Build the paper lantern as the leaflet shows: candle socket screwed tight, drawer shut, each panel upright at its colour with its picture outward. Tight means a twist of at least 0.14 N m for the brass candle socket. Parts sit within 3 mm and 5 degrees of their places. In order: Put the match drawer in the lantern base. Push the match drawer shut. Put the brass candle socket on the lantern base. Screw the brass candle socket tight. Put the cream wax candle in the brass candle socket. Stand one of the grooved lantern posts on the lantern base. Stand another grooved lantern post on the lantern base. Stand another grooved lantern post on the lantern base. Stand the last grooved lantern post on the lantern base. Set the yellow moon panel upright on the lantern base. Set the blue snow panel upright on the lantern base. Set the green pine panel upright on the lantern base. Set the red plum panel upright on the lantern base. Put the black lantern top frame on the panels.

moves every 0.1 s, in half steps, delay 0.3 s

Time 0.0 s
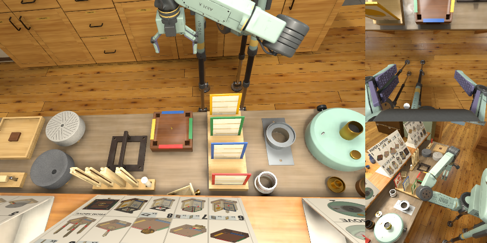C560 R477643404500600500400500503120e558616380

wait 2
R500502500e501496497
Re503492497
Re505486496
Re506484494
Re506480494
Re506480494
Re506480494
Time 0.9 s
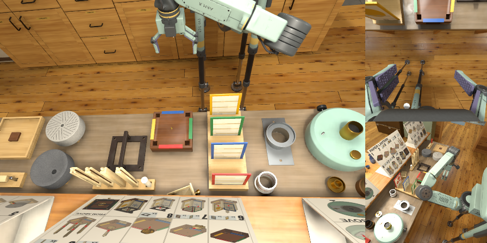C560 R477643404500600500400500503120e559613379

Re504480494
Re505484496
R500498500e503486497
Re501490497
hold
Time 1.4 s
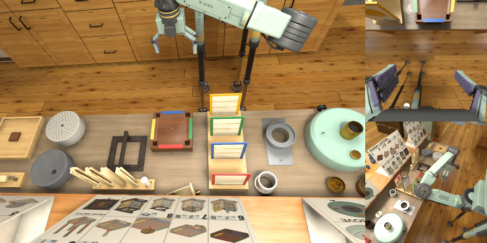C560 R477643404500600500400500503120e560608378

hold
hold
B504499500
B515497500
B530495500
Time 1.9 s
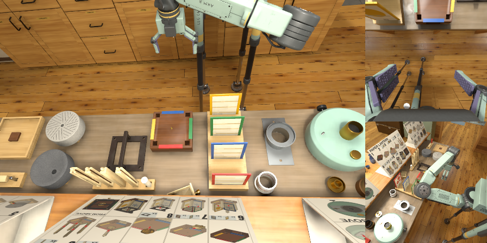C560 R477643404500600500400500503120e560606378

B544493500
B553491500
B557490501
B557491501
B554491500
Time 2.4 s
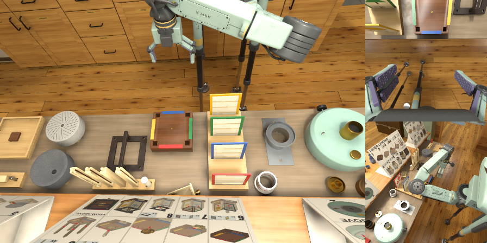C560 R474643386500600500400500503120e557606360

B544493500
B532495500
B516497500
hold
hold
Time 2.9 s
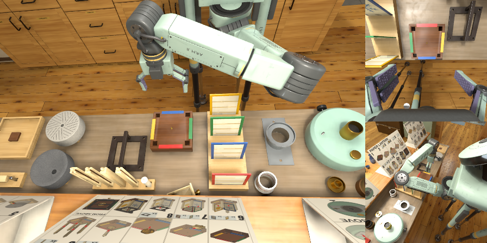C560 R469643360500600500400500503120e552607335

hold
hold
hold
hold
hold
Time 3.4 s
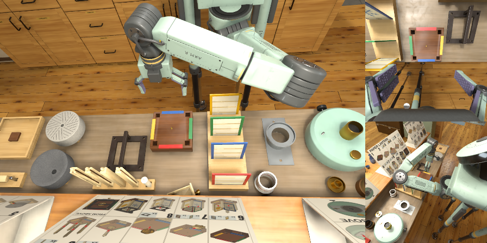C560 R469643359500600500400500503120e552606334

R503504490498498501460
R506510476496496499460
R514516457493492498460
R519522436489486498460e529504511
R522530420484482497460e544478527
R524534408482482498460e542478527
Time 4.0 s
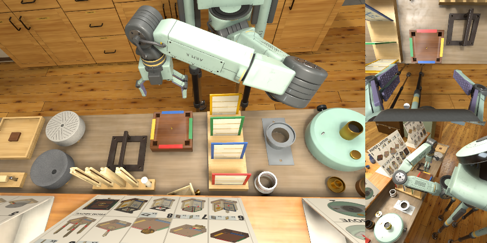C560 R470644356500600498400500501110e554608334

R526534401482482498460e535494519
R525532399482482498460e525506510
R526532401480480497460e517508507
R525532406480480497465
R524538408482482498500
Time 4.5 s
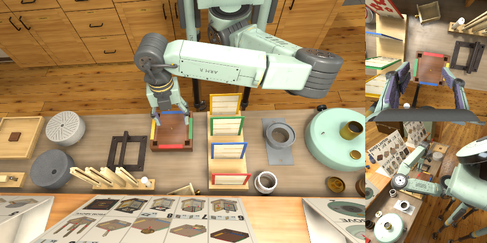C560 R476653333504599485401502485065e563606339

R523544411482484498500
R520558420485486499500
R518568434489490500500
R513572455
R511570471
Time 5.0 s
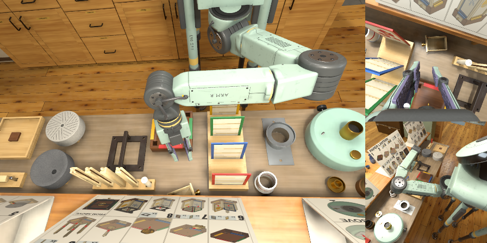C560 R483665306511595470405501468025e566610339

R507552483497500499500
R502530489
R499514496
hold
R500500500
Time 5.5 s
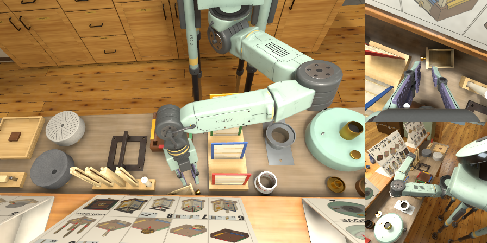C560 R486680299512594468406501466025e567617337

hold
hold
R500504500
R499508498
R498516494
R499522492
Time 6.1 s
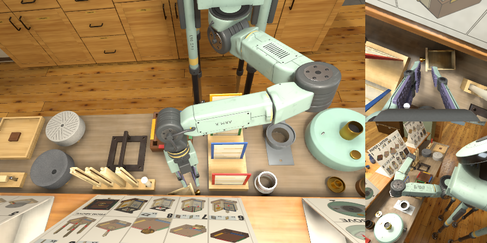C560 R486681298512594468406500466025e567617337

R500526489501500502500
R501528491
R501528491
R500526494
R501518496
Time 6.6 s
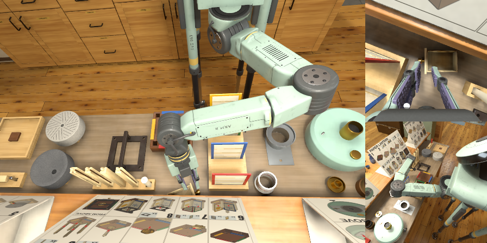C560 R486686296512594468406500466025e566620336

R499510498
R499504498
hold
hold
hold
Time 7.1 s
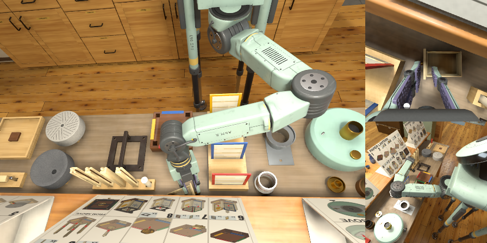C560 R486691295512594468406500466025e566622335

R500502500500500500474
hold
hold
hold
hold
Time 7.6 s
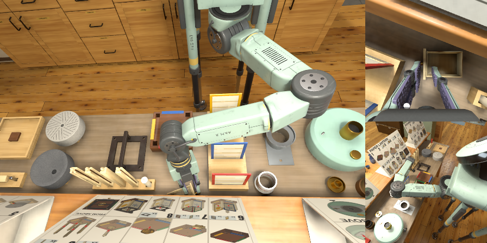C560 R486691295512594468406500466019e566622335

hold
hold
hold
hold
hold
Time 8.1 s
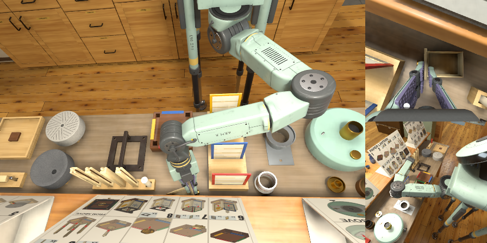C560 R486691295512594468406500466008e566623335

R501490502
R503478508
R500464517
R495458527e501484504
R489456545
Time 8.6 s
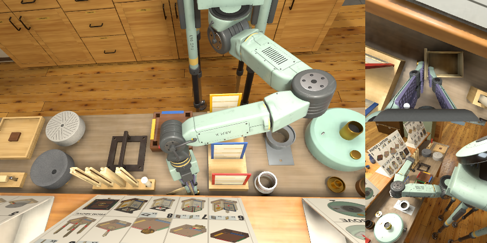C560 R486688296512594468406500466008e566621336

R481460564500498500500
R480462573500492500500
R480464575502486499500
R478470574502476499500
R477474572502468499500
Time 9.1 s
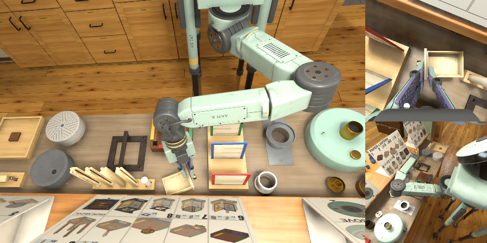C560 R482677311512594468407499462008e565615337

R476474568500464500500
R475476566500462500500
R477480570502462499500
R478488574502464499500
R480496580502466499500
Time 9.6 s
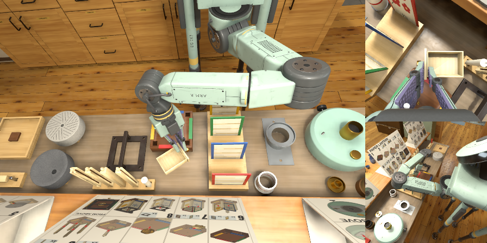C560 R476670330521594473423499436008e554607334

R483502587502466499500
R487506592502466499500
R487506592501466502500
R487502592501468502500
R487498592502468499500e442490500
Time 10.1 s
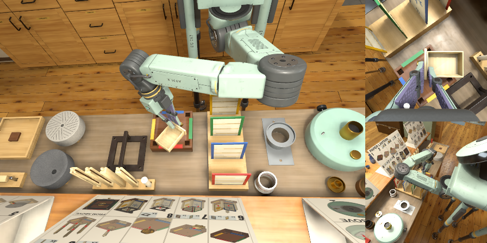C560 R471669350528594481444500417008e539601332

R483500593502466499500e433514490
R480502590502466499500e432518489
R480506590503466501500e429522492
R483510589503468501500e432526495
R488516579503470501500e439516503
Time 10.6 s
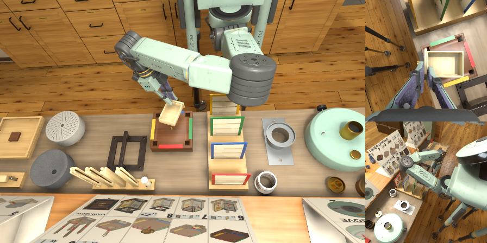C560 R467670375533594490472499404008e522600331

R490524567502474499500
R497542544502482499500
R501562521
R501570504
R498564494501498502500
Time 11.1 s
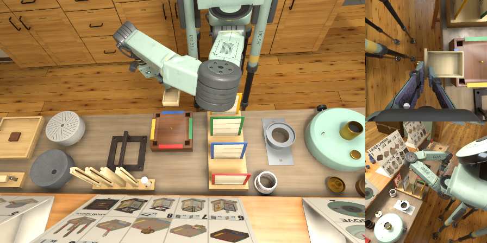C560 R464676394534594499496500400008e506603331

R498544488
R499520485
R500506489
hold
hold
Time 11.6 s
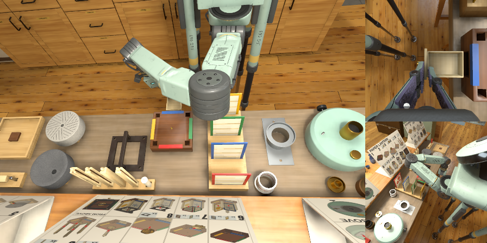C560 R464689392534594500498501400008e505610330

hold
R499498498
R498498494
R500498494
R500498494
hold
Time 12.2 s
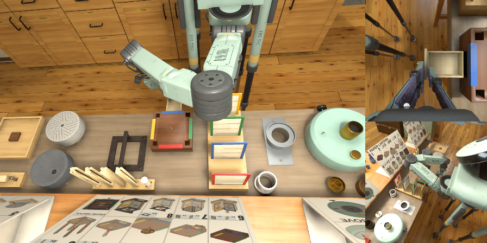C560 R464689391534594500498501400008e505610329

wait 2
R501500497
hold
R501500496
R501500496
R500498494
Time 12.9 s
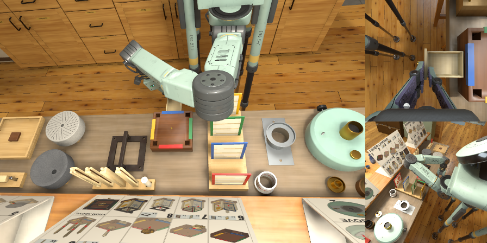C560 R464689390534594500498501400008e506610329

R498498494
hold
hold
hold
hold
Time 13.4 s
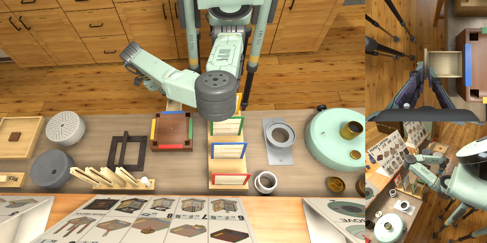C560 R464689389534594500498501400008e507610329

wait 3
R499500498
R497502492
R498502484
R498502477
R500500477
R500500477
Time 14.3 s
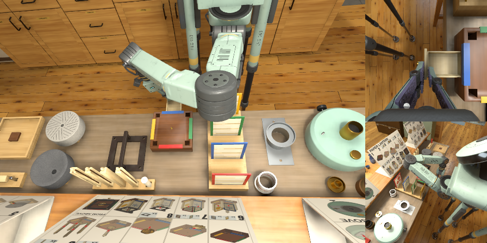C560 R464689387534594500498501400008e508610329

R500502477
R499502475
R499500475
R497500475
R499502479
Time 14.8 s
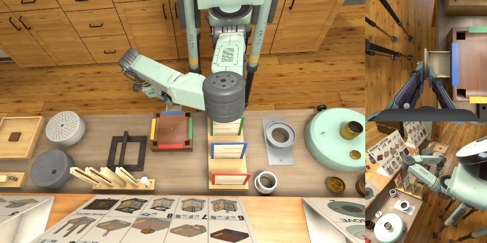C560 R464689381534594500498501400008e513610328

R499502481
R499502485
R498502490
R500502494
hold
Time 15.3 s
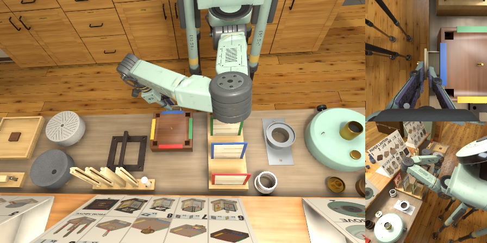C560 R464689376534594500498501400008e516610328

hold
hold
R500502500500502500514
R500502500500502500507
hold
hold
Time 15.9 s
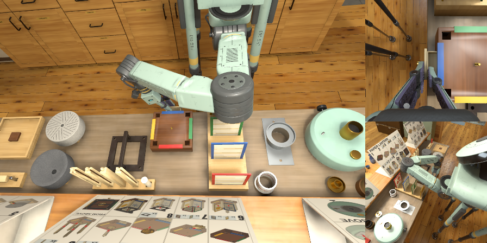C560 R464689375534594500497500400009e517610328

hold
hold
hold
hold
R500502500
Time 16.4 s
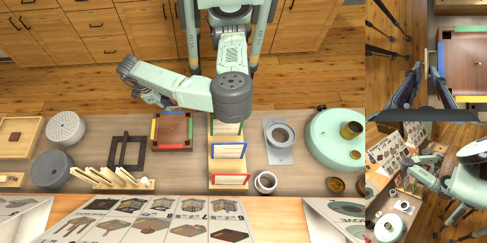C560 R464689375534594500497501400015e516610328

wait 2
R498498501
R498492501
R494484502
R493480505501500502485
R495482508
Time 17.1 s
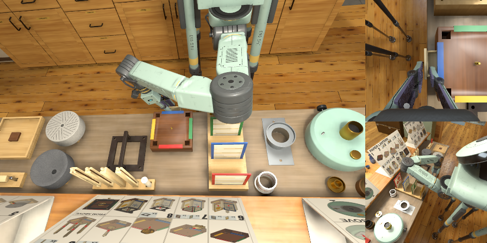C560 R463689375534594500497501400015e516610328

R497488514
R499492520
R498496524
R501500525
R501506521
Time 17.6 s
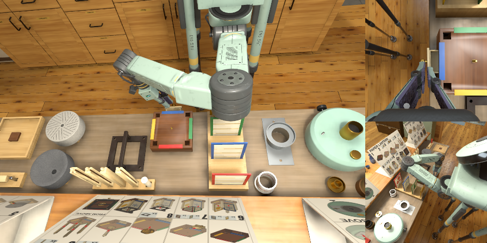C560 R462685378533594500497501400000e515608328

R505514513
R508520504
R506518494
R503512484
R501506478
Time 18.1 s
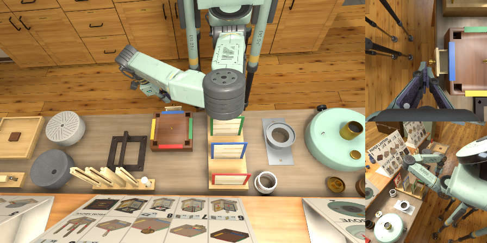C560 R463688382533594500497501400000e512609329

R501504474
R499500475
R498498477
R498498484
R500500489
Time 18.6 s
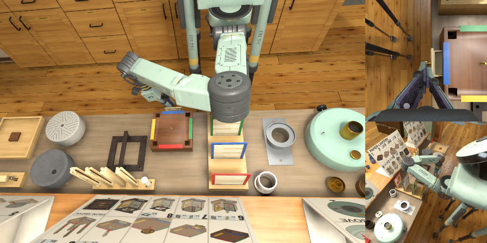C560 R463689376533594500497501400000e516610328

R500502494
hold
R500500500
hold
hold
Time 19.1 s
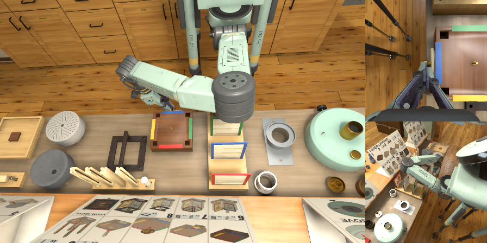C560 R463689374533594500497501400000e517610328

hold
R501500497
R501500496
R501500496
R501500496
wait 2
R500494506
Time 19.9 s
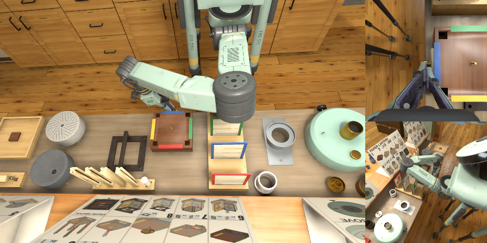C560 R463689373533594500497501400000e518610328

R501484515499500498540
R501462519499500498540
R500438517500500500540e505478507
R501418508499500503540
R506410498499500503533
R516408490499500504500
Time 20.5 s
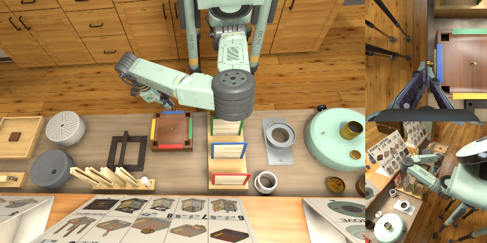C560 R463683376534594500497501400007e518606329

R528416483502500510500
R543424472502500518500
R556434461502500523500
R564444453501500525500
R570452451501500525500
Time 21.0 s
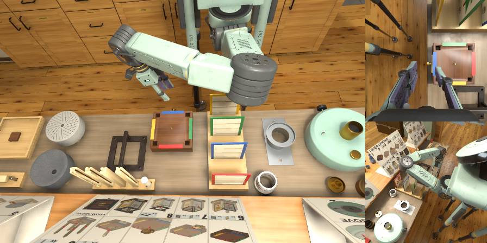C560 R468660374527596500497500400043e535599332

R572460446500500523500e639538548
R576468439500500517500e633518569
R577482436500500511500e621498586
R575494437e598496582
R578498433e581490581
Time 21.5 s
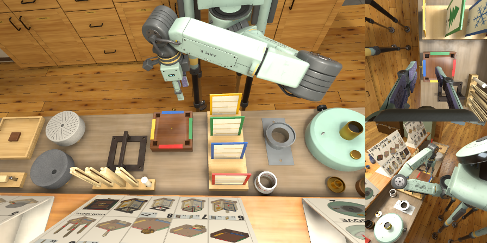C560 R488645359502600500497500400043e572608343

R575498432500500500500e564498570
R575498430e551498564
R575500426e541500555
R575502424e532490552
R574502422e523496539
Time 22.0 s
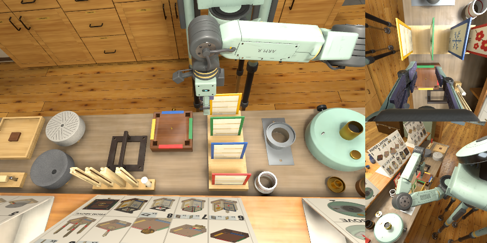C560 R506644344499600501496501400043e592607364

R572500423e516510520
R568500424e510512509
R571500425e505488519
R576500428e504486518
R580500433e506500511
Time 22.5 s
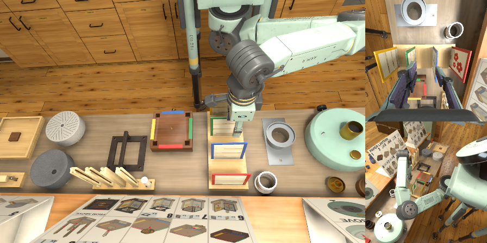C560 R526644324499600501496501400043e598608372

R581506441
R583510448
R586512456e509500518
R591514469e509486531
R595514480
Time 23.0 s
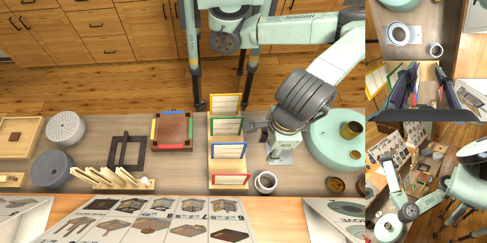C560 R547645306499600501496501400043e600609375

R599514485
R603516486
R602516487
R600518487
R593522487
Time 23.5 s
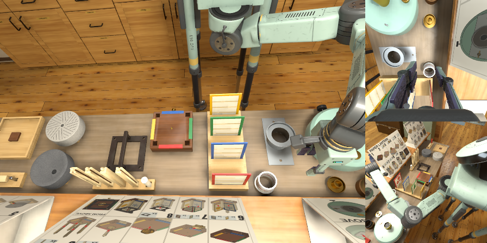C560 R572649300499600501496500400043e604610382

R588530485
R565544487
R543562491
R522580496
R510594498
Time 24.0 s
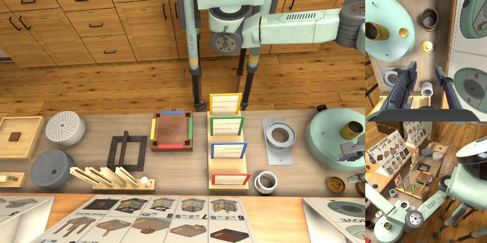C560 R597655297499600500497500400043e606616384

R504592499
R502578499
R500552500
R498532501
hold
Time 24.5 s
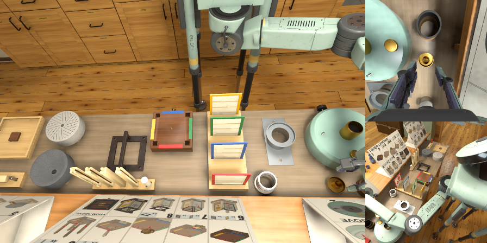C560 R602677296500600501497501400043e609627385

hold
R500500500
R500500500
R500500500500500500492
R500502500
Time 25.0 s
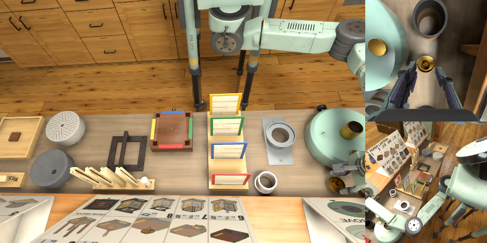C560 R602683296500600500497500400043e609629386

R501506502
R501514504
R501518504
R501522502
R502522499
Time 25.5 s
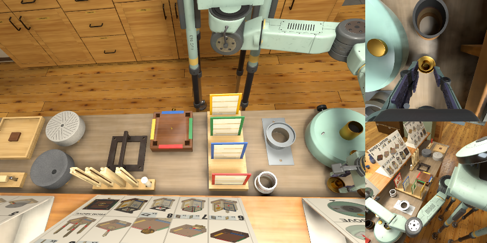C560 R602685296500600500497500400035e609629386

R502518499
R499510498
hold
R500500500
hold
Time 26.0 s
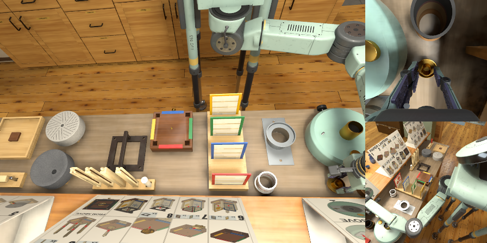C560 R602689296500600500497500400035e609632386

hold
R500500500500500500484
hold
hold
hold
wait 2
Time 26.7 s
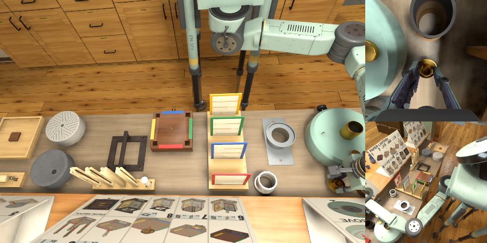C560 R602689296500600500497500400024e609632386

R500500500500500500495
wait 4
R500488500
R500474500
R500452500
R501432502
R499420503500496500500
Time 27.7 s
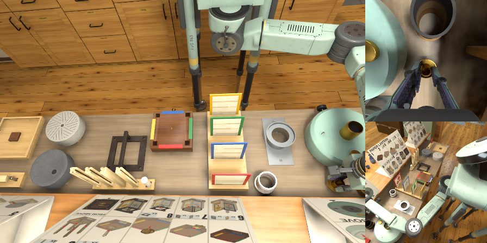C560 R602688296500600500497500400023e609631386

R491418503500492500500
R476424509500486500500
R461432514500478500500
R447442517500470500500
R437446519501464502500
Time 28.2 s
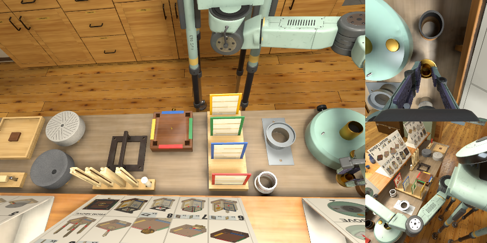C560 R601669297500600500501500400023e608620386

R435452519501464502500
R435454519503464501500
R435456521503462501500
R437456521501462502500
R435454521500464500500
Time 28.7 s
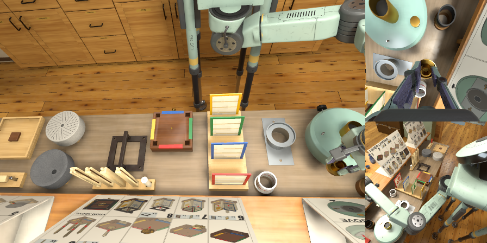C560 R585654302500600499530499405023e606611388

R434456524500464500500
R430468530501464502500
R429482534501464502500
R428492537501462502500e494480506
R428498537501462502500e501500496
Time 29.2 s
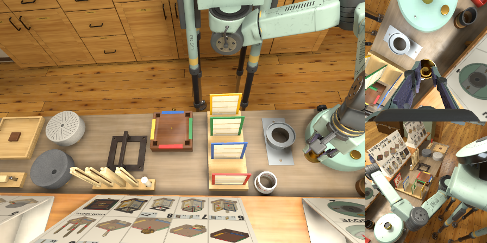C560 R568642308501600500561499421023e602600389

R428500537501464502500e497498492
R428502535500464500500e492498484
R423498534500464500500e492500477
R424496532501464502500e488492479
R426498531501462502500e486492473
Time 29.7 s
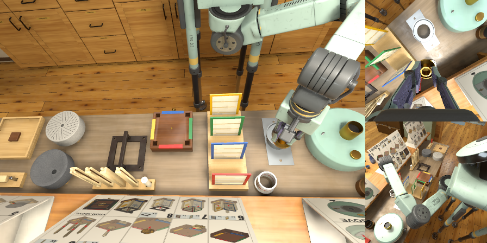C560 R548641318500600500584500446023e601597388

R426500531501462502500e484496468
R424502530501464502500e483502459
R427502527501464502500e482510451
R427500528500462500500e478504451
R429498532500462500500e473498455
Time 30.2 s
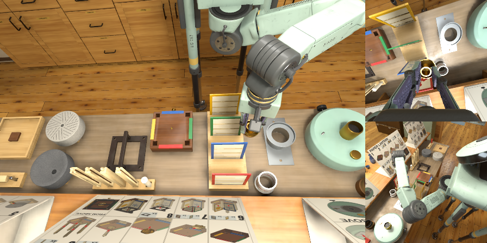C560 R528641326500600500597500477023e597596380

R427496533501464502500e466500448
R426496531501464502500e462502443
R428498530501464502500e461494450
R428500535501462502500e456496450
R426502535500462500500e449502442
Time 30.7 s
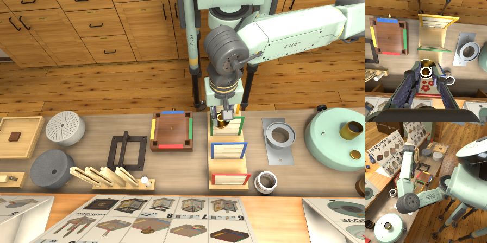C560 R508640334500600500599500511023e589596367

R423502534500462500500e441506436
R422502532501462502500e435506438
R426502531501464502500e435504445
R434516528501464502500e439504454
R446534522501464502500e450512463
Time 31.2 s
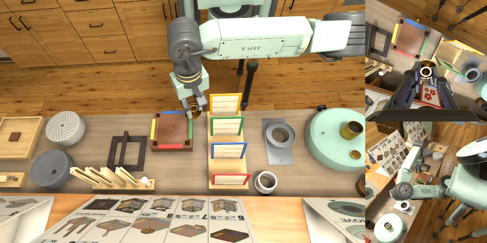C560 R486640344500600499588500547023e574596351

R458556513501462502500e464514472
R466570506501464502500e470528470
R474578503500468500500e474542465
R477582502500472500500e479536471
R485578501500482500500
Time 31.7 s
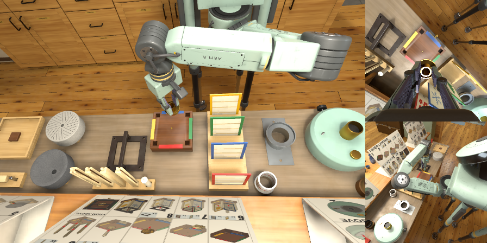C560 R472652349500600500567500574023e561599341

R493568498
R499548498499498503500
R500532500
R502516499
R500504500
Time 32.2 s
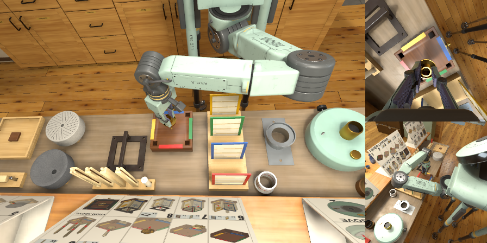C560 R468670349501600500556499583023e558606336

hold
hold
R500502500
R500504500
R498506501
R498508501
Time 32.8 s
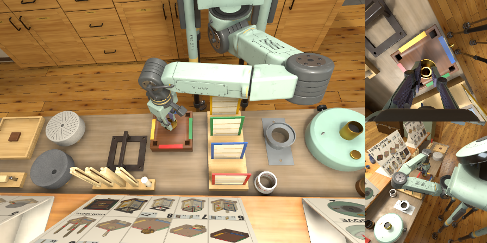C560 R468673349500600500556500583023e558607336

R500508500
R500508500
R500506500
R500504500
R500502500
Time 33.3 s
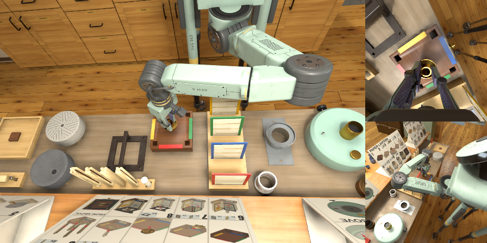C560 R468675349500600500556500583023e557608335

hold
hold
R500502500
hold
R500504500
hold
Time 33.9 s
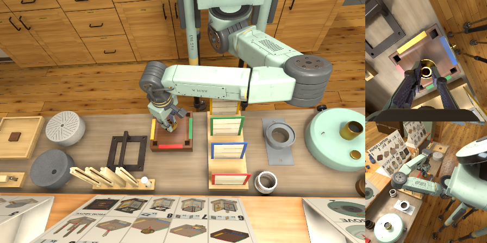C560 R468676349500600500556500583023e557608335

R500502500
hold
hold
hold
hold
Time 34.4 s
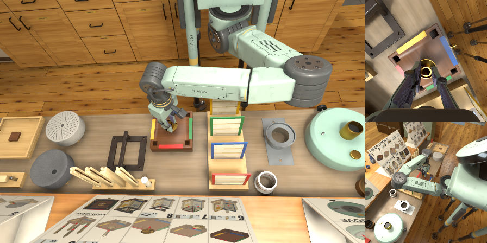C560 R468677349500600500556500583023e557608335

hold
R500502500
R500504500
R498504501
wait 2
R499502498500536500500e500520494
R499502498500572500500
R500502500500586500500
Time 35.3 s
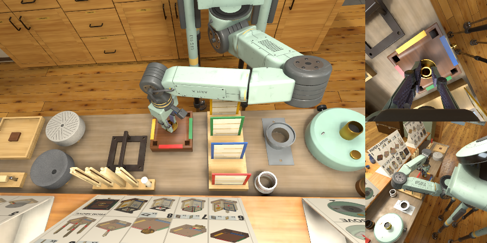C560 R468677349500600500556500583023e557608335

R500502500500586500500
R500502500500586500500
R500502500500586500500e498536490
R500502500500586500500
R500502500500588500500
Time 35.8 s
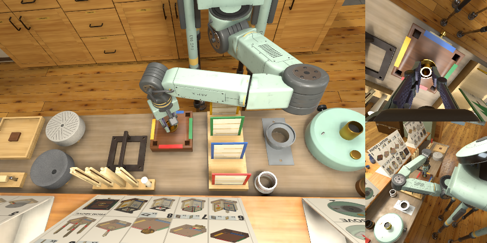C560 R468677349500600500595500532023e557616333

R500502500500586500500
R500502500500586500500
R500502500500586500500
R500500500500582500500e498528494
R500500500500552500500
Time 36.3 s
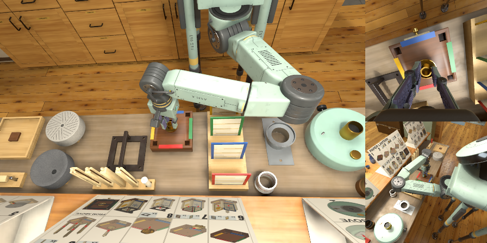C560 R468677349500600500589500455023e557623331

hold
hold
hold
R500500500500536500500
R500502500500572500500
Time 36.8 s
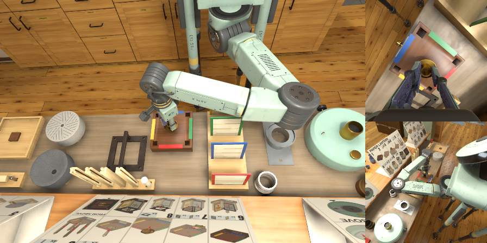C560 R468677349500600500559500419023e556627330

R500502500500586500500
R501502502500584500500e501494502
R501502502500586500500
R501502502500588500500
R501502502500586500500
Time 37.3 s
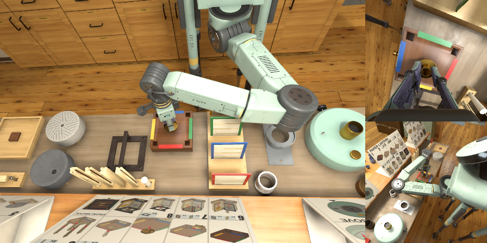C560 R468677349500600500514500401023e556629330

R501502502500588500500e501490502
R500502500499584498500e505474502
R500504500499588498500
R500504500500586500500
R502504499500578500500
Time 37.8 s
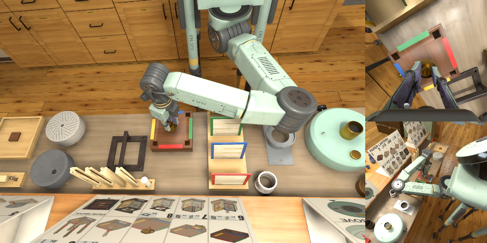C560 R468677349500600500438500422023e556628330

R502504499500550500500
hold
hold
hold
R502504499500540500500e506480504
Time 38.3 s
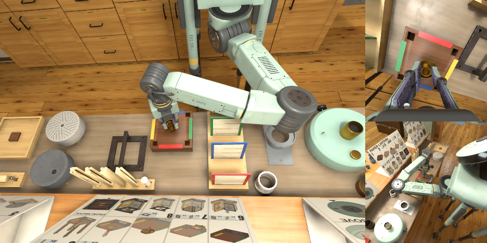C560 R468677349500600500404500473023e556631329

R502504499500580500500
R502504499499596498500
R502504499499598498500
R502504499500598500500e503488503
R500504500500598500500e501478504
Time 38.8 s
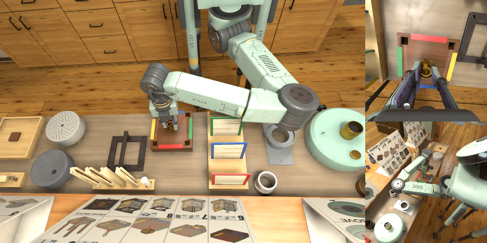C560 R468677349500600500400500510023e556630330

R500504500499598498500
R502504499500598500500
R502504499500598500500
R502504499500590500500
R500504500500558500500
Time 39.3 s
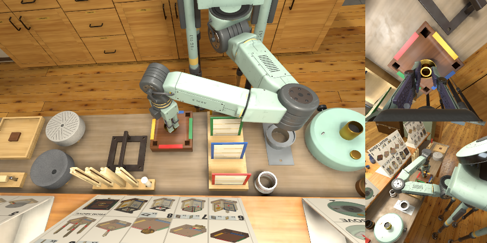C560 R468677349500600500447500585023e556630330

R500504500500522500500
hold
hold
R500504500500500500514
R500504500500500500509
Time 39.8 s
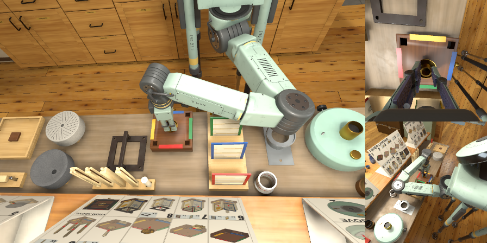C560 R468677349500600500497500600023e555633329

hold
hold
hold
hold
hold
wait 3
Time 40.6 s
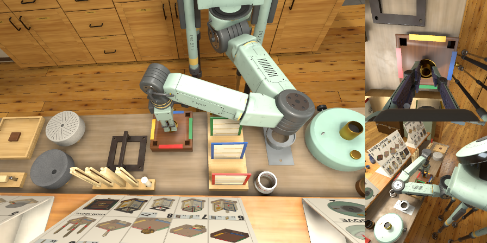C560 R468678349500600500497500600030e555633329

R501502497500454500500
R501502497500410500500
R499502498499390498500
R499502498499388498500
R499500498500390500500
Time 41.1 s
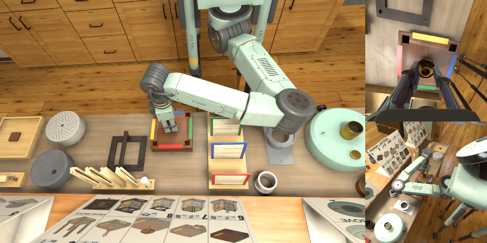C560 R468678349499600500467499594032e556631329

R499500498500390500500
R502502499500392500500
R502502499500390500500
R503502501500390500500
R500502500500390500500
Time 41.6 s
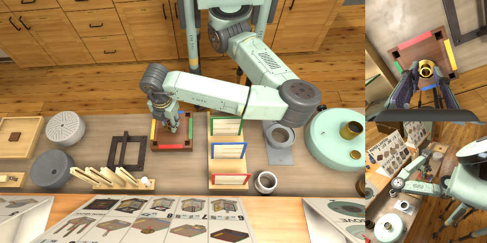C560 R468677349500600500402500522032e556623331

R498502501500392500500
R498502501500394500500
R501502502500392500500e501472508
R501502502501390502500
R501502502501392502500
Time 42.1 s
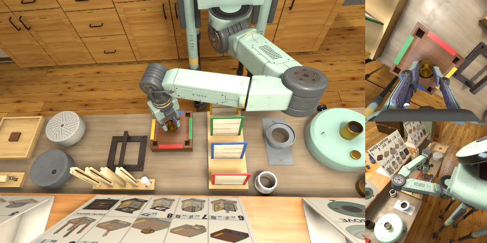C560 R468677349500600500437500423033e557613333

R498502501500390500500e498482505
R498502501500392500500e496500499
R498502501500390500500e500498500
R500502500500392500500e501506497
R500502500500392500500
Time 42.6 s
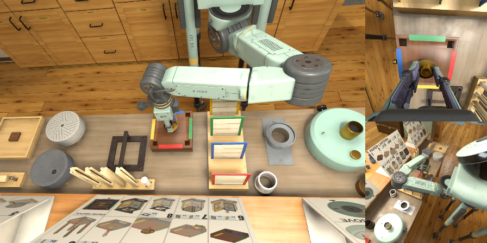C560 R468677349500600500532500405032e557608335

R498502501500394500500e500500500
R498502501500392500500e499506498
R500502500500392500500e500502500
R500502500500394500500e501506497
R500502500500392500500e500498500
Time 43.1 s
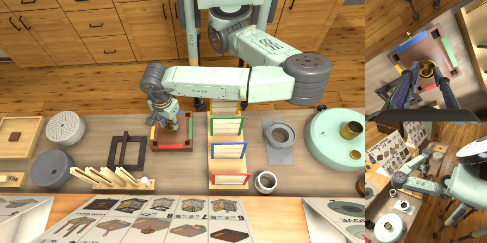C560 R468677349500600500594500467032e557608335

R500502500500390500500e499510496
R500500500500394500500e497506499
R500500500500402500500
R500500500500438500500
R500500500500476500500
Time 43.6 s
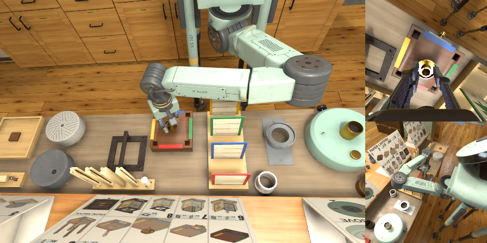C560 R468677349500600500573500569033e557608335

hold
hold
R498500501500502500487
hold
hold
hold
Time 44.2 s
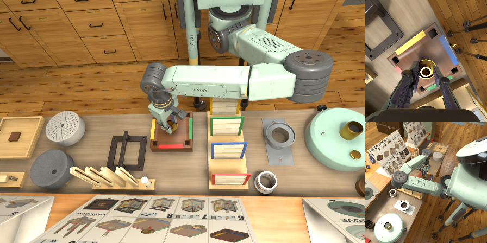C560 R468677349500600500559500581033e557605336

hold
hold
R500500500500500500495
hold
hold
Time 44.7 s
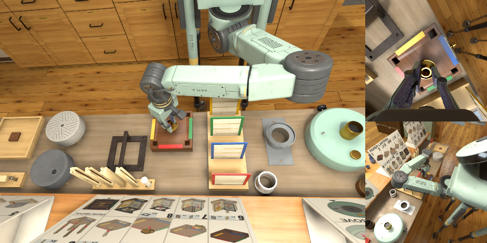C560 R468677349500600500559500581024e557605336

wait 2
R500502500500540500500
R499502498500582500500
R499504498500600500500e501542485
R499504498500600500500
R499506498500602500500
R499506498500602500500
R499506498501602502500e501540491
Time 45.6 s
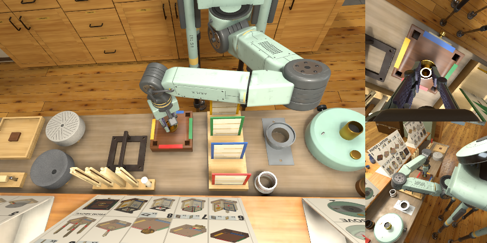C560 R468677349500600500598500518024e557612333

R499504498501604502500
R497504499500602500500
R497504499500600500500
R497504499501604502500e495538493
R497504499501604502500
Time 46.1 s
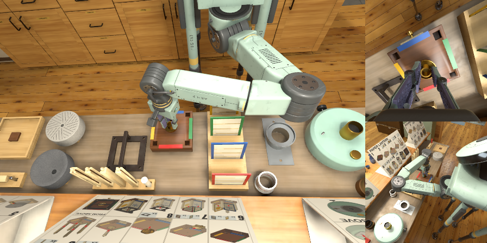C560 R469677349501600500573500432024e557621331

R498504501500602500500
R498506501500600500500
R498506501501602502500
R498506501501604502500e499494503
R496506501500602500500
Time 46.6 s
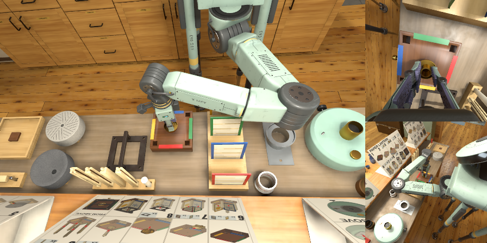C560 R468677349500600500488500401024e556628330

R497504503500602500500
R499504503500602500500e497518497
R499504503500602500500e503492501
R499504503500604500500
R498504501500604500500
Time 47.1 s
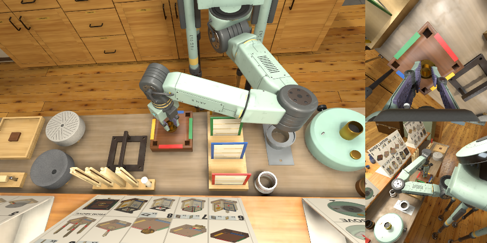C560 R468678349500600500418500442024e555630329

R500504500502604499500e499512498
R501504502500602500500e503486503
R501504502500600500500
R501504502500600500500
R501504502500604500500e497512499
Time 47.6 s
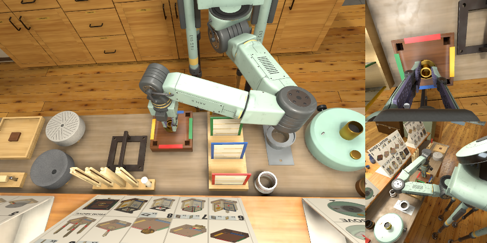C560 R468678349500600500406500533024e556629330

R501504502500602500500e503484503
R501504502500602500500
R502504499500594500500
R502504499500562500500
R502504499500522500500
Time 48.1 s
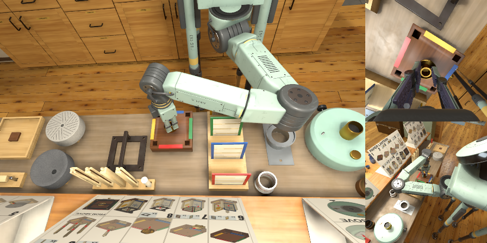C560 R468678349500600500469500595024e556629330

hold
hold
R502504499500500500516
hold
hold
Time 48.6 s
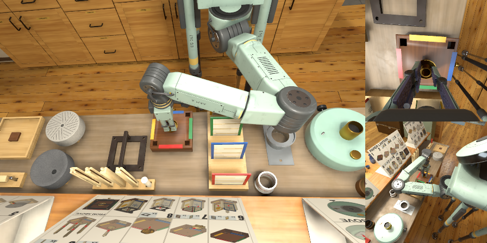C560 R468678349500600500497500600024e555631329

hold
hold
hold
R500504500
hold
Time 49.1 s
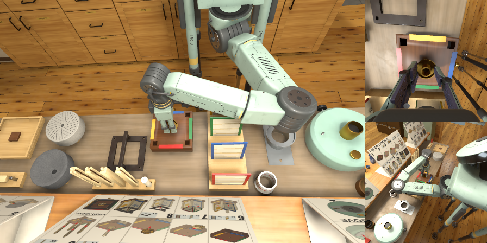C560 R468678349499600500497500600039e556631329

hold
R500500500500500500493
R500496500500492500500
R500496500500456500495
R500498500502416499500
R500500500502398499500
R499500498500392500500
R500500500500390500500
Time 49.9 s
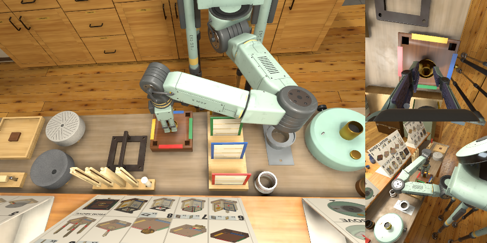C560 R468677349500600500466500594034e556628330

R500500500500390500500
R500500500500392500500
R498498501500390500500
R500498500500392500500
R500500500500392500500
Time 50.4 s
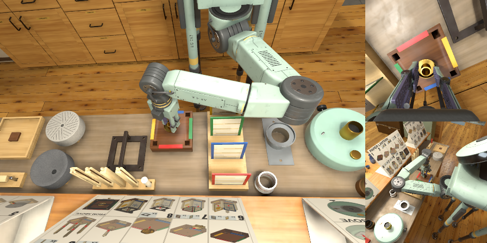C560 R468677349500600500405500531034e557619332

R500500500501394502500
R500500500501392502500
R502500499500394500500e501478508
R502500499500392500500e501492504
R502500499500392500500
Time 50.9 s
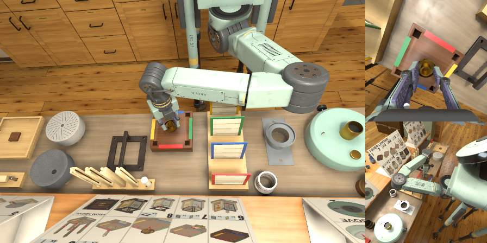C560 R468677349500600500423500436034e557609334

R502498499500394500500e501500502
R500498500500392500500e500502500
R500500500500394500500e499506498
R500500500500390500500e499502498
R498502501500392500500e500496500
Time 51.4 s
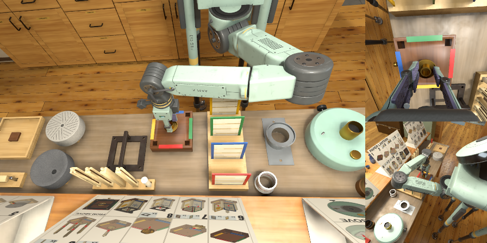C560 R468677349500600500512500401034e557608335

R498502501500392500500e499502498
R499500503500394500500e500498500
R500500500500392500500e501508497
R502500499500394500500e502504499
R500500500500392500500e501494502
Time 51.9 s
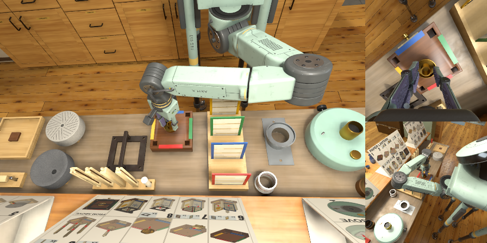C560 R468677349500600500591500458034e557607335

R500500500500394500500e500500500
R498500501500394500500
R498500501500398500500e498478507
R500500500500434500500
R500500500500476500500
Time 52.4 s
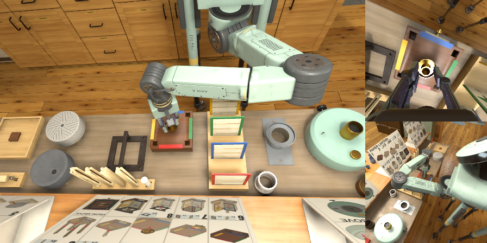C560 R468677349500600500585500552034e557607336

hold
hold
R500500500500500500486
hold
hold
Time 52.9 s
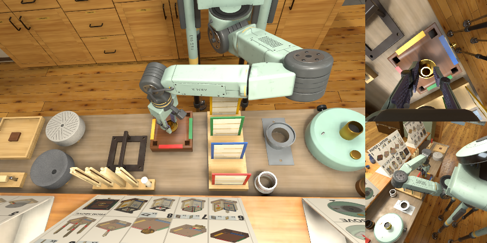C560 R468677349500600500559500581034e557605336

hold
hold
hold
R499500498500500500495
hold
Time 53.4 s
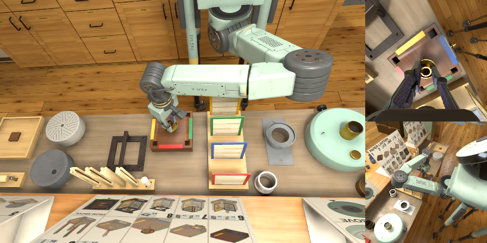C560 R468677349500600500559500581024e557605336

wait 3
R499500498500542500500
R499500498500584500500
R499500498500600500500
R499500498501602502500
R500500500501600502500
R500502500500602500500e500542487
R500502500500602500500
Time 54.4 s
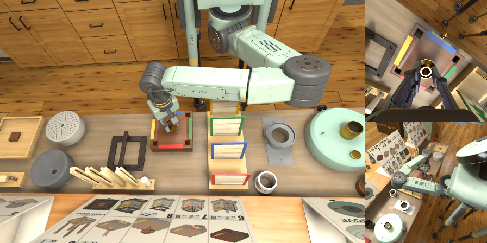C560 R468677349500600500593500536024e557611334

R500502500500602500500
R500500500500602500500
R500500500501602502500
R500500500501602502500
R500500500500600500500e497534492
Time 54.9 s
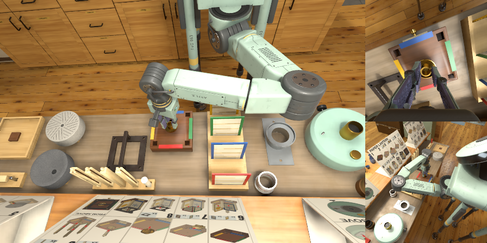C560 R468677349500600500584500446024e557620331

R500500500500600500500
R498500501500602500500
R498500501500602500500
R500500500500600500500e501492502
R500500500500602500500
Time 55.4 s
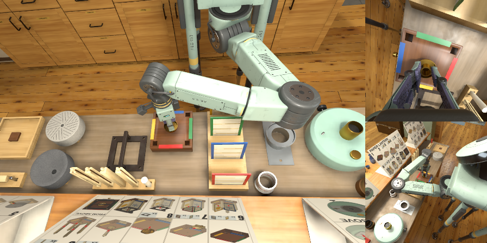C560 R468677349500600500506500400024e556628330

R500500500500600500500
R501500502500602500500e498498501
R501500502500602500500e503484503
R501500502500602500500
R501500502500600500500
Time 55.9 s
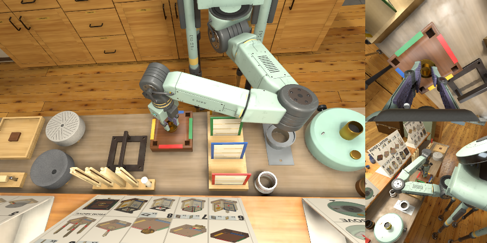C560 R468677349500600500418500443024e556629330

R503500501500600500500e498502501
R503500501500600500500e501484504
R503500501500602500500
R503500501500600500500
R503500501499600498500e500494500
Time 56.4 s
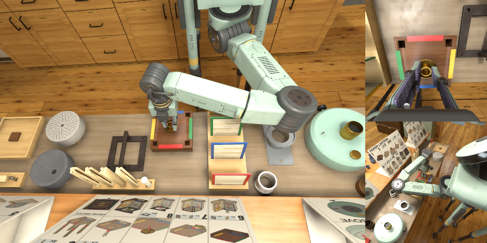C560 R468677349500600500403500524024e556628330

R502500499499600498500e501482502
R502500499500602500500
R502502499500594500500
R502502499499560498500
hold
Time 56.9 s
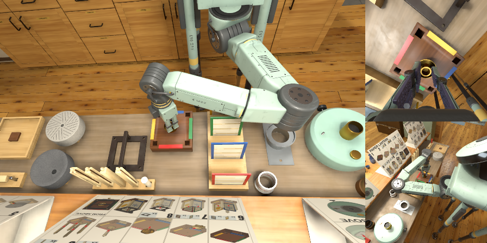C560 R468677349500600500462500592024e556629330

hold
R502502499500500500500
hold
hold
R502502499500498500515
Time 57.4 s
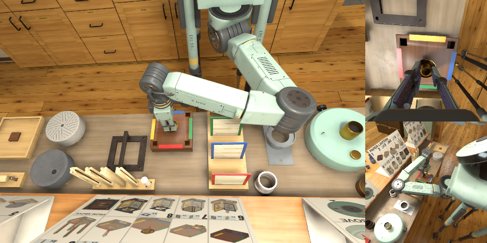C560 R468677349500600500497500600024e555631329

R502502499500498500510
hold
hold
hold
hold
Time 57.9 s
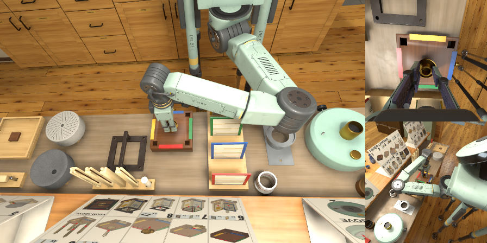C560 R468677349500600500497500600034e556631329

R499500498500456500500
R499498498500412500500
R500498500500392500500
R500500500500392500500
R500502500500394500500
R500502500500390500500
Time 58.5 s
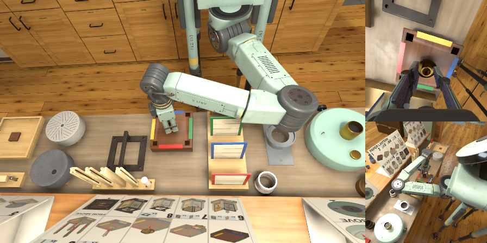C560 R468677349500600500456500590034e556627330

R501500502500394500500
R500500500500392500500
R500500500500392500500
R500498500501392502500
R500498500501390502500
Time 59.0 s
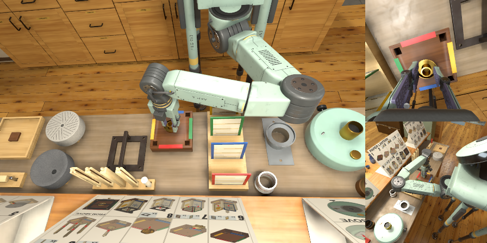C560 R468678349500600500400500501034e557618332

R499498498500392500500
R499500498500394500500
R498500501500392500500e499484504
R501500502500392500500e500500500
R498500501500392500500e500498500
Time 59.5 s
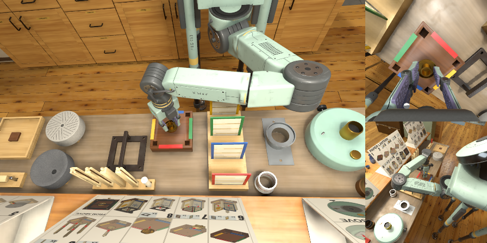C560 R468677349500600500437500422034e557608335

R500500500500392500500e501508497
R500500500500394500500
R500500500500392500500e503498501
R500500500500390500500e502502499
R500500500500392500500e503498501
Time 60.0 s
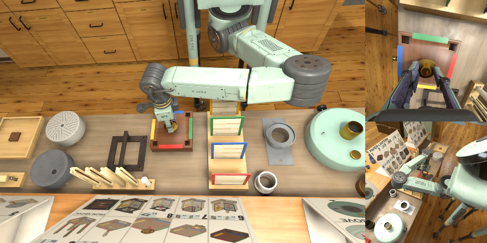C560 R468677349500600500531500405034e557608335

R500500500500392500500e502504499
R500500500500392500500e501496502
R499500498500390500500e500498500
R500500500500394500500e500500500
R500498500500392500500e499488504
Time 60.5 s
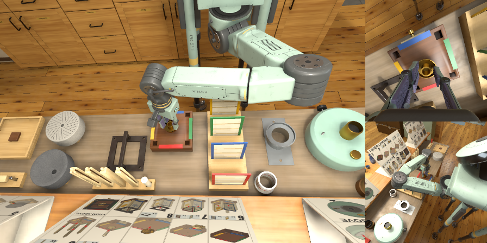C560 R468677349500600500599500486034e557608335

R500498500500392500500e500500500
R501500502500398500500e500502500
R501502502500438500500
R500500500500478500500
hold
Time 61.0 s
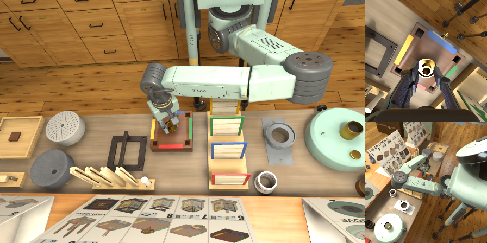C560 R468677349499600500572500569034e557607335

hold
R500500500500500500486
hold
hold
hold
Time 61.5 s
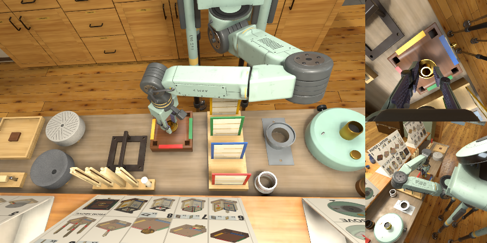C560 R468677349499600500559500581032e557606336

hold
hold
R499500498500500500495
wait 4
R499500498500542500500
R499500498500584500500e500534487
R499500498500600500500
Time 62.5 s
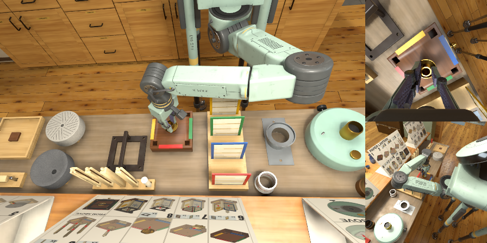C560 R468677349500600500559500581023e557606336

R499500498500602500500
R500500500500600500500
R500500500500600500500e496540489
R500500500500604500500
R500502500500602500500
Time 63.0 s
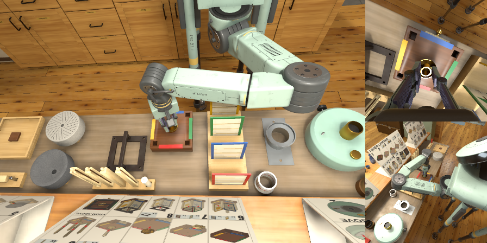C560 R468677349500600500598500518023e557615333

R500502500501602502500
R500502500501600502500
R500502500500600500500
R500502500500600500500e494534494
R500502500500602500500
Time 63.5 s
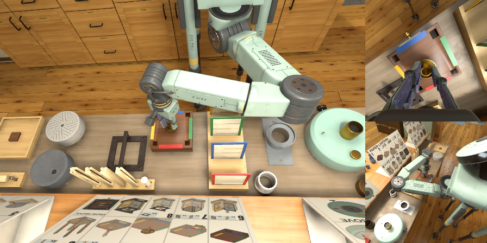C560 R468677349500600500572500431023e557624331

R500502500500600500500
R500502500500602500500e503494501
R501500502500602500500
R500500500500602500500
R500500500500602500500e497508499
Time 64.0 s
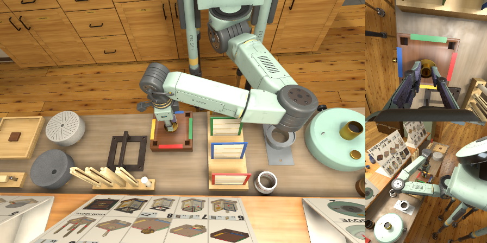C560 R468677349500600500488500401023e556629330

R500500500500600500500e503482503
R501500502500602500500
R501500502500602500500
R501500502500602500500e495514498
R501500502500600500500e501488502
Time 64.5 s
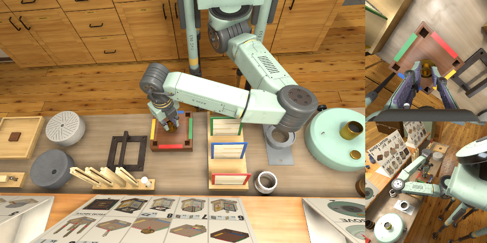C560 R468677349500600500413500451023e556628330

R501500502500600500500
R500502500500600500500
R500502500500602500500e498496501
R500502500500600500500e503482503
R502502499500600500500
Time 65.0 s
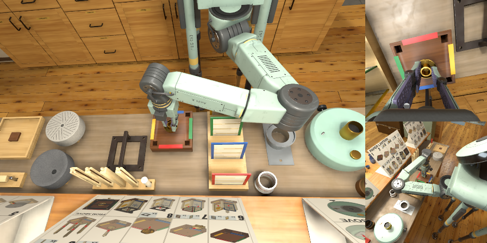C560 R468677349500600500409500542023e555630329

R502502499500602500500
R500502500500594500500
R500502500500560500500
R500502500500520500500
hold
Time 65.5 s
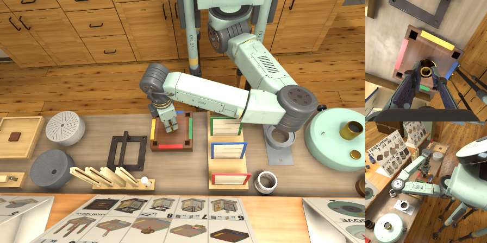C560 R468677349500600500480500598023e555631329

R499502498500500500500
hold
R500502500500500500515
R500502500500500500510
hold
hold
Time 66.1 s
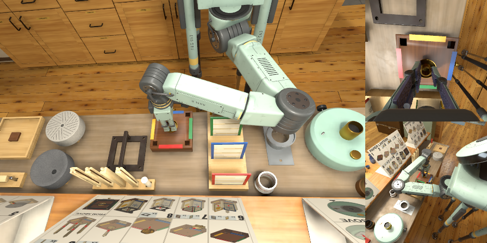C560 R468677349500600500497500600023e555632329

hold
hold
R499500498500454500500
R499500498500410500500
R500498500500394500500
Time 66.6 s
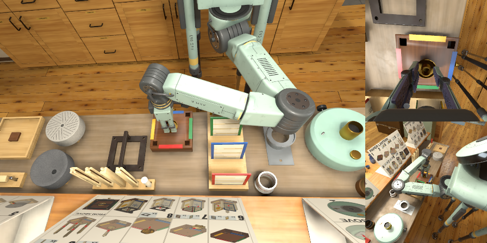C560 R468678349500600500493500600034e555632329

R501498502500394500500
R502500499500390500500
R502500499500390500500
R500500500500392500500
R501500502500392500500
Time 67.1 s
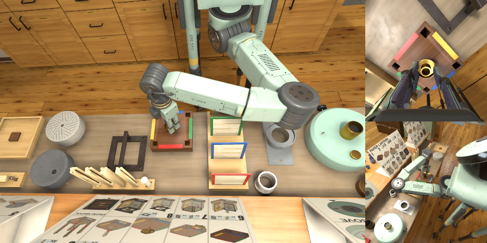C560 R468678349500600500418500558034e556625330

R500500500500394500500
R500500500500392500500
R500500500500392500500
R500500500500390500500
R500500500501392502500
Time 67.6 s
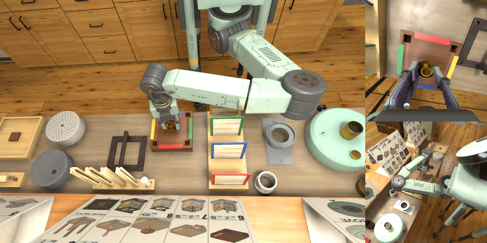C560 R468678349501600500407500463034e557616333

R500500500500392500500
R500500500500392500500e499492503
R498500501500394500500e504502499
R500500500500392500500e501508497
R500498500500392500500e502504499
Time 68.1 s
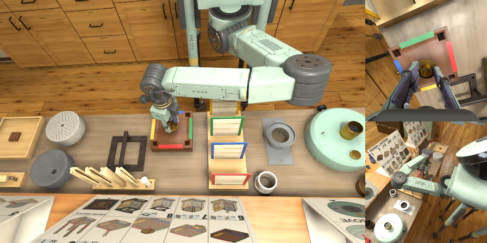C560 R468678349500600500482500402034e557608335

R500498500500392500500
R500500500500394500500e500500500
R500500500500394500500e499504498
R500500500500390500500e501508497
R502500499500392500500e500504500
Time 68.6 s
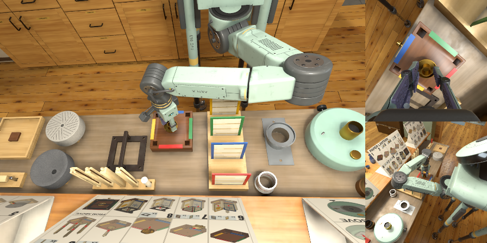C560 R468678349500600500573500432034e557608335

R502500499500394500500e499490504
R500500500500394500500e500500500
R500500500500390500500e498500501
R500500500500392500500
R500500500500400500500
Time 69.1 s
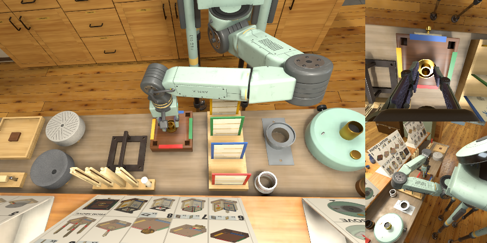C560 R468678349499600500594500535034e558608335

R498500501500436500500
R500500500
hold
hold
R500500500500500500486
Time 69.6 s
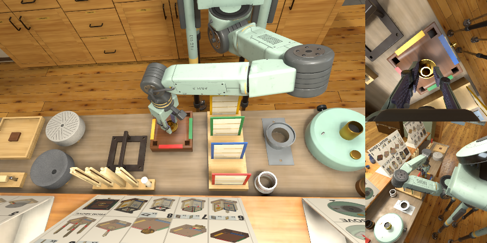C560 R468678349500600500559500581034e557602337

hold
hold
hold
hold
hold
R500500500500500500495
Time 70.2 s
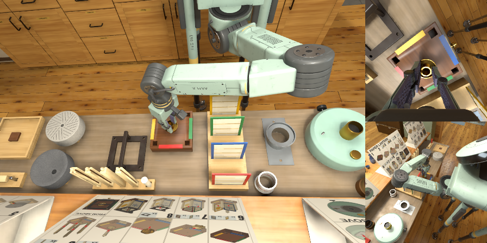C560 R468678349500600500559500581024e557602337

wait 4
R500500500500544500500e501522491
R500500500500586500500
R500500500500602500500
R498500501500600500500e501542485
R500500500500602500500
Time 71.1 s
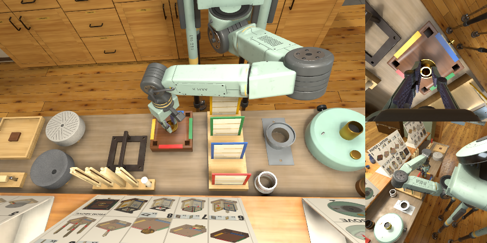C560 R468678349500600500581500558024e557606336

R500500500500604500500
R500502500500602500500
R500502500500596500500
R500502500500560500500
R500502500500522500500
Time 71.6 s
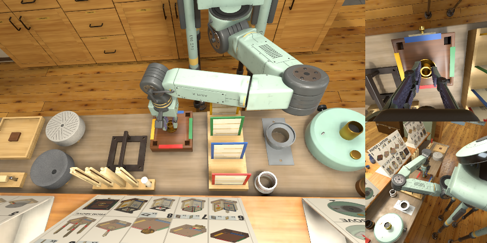C560 R468678349500600500595500468024e557616333

hold
hold
R500500500500528500500e499516496
R500502500500552500500
R500502500500538500500
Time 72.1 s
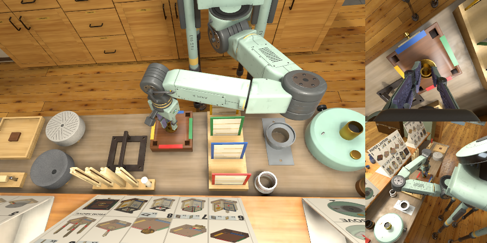C560 R468678349500600500582500442024e557618332

hold
hold
R499500498500524500500
R500500500500546500500
R500500500500552500500
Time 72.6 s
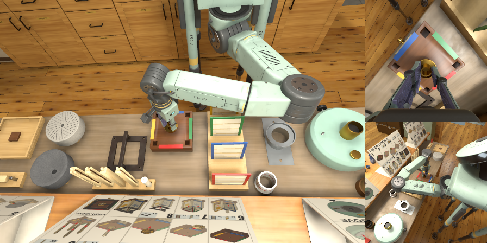C560 R468678349500600500566500425024e557621331

R500500500500548500500
R501500502500538500500
R501500502500528500500
R503502501502520499500
R501502502502512499500
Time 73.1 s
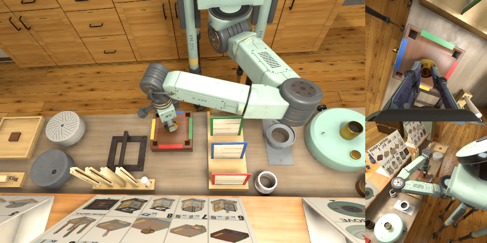C560 R468678349499600500533500405024e557624331

R500502500500508500500
R500502500500506500500
hold
hold
R500502500500506500490
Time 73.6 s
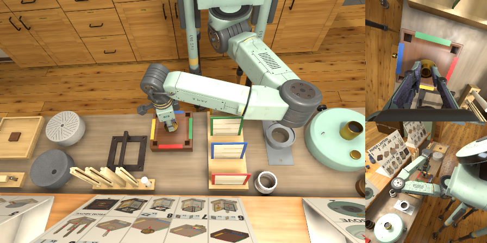C560 R468678349499600500521500402024e557625331

R500500500500514500500
R500500500499524498500
R502500499499534498500
R502500499500536500500
R500500500500534500500e499518496
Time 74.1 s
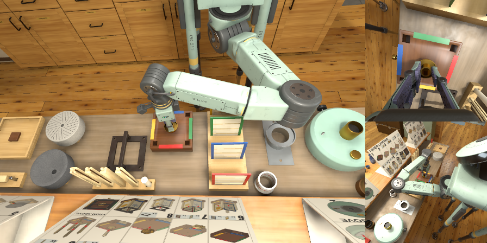C560 R468678349500600500509500400024e556626330

R500500500500528500500
R500500500500524500500
R500500500500518500500
R501500502500514500500
R501500502500510500500
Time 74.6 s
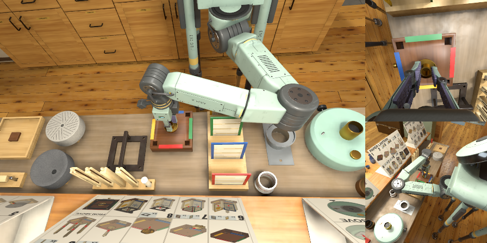C560 R468678349500600500485500401023e556628330

R503500501500508500500
hold
hold
hold
hold
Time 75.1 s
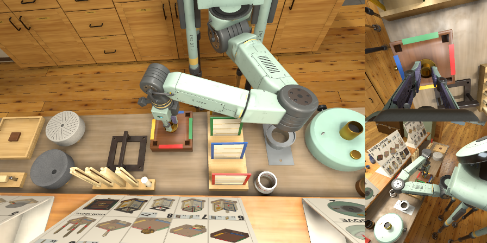C560 R468678349500600500477500403023e556629330

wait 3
R501500502502504499500
R501500502502506499500
hold
hold
R501500502500502500540
hold
R500500500
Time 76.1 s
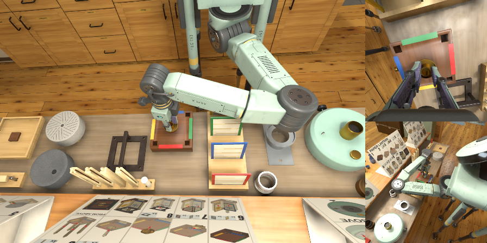C560 R468678349500600500475500403023e556629330

hold
hold
hold
hold
hold
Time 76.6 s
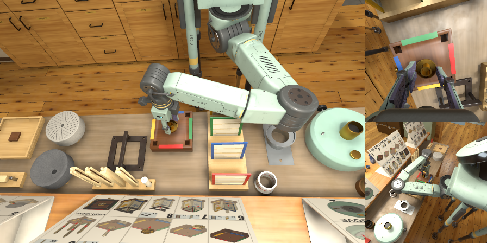C560 R468678349500600500474500403055e556629330

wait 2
R500504500
R501508502
R501512502
R500514500
R500512500
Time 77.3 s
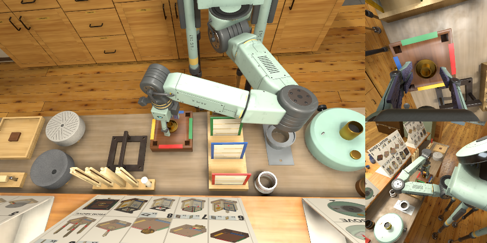C560 R468679349500600500474500403063e556630330

R500508500
hold
hold
hold
R500500500500500500481
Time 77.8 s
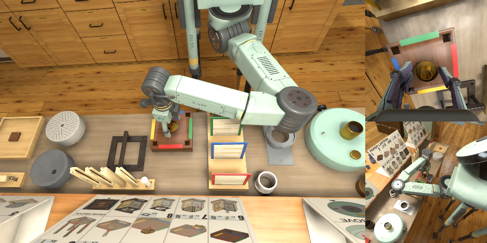C560 R468681349500600500474500403063e556631330

hold
hold
hold
hold
hold
R501500502500500500494
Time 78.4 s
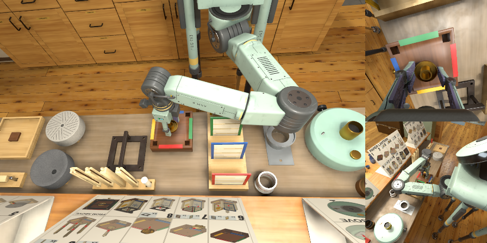C560 R468681349500600500475500403050e556631330

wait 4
R499500503500504500500
R501500502500508500500
R501500502500510500500
R501502502500512500500
R500500500500510500500
R500500500502508499500
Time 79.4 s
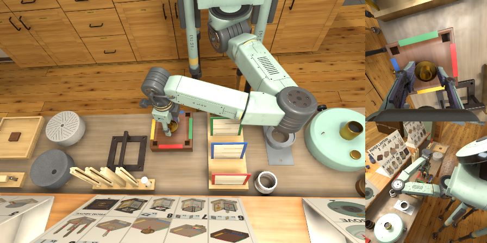C560 R468681349500600500472500404050e556631330

hold
hold
R501500502499502498515
R501500502499502498514
R500500500500502500500
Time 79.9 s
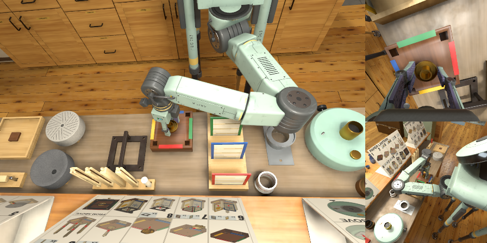C560 R468681349500600500468500405049e556631330

hold
hold
hold
R500490500
R503476501
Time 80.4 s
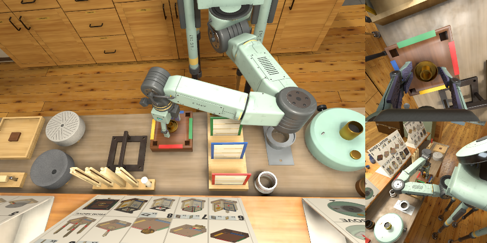C560 R468681349500600500467500406064e556631329

R503454501500502500500
R501442497500504500472e502456506
R499450492497512499500e498456505
R496468484493522498500e500456506
R494484479493530498500e503460508
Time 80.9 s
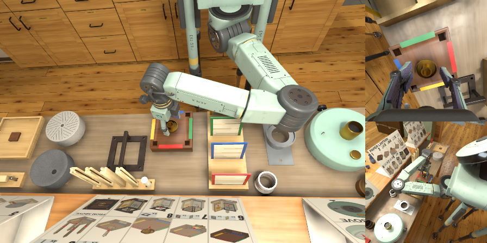C560 R468674349500600500466500406064e556625330

R494494477491534499500e499476504
R493496475491536499500e498492501
R492494473491536499500e499502498
R492494473491534499500
R493496475491534499500
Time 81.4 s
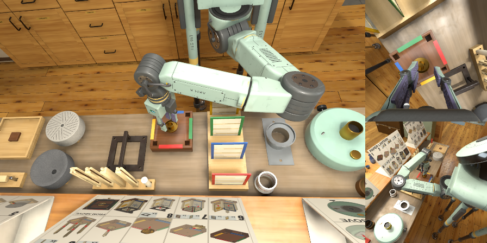C560 R467668344500600494444495417036e555618331

R493496475491536499500
R494494472491536499500
R494494472491534499500
R493496475491534499500
R494498477491536499500
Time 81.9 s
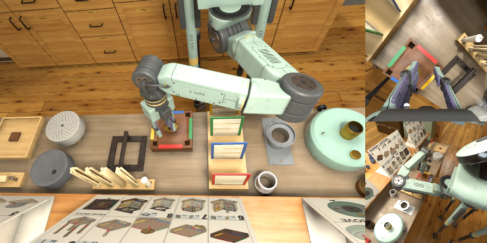C560 R465666337498599486420490441036e555619331

R496496476491536499500
R495496474492534501500
R493496475492534501500
R493496475489534500500
R495496474489534500500
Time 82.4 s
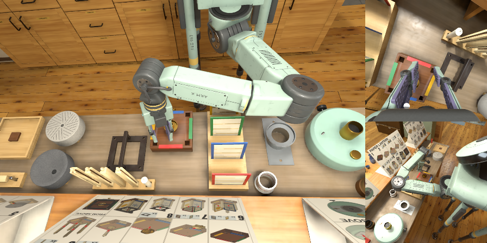C560 R464665330493598480405487471036e557621331

R495498474491534499500
R495498474491536499500
R494496477491536499500
R494494477491536499500e509518501
R493496475491534499500
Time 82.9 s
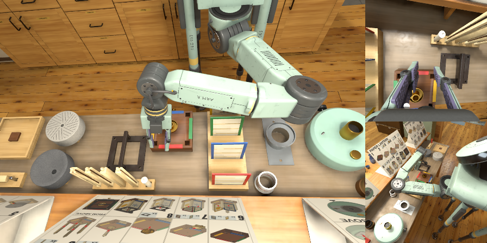C560 R462664323485596475401487508036e560624332

R491498476491534499500
R491496476491534499500
R494494477491536499500
R496494476492534501500
R496494476492534501500
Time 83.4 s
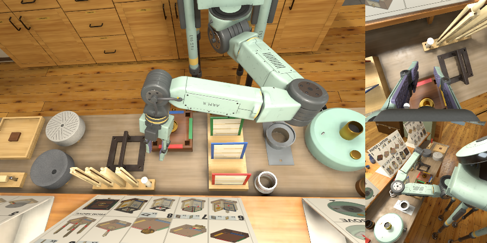C560 R460663317479594473408490538036e561627332

R496494476491536499500
R493494475491536499500
R493496475491534499500
R490498474491534499500
R487514475492528501500
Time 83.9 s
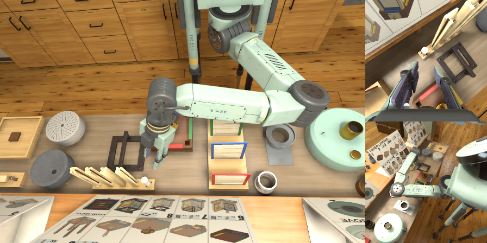C560 R459662310471592475425495566036e564630333

R483532476494522500500
R479548482
R476554485498504501500
R482546492
R490530495e495522498
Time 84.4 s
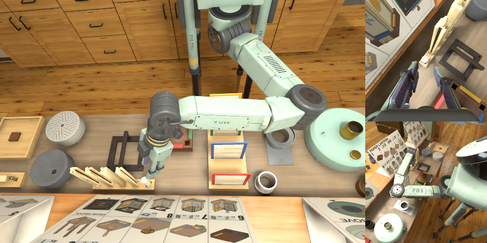C560 R455666303465591477445500584036e562635332

R497514497e496514495
hold
R500498500
hold
hold
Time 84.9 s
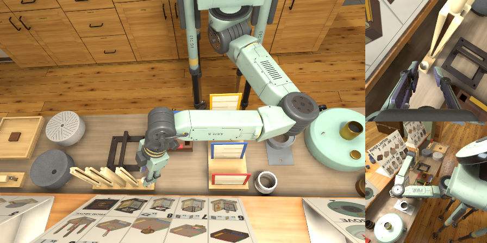C560 R452675301464591477446500584036e561640331

Re504476501
Re510450505
Re511440507
Re507442508
hold
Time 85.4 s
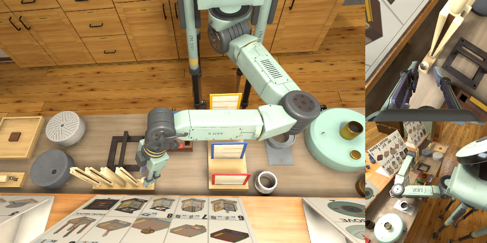C560 R452674302464590477446500584036e561634332

Re499482503
hold
hold
hold
R499504498500500500497
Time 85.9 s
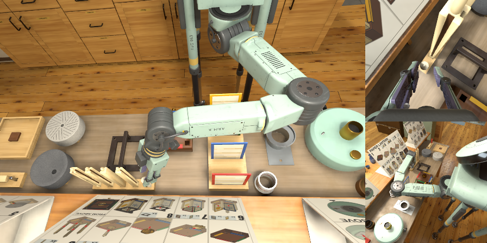C560 R452674302464590477445500584036e562626333

R499510496500500500497
R495516491
R491520488
R490524489
R491522493
R494518496499500498500
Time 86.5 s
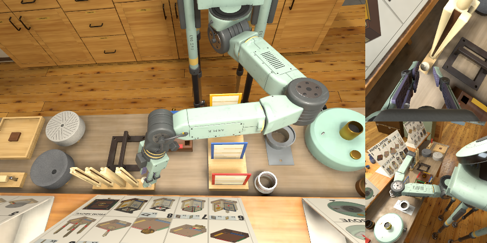C560 R451677300464591477446500584033e561627332

R497512497
R499506498500500500500
hold
hold
hold
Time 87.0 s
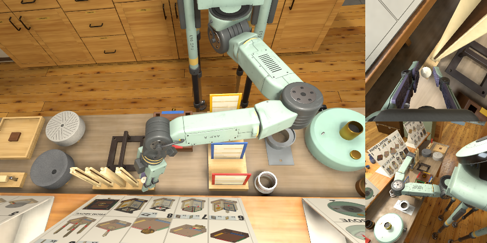C560 R449682299465591477446501584033e559629331

R500500500500500500483
hold
hold
hold
hold
hold
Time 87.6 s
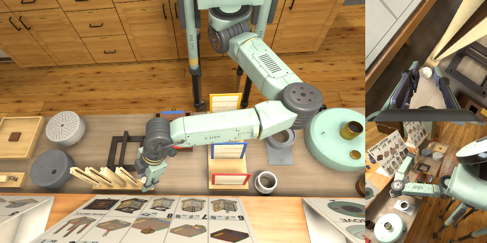C560 R450682299465591477446500584026e560629331

hold
R500500500500500500495
hold
hold
hold
hold
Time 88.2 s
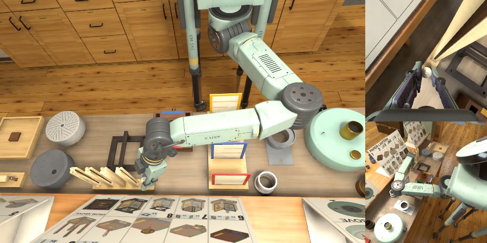C560 R450682299465591477446500584019e560629331

R500494500
R500488500
R497476499
R497464499
R503450501
R510440505
R517432513
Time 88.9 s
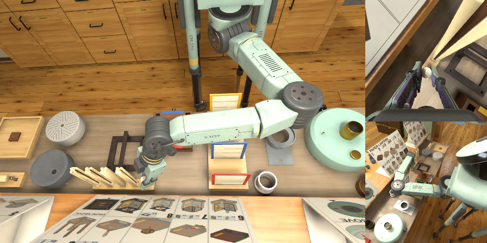C560 R449678298465591477446500584019e559627331

R523430522
R525442529500492500500
R524456536500484500500
R520472544500474500500
R516484550502468499500
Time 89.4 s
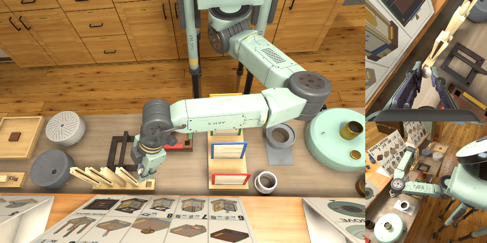C560 R453661302465591476445501583019e563618335

R515492552502464499500e502468510
R515494554502462499500
R513494553500462500500
R513494553500462500500e481476501
R513492553502462499500e475494490
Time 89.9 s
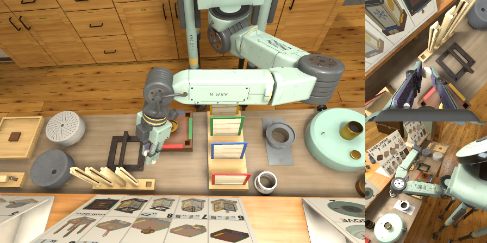C560 R458655315472591468424500565019e565608339

R513492555502462499500e471488491
R514492557502462499500e468492488
R515492558500462500500e464492488
R515494554500462500500
R515494552501462497500
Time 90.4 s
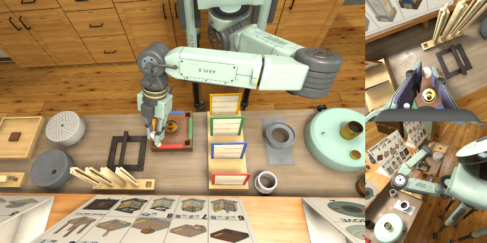C560 R462653329485591460406500534019e559604337

R515492552501462497500
R514496550500464500500
R512508540501470502500e470492494
R510520528502478499500e471522479
R505532513e480526480
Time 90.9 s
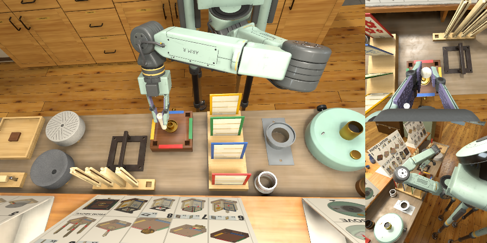C560 R466651344501590457400501499019e550594338

R501538504e489518487
R501528502
R501516502501500502500
R501508502
hold
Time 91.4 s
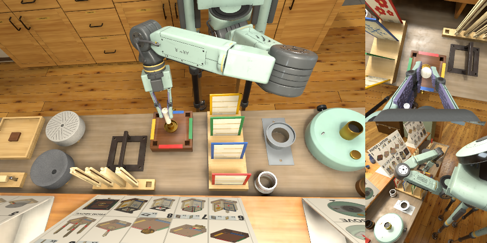C560 R468658349507591458401501486019e545599335

R500500500
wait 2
R500502500
R501504502
R501506502499500498500
R501506502
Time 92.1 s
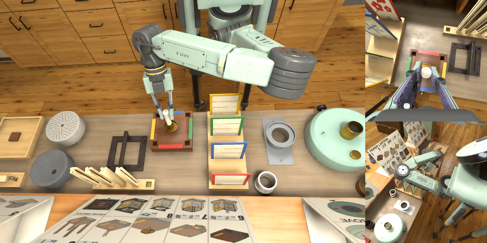C560 R468660349506591458401500486019e545599334

R499506503
R499504503
hold
hold
R500502500502500499500
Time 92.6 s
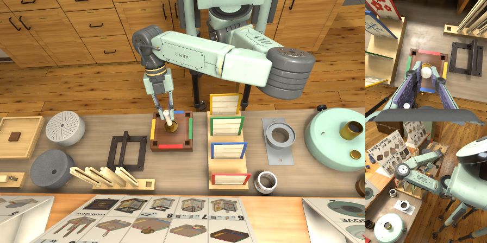C560 R468661350507591458401501486019e544599334

R500504500
R500506500
R503506501
R503508501
R500508500
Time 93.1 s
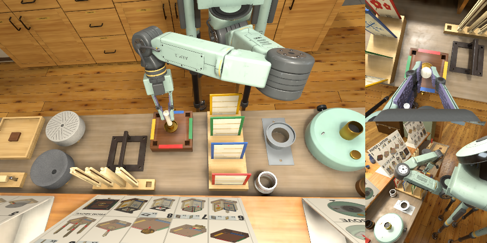C560 R468662350507591459401501486019e544600334

R500506500
hold
R500502500
hold
hold
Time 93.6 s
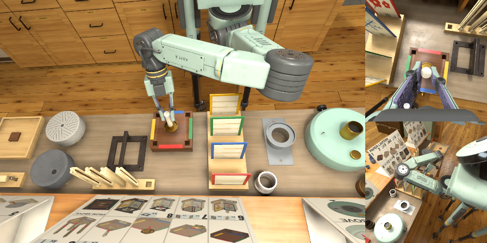C560 R468664350507591458401501486019e544600334

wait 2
R503502501
R501506502
R500510500
R500510500
R501510502
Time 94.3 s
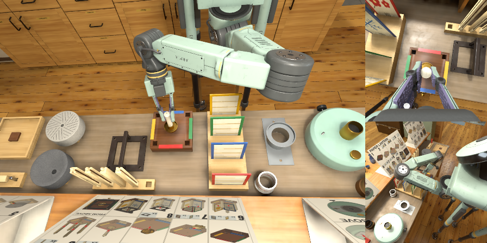C560 R468665350507591458401501486019e544600334

R501510502
R503512501
R501508502
R501504502
R500502500
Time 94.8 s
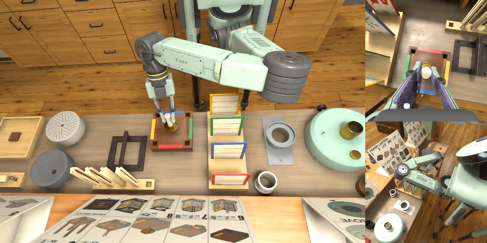C560 R468668350506591458401501486019e543601333

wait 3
R500504500
R500506500
hold
R500508500
hold
hold
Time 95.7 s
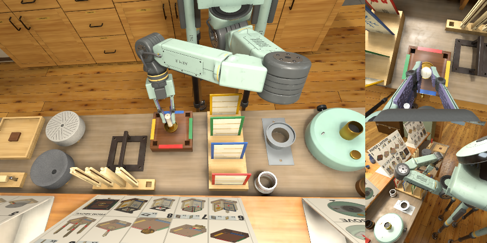C560 R468668350507591458401501486019e543601333

hold
R502506499
R500502500
R500500500
R500498500
R502496499
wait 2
R500500500
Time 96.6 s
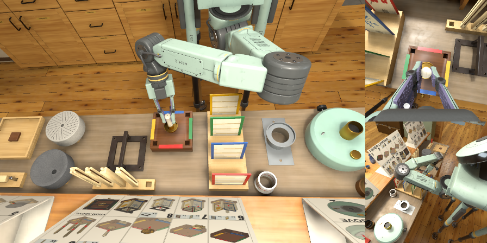C560 R468667350507591459401501486019e544601333

hold
R500500500499500498492
R500502500
R500504500
R500506500
R499508498
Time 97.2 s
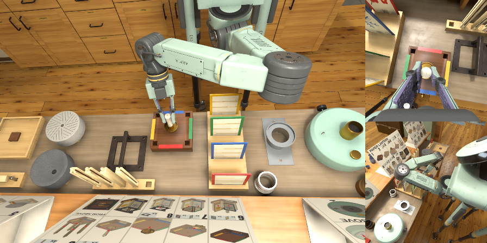C560 R468667350507591458401501486019e543601333

R499510498
R501512497
R500514500
R500516500
hold
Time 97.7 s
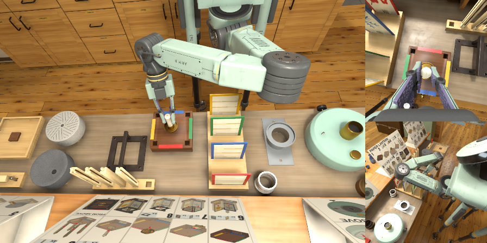C560 R468668350507591458401502486019e543601333

hold
R499514498
R499512498
R500508500503500501500
R500504500
R500502500
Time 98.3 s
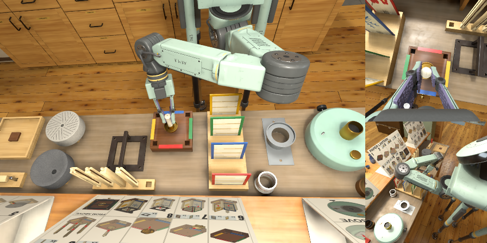C560 R468668350507590458401502486019e542601333

R500498500
hold
hold
hold
R500502500
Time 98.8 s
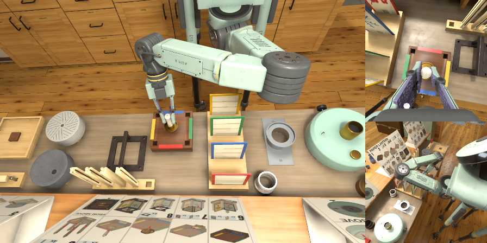C560 R468667350507591459401501486019e543601333

R502504499
hold
hold
R500502500499500498515
hold
R499500498500500500500
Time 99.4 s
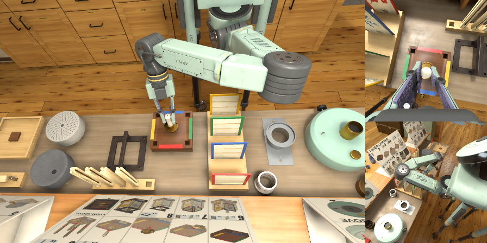C560 R468668350507591459401501486019e544601333

hold
R500500500
hold
hold
hold
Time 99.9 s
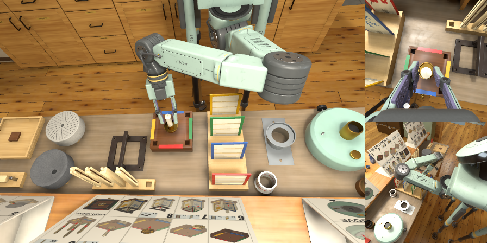C560 R468668350507591459401501486034e543601333

R499490503
R498476507
R498456511
R497440510500498500497
R485438501503490501500
R473448491506480504500
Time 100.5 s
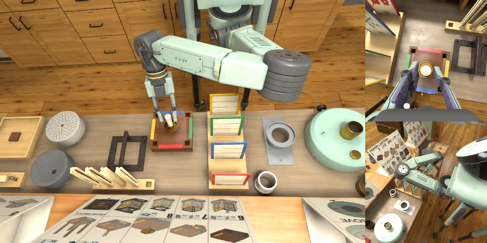C560 R468663351507591459401501486034e543599334

R461462476506472506500
R456474467507468508500
R453480464507466508500
R454484468507466508500
R456484467507466508500
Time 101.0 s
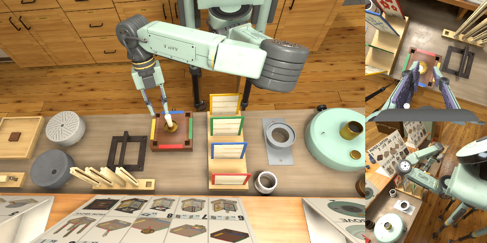C560 R459650346511593466407498464031e538594336

R457482464508466510500
R455480463508466510500
R454482466507466508500
R454484468507466508500
R455484470508466510500
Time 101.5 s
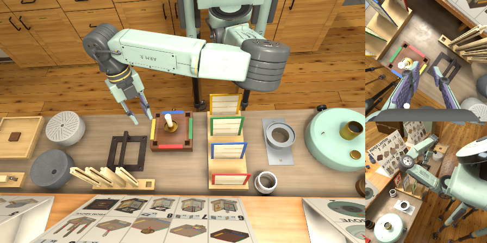C560 R447645337513597478423495436031e529592335

R457482469506466511500
R454482468505466509500
R455484465507466508500
R454484461508466510500
R454482461508466510500
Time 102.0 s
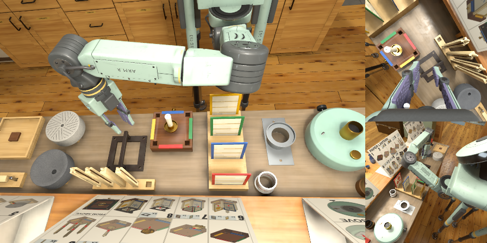C560 R435640328511599489448496414031e518593335

R453480464507466508500
R450484461505468509500
R444490452503470509500
R436498442501476508500
R428502437500480506500
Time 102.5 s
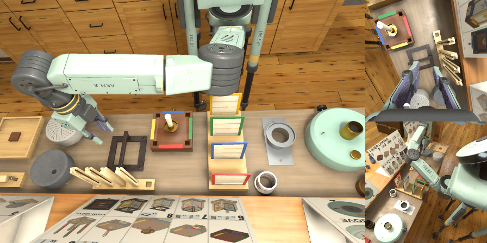C560 R422635318505600499478500402031e506594336

R427506435499482504500
R434510441498484505500
R452528456497488503500
R471548474497494503500
R488550485
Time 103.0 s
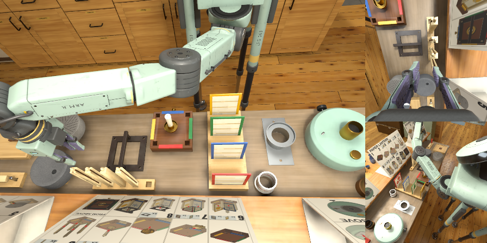C560 R405636303501600502495502400031e481601342

R497538492
R500518500
hold
R500500500
hold
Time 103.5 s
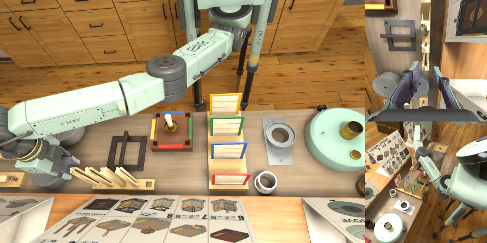C560 R402646299500600500498500400031e479606341

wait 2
R502506499
R504512501
R506518500
R507524502
R504528501
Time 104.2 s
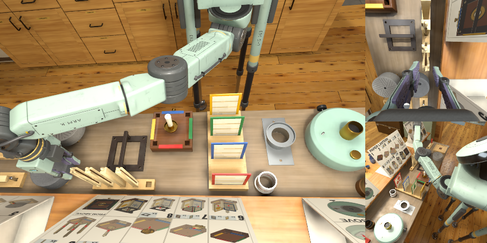C560 R402647299500600500498500400031e480607340

R502528499
R499522498
R500514500
hold
hold
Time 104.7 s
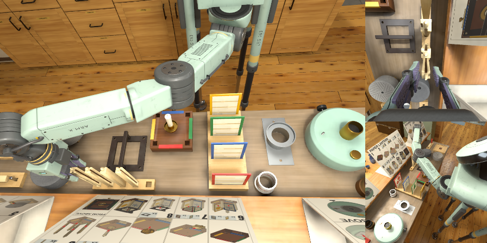C560 R403654299500600500498500400031e484609337

hold
R500500500500500500478
hold
hold
hold
hold
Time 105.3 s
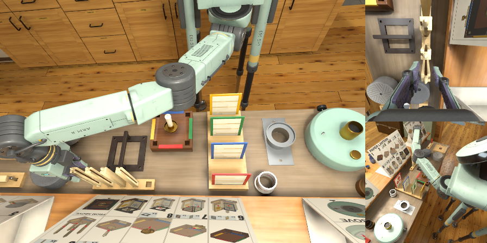C560 R403655299500600500498500400025e484609337

hold
hold
hold
hold
hold
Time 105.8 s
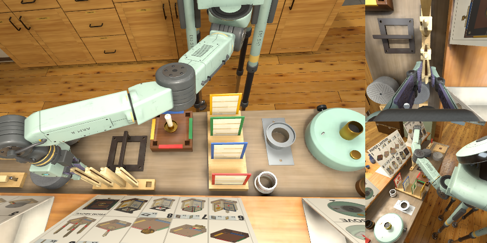C560 R403655299500600500498500400017e484609337

R500494500
R499484503
R499470503
R499460503
R502446512
R505438526
R509434537499502498500
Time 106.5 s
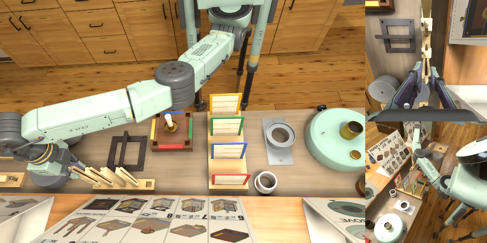C560 R403649299500600500498500400017e482607339

R515438548501508497500
R524458549502516499500
R534478547500524500500
R539494548502532499500
R539500548502534499500
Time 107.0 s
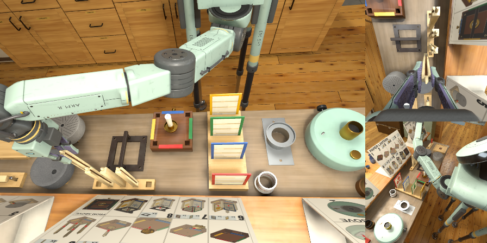C560 R406634309500600500493500400017e487598340

R538502546502536499500
R540500545502538499500
R539500543502538499500
R538498546502538499500
R537498548502538499500
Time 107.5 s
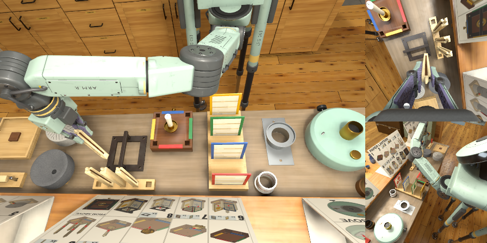C560 R417633322500600499461499408017e503595336

R536500546502536499500
R535502545502536499500
R535500545502538499500
R538500546502538499500
R540500545501536497500
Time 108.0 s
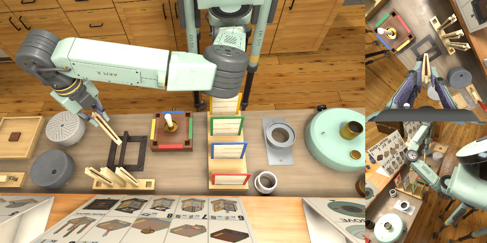C560 R426633334500600499435499424017e514595334

R540498545501536497500
R540498545502536499500
R540500545502536499500
R539500543502536499500
R538500546502538499500
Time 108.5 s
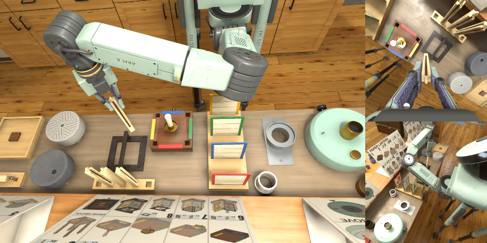C560 R437632347500600499411500454017e522597333

R538502546502538499500
R537502544499536498500
R540502541499532498500
R552500532502526499500
R565500521502518499500
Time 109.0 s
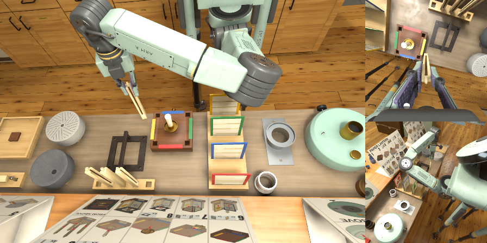C560 R447633358500600500401500484017e528600331

R576500509502510499500e577500513
R585502499e595496521
R589504493e605496530
R588508491e605500536
R578512493501500497500e592504537
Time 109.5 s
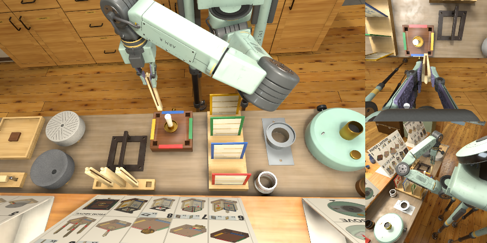C560 R463633365500600499400500502017e545603333

R564516496e580500539
R535526498e550502527
R512534498e522510509
R501530497
R499518498
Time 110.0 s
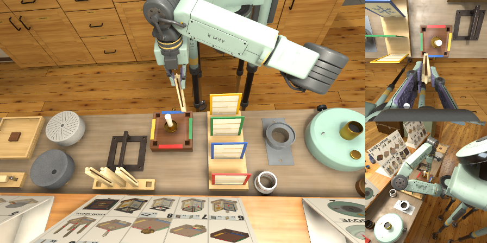C560 R483636363500600500400500502017e567603342

hold
hold
hold
R500500500
R499502503
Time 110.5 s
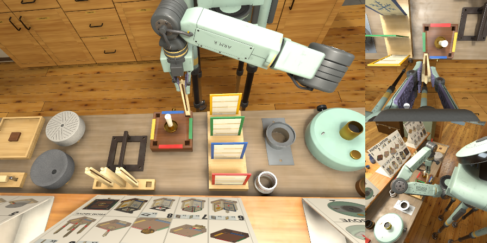C560 R484641363501600500400501502017e568605342

R499504503499500503500
R499506503
R499508503
hold
R500504500
R500504500
hold
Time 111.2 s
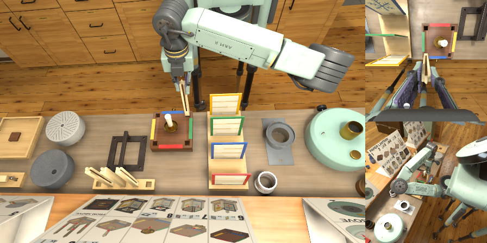C560 R483643364499600500400500502017e568606342

hold
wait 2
R500502500
hold
R501504502
R501506502
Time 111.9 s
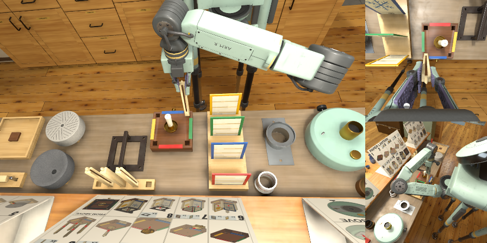C560 R483644364499600500400499502017e568606341

R500506500
hold
hold
hold
R502500499
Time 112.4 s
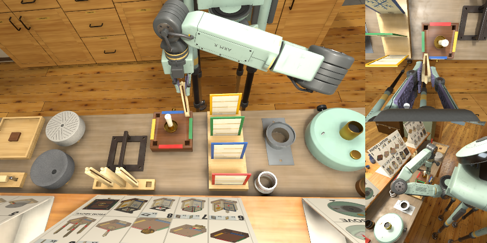C560 R484645364499600500400499502017e568607341

hold
R502502499
R500504500
R500506500
R500506500
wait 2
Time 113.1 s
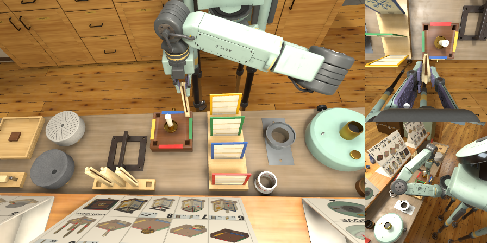C560 R484645364499600500400499502017e569608341

hold
R499500498
R499504498
R500508500
R500510500
R500512500
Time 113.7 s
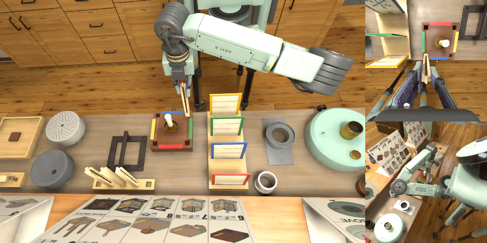C560 R484647363499600500400499502017e569608341

R500512500
R500512500
R501510502
R501508502
R500504500
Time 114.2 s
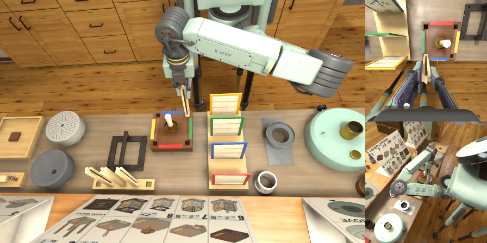C560 R484650364499600500400500502017e569609341

hold
hold
R500500500
hold
hold
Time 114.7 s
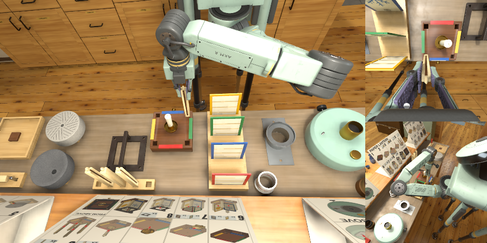C560 R484651364499600500400499502017e569610341

R500502500
R500504500
R500506500
R500506500
R502506499
R502508499
R502510499
R500512500
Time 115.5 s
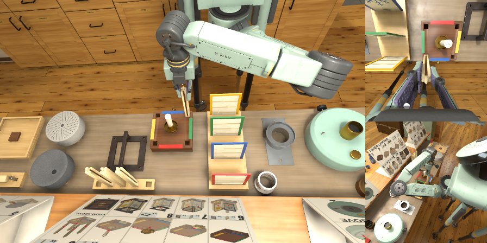C560 R484651364499600500400499502017e569610341

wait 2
R499510498
R499506498
R500502500
R503500501
R503496501
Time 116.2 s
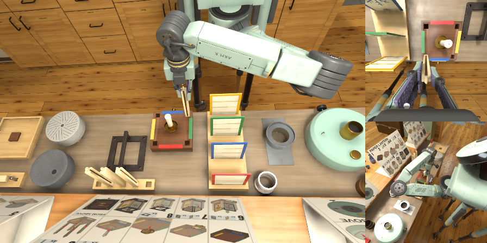C560 R484651363499600500400499502017e569610340

R502494499
hold
hold
hold
R500502500
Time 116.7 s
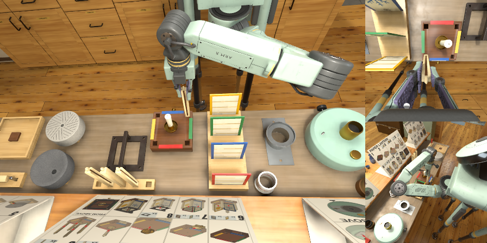C560 R484651363499600500400499502017e570610341

R500504500
R500506500
R500506500
hold
hold
R500504500500500500515
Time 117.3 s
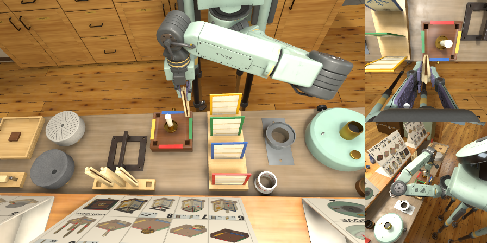C560 R484651363499600500400499502017e569611341

R500504500500500500514
hold
hold
hold
hold
hold
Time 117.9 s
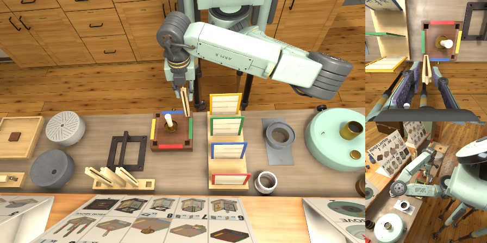C560 R484652363499600500400499502031e569611341

hold
R500494500
R498484501
R499472498
R499460498
R499444498
R497436497500498500500e489462510
R486442490500492500500
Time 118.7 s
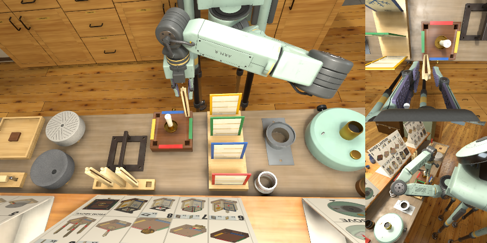C560 R484647363499600500400499502031e569608341

R473456478500484500500
R459476464500474500500
R449492455500466500500
R444498450500464500500
R443498448500464500500
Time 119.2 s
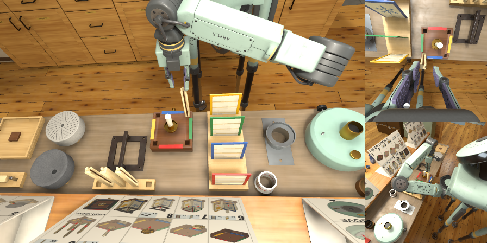C560 R480633360499600500400499494031e564599342

R443498448498464501500e449492482
R444500450498464501500e447504477
R445502448498464501500e448504479
R444500446498462501500e444512476
R444500446498462501500e444510480
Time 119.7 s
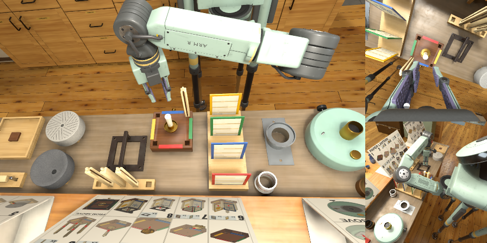C560 R465632347500600500408500462031e551594339

R444502446500464500500
R443502448498464501500
R439502450498464501500
R440502452498464501500
R442500453499464503500e440508492
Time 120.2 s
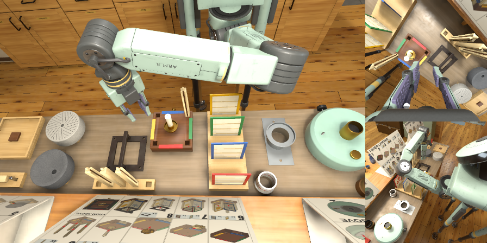C560 R450632332501600501426501433031e535594335

R444500452499462503500e438522486
R446504450498462501500e435518492
R444502446498462501500
R444498446498464501500
R447496447498466501500
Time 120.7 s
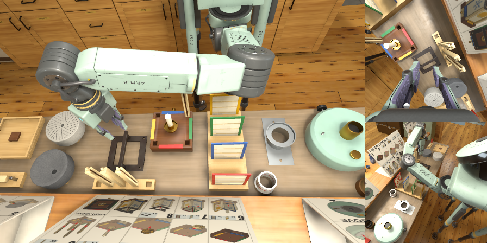C560 R435632319500600501453501412031e518596333

R447498447498466501500
R450504450498466501500
R455516457498470501500
R468540469498480501500
R483564483498490501500
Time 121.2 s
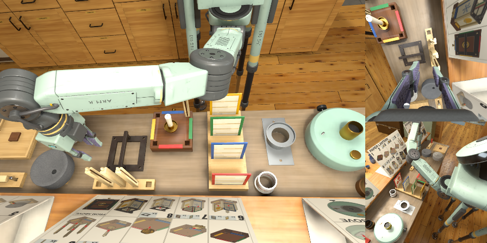C560 R420632305501600501484501401031e498598336

R497578491498496501500
R501576496
R502560499
R501544504
R501530504
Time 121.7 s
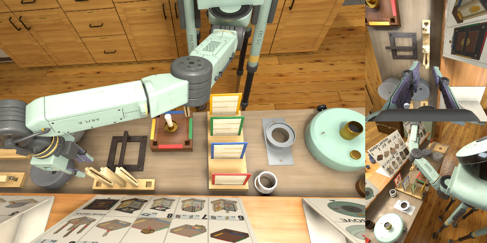C560 R415646299501600501497501400031e495605334

R499518503
R499508503
hold
R500500500
hold
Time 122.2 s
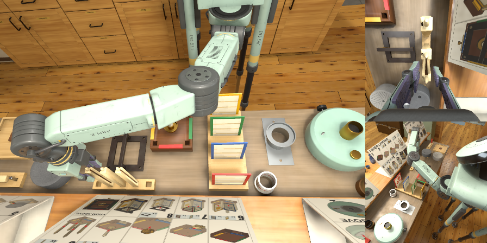C560 R415655299500600500497500400031e497608332

R500500500500500500478
R499500498
R499500496
hold
hold
hold
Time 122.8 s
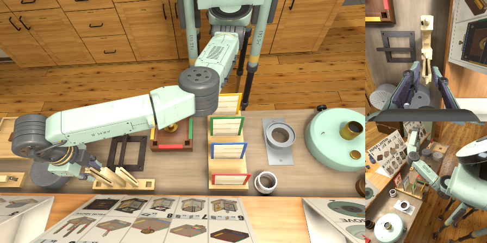C560 R415655299500600500497500400021e497608332

R500492500
R500484500
R500470500
R499458503
R500446511
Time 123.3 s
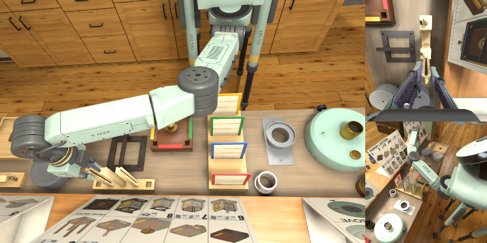C560 R415654299500600500497500400017e497608332

R504438522
R511434536500502500500
R516440545500506500500
R522456548499516498500
R524474549502524499500
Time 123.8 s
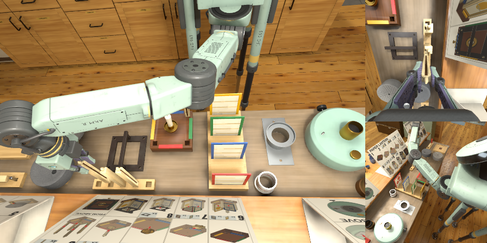C560 R415639304500600500497500400017e497601335

R527492545502530499500
R530498542502534499500
R530500547502538499500
R530502547502536499500
R530502547501536497500
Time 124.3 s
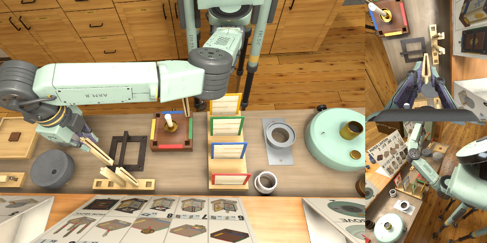C560 R421633315500600499478499403017e507596335

R530500547502536499500
R530498547502536499500
R528498543502536499500
R528500541502536499500
R533502543500538500500
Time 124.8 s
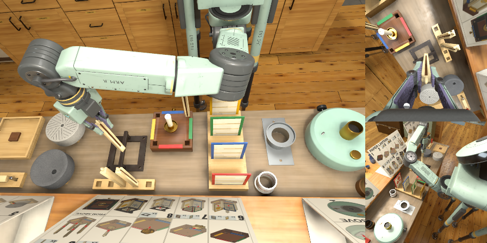C560 R429633328500600500446500416017e517596333

R533502543500538500500
R533502543501536497500
R533502543501534497500
R532500546502536499500
R532498546502536499500
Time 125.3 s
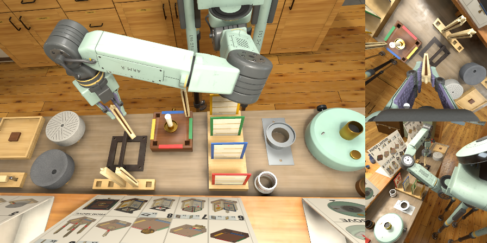C560 R438633340500600499419500442017e524598332

R529498545502536499500
R531500544500536500500
R533500543500536500500
R534498547502536499500
R530500549501534497500
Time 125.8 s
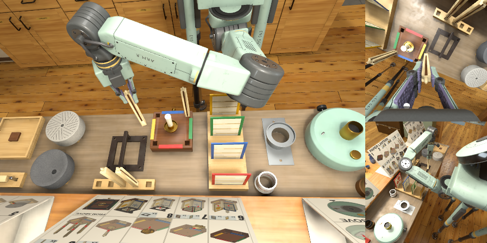C560 R447633353500600499404500472017e529601331

R523512539501528497500
R515524529502522499500e505512496
R507534514502512499500e513500502
R502538506e519490506
R498530501e515490505
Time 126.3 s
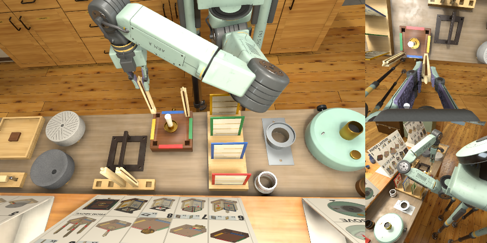C560 R454635364500600500400500500017e532605330

R499520498
R499510498
hold
hold
hold
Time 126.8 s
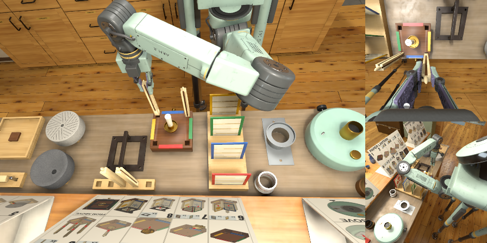C560 R454642364500600500400500502017e534604330

R500500500498502501500
R500502500
R501504502
R500506500
R498506501
R497506499
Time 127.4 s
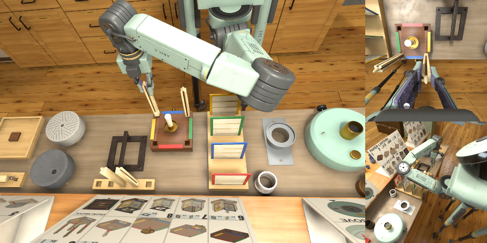C560 R454642364500600499400500503017e534604330

R497504499
R499504498
hold
R500500500
hold
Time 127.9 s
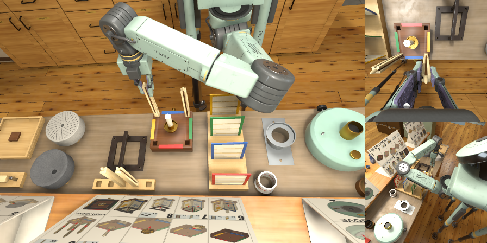C560 R453644364500600499400500503017e534604330

hold
R501500502
R501502504
R501504502
R500506500
R500508500
R500508500
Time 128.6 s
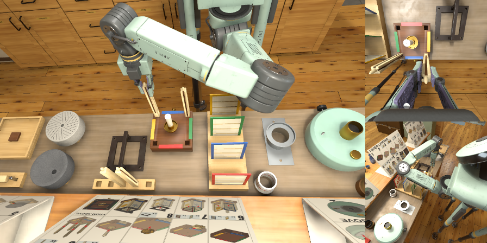C560 R454645365500600499400500503017e534604330

hold
hold
hold
R501502502
R501506502
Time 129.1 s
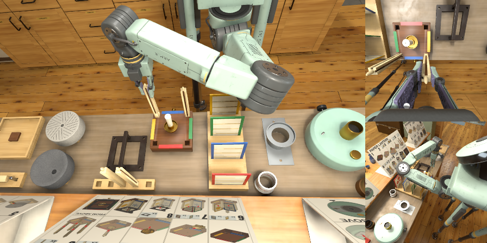C560 R454646365500600499400500503017e534605330

R500510500
R499510498
R500512500
R500514500
R500514500
R498512501
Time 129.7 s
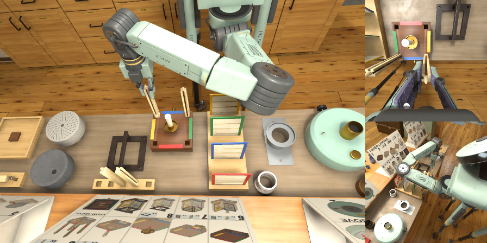C560 R454648365500600499400500503017e534606329

R498512501
R498512501
R500510500
R500508500
hold
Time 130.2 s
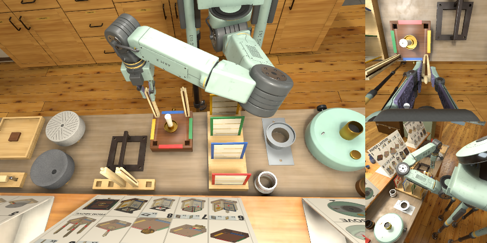C560 R453652365500600499400500503017e534607329

hold
R500508500501500502514
hold
hold
hold
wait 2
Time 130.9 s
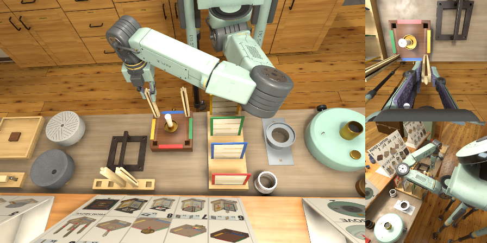C560 R453653365500600499400500503027e535608329

hold
hold
R500494500
R500484500
R501472502
R501460502
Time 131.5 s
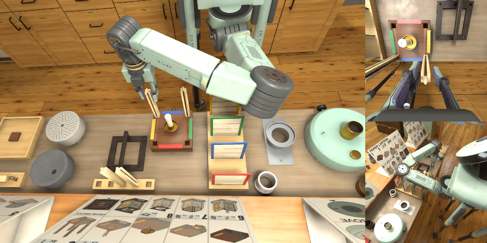C560 R453652365499600499400499503031e535608329

R500444500
R501436497
R497438491500494500500
R491452480499484498500
R485472465499474498500
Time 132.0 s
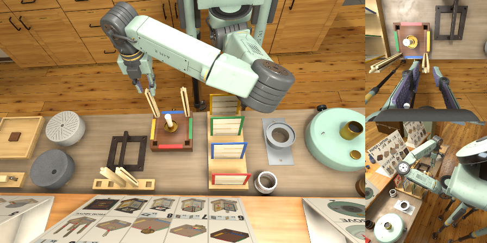C560 R453638365499600499400499502031e534603331

R481490454500468500500
R479498448500464500500
R478498446500464500500
R476498447500464500500
R475498443498462501500
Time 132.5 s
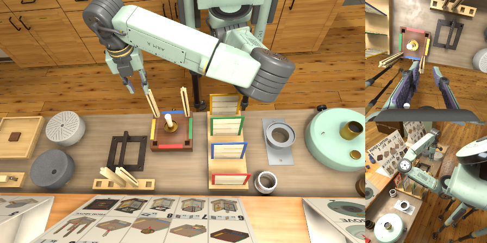C560 R449633355500600499402500478031e533597333

R475500443498464501500
R476502445499464503500
R476500445499462503500
R478496444500462500500
R479494448500464500500
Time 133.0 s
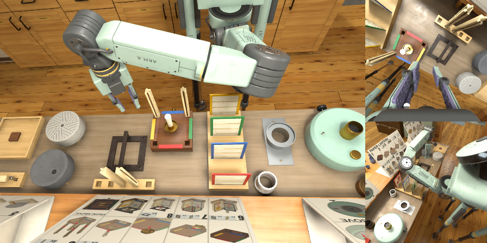C560 R443633340500600500415500447031e530595334

R481496447498464501500
R481498447498464501500
R476498447498464501500
R475500448498466501500
R475500448498464501500
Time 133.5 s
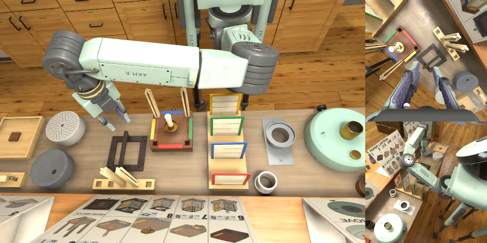C560 R437632325501600500438500421031e524593335

R474500446500464500500
R475498448500464500500
R477498449498464501500
R478498446498464501500
R480504450499466503500
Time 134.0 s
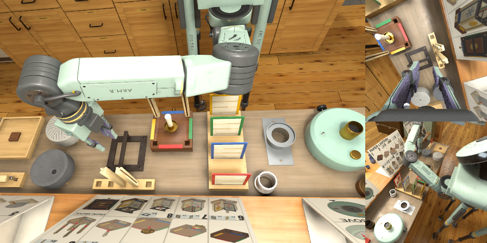C560 R431631311501600501468501405031e514594335

R480514456498468501500
R485538471498480501500
R491562486498490501500
R497574492
R499572496
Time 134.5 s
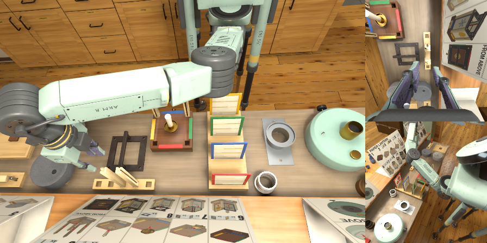C560 R426635299500600501496501400031e505596335

R500560500
R501546502
R501532502
R502518499
hold
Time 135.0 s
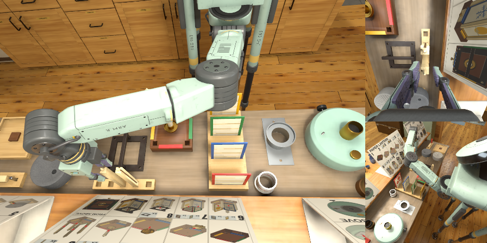C560 R425653298500600500498500400031e508603331

hold
hold
R499500503500500500478
R499502504
hold
hold
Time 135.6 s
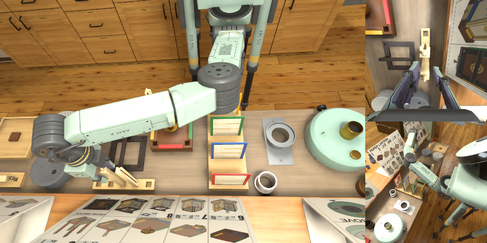C560 R425654298500600500498500400031e509604331

hold
R501494502
R501486502
R500472500
R500460500
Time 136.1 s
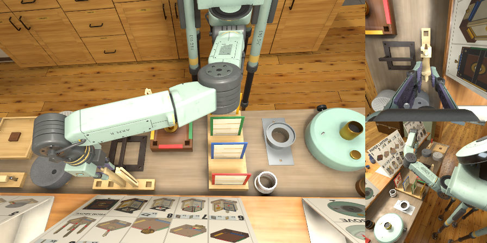C560 R425654299500600500498500400017e509604331

R503448509
R506438523
R513436536
R521440546
R536460546e541484502
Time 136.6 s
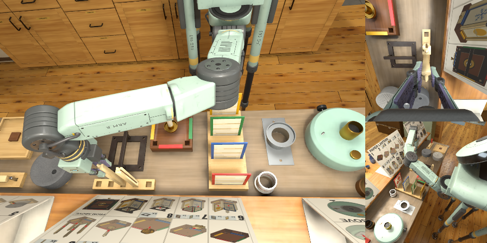C560 R426645300500600500498500400017e509599333

R552474545e558496496
R567488537
R574496535
R576498538
R576500540
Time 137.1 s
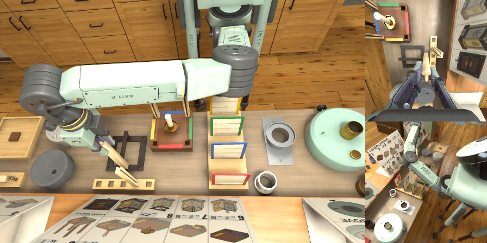C560 R437633313500600499498499400017e523594334

R580500539e577524500
R581500535e574534499
R580502533
R581502535
R581500535
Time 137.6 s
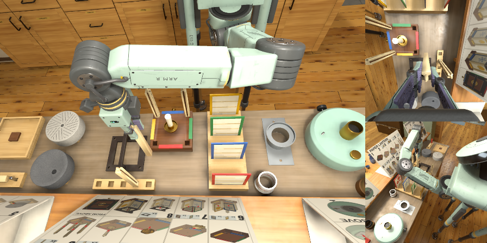C560 R456632322499600499498499400017e544596336

R581504535
R566512529e565504532
R549520523e550502527
R526530512
R510538503
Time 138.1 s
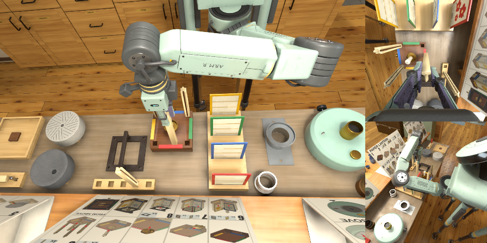C560 R477633332500600499498499400017e565599343

R504532499
R502518499
R500506500
hold
hold
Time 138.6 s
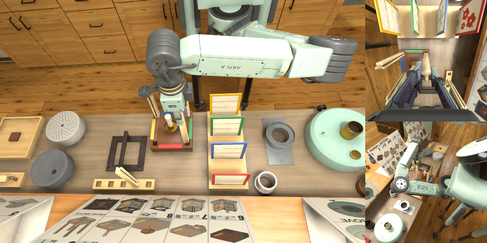C560 R482641334500600500498500400017e569602344

R500504500
R500506500
R500506500
R500506500
R500508500
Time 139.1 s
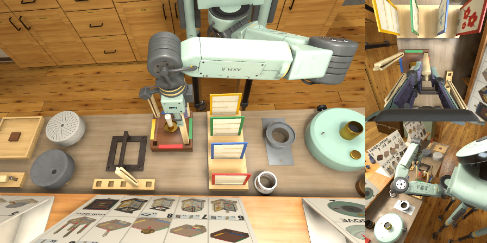C560 R482642334500600500498500400017e569602344

R502508499
R502506499
R502504499
hold
hold
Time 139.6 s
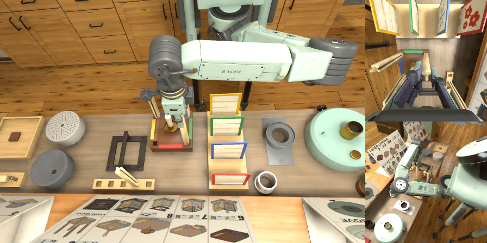C560 R482644334500600500498500400017e570603344

hold
R499500503
R499502503
R498504501
R500506500
R500504500
R500504500
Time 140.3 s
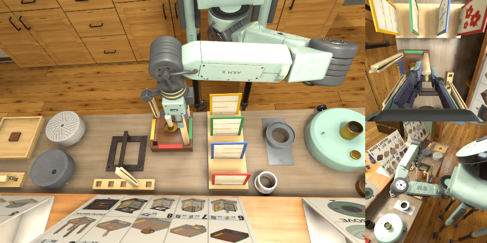C560 R482644334500600500498500400017e570603344

hold
hold
hold
R500502500
R500504500
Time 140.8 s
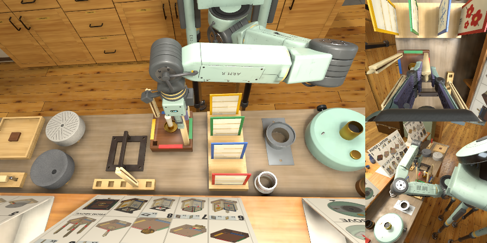C560 R482645334500600500498500400017e570604344

R500508500
R500512500
R502512499
R502512499
R499512498
R500512500
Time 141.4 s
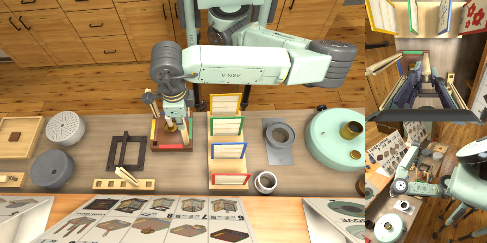C560 R482648334500600500498500400017e570605344

R500514500
R501514502
R501510502
R500506500
hold
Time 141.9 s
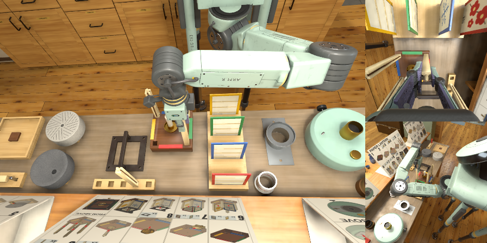C560 R482651334500600500498500400017e571606343

hold
hold
R502508499500500500514
hold
hold
hold
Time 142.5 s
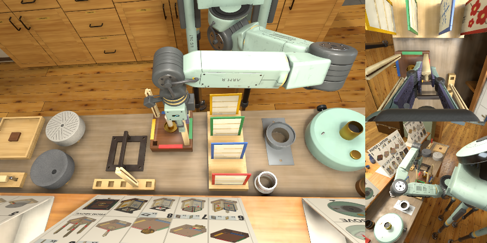C560 R482651334500600500498500400017e571606343

hold
hold
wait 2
R498494501
R498486501
R500474500
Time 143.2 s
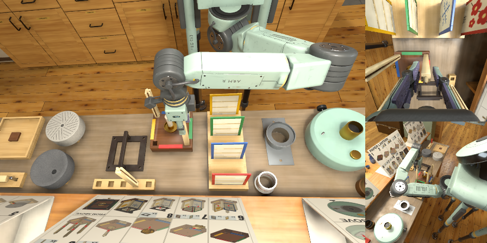C560 R483652334500600500498500400031e571607343

R500462500
R500448500
R497438499
R488440491
R475450479
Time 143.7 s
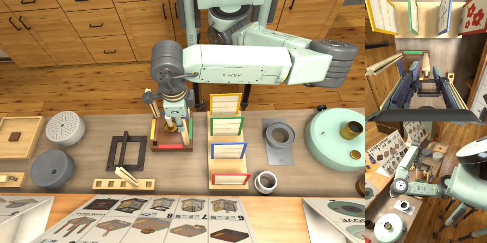C560 R482644334500600500498500400031e570603344

R457470463
R441490453
R434498452
R432496452
R433496450
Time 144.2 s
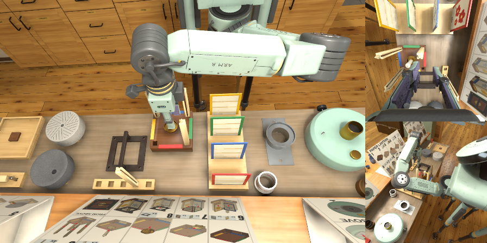C560 R474633327500600500498500400031e559597341

R434496447
R435498445
R435498445
R432498446
R430500447
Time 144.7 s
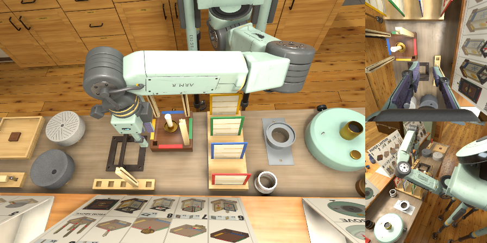C560 R456631313501600501498501400031e540596335

R435510451
R441522455
R462546471
R485566488
R499574496
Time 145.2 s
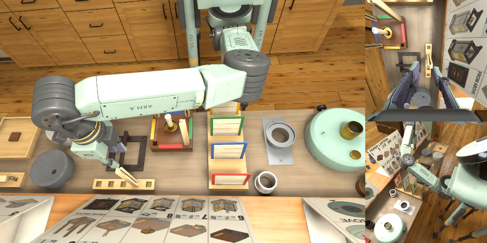C560 R438634299500600501498501400031e518598332

R505572496
R504562499
R503546501
R499530503
R498518501
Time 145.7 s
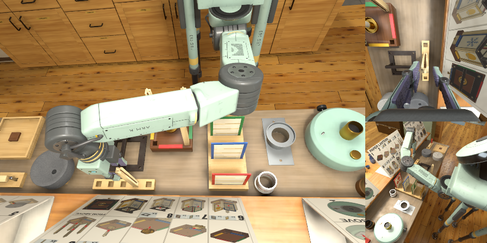C560 R437652298500600500498500400031e521606329

R498508501
hold
hold
hold
R501500502502500499478
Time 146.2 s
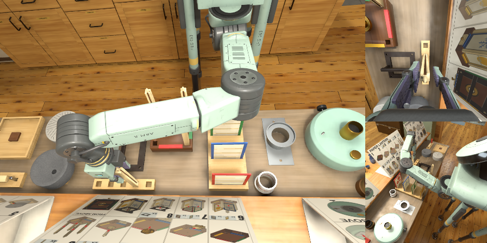C560 R437655298500600500498500400031e521608328

hold
hold
hold
hold
R500492500
R500484500
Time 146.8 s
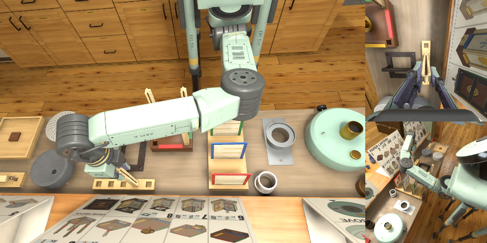C560 R437655298500600500498500400017e521608328

R500474500
R501464502
R502452510
R504444522
R507438536
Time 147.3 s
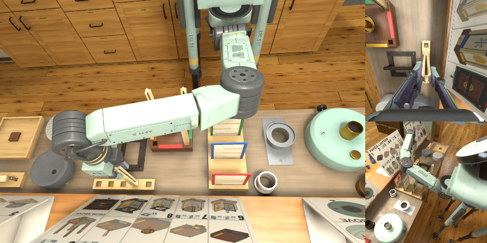C560 R437650298500600501498501400017e521606329

R513442546
R520456556500500500500
R530474559
R536486564
R538492569
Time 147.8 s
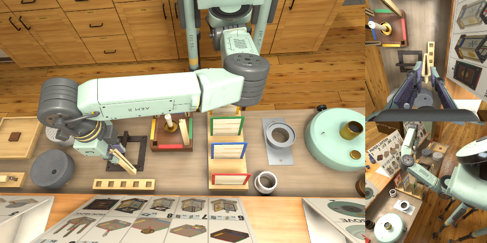C560 R441635310500600499498499400017e524598332

R540496575
R538500576
R532512565
R523524547
R510534528502500499500
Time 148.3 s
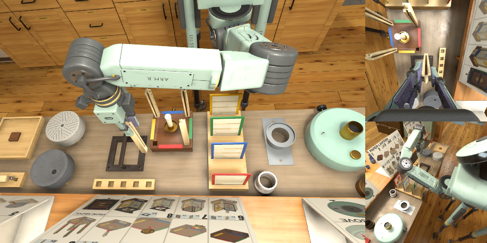C560 R450633328500600499498499400017e537594335

R502538512
R497530503
R498518501
hold
R500502500
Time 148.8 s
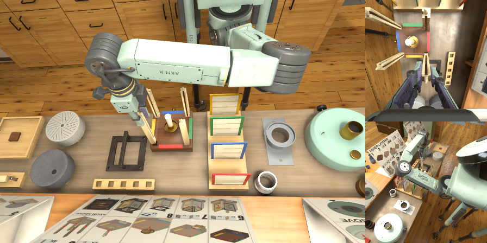C560 R453641334500600500498500400017e541596335

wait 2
R500502500
R500504500
R500506500
R500508500
R500508500
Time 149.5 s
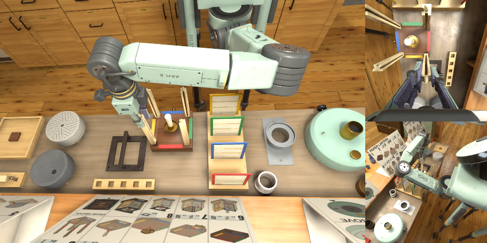C560 R453642335500600500498500400017e541597335

R502506499
R502504499
R502504499
hold
hold
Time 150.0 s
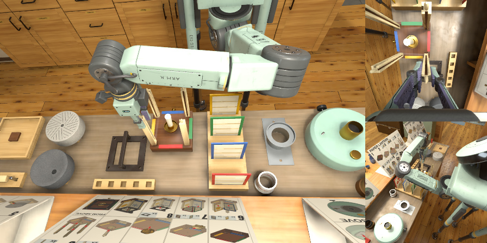C560 R453644334500600500498500400017e542597334

hold
R501500502
R501502502
R500504500
R499504498
R500506500500502500500
hold
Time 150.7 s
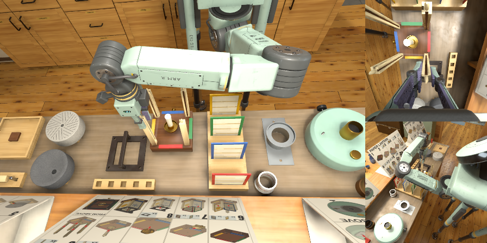C560 R453645335500600500498500400017e542598334

R500504500
hold
hold
hold
hold
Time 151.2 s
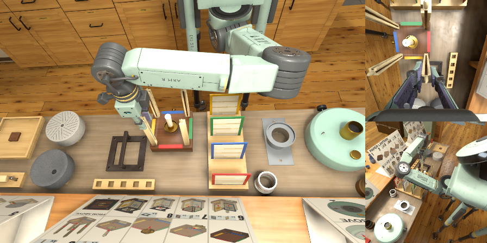C560 R453646335500600500497500400017e542598334

R501504502
R501508502
R500510500
R499512498
R499512498
R500512500
R500512500
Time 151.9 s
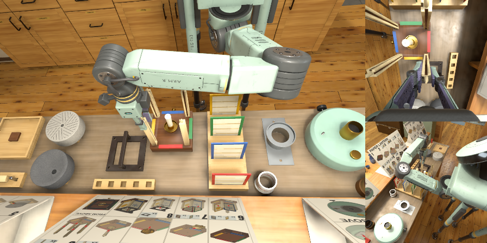C560 R453648335500600500497500400017e542599334

R500514500
R500512500
R501508502
R501504502
hold
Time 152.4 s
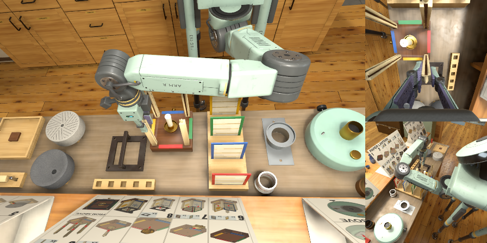C560 R453652335500600500497500400017e543601333

R502506499
hold
hold
R500506500499500498515
R500506500499500498514
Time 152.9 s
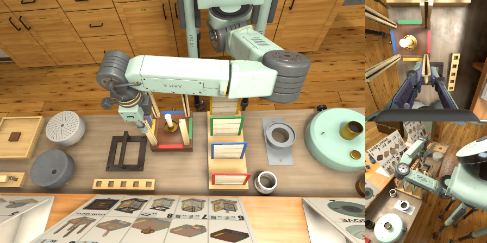C560 R453652335500600500497500400017e543601333

hold
hold
hold
hold
R500492500
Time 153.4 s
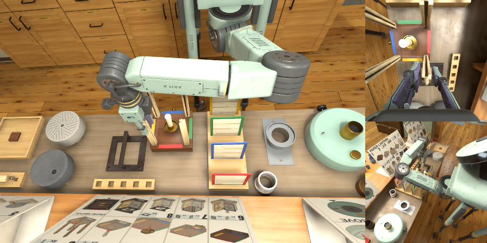C560 R453652335501600499497499400031e543601333

R501482502
R501470502
R499456503
R498444501
R500440500
R500442500
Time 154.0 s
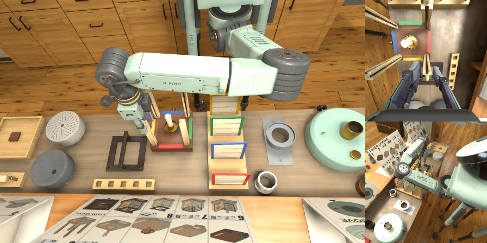C560 R453646335501600499497499400031e542598334

R500452500
R499468498
R498480501
R498490501
hold
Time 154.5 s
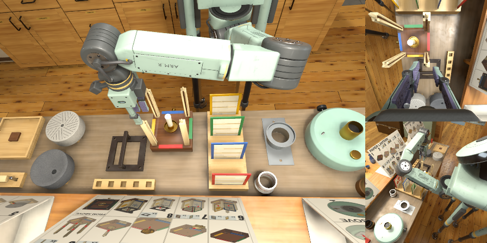C560 R453633335500600499497499400031e541592337

hold
hold
hold
B498500500
B490500500
B476500500
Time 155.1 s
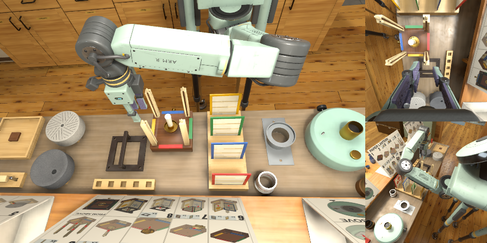C560 R453631335501600499497499400031e540592337

B465500500
R499496504500500500500 B463500500
R501498502 B475500500
hold
hold
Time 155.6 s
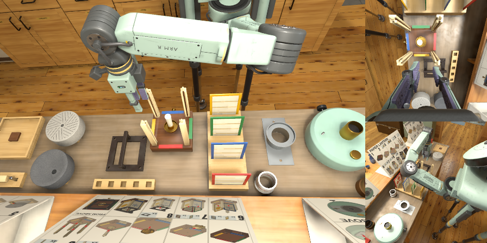C560 R453631348501600499497499400031e540592350

hold
hold
hold
hold
R504500501500500500493
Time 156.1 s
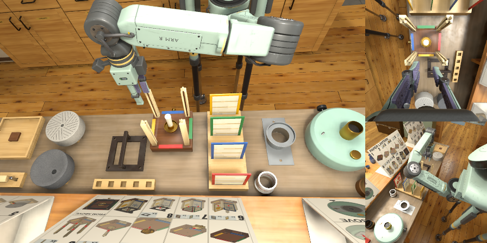C560 R453631350501600500497500400031e541592352

R512498504
R526498508
R540500511
R555502512
R567504514
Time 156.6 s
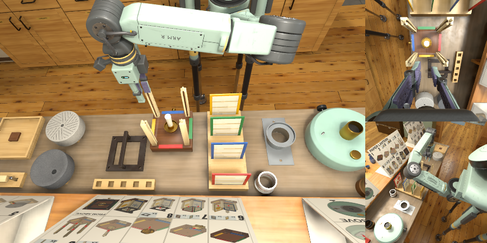C560 R456631351501600500497500400024e543592353

R576502517
R578500521
R580500522
R580502522502500499500
R583500523
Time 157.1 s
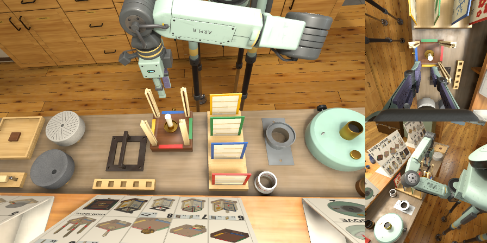C560 R474631355500600499497499400024e561595358

R585500524
R582500521e572524546
R583500517502498499500e574510564
R580502516e572504574
R578510514e566502582
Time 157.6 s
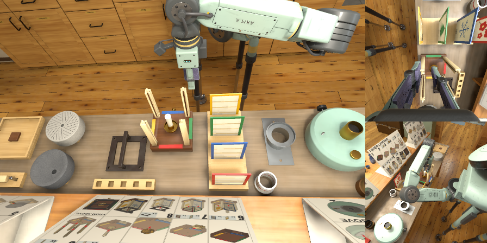C560 R496632361500600499497499400024e581602368

R566528512e557508575
R550546508e546508568
R537564503e537520550
R525576499
R510574498
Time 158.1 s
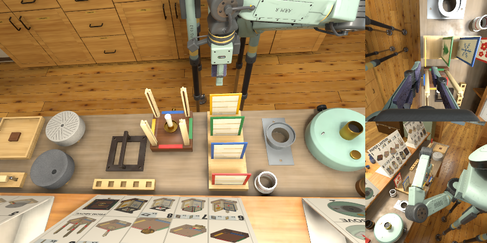C560 R515637365499600500498500400024e598604388

R503570501
R499562504
R501548502
R502532499
R504518499
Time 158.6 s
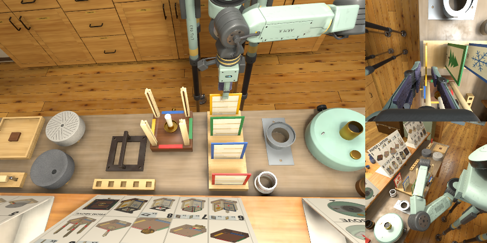C560 R518656365500600500498500400024e603613391

R502508499
hold
hold
hold
hold
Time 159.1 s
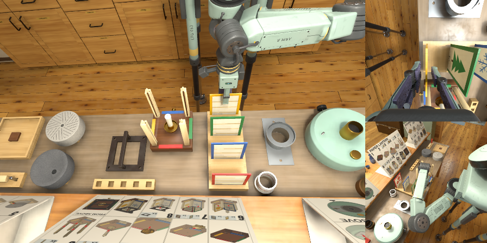C560 R518661365500600500498500400024e603616391

R499500498
hold
hold
hold
R500500500500500500476
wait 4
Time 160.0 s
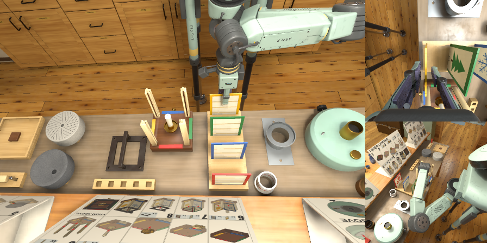C560 R518661365500600500498500400020e603616391

hold
hold
hold
hold
hold
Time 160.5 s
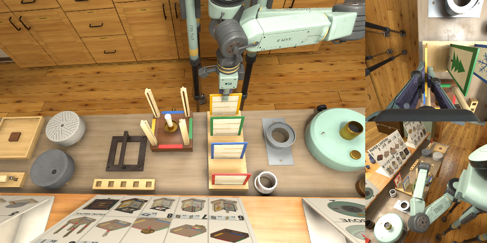C560 R518661365500600500498500400003e603616391

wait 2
R501492497
R501482497
R500470500
R498458501
R500442500
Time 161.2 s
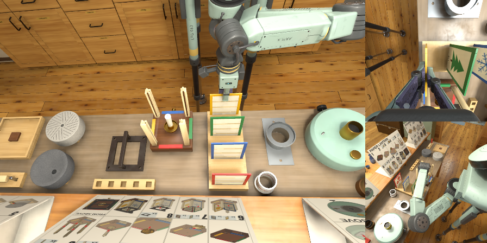C560 R519660364500600500498500400003e603615391

R500428500
R502418499
R503412497
R502408499
R501408504
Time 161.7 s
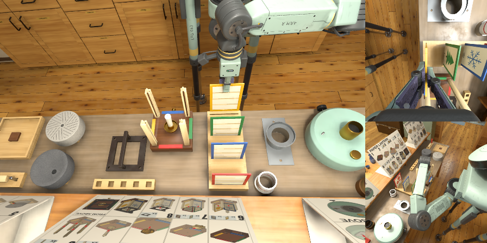C560 R519643364500600500498500400003e601608392

R499410503
R496410499e474448503
R495412498502498499500
R492422496500494500500
R480442492500486500500
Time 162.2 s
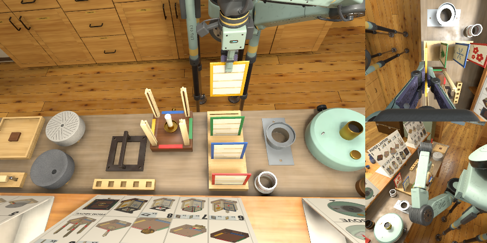C560 R519618365500600500498500400003e595596392

R467466491499478498500
R455484487500470500500
R448494487500464500500e465470485
R447500489500462500500e464490460
R443502489498462501500e463500445
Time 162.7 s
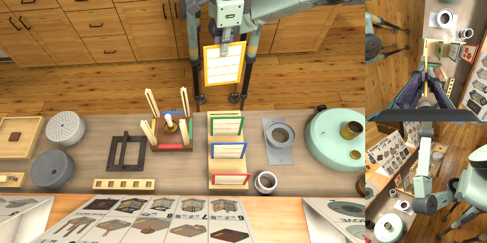C560 R512605363500600501514501401003e587583393

R443500489498462501500e460504442
R445500488500462500500e457504445
R444502486501462502500e456504448
R443502484499462503500e455504452
R448500485498462501500e455504457
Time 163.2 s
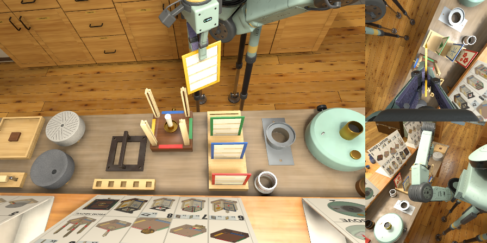C560 R495605359500600501550500413003e576582380

R448500487500462500500e452504462
R448500487500462500500e453502464
R447500487498462501500e449502465
R445500488498462501500e450504467
R445500488501462502500e447504470
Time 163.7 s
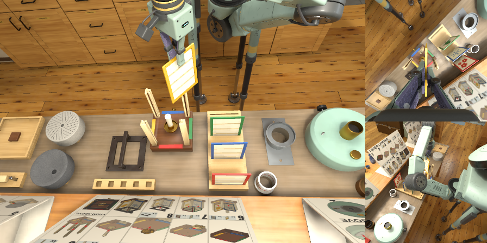C560 R481605355500600501577500437003e563582368

R444500486501462502500e446504473
R444500486498462501500e447502477
R445500488498462501500e446502479
R447500489498464501500e449502482
R452500490498466501500e452504485
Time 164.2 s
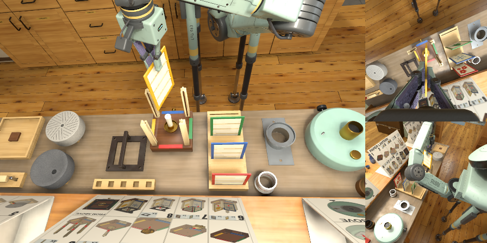C560 R466605352500600500595500468003e548583360

R456500490500468500500e458502490
R463504492501476502500e466502493
R473508495500484500500e479502495
R489512498498492501500e494504496
R497512499
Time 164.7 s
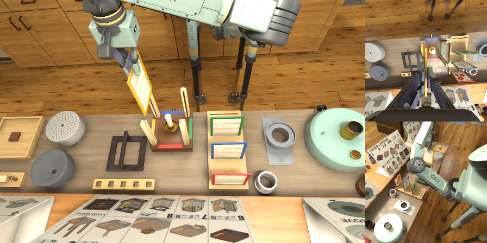C560 R454605349500600501600500495003e536583357

R502508499
R500502500
hold
hold
R500502500
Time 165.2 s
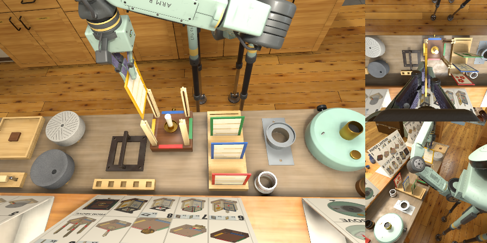C560 R453607349500600500600500497003e535584356

R498504501501498502500
R498508501
R499510503
R499510503
R500508500
R499508498
R499506498
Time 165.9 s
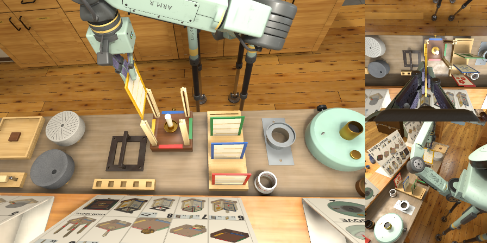C560 R453609349499600500600501498003e536585356

hold
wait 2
R501502502
R503504501
R503504501
R502502499
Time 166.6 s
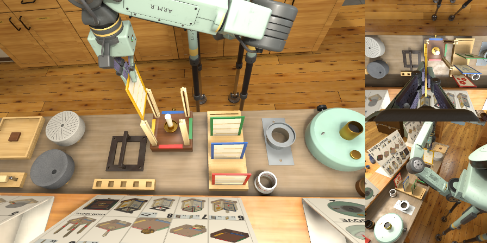C560 R453610349499600500600501498003e536585355

hold
hold
R500502500
hold
R502504499
R503506501
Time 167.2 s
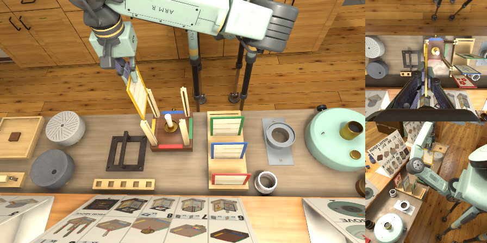C560 R453611349499600500600501498003e537586355

R501508502
R498506501
R500504500
R500502500
hold
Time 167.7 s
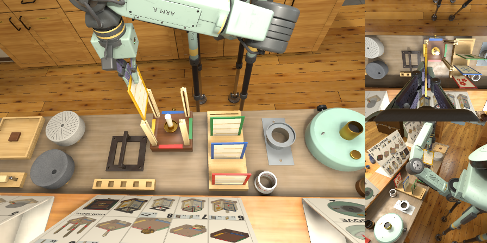C560 R454613349499600500600501498003e537586355

hold
R500506500
R500512500500502500500
R500520500
R498524501
R499528503
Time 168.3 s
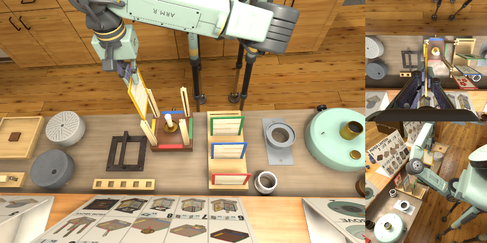C560 R453614349499600500600501497003e538587355

R501530502
R500532500
R499534498
R499534498
R502534499
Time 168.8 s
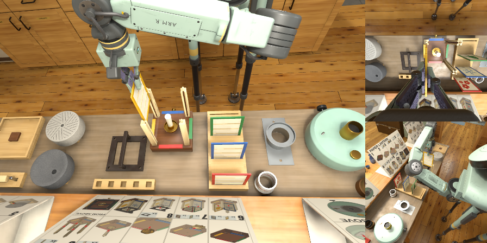C560 R453621350499600500600501497003e539590353

R503532501
R501530502
R501522502
R501514502
hold
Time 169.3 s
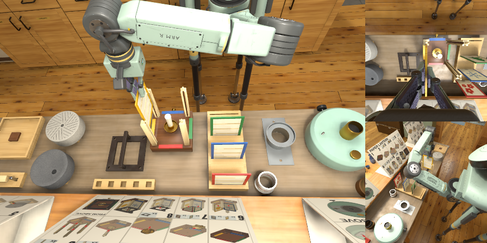C560 R453630350499600500600501497003e541593351

R500502500
hold
R500500500502500499500
Re496508495
hold
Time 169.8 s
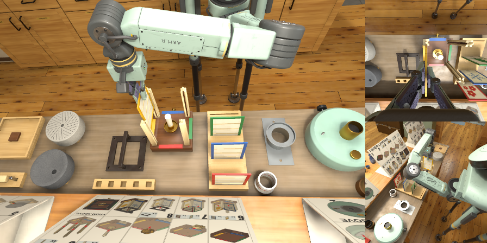C560 R454633350499600500600501497003e542594351

hold
R500504500
R497510499
R497518497
R496526495
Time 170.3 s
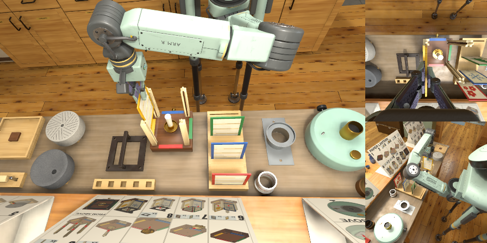C560 R454633350499600500600501497003e541595350

R499528496
R499530498
R499532498
R498532501
R499530503
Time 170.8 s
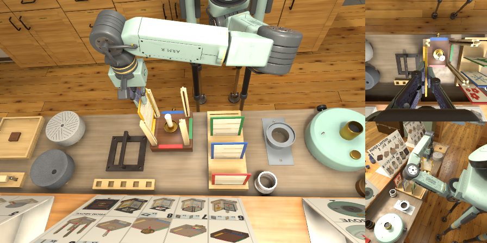C560 R453639349499600501600501497003e541598349

R501530502
R501530502
R500528500
R500520500
R500514500
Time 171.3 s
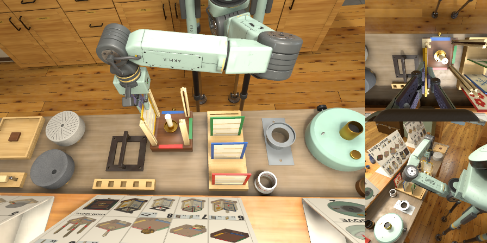C560 R453647349500600501600501497003e542601348

hold
R500504500
hold
hold
R502502499
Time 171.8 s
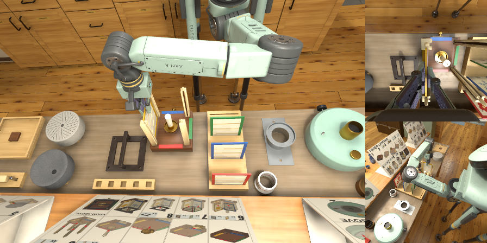C560 R453651349499600500600501497003e543602347

R501500497500500500518
hold
hold
hold
hold
hold
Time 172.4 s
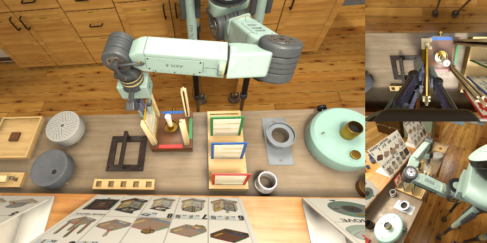C560 R453651349499600500600501497020e543602347

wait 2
R500494500
R500486500
R502472499
R503460501
R503444501
R503432501
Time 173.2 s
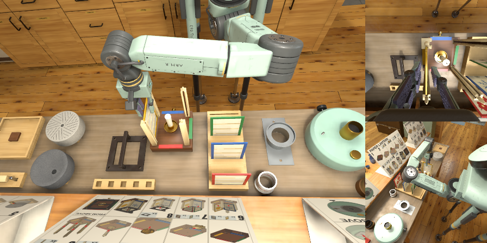C560 R453648349499600500600501497024e543601348

R510434498500506500500e499482509
R519446493500514500500
R532470484500524500500
R545488477500532500500
R552500475500536500500
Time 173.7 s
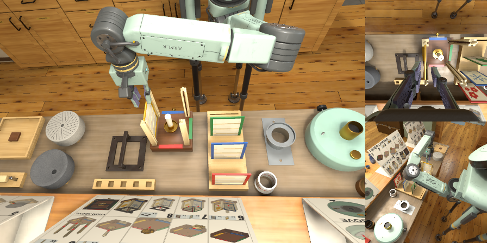C560 R455633349499600500600501494024e543596351

R554504474499538498500
R555504476499538498500
R555504476500538500500e548508515
R556502473500538500500e547502519
R555500476499538498500e544500520
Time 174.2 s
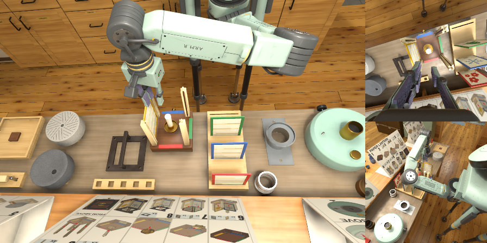C560 R467631343499600500593501464024e553602351

R555500476499538498500e542500521
R553500476500538500500e539504520
R552500475500538500500e539496524
R554500474500538500500e539494526
R554498474499536498500e536490529
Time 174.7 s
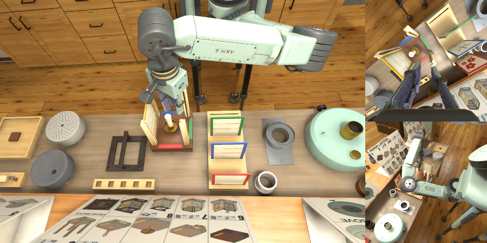C560 R482631336499600500575501434024e566603356

R554500474499536498500e532498524
R554500474500538500500e532504523
R552500475500538500500e530496525
R552500475500538500500e527500522
R551498475499538498500e525498523
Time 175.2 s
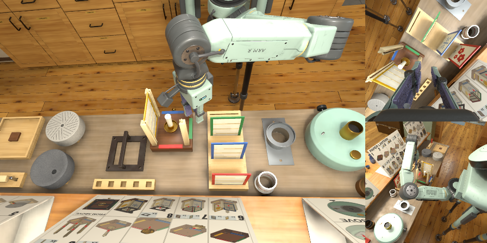C560 R498631329499600501544501410024e576602363

R553500476499538498500e524496525
R551502477500536500500e525504521
R546514479498532501500e524506519
R534528481498526501500e520500520
R519548489499516498500
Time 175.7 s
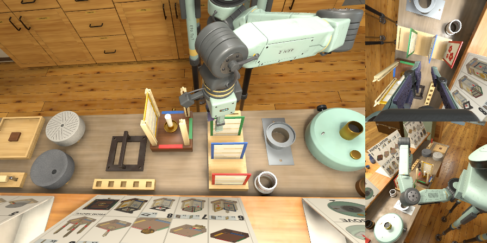C560 R511631323500600501514501401024e583602369

R508562497
R500560500500502500500
R500546500
R502530499
R499518498
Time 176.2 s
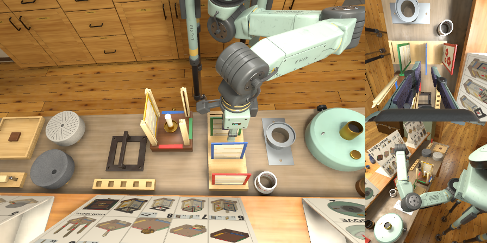C560 R517642320500600500498500400024e587607372

R499508498
hold
hold
R502504499
R501510502
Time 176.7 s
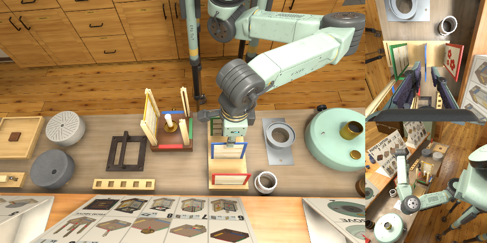C560 R517648319500600500497500400024e588609371

R501520502
R500526500
R500532500
R500534500
R500532500
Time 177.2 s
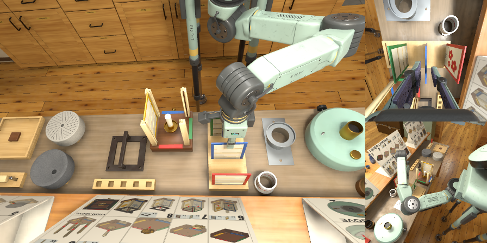C560 R518652320500600500497500400024e589611371

R500526500
R500520500
R502514499
hold
hold
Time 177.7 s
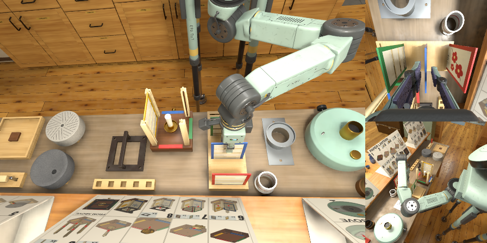C560 R518660320500600500497500400024e590615371

hold
R498500501500500500476
hold
hold
hold
hold
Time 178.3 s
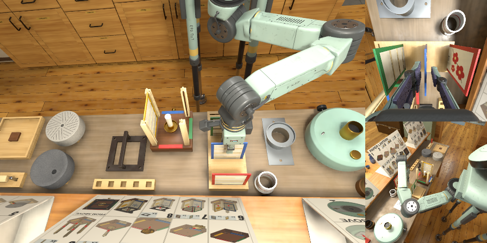C560 R518661320500600500498500400020e590615371

hold
hold
hold
hold
hold
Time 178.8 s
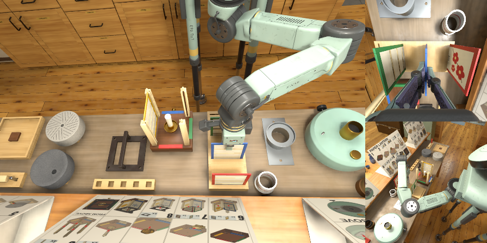C560 R518661320500600500498500400003e590615371

R500494500
R500488500
R502474499
R504460499
R504440501
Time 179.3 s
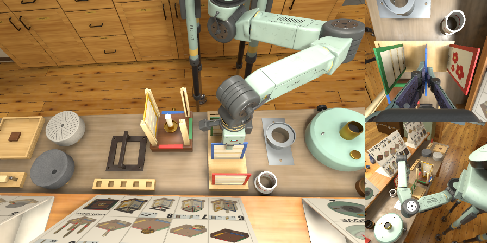C560 R518659320500600500498500400003e590615371

R503424501
R500416500
R498412501
R499408498
R501410496
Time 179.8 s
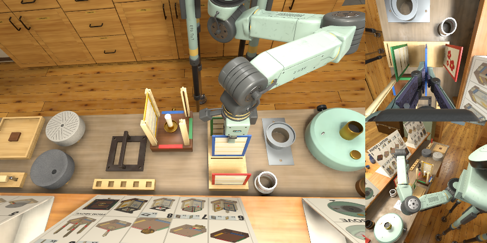C560 R518640320500600500497500400003e588607372

R499414496
R498418501
R497420503
R494422506
R481438518e474458510
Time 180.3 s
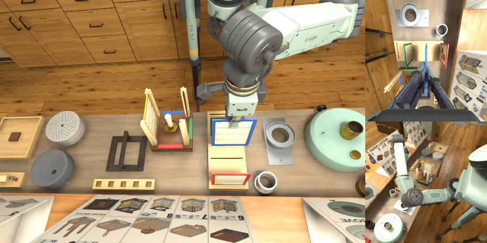C560 R518619319500600500497500400003e581595372

R464456530e477460513
R449476542e480468509
R440490552
R438498557
R436502559e482494492
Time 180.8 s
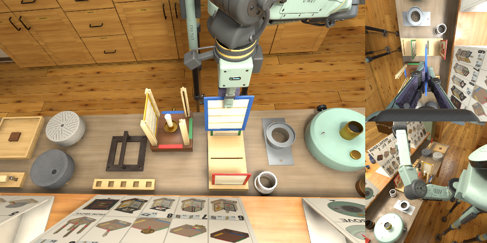C560 R511604326500600500497500400003e574585374

R436504559e479502482
R436504557e475502477
R435500560e468500476
R433496563e462500471
R433496563e455500470
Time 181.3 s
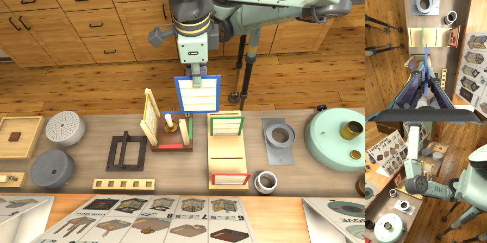C560 R494604341500600500498500400003e569583372

R433500563e451500471
R438500559e452500473
R445500554e453500477
R457504541e463502481
R470510528e474504486
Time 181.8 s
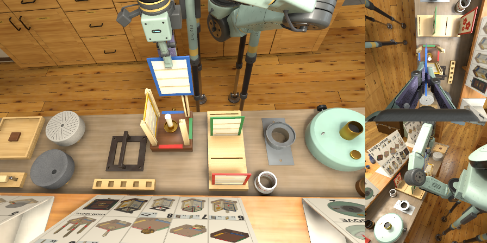C560 R476604358500600500498500400003e556582365

R485512512
R497512503
hold
hold
hold
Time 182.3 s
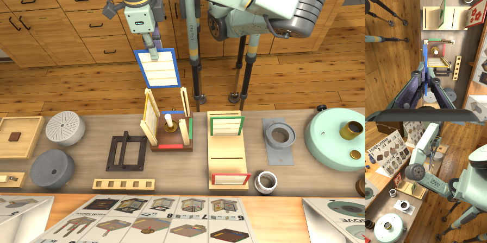C560 R469606364500600500498500400003e551583361

R500502500
R502506499
R500508500
R499510498
R499510498
R500510500
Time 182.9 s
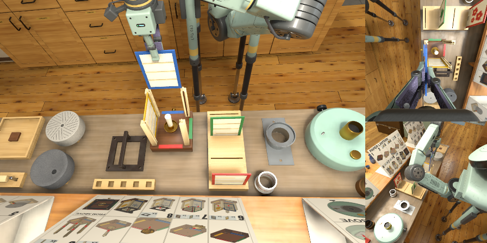C560 R469607364500600500498500400003e551583361

R501510502501500502500
hold
R500502500
hold
hold
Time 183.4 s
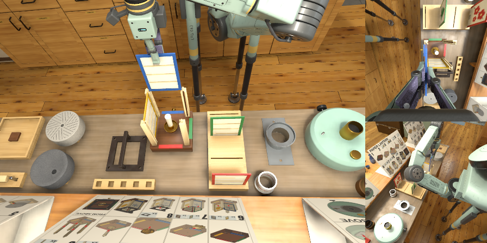C560 R469610364499600500498500400003e552585361

R500502500500502500500
R500506500
hold
hold
hold
hold
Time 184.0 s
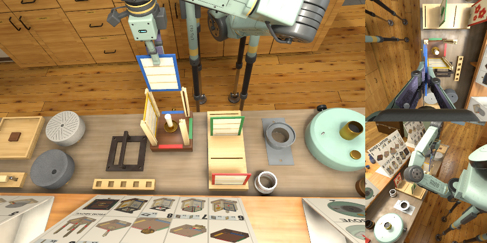C560 R469610364499600501497500400003e552585360

R500502500
hold
R498504501
R498506501
R498506501
R500504500
R500504500
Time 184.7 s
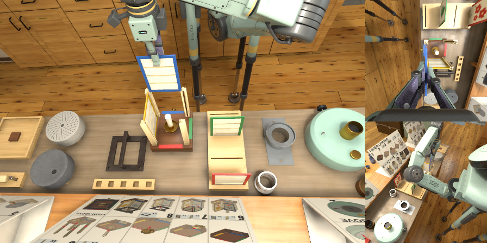C560 R469611364499600500497500400003e552585360

R500504500
R500504500
hold
hold
hold
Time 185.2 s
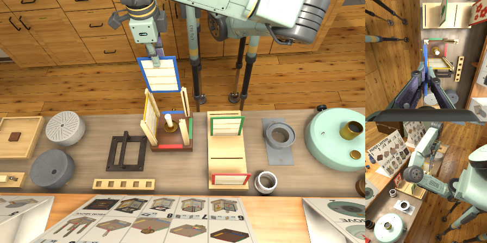C560 R469613364499600500497500400003e553586360

R502504499
R502510499
R502520499
R502528499
R503532501
R501534502
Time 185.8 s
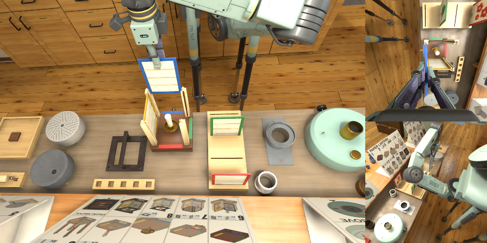C560 R469615364499600500497500400003e553587359

R500534500
R500534500
R500534500
R500534500
R500532500
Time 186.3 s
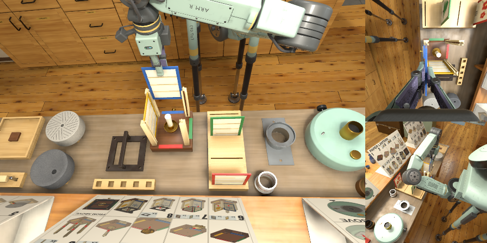C560 R469624364499600500497500400003e556591358

R500530500
R500522500
R500514500
R500506500
hold
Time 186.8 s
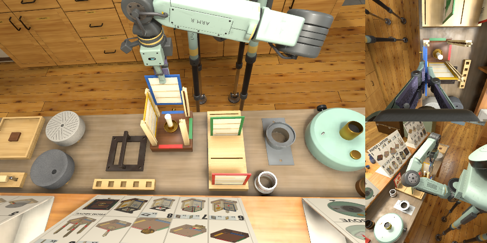C560 R469632364499600501497501400003e557594356

hold
R500504500
R500510500
R499520498
R497528499
R498534501
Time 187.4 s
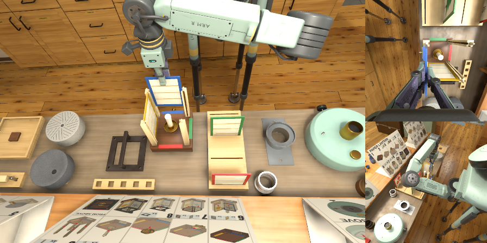C560 R469634364499600500497500400003e557595356

R499534503
R501536502
R500538500
R501536497
R501532497
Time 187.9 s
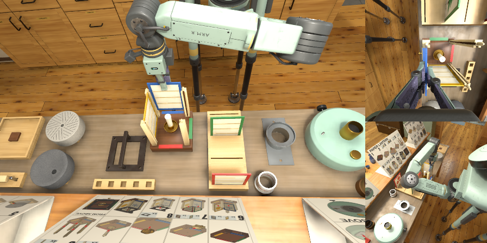C560 R469642364499600500497500400003e558598355

R501524497
R501514497
R500506500
hold
hold
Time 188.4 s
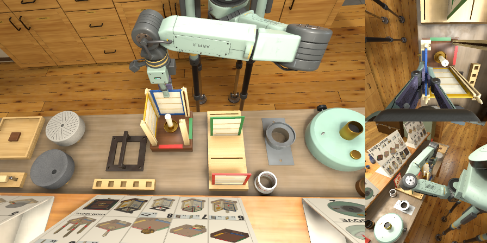C560 R469650364499600501497501400003e559601353

hold
hold
R499502503500500500518
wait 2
R500502500
hold
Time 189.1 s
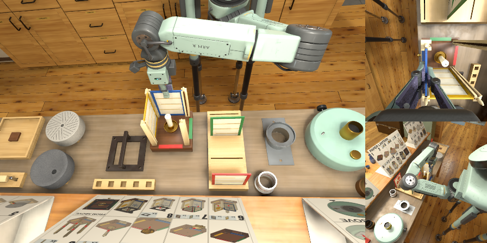C560 R469650364500600500497500400003e558600353

hold
hold
hold
hold
hold
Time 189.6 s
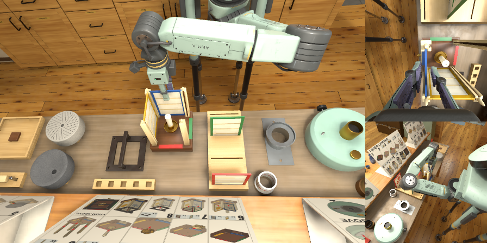C560 R469650364499600500497500400024e558601353

R500494500
R500486500
R500474500
R500460500
R500444500
R500432500
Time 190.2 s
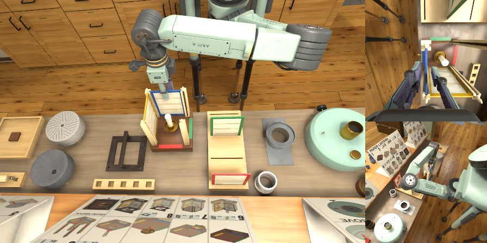C560 R469647364499600501497500400024e558599354

R511436494
R525448487
R547472477
R564488470
R573498467
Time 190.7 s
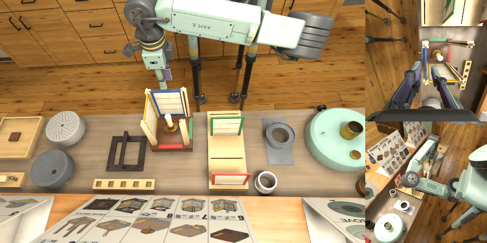C560 R473631362499600500497500400024e559594357

R575500466
R576500464499498498500e560524529
R580498462e564506547
R583498464e564496558
R581500466e559492562
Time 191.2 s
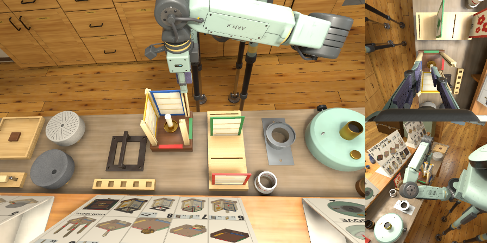C560 R490630354499600500497500400024e575602363

R580502469e551504552
R575506471e544504550
R559520474e536500546
R542536481e526508531
R524550489
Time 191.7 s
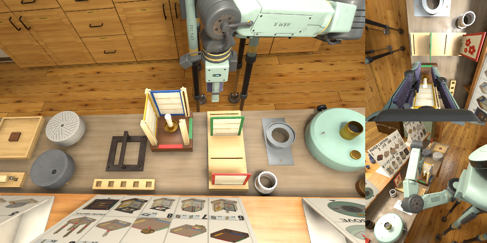C560 R514631345499600500498500400024e590602378

R509558497
R502554499
R500546500
R500530500
R500518500
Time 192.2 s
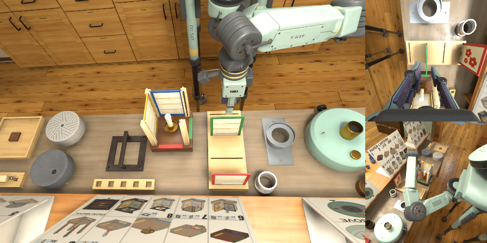C560 R518643343500600500498500400024e596608382

hold
hold
hold
R500504500
R499512498
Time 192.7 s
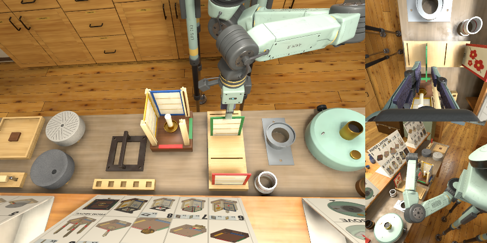C560 R518648343500600500498500400024e596610382

R499520498
R499526498
R500532500
R498536501
R498534501
R498530501
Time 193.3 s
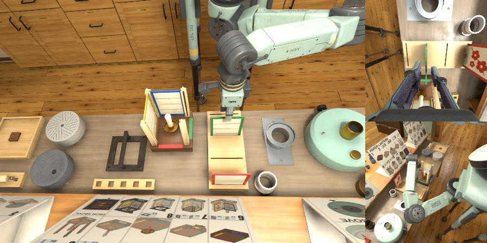C560 R518653342500600500498500400024e597613382

R500522500
R500514500
hold
hold
hold
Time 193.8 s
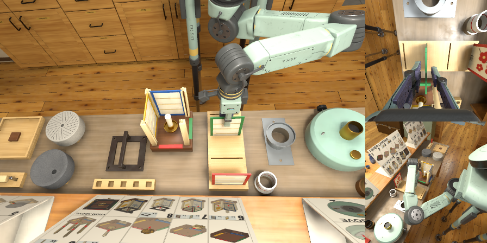C560 R518661342500600500498500400024e598616381

R499500498500500500476
hold
R500500500
hold
hold
hold
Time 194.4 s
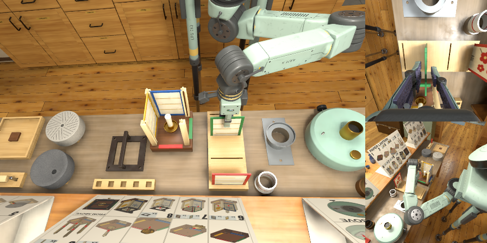C560 R518661342500600500498500400016e598616381

hold
hold
hold
hold
hold
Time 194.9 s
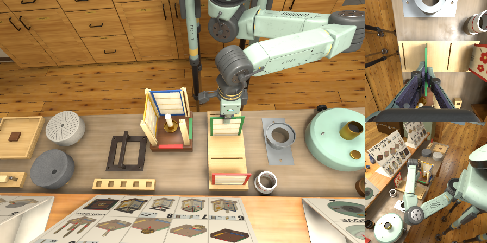C560 R518661342500600500498500400003e598616381

hold
R500494500
R501486502
R501472502
R501458502
R500442500
R500428500
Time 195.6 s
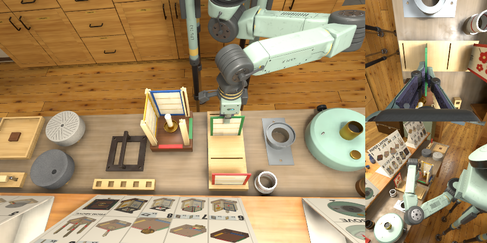C560 R518659342500600500498500400003e598614382

R498416501
R497410499
R499406496
R501406496
R501410497
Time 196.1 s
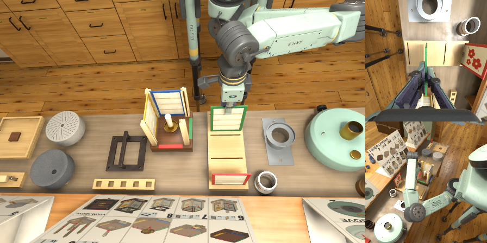C560 R518641343499600500498500400003e594605382

R500408500
R499414503499502498500
R498424505499506498500e475456507
R491442505502514499500e476460509
R484464504500522500500e478470504
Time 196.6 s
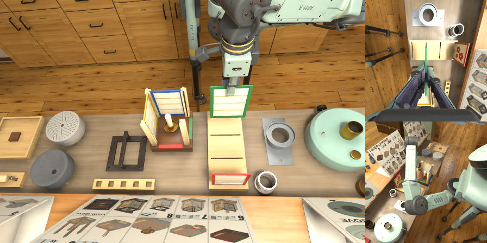C560 R518613342500600500497500400003e588593382

R475482503500530500500e481482494
R472492504500536500500e482492485
R470500505500538500500e482498481
R470502505500536500500e484500480
R470502505500538500500e484500480
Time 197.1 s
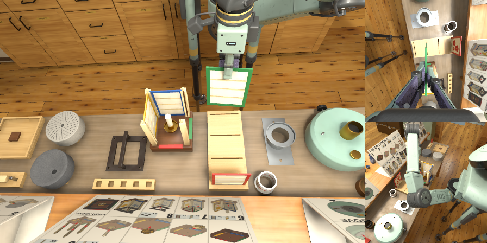C560 R514604343500600500478500402003e582586382

R472500504500538500500e485502482
R472500504501538502500e483502483
R472500504501536502500e483502483
R472502506500538500500e482502481
R470502506498538501500e482502479
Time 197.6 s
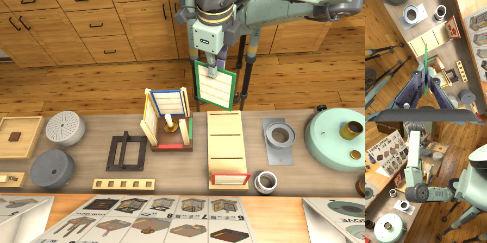C560 R506604344500600500446500416003e577586376

R470502506498538501500e480502480
R470500505500538500500e478500480
R472498504500538500500e477498483
R472498506500538500500e477498485
R472500506500538500500e479500484
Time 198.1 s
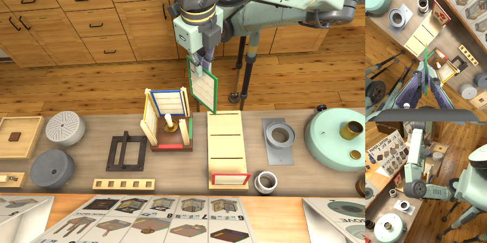C560 R498605346500600500420500441003e572587371

R472500506500536500500e479500484
R470500506501538502500e477500485
R470500506501536502500e477502485
R472500506500534500500e477500485
R474502505500532500500e480500486
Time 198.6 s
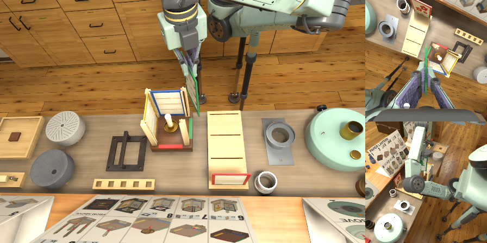C560 R489604348500600500403500476003e566586367

R481506505500524500500
R489508504500516500500
R494512502500508500500
R498514501
hold
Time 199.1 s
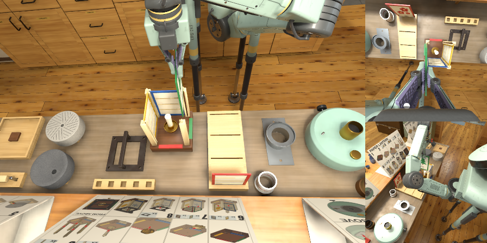C560 R483605349500600500400500501003e561587363

R500502500
hold
hold
R500502500
R502504499500502500500
R502506499
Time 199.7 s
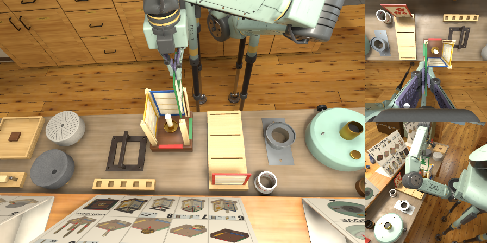C560 R483607349500600500400500502003e562588363

R503508501
R503510501
R502508499
R499508498
R499506498
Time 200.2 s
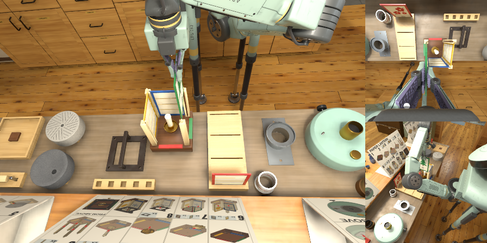C560 R484609349500600500400500503003e563589362

hold
hold
R501502502
R501504502
R501504502500498500500
hold
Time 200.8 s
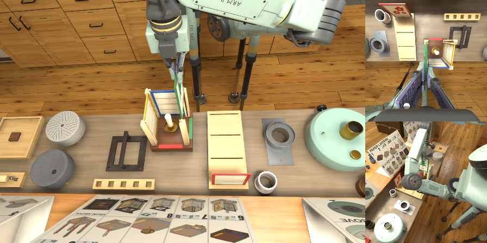C560 R484610349500600500400500503003e563590362

hold
hold
R497500499
hold
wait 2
R500502500
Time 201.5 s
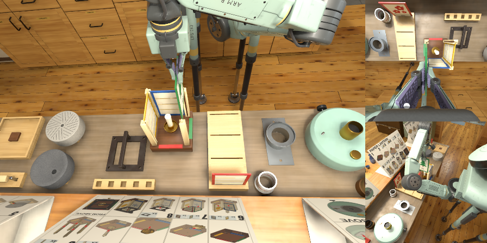C560 R483611349500600500400500502003e563590362

hold
R500504500
R500504500
R501504502
R501504502
hold
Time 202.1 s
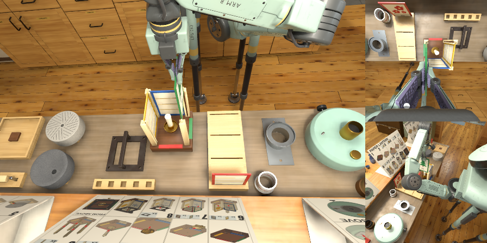C560 R483611349500600500400500502003e563590362

hold
hold
R499506498
R499512498
R501520497
R502526499
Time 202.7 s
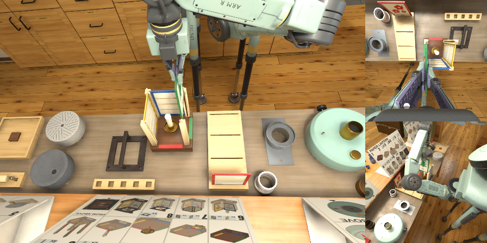C560 R483612349500600500400500502003e564591362

R502532499
R503534501
R502534499
R502534499
R500534500
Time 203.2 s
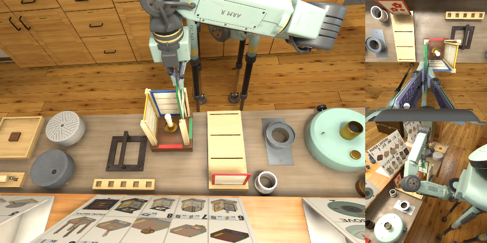C560 R484619349500600500400500502003e566595361

R498534501
R498532501
R498530501e506508500
R499522498
R499514498
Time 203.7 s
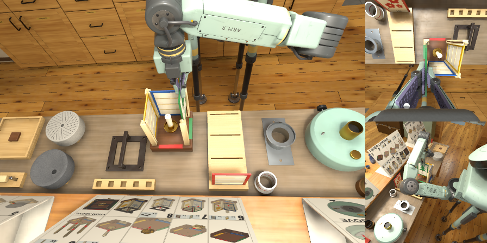C560 R484628349500600500400500502003e568599359

hold
R500502500
hold
R500500500500502500500
hold
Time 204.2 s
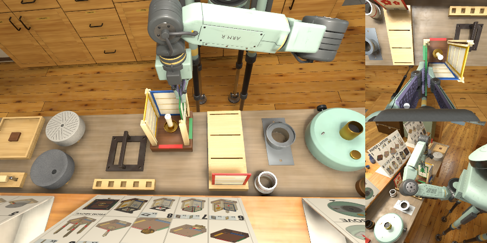C560 R483632349500600500400500502003e568600359

hold
R501504502
R501508502
R502518499
R502526499500498500500
R500528500
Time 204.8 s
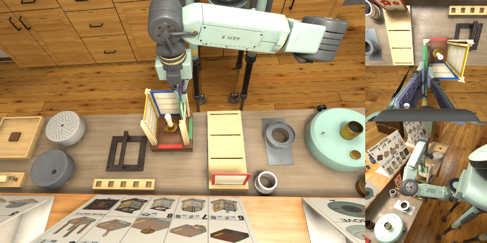C560 R483633349500600500400500503003e569601359

R500528500
R500530500
R500530500
R500532500
R500532500
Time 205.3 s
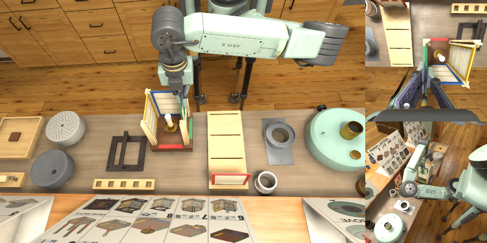C560 R484641349500600500400500502003e570604358

R500530500
R501528502
R501520502
R500514500
hold
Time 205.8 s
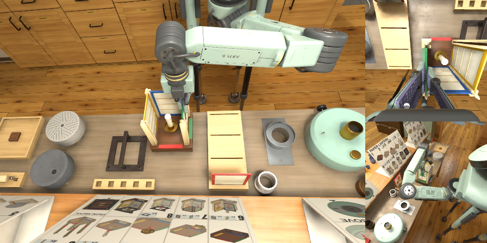C560 R484649349500600500400500502003e571608357

hold
hold
R500500500500500500520
hold
hold
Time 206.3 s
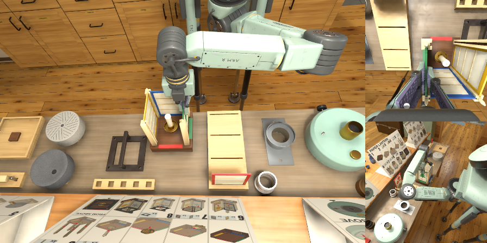C560 R484651349500600500400500502003e572609357

hold
hold
hold
hold
hold
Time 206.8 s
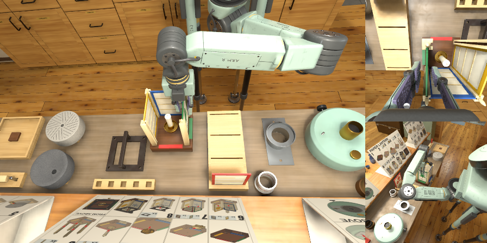C560 R484651349500600500400500502026e572609357

R499494498
R499486498
R498472501
R499458503
R498442501
R497434497
R501436491500494500500
R511444483500486500500e497466516
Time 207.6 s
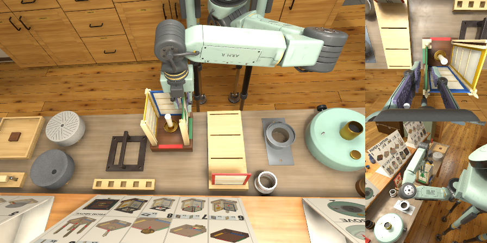C560 R483643349500600500400500502026e570605358

R521468471500476500500
R529492462500468500500
R531504457500464500500
R530506459499462498500
R528502460499462498500
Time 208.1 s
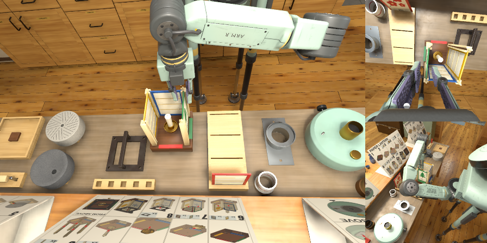C560 R487630343500600500401500486026e571599361

R527500458500462500500
R529500456498462501500
R529502457498462501500
R525500459500464500500
R525500459500464500500
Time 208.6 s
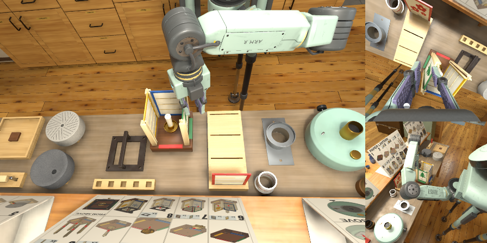C560 R494631333500600501411500455026e574597365

R527502456499462498500
R525502457499464498500
R525502457498464501500
R527504456498464501500
R529504457500464500500
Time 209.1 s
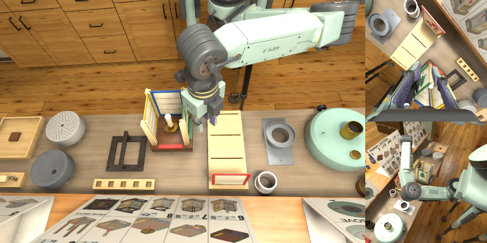C560 R502631320500600501434501425026e575595367

R529502457500462500500e496488506
R527500458497462499500
R527498458497462499500
R527498456500464500500
R528500454500464500500
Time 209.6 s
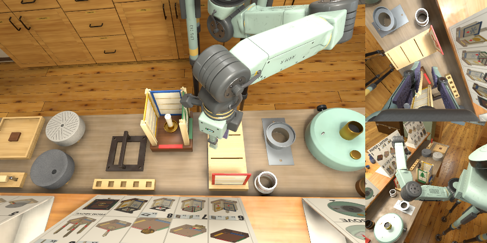C560 R509632310500600501460501408026e574593368

R527510456500468500500
R521524465497474499500
R511544479497482499500
R505556492
R502556499500498500500
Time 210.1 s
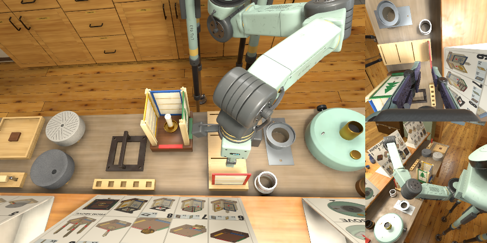C560 R516633298500600501491501400026e572594365

R498546501
R498532501
R498520501
R500510500
hold
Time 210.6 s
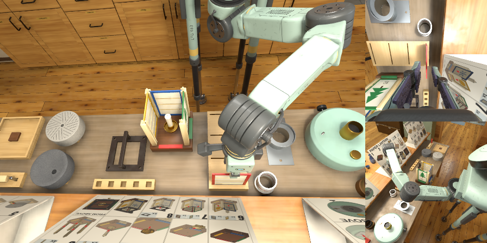C560 R517647297500600500497500400026e575599364

hold
hold
R501504502
R501510502
R501518502
R500526500
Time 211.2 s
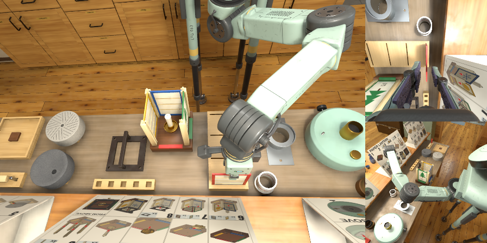C560 R517648297500600500497500400026e576600364

R500534500
R499540503
R501538502
R500532500
R500522500
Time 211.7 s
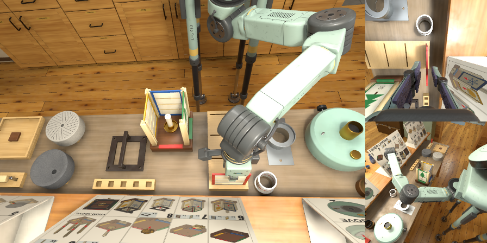C560 R517656297500600500497500400026e577603364

R500512500
R500506500
hold
hold
hold
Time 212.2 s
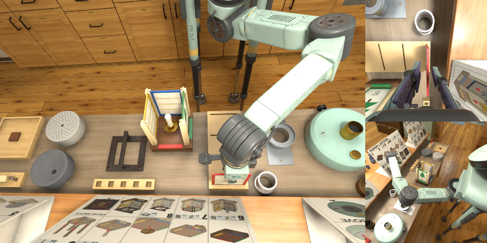C560 R517661297500600500497500400026e578605364

R500500500500500500474
hold
hold
hold
hold
hold
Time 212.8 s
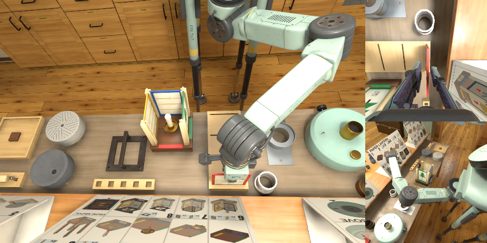C560 R517661297500600500497500400015e578605364

hold
hold
hold
hold
R500492500
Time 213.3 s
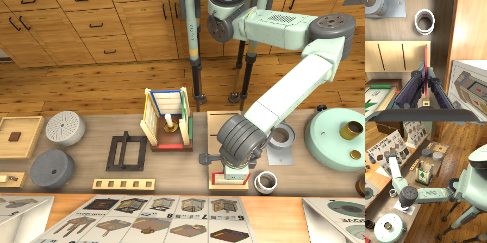C560 R517661297500600500497500400003e578605364

R500482500
R502470499
R501458497
R499442498
R499428498
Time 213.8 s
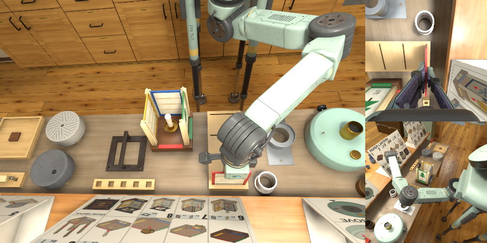C560 R517658297500600500497500400003e578604364

R500418500
R500412500500498500500
R496418501500494500500
R492430503500490500500e478476497
R489450504500480500500e483492493
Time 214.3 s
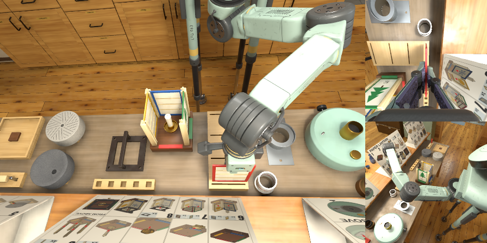C560 R517638297500600500498500400003e573596365

R488464507500472500500e485492495
R486474509502466499500
R484478514500462500500
R486482514500462500500e493488505
R488482513500464500500e496502495
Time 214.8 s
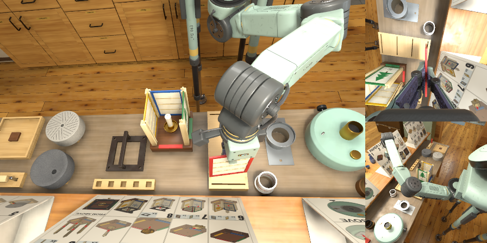C560 R514625298500600500518500402003e569591365

R488482513500462500500e496502495
R486482514500462500500
R484482514500462500500
R485482512500464500500e492500495
R484480510502464499500e490504491
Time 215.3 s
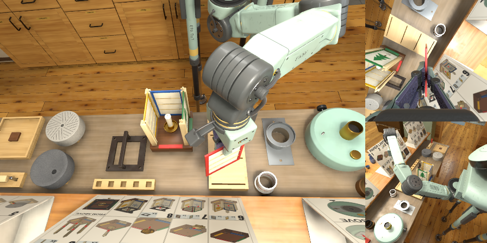C560 R511620302500600500551500414003e567589365

R484480510502462499500
R485480512500462500500
R486482514500464500500e492492503
R486482514500464500500e494502496
R486482514500462500500e493498498
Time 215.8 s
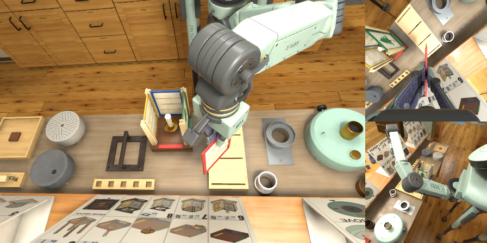C560 R506615305500600500578500437003e565587365

R486480514500462500500
R486478514500464500500
R485480512500462500500e489492500
R484482510500464500500e489500493
R485482512500464500500e491502493
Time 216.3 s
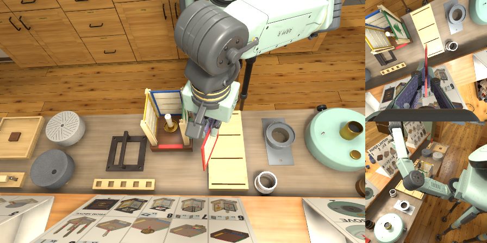C560 R502609309500600500596500471003e562584366

R482482515500462500500e490500495
R479488518500462500500e490500495
R475494518502464499500e488498496
R475498518502464499500e492498496
R475500520500462500500e495500498
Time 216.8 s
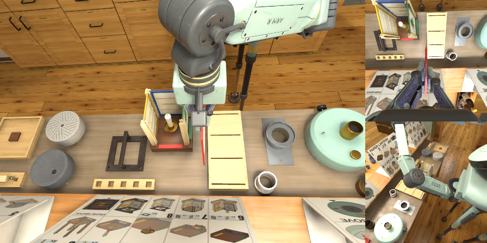C560 R498605312500600500600500502003e560584365

R475500520501462502500e495502498
R475498518501464502500e492502495
R473498518500462500500e489500493
R471500519500462500500e487500494
R473500518500464500500e488500496
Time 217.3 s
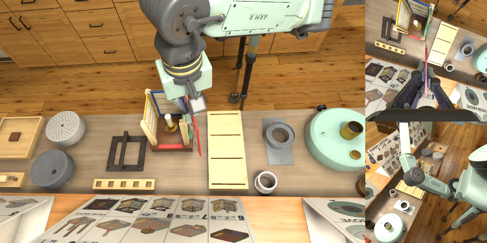C560 R491604317499600500593500536003e557584363

R475500520500464500500e490500495
R475502520500462500500e490500495
R475504518500462500500e489500493
R475502518501464502500e487500494
R476498517501464502500e490500495
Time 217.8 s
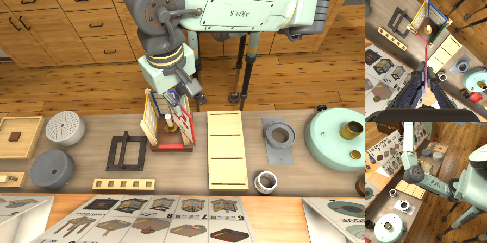C560 R484605323500600500575500566003e554584362

R477498519500462500500e485500495
R475498520502462499500e483498493
R475500518502462499500e483500493
R475498518500462500500e485500493
R475500518500464500500e485500495
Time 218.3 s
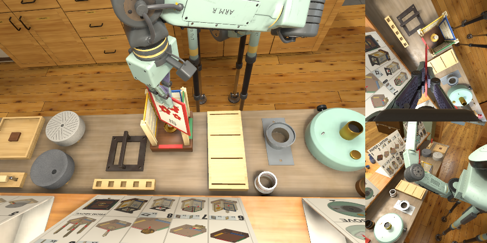C560 R477604328500600500545500589003e551584361

R476500517500464500500e486500497
R477502519500464500500e486500497
R481502518500470500500e490500495
R483504512501476502500e492500496
R488508509501484502500e497502497
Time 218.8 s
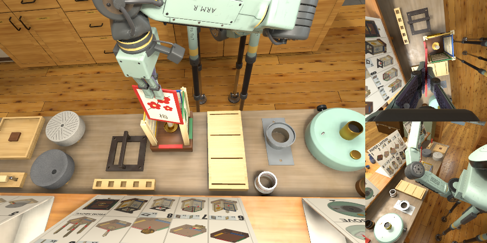C560 R471604332500600500516500599003e547584359

R495512504500492500500e499504498
R498512501
hold
R500502500
hold
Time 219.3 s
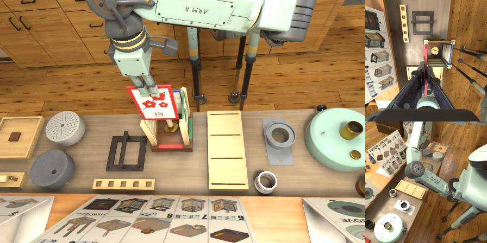C560 R468607334500600500502500600003e546584359

hold
R500502500
R499506498
R499508498
R500508500
R503510501
R503512501
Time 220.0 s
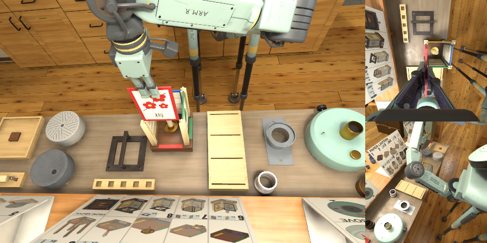C560 R468608334500600500503500600003e546585358

R500510500
R500506500
hold
hold
R499500498
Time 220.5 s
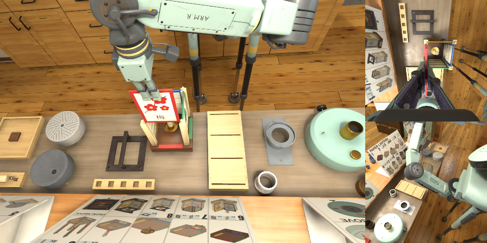C560 R468610334500600500503500600003e547586358

hold
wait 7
R499502498
R500504500
R498506501
R498506501
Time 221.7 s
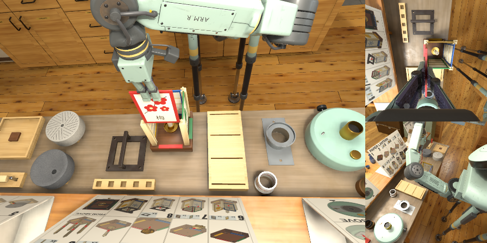C560 R468611334500600500503500600003e547586358

R500504500
hold
hold
R500500500
hold
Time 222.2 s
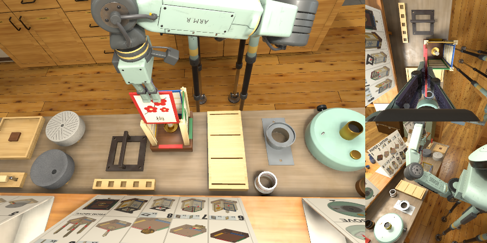C560 R468612334500600500503500600003e548586358

R500502500
R500506500
R500510500
R500518500
R498526501
R498530501
R497532503
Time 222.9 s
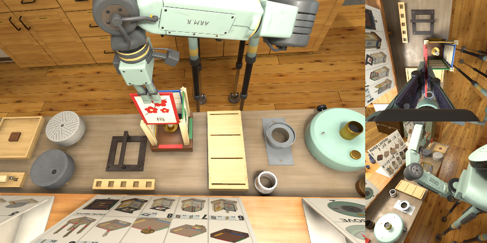C560 R468614334500600500503500600003e548587357

R499534503
R500536500
R502536499e509520490
R503536501e509520490
R502532499e508516493
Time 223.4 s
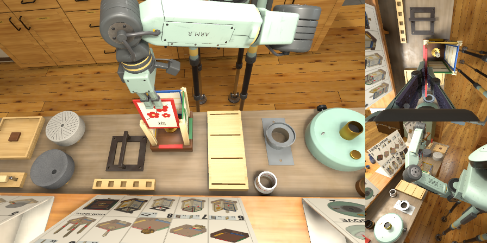C560 R467622334500600500503500600003e551590356

R502528499
R500524500
R500514500
hold
hold
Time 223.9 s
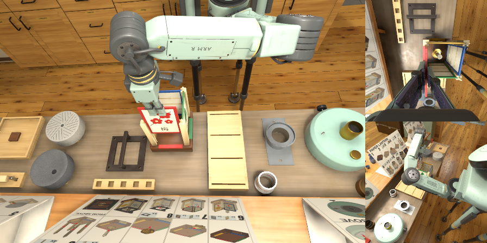C560 R468632334500600500503500600003e553594354

R500500500
hold
R500502500
R500506500
R501510497
R501518497
R501526497
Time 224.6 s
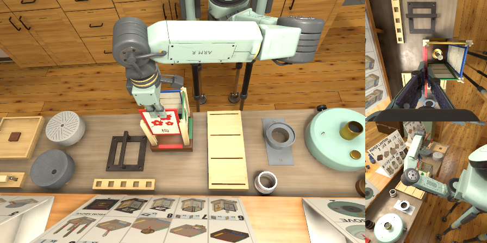C560 R468633334500600500503500600003e553595354

R499532498
R500532500
R500530500
R500528500
R502530499
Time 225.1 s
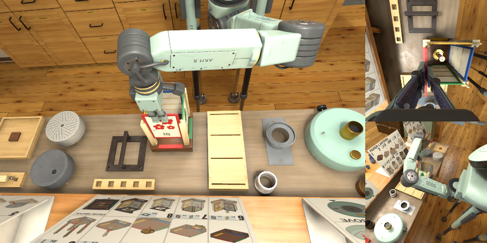C560 R468641334500600500503500600003e554598353

R502530499
R500532500e504520492
R500530500
R500520500
R500512500
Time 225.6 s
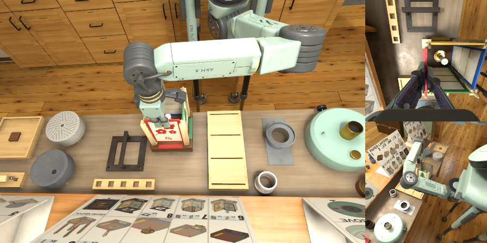C560 R468648334500600500503500600003e556601352

hold
hold
R501502502
R501500504500500500520
hold
hold
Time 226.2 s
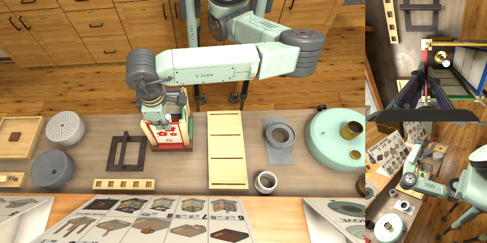C560 R468651334500600500503500600003e556603351

hold
hold
hold
hold
hold
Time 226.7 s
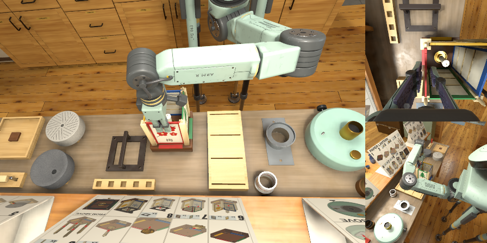C560 R468651334500600500503500600026e556603352

hold
R498494501
R497486499
R499472498
R500460500
R501442504
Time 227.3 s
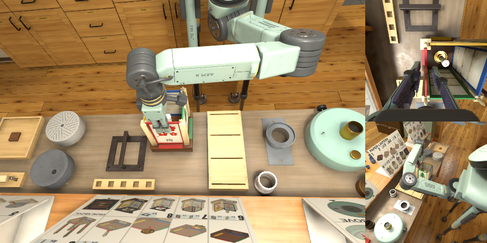C560 R468650334500600500503500600026e556602352

R499430504500500500510
R495432504500506500500
R488444502500512500500
R476468498502522499500
R466488495500532500500
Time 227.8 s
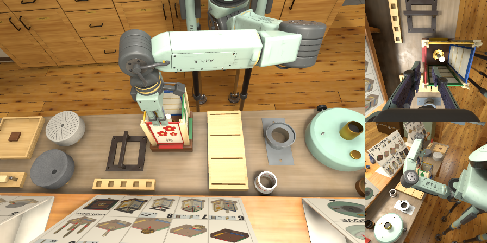C560 R468636335499600500503500600029e553595354

R464502494500536500500
R464504494500536500500e463516479
R464504496500536500500e461516480
R464504496498536501500e462514484
R464504496498536501500
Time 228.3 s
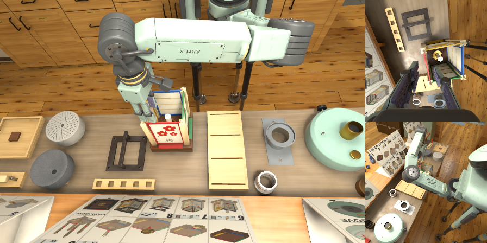C560 R460630334500600500528500596036e544596351

R464502494500536500500
R464502494500536500500
R464502496498536501500
R464502496498536501500
R464502496500538500500
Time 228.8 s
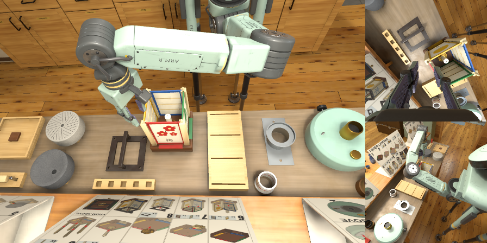C560 R451630333500600501559500581036e534599347

R464502496500536500500
R465500498498536501500
R465500498498536501500
R466500495500536500500
R464502496500536500500
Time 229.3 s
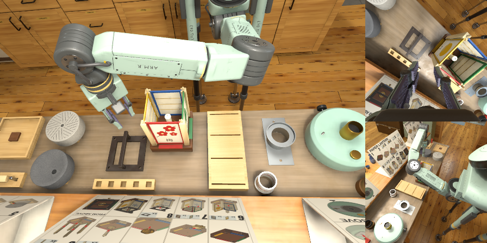C560 R440631331500600500585500553036e524601346

R463504497500536500500
R463504498498536501500
R465504498499536503500
R467508497501534502500
R471518496500530500500
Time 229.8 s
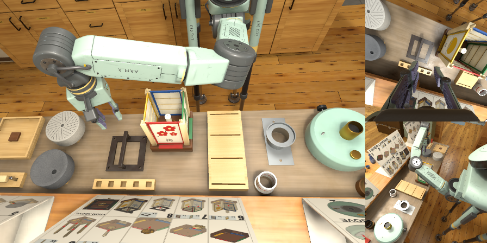C560 R431631330500600500597500525036e513602346

R478536499498520501500
R487554498498512501500e498534488
R492570496500506500500e509528488
R495582498e516520490
R497588499e519528489
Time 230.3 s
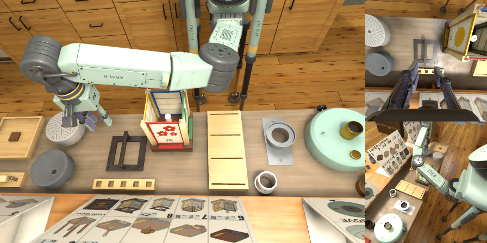C560 R424637330500600500600500499036e508607345

R500588500e517536488
R501586497e515538488
R499578498e511538490
R500564500
R502550499
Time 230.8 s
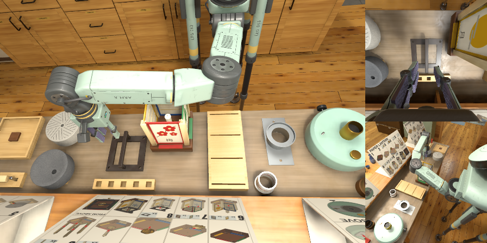C560 R423660329500600500600500497036e511615342

R503530501
R503518501
hold
R500502500
hold
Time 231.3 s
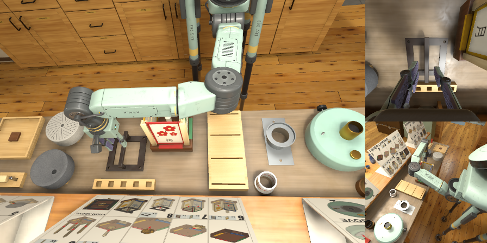C560 R423674329500600500600500497036e513621340

hold
Re499486503
Re503464508
Re502446512
Re499442515
Re498442518
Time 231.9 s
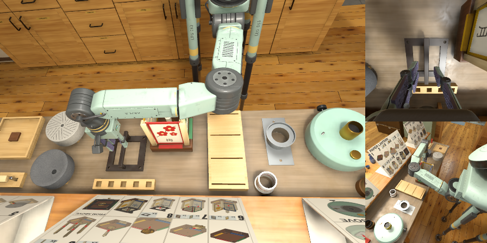C560 R423674329500600500600500497036e513618341

Re496450518
hold
hold
hold
R500504500500500500494
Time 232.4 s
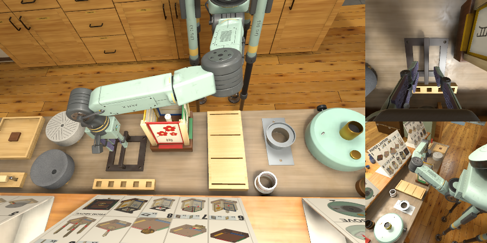C560 R423674329500600500600500497036e512605345

R501508502e504514494
R501518502e504532488
R502528499
R502538499
R502540499
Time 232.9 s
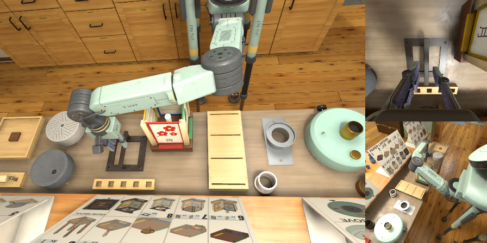C560 R423677330500600500600500497030e512608344

R500536500
R500530500
R498520501
R501512502
R501506502
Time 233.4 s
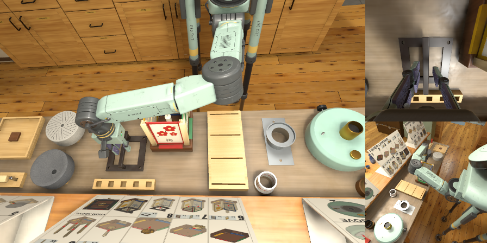C560 R424686329500600500600500497030e512613342

hold
hold
hold
R500500500500500500470
hold
hold
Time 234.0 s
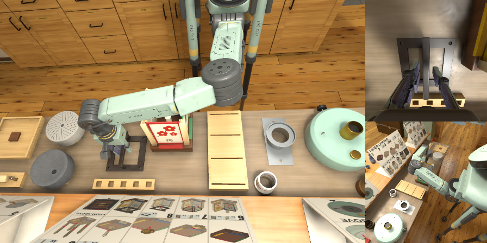C560 R424687330500600500600500497030e512614342

hold
hold
hold
hold
hold
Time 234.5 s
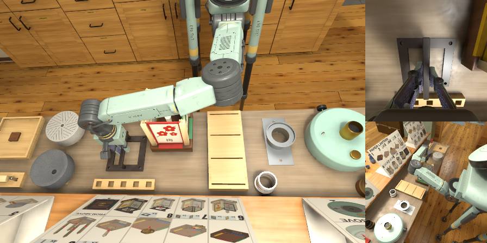C560 R424687330500600500600500497013e512614342

hold
hold
R500494500
R500486500
R500476500
R500468500
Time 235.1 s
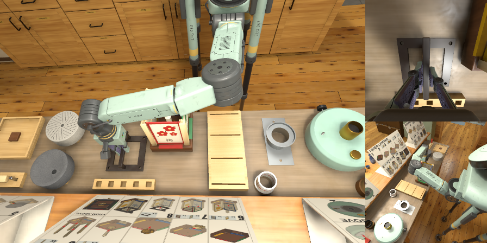C560 R424687330500600500600500497012e512614342

R500454500
R498440501
R500426500
R502420499e503478508
R499418498e497492503
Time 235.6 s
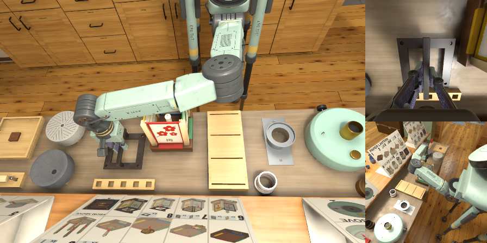C560 R424676330500600500600500497012e513609343

R497422499e491488505
R498422501
R499418503
R501420504
R499422504
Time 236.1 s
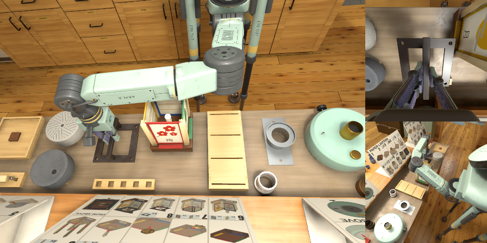C560 R424657329500600500600500497012e512603346

R499420503
R499418503
R505430502500504500500
R510442503500510500500
R520466508500522500500
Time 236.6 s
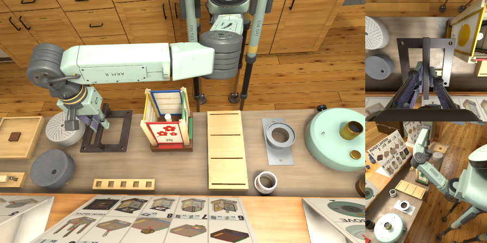C560 R423635330500600500600500497012e509594350

R534484511500532500500
R541498513500536500500
R541502513500538500500
R537502514502538499500
R537500514501538497500
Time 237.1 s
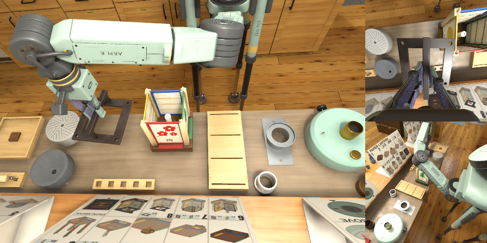C560 R429624332499600500598501479012e515591351

R540500515499538498500
R540502515500538500500
R538500516502536499500
R536500517502536499500
R535500519502538499500
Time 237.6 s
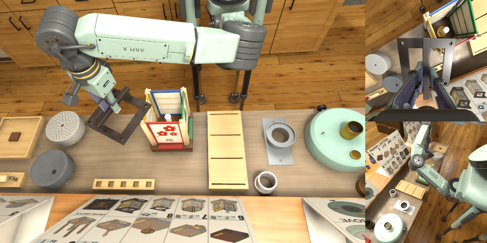C560 R439625336500600499584500446012e525593350

R537500519500538500500
R536500517500536500500e532504501
R536500517501538497500e532506501
R537498514501538497500
R538498512500538500500
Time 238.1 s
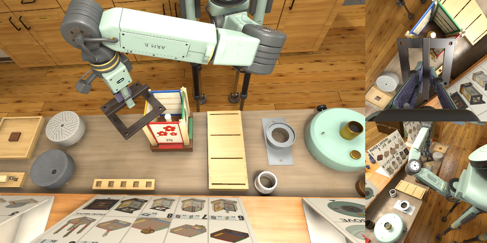C560 R449625341499600500560500420012e535595349

R541498513500538500500
R542498515502538499500
R535500515502536499500e529510502
R533500516500536500500e531502508
R531502516499534498500e533494514
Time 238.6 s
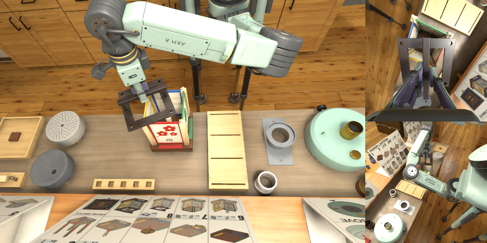C560 R461624345499600500525500403012e544600349

R530506512499528498500e533490516
R519516506502518499500e527498509
R510524503
R503524501
R498516501500500500500
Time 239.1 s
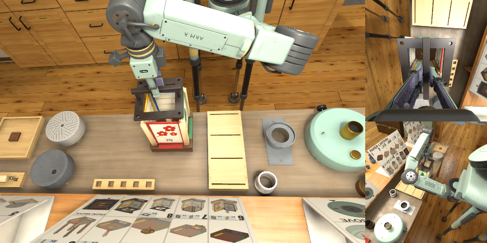C560 R468626349500600500498500400012e552599352

hold
hold
hold
R500502500
R497506499
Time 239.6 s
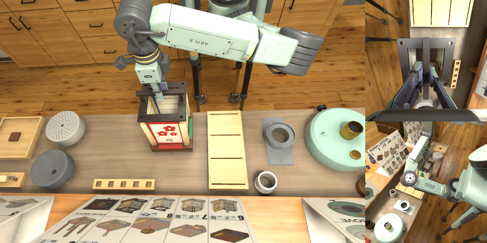C560 R469630349500600500498500400012e553601351

R497508499
R498506501
R500506500
R500508500
hold
hold
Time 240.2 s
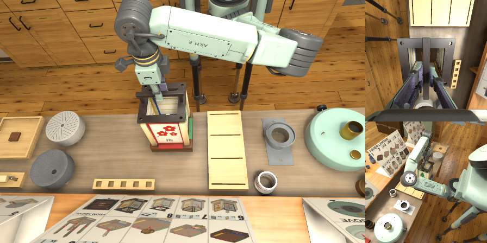C560 R468631349500600500498500400012e553601351

hold
R501500502
R501502502
R500506500
R500508500
R501506502
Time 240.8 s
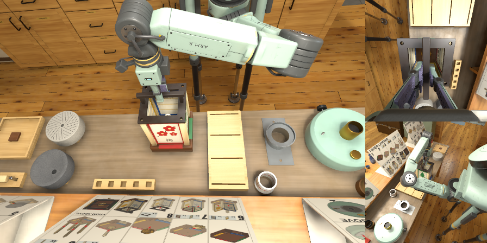C560 R468632349500600500498500400012e553602351

R501506502
R498506501
R498506501
R498506501
R500506500
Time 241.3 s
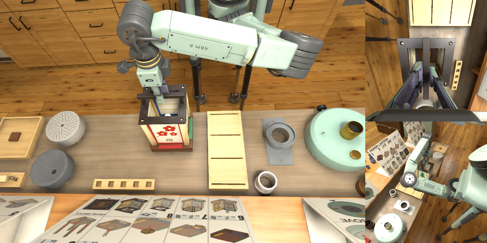C560 R468634349500600500498500400012e554603350

R500506500
R499506498
R499506498
R500508500
R500510500
hold
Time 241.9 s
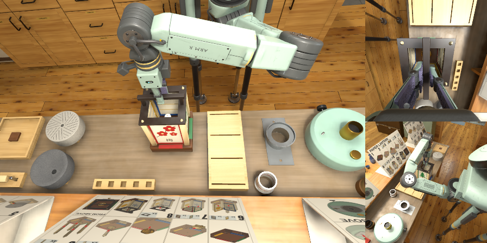C560 R468636349500600500498500400012e554603350

hold
R501504497
R501500497
R502496499
R500494500
hold
R500498500
hold
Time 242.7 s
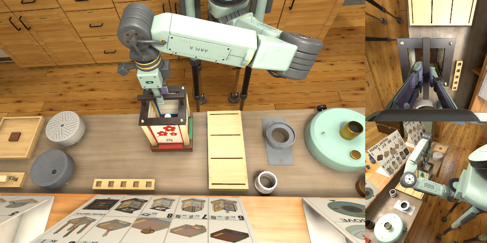C560 R468635349500600500498500400012e554603350

hold
R500504500
R502508499
R502508499
R500508500
R500510500
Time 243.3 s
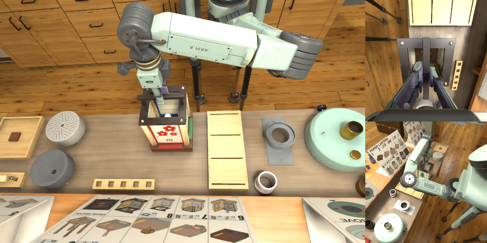C560 R468636349500600500498500400012e554603350

R500512500
hold
hold
R500506500
R499500498500500500523
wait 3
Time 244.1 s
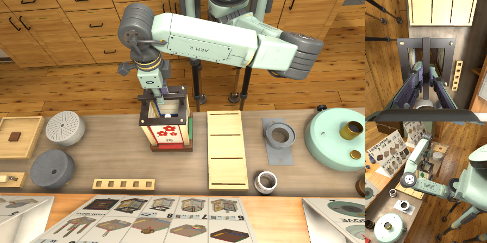C560 R468636349500600500498500400014e554603350

hold
hold
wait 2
R502492499500500500524
R502482499
R500462500
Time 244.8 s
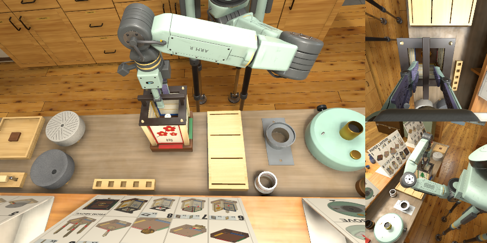C560 R468635349500600500498500400035e554603350

R498446501
R498436505
R498438511500500500540
R500448530500500500540
R499464549
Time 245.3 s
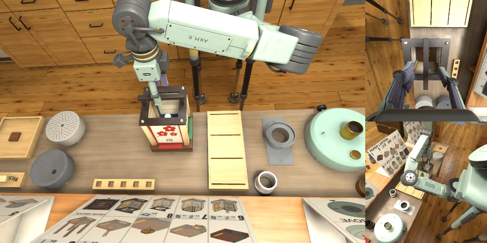C560 R468623350500600500498500400060e552598352

R499478566
R496488578
R496494582
R493494581
R494492577
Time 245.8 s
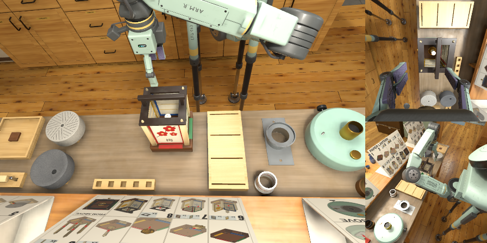C560 R467615366500600500498500400099e550590356

R494490577e482480509
R494490572e468496493
R493492562e464500490
R494496543e477496496
R498498529e488494502
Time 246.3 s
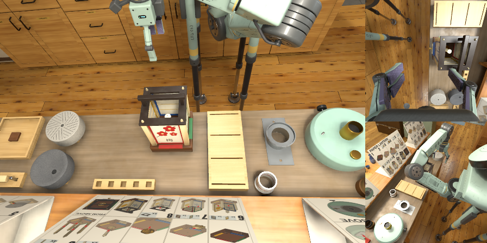C560 R466613385500600500498500400099e546585358

hold
hold
R500500500
hold
hold
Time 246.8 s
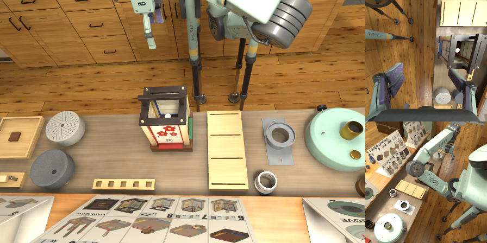C560 R465612391500600500498500400099e542584358

hold
hold
hold
hold
hold
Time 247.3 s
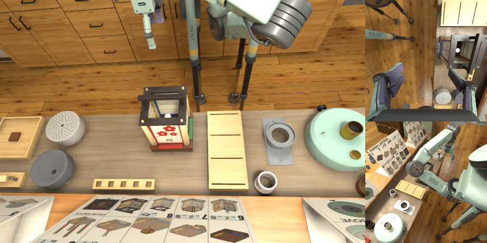C560 R465612391500600500498500400099e542584358

hold
hold
hold
hold
hold
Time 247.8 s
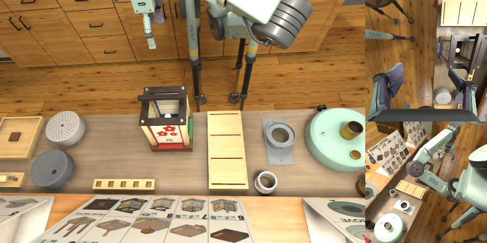C560 R465612391500600500498500400099e542584358

done
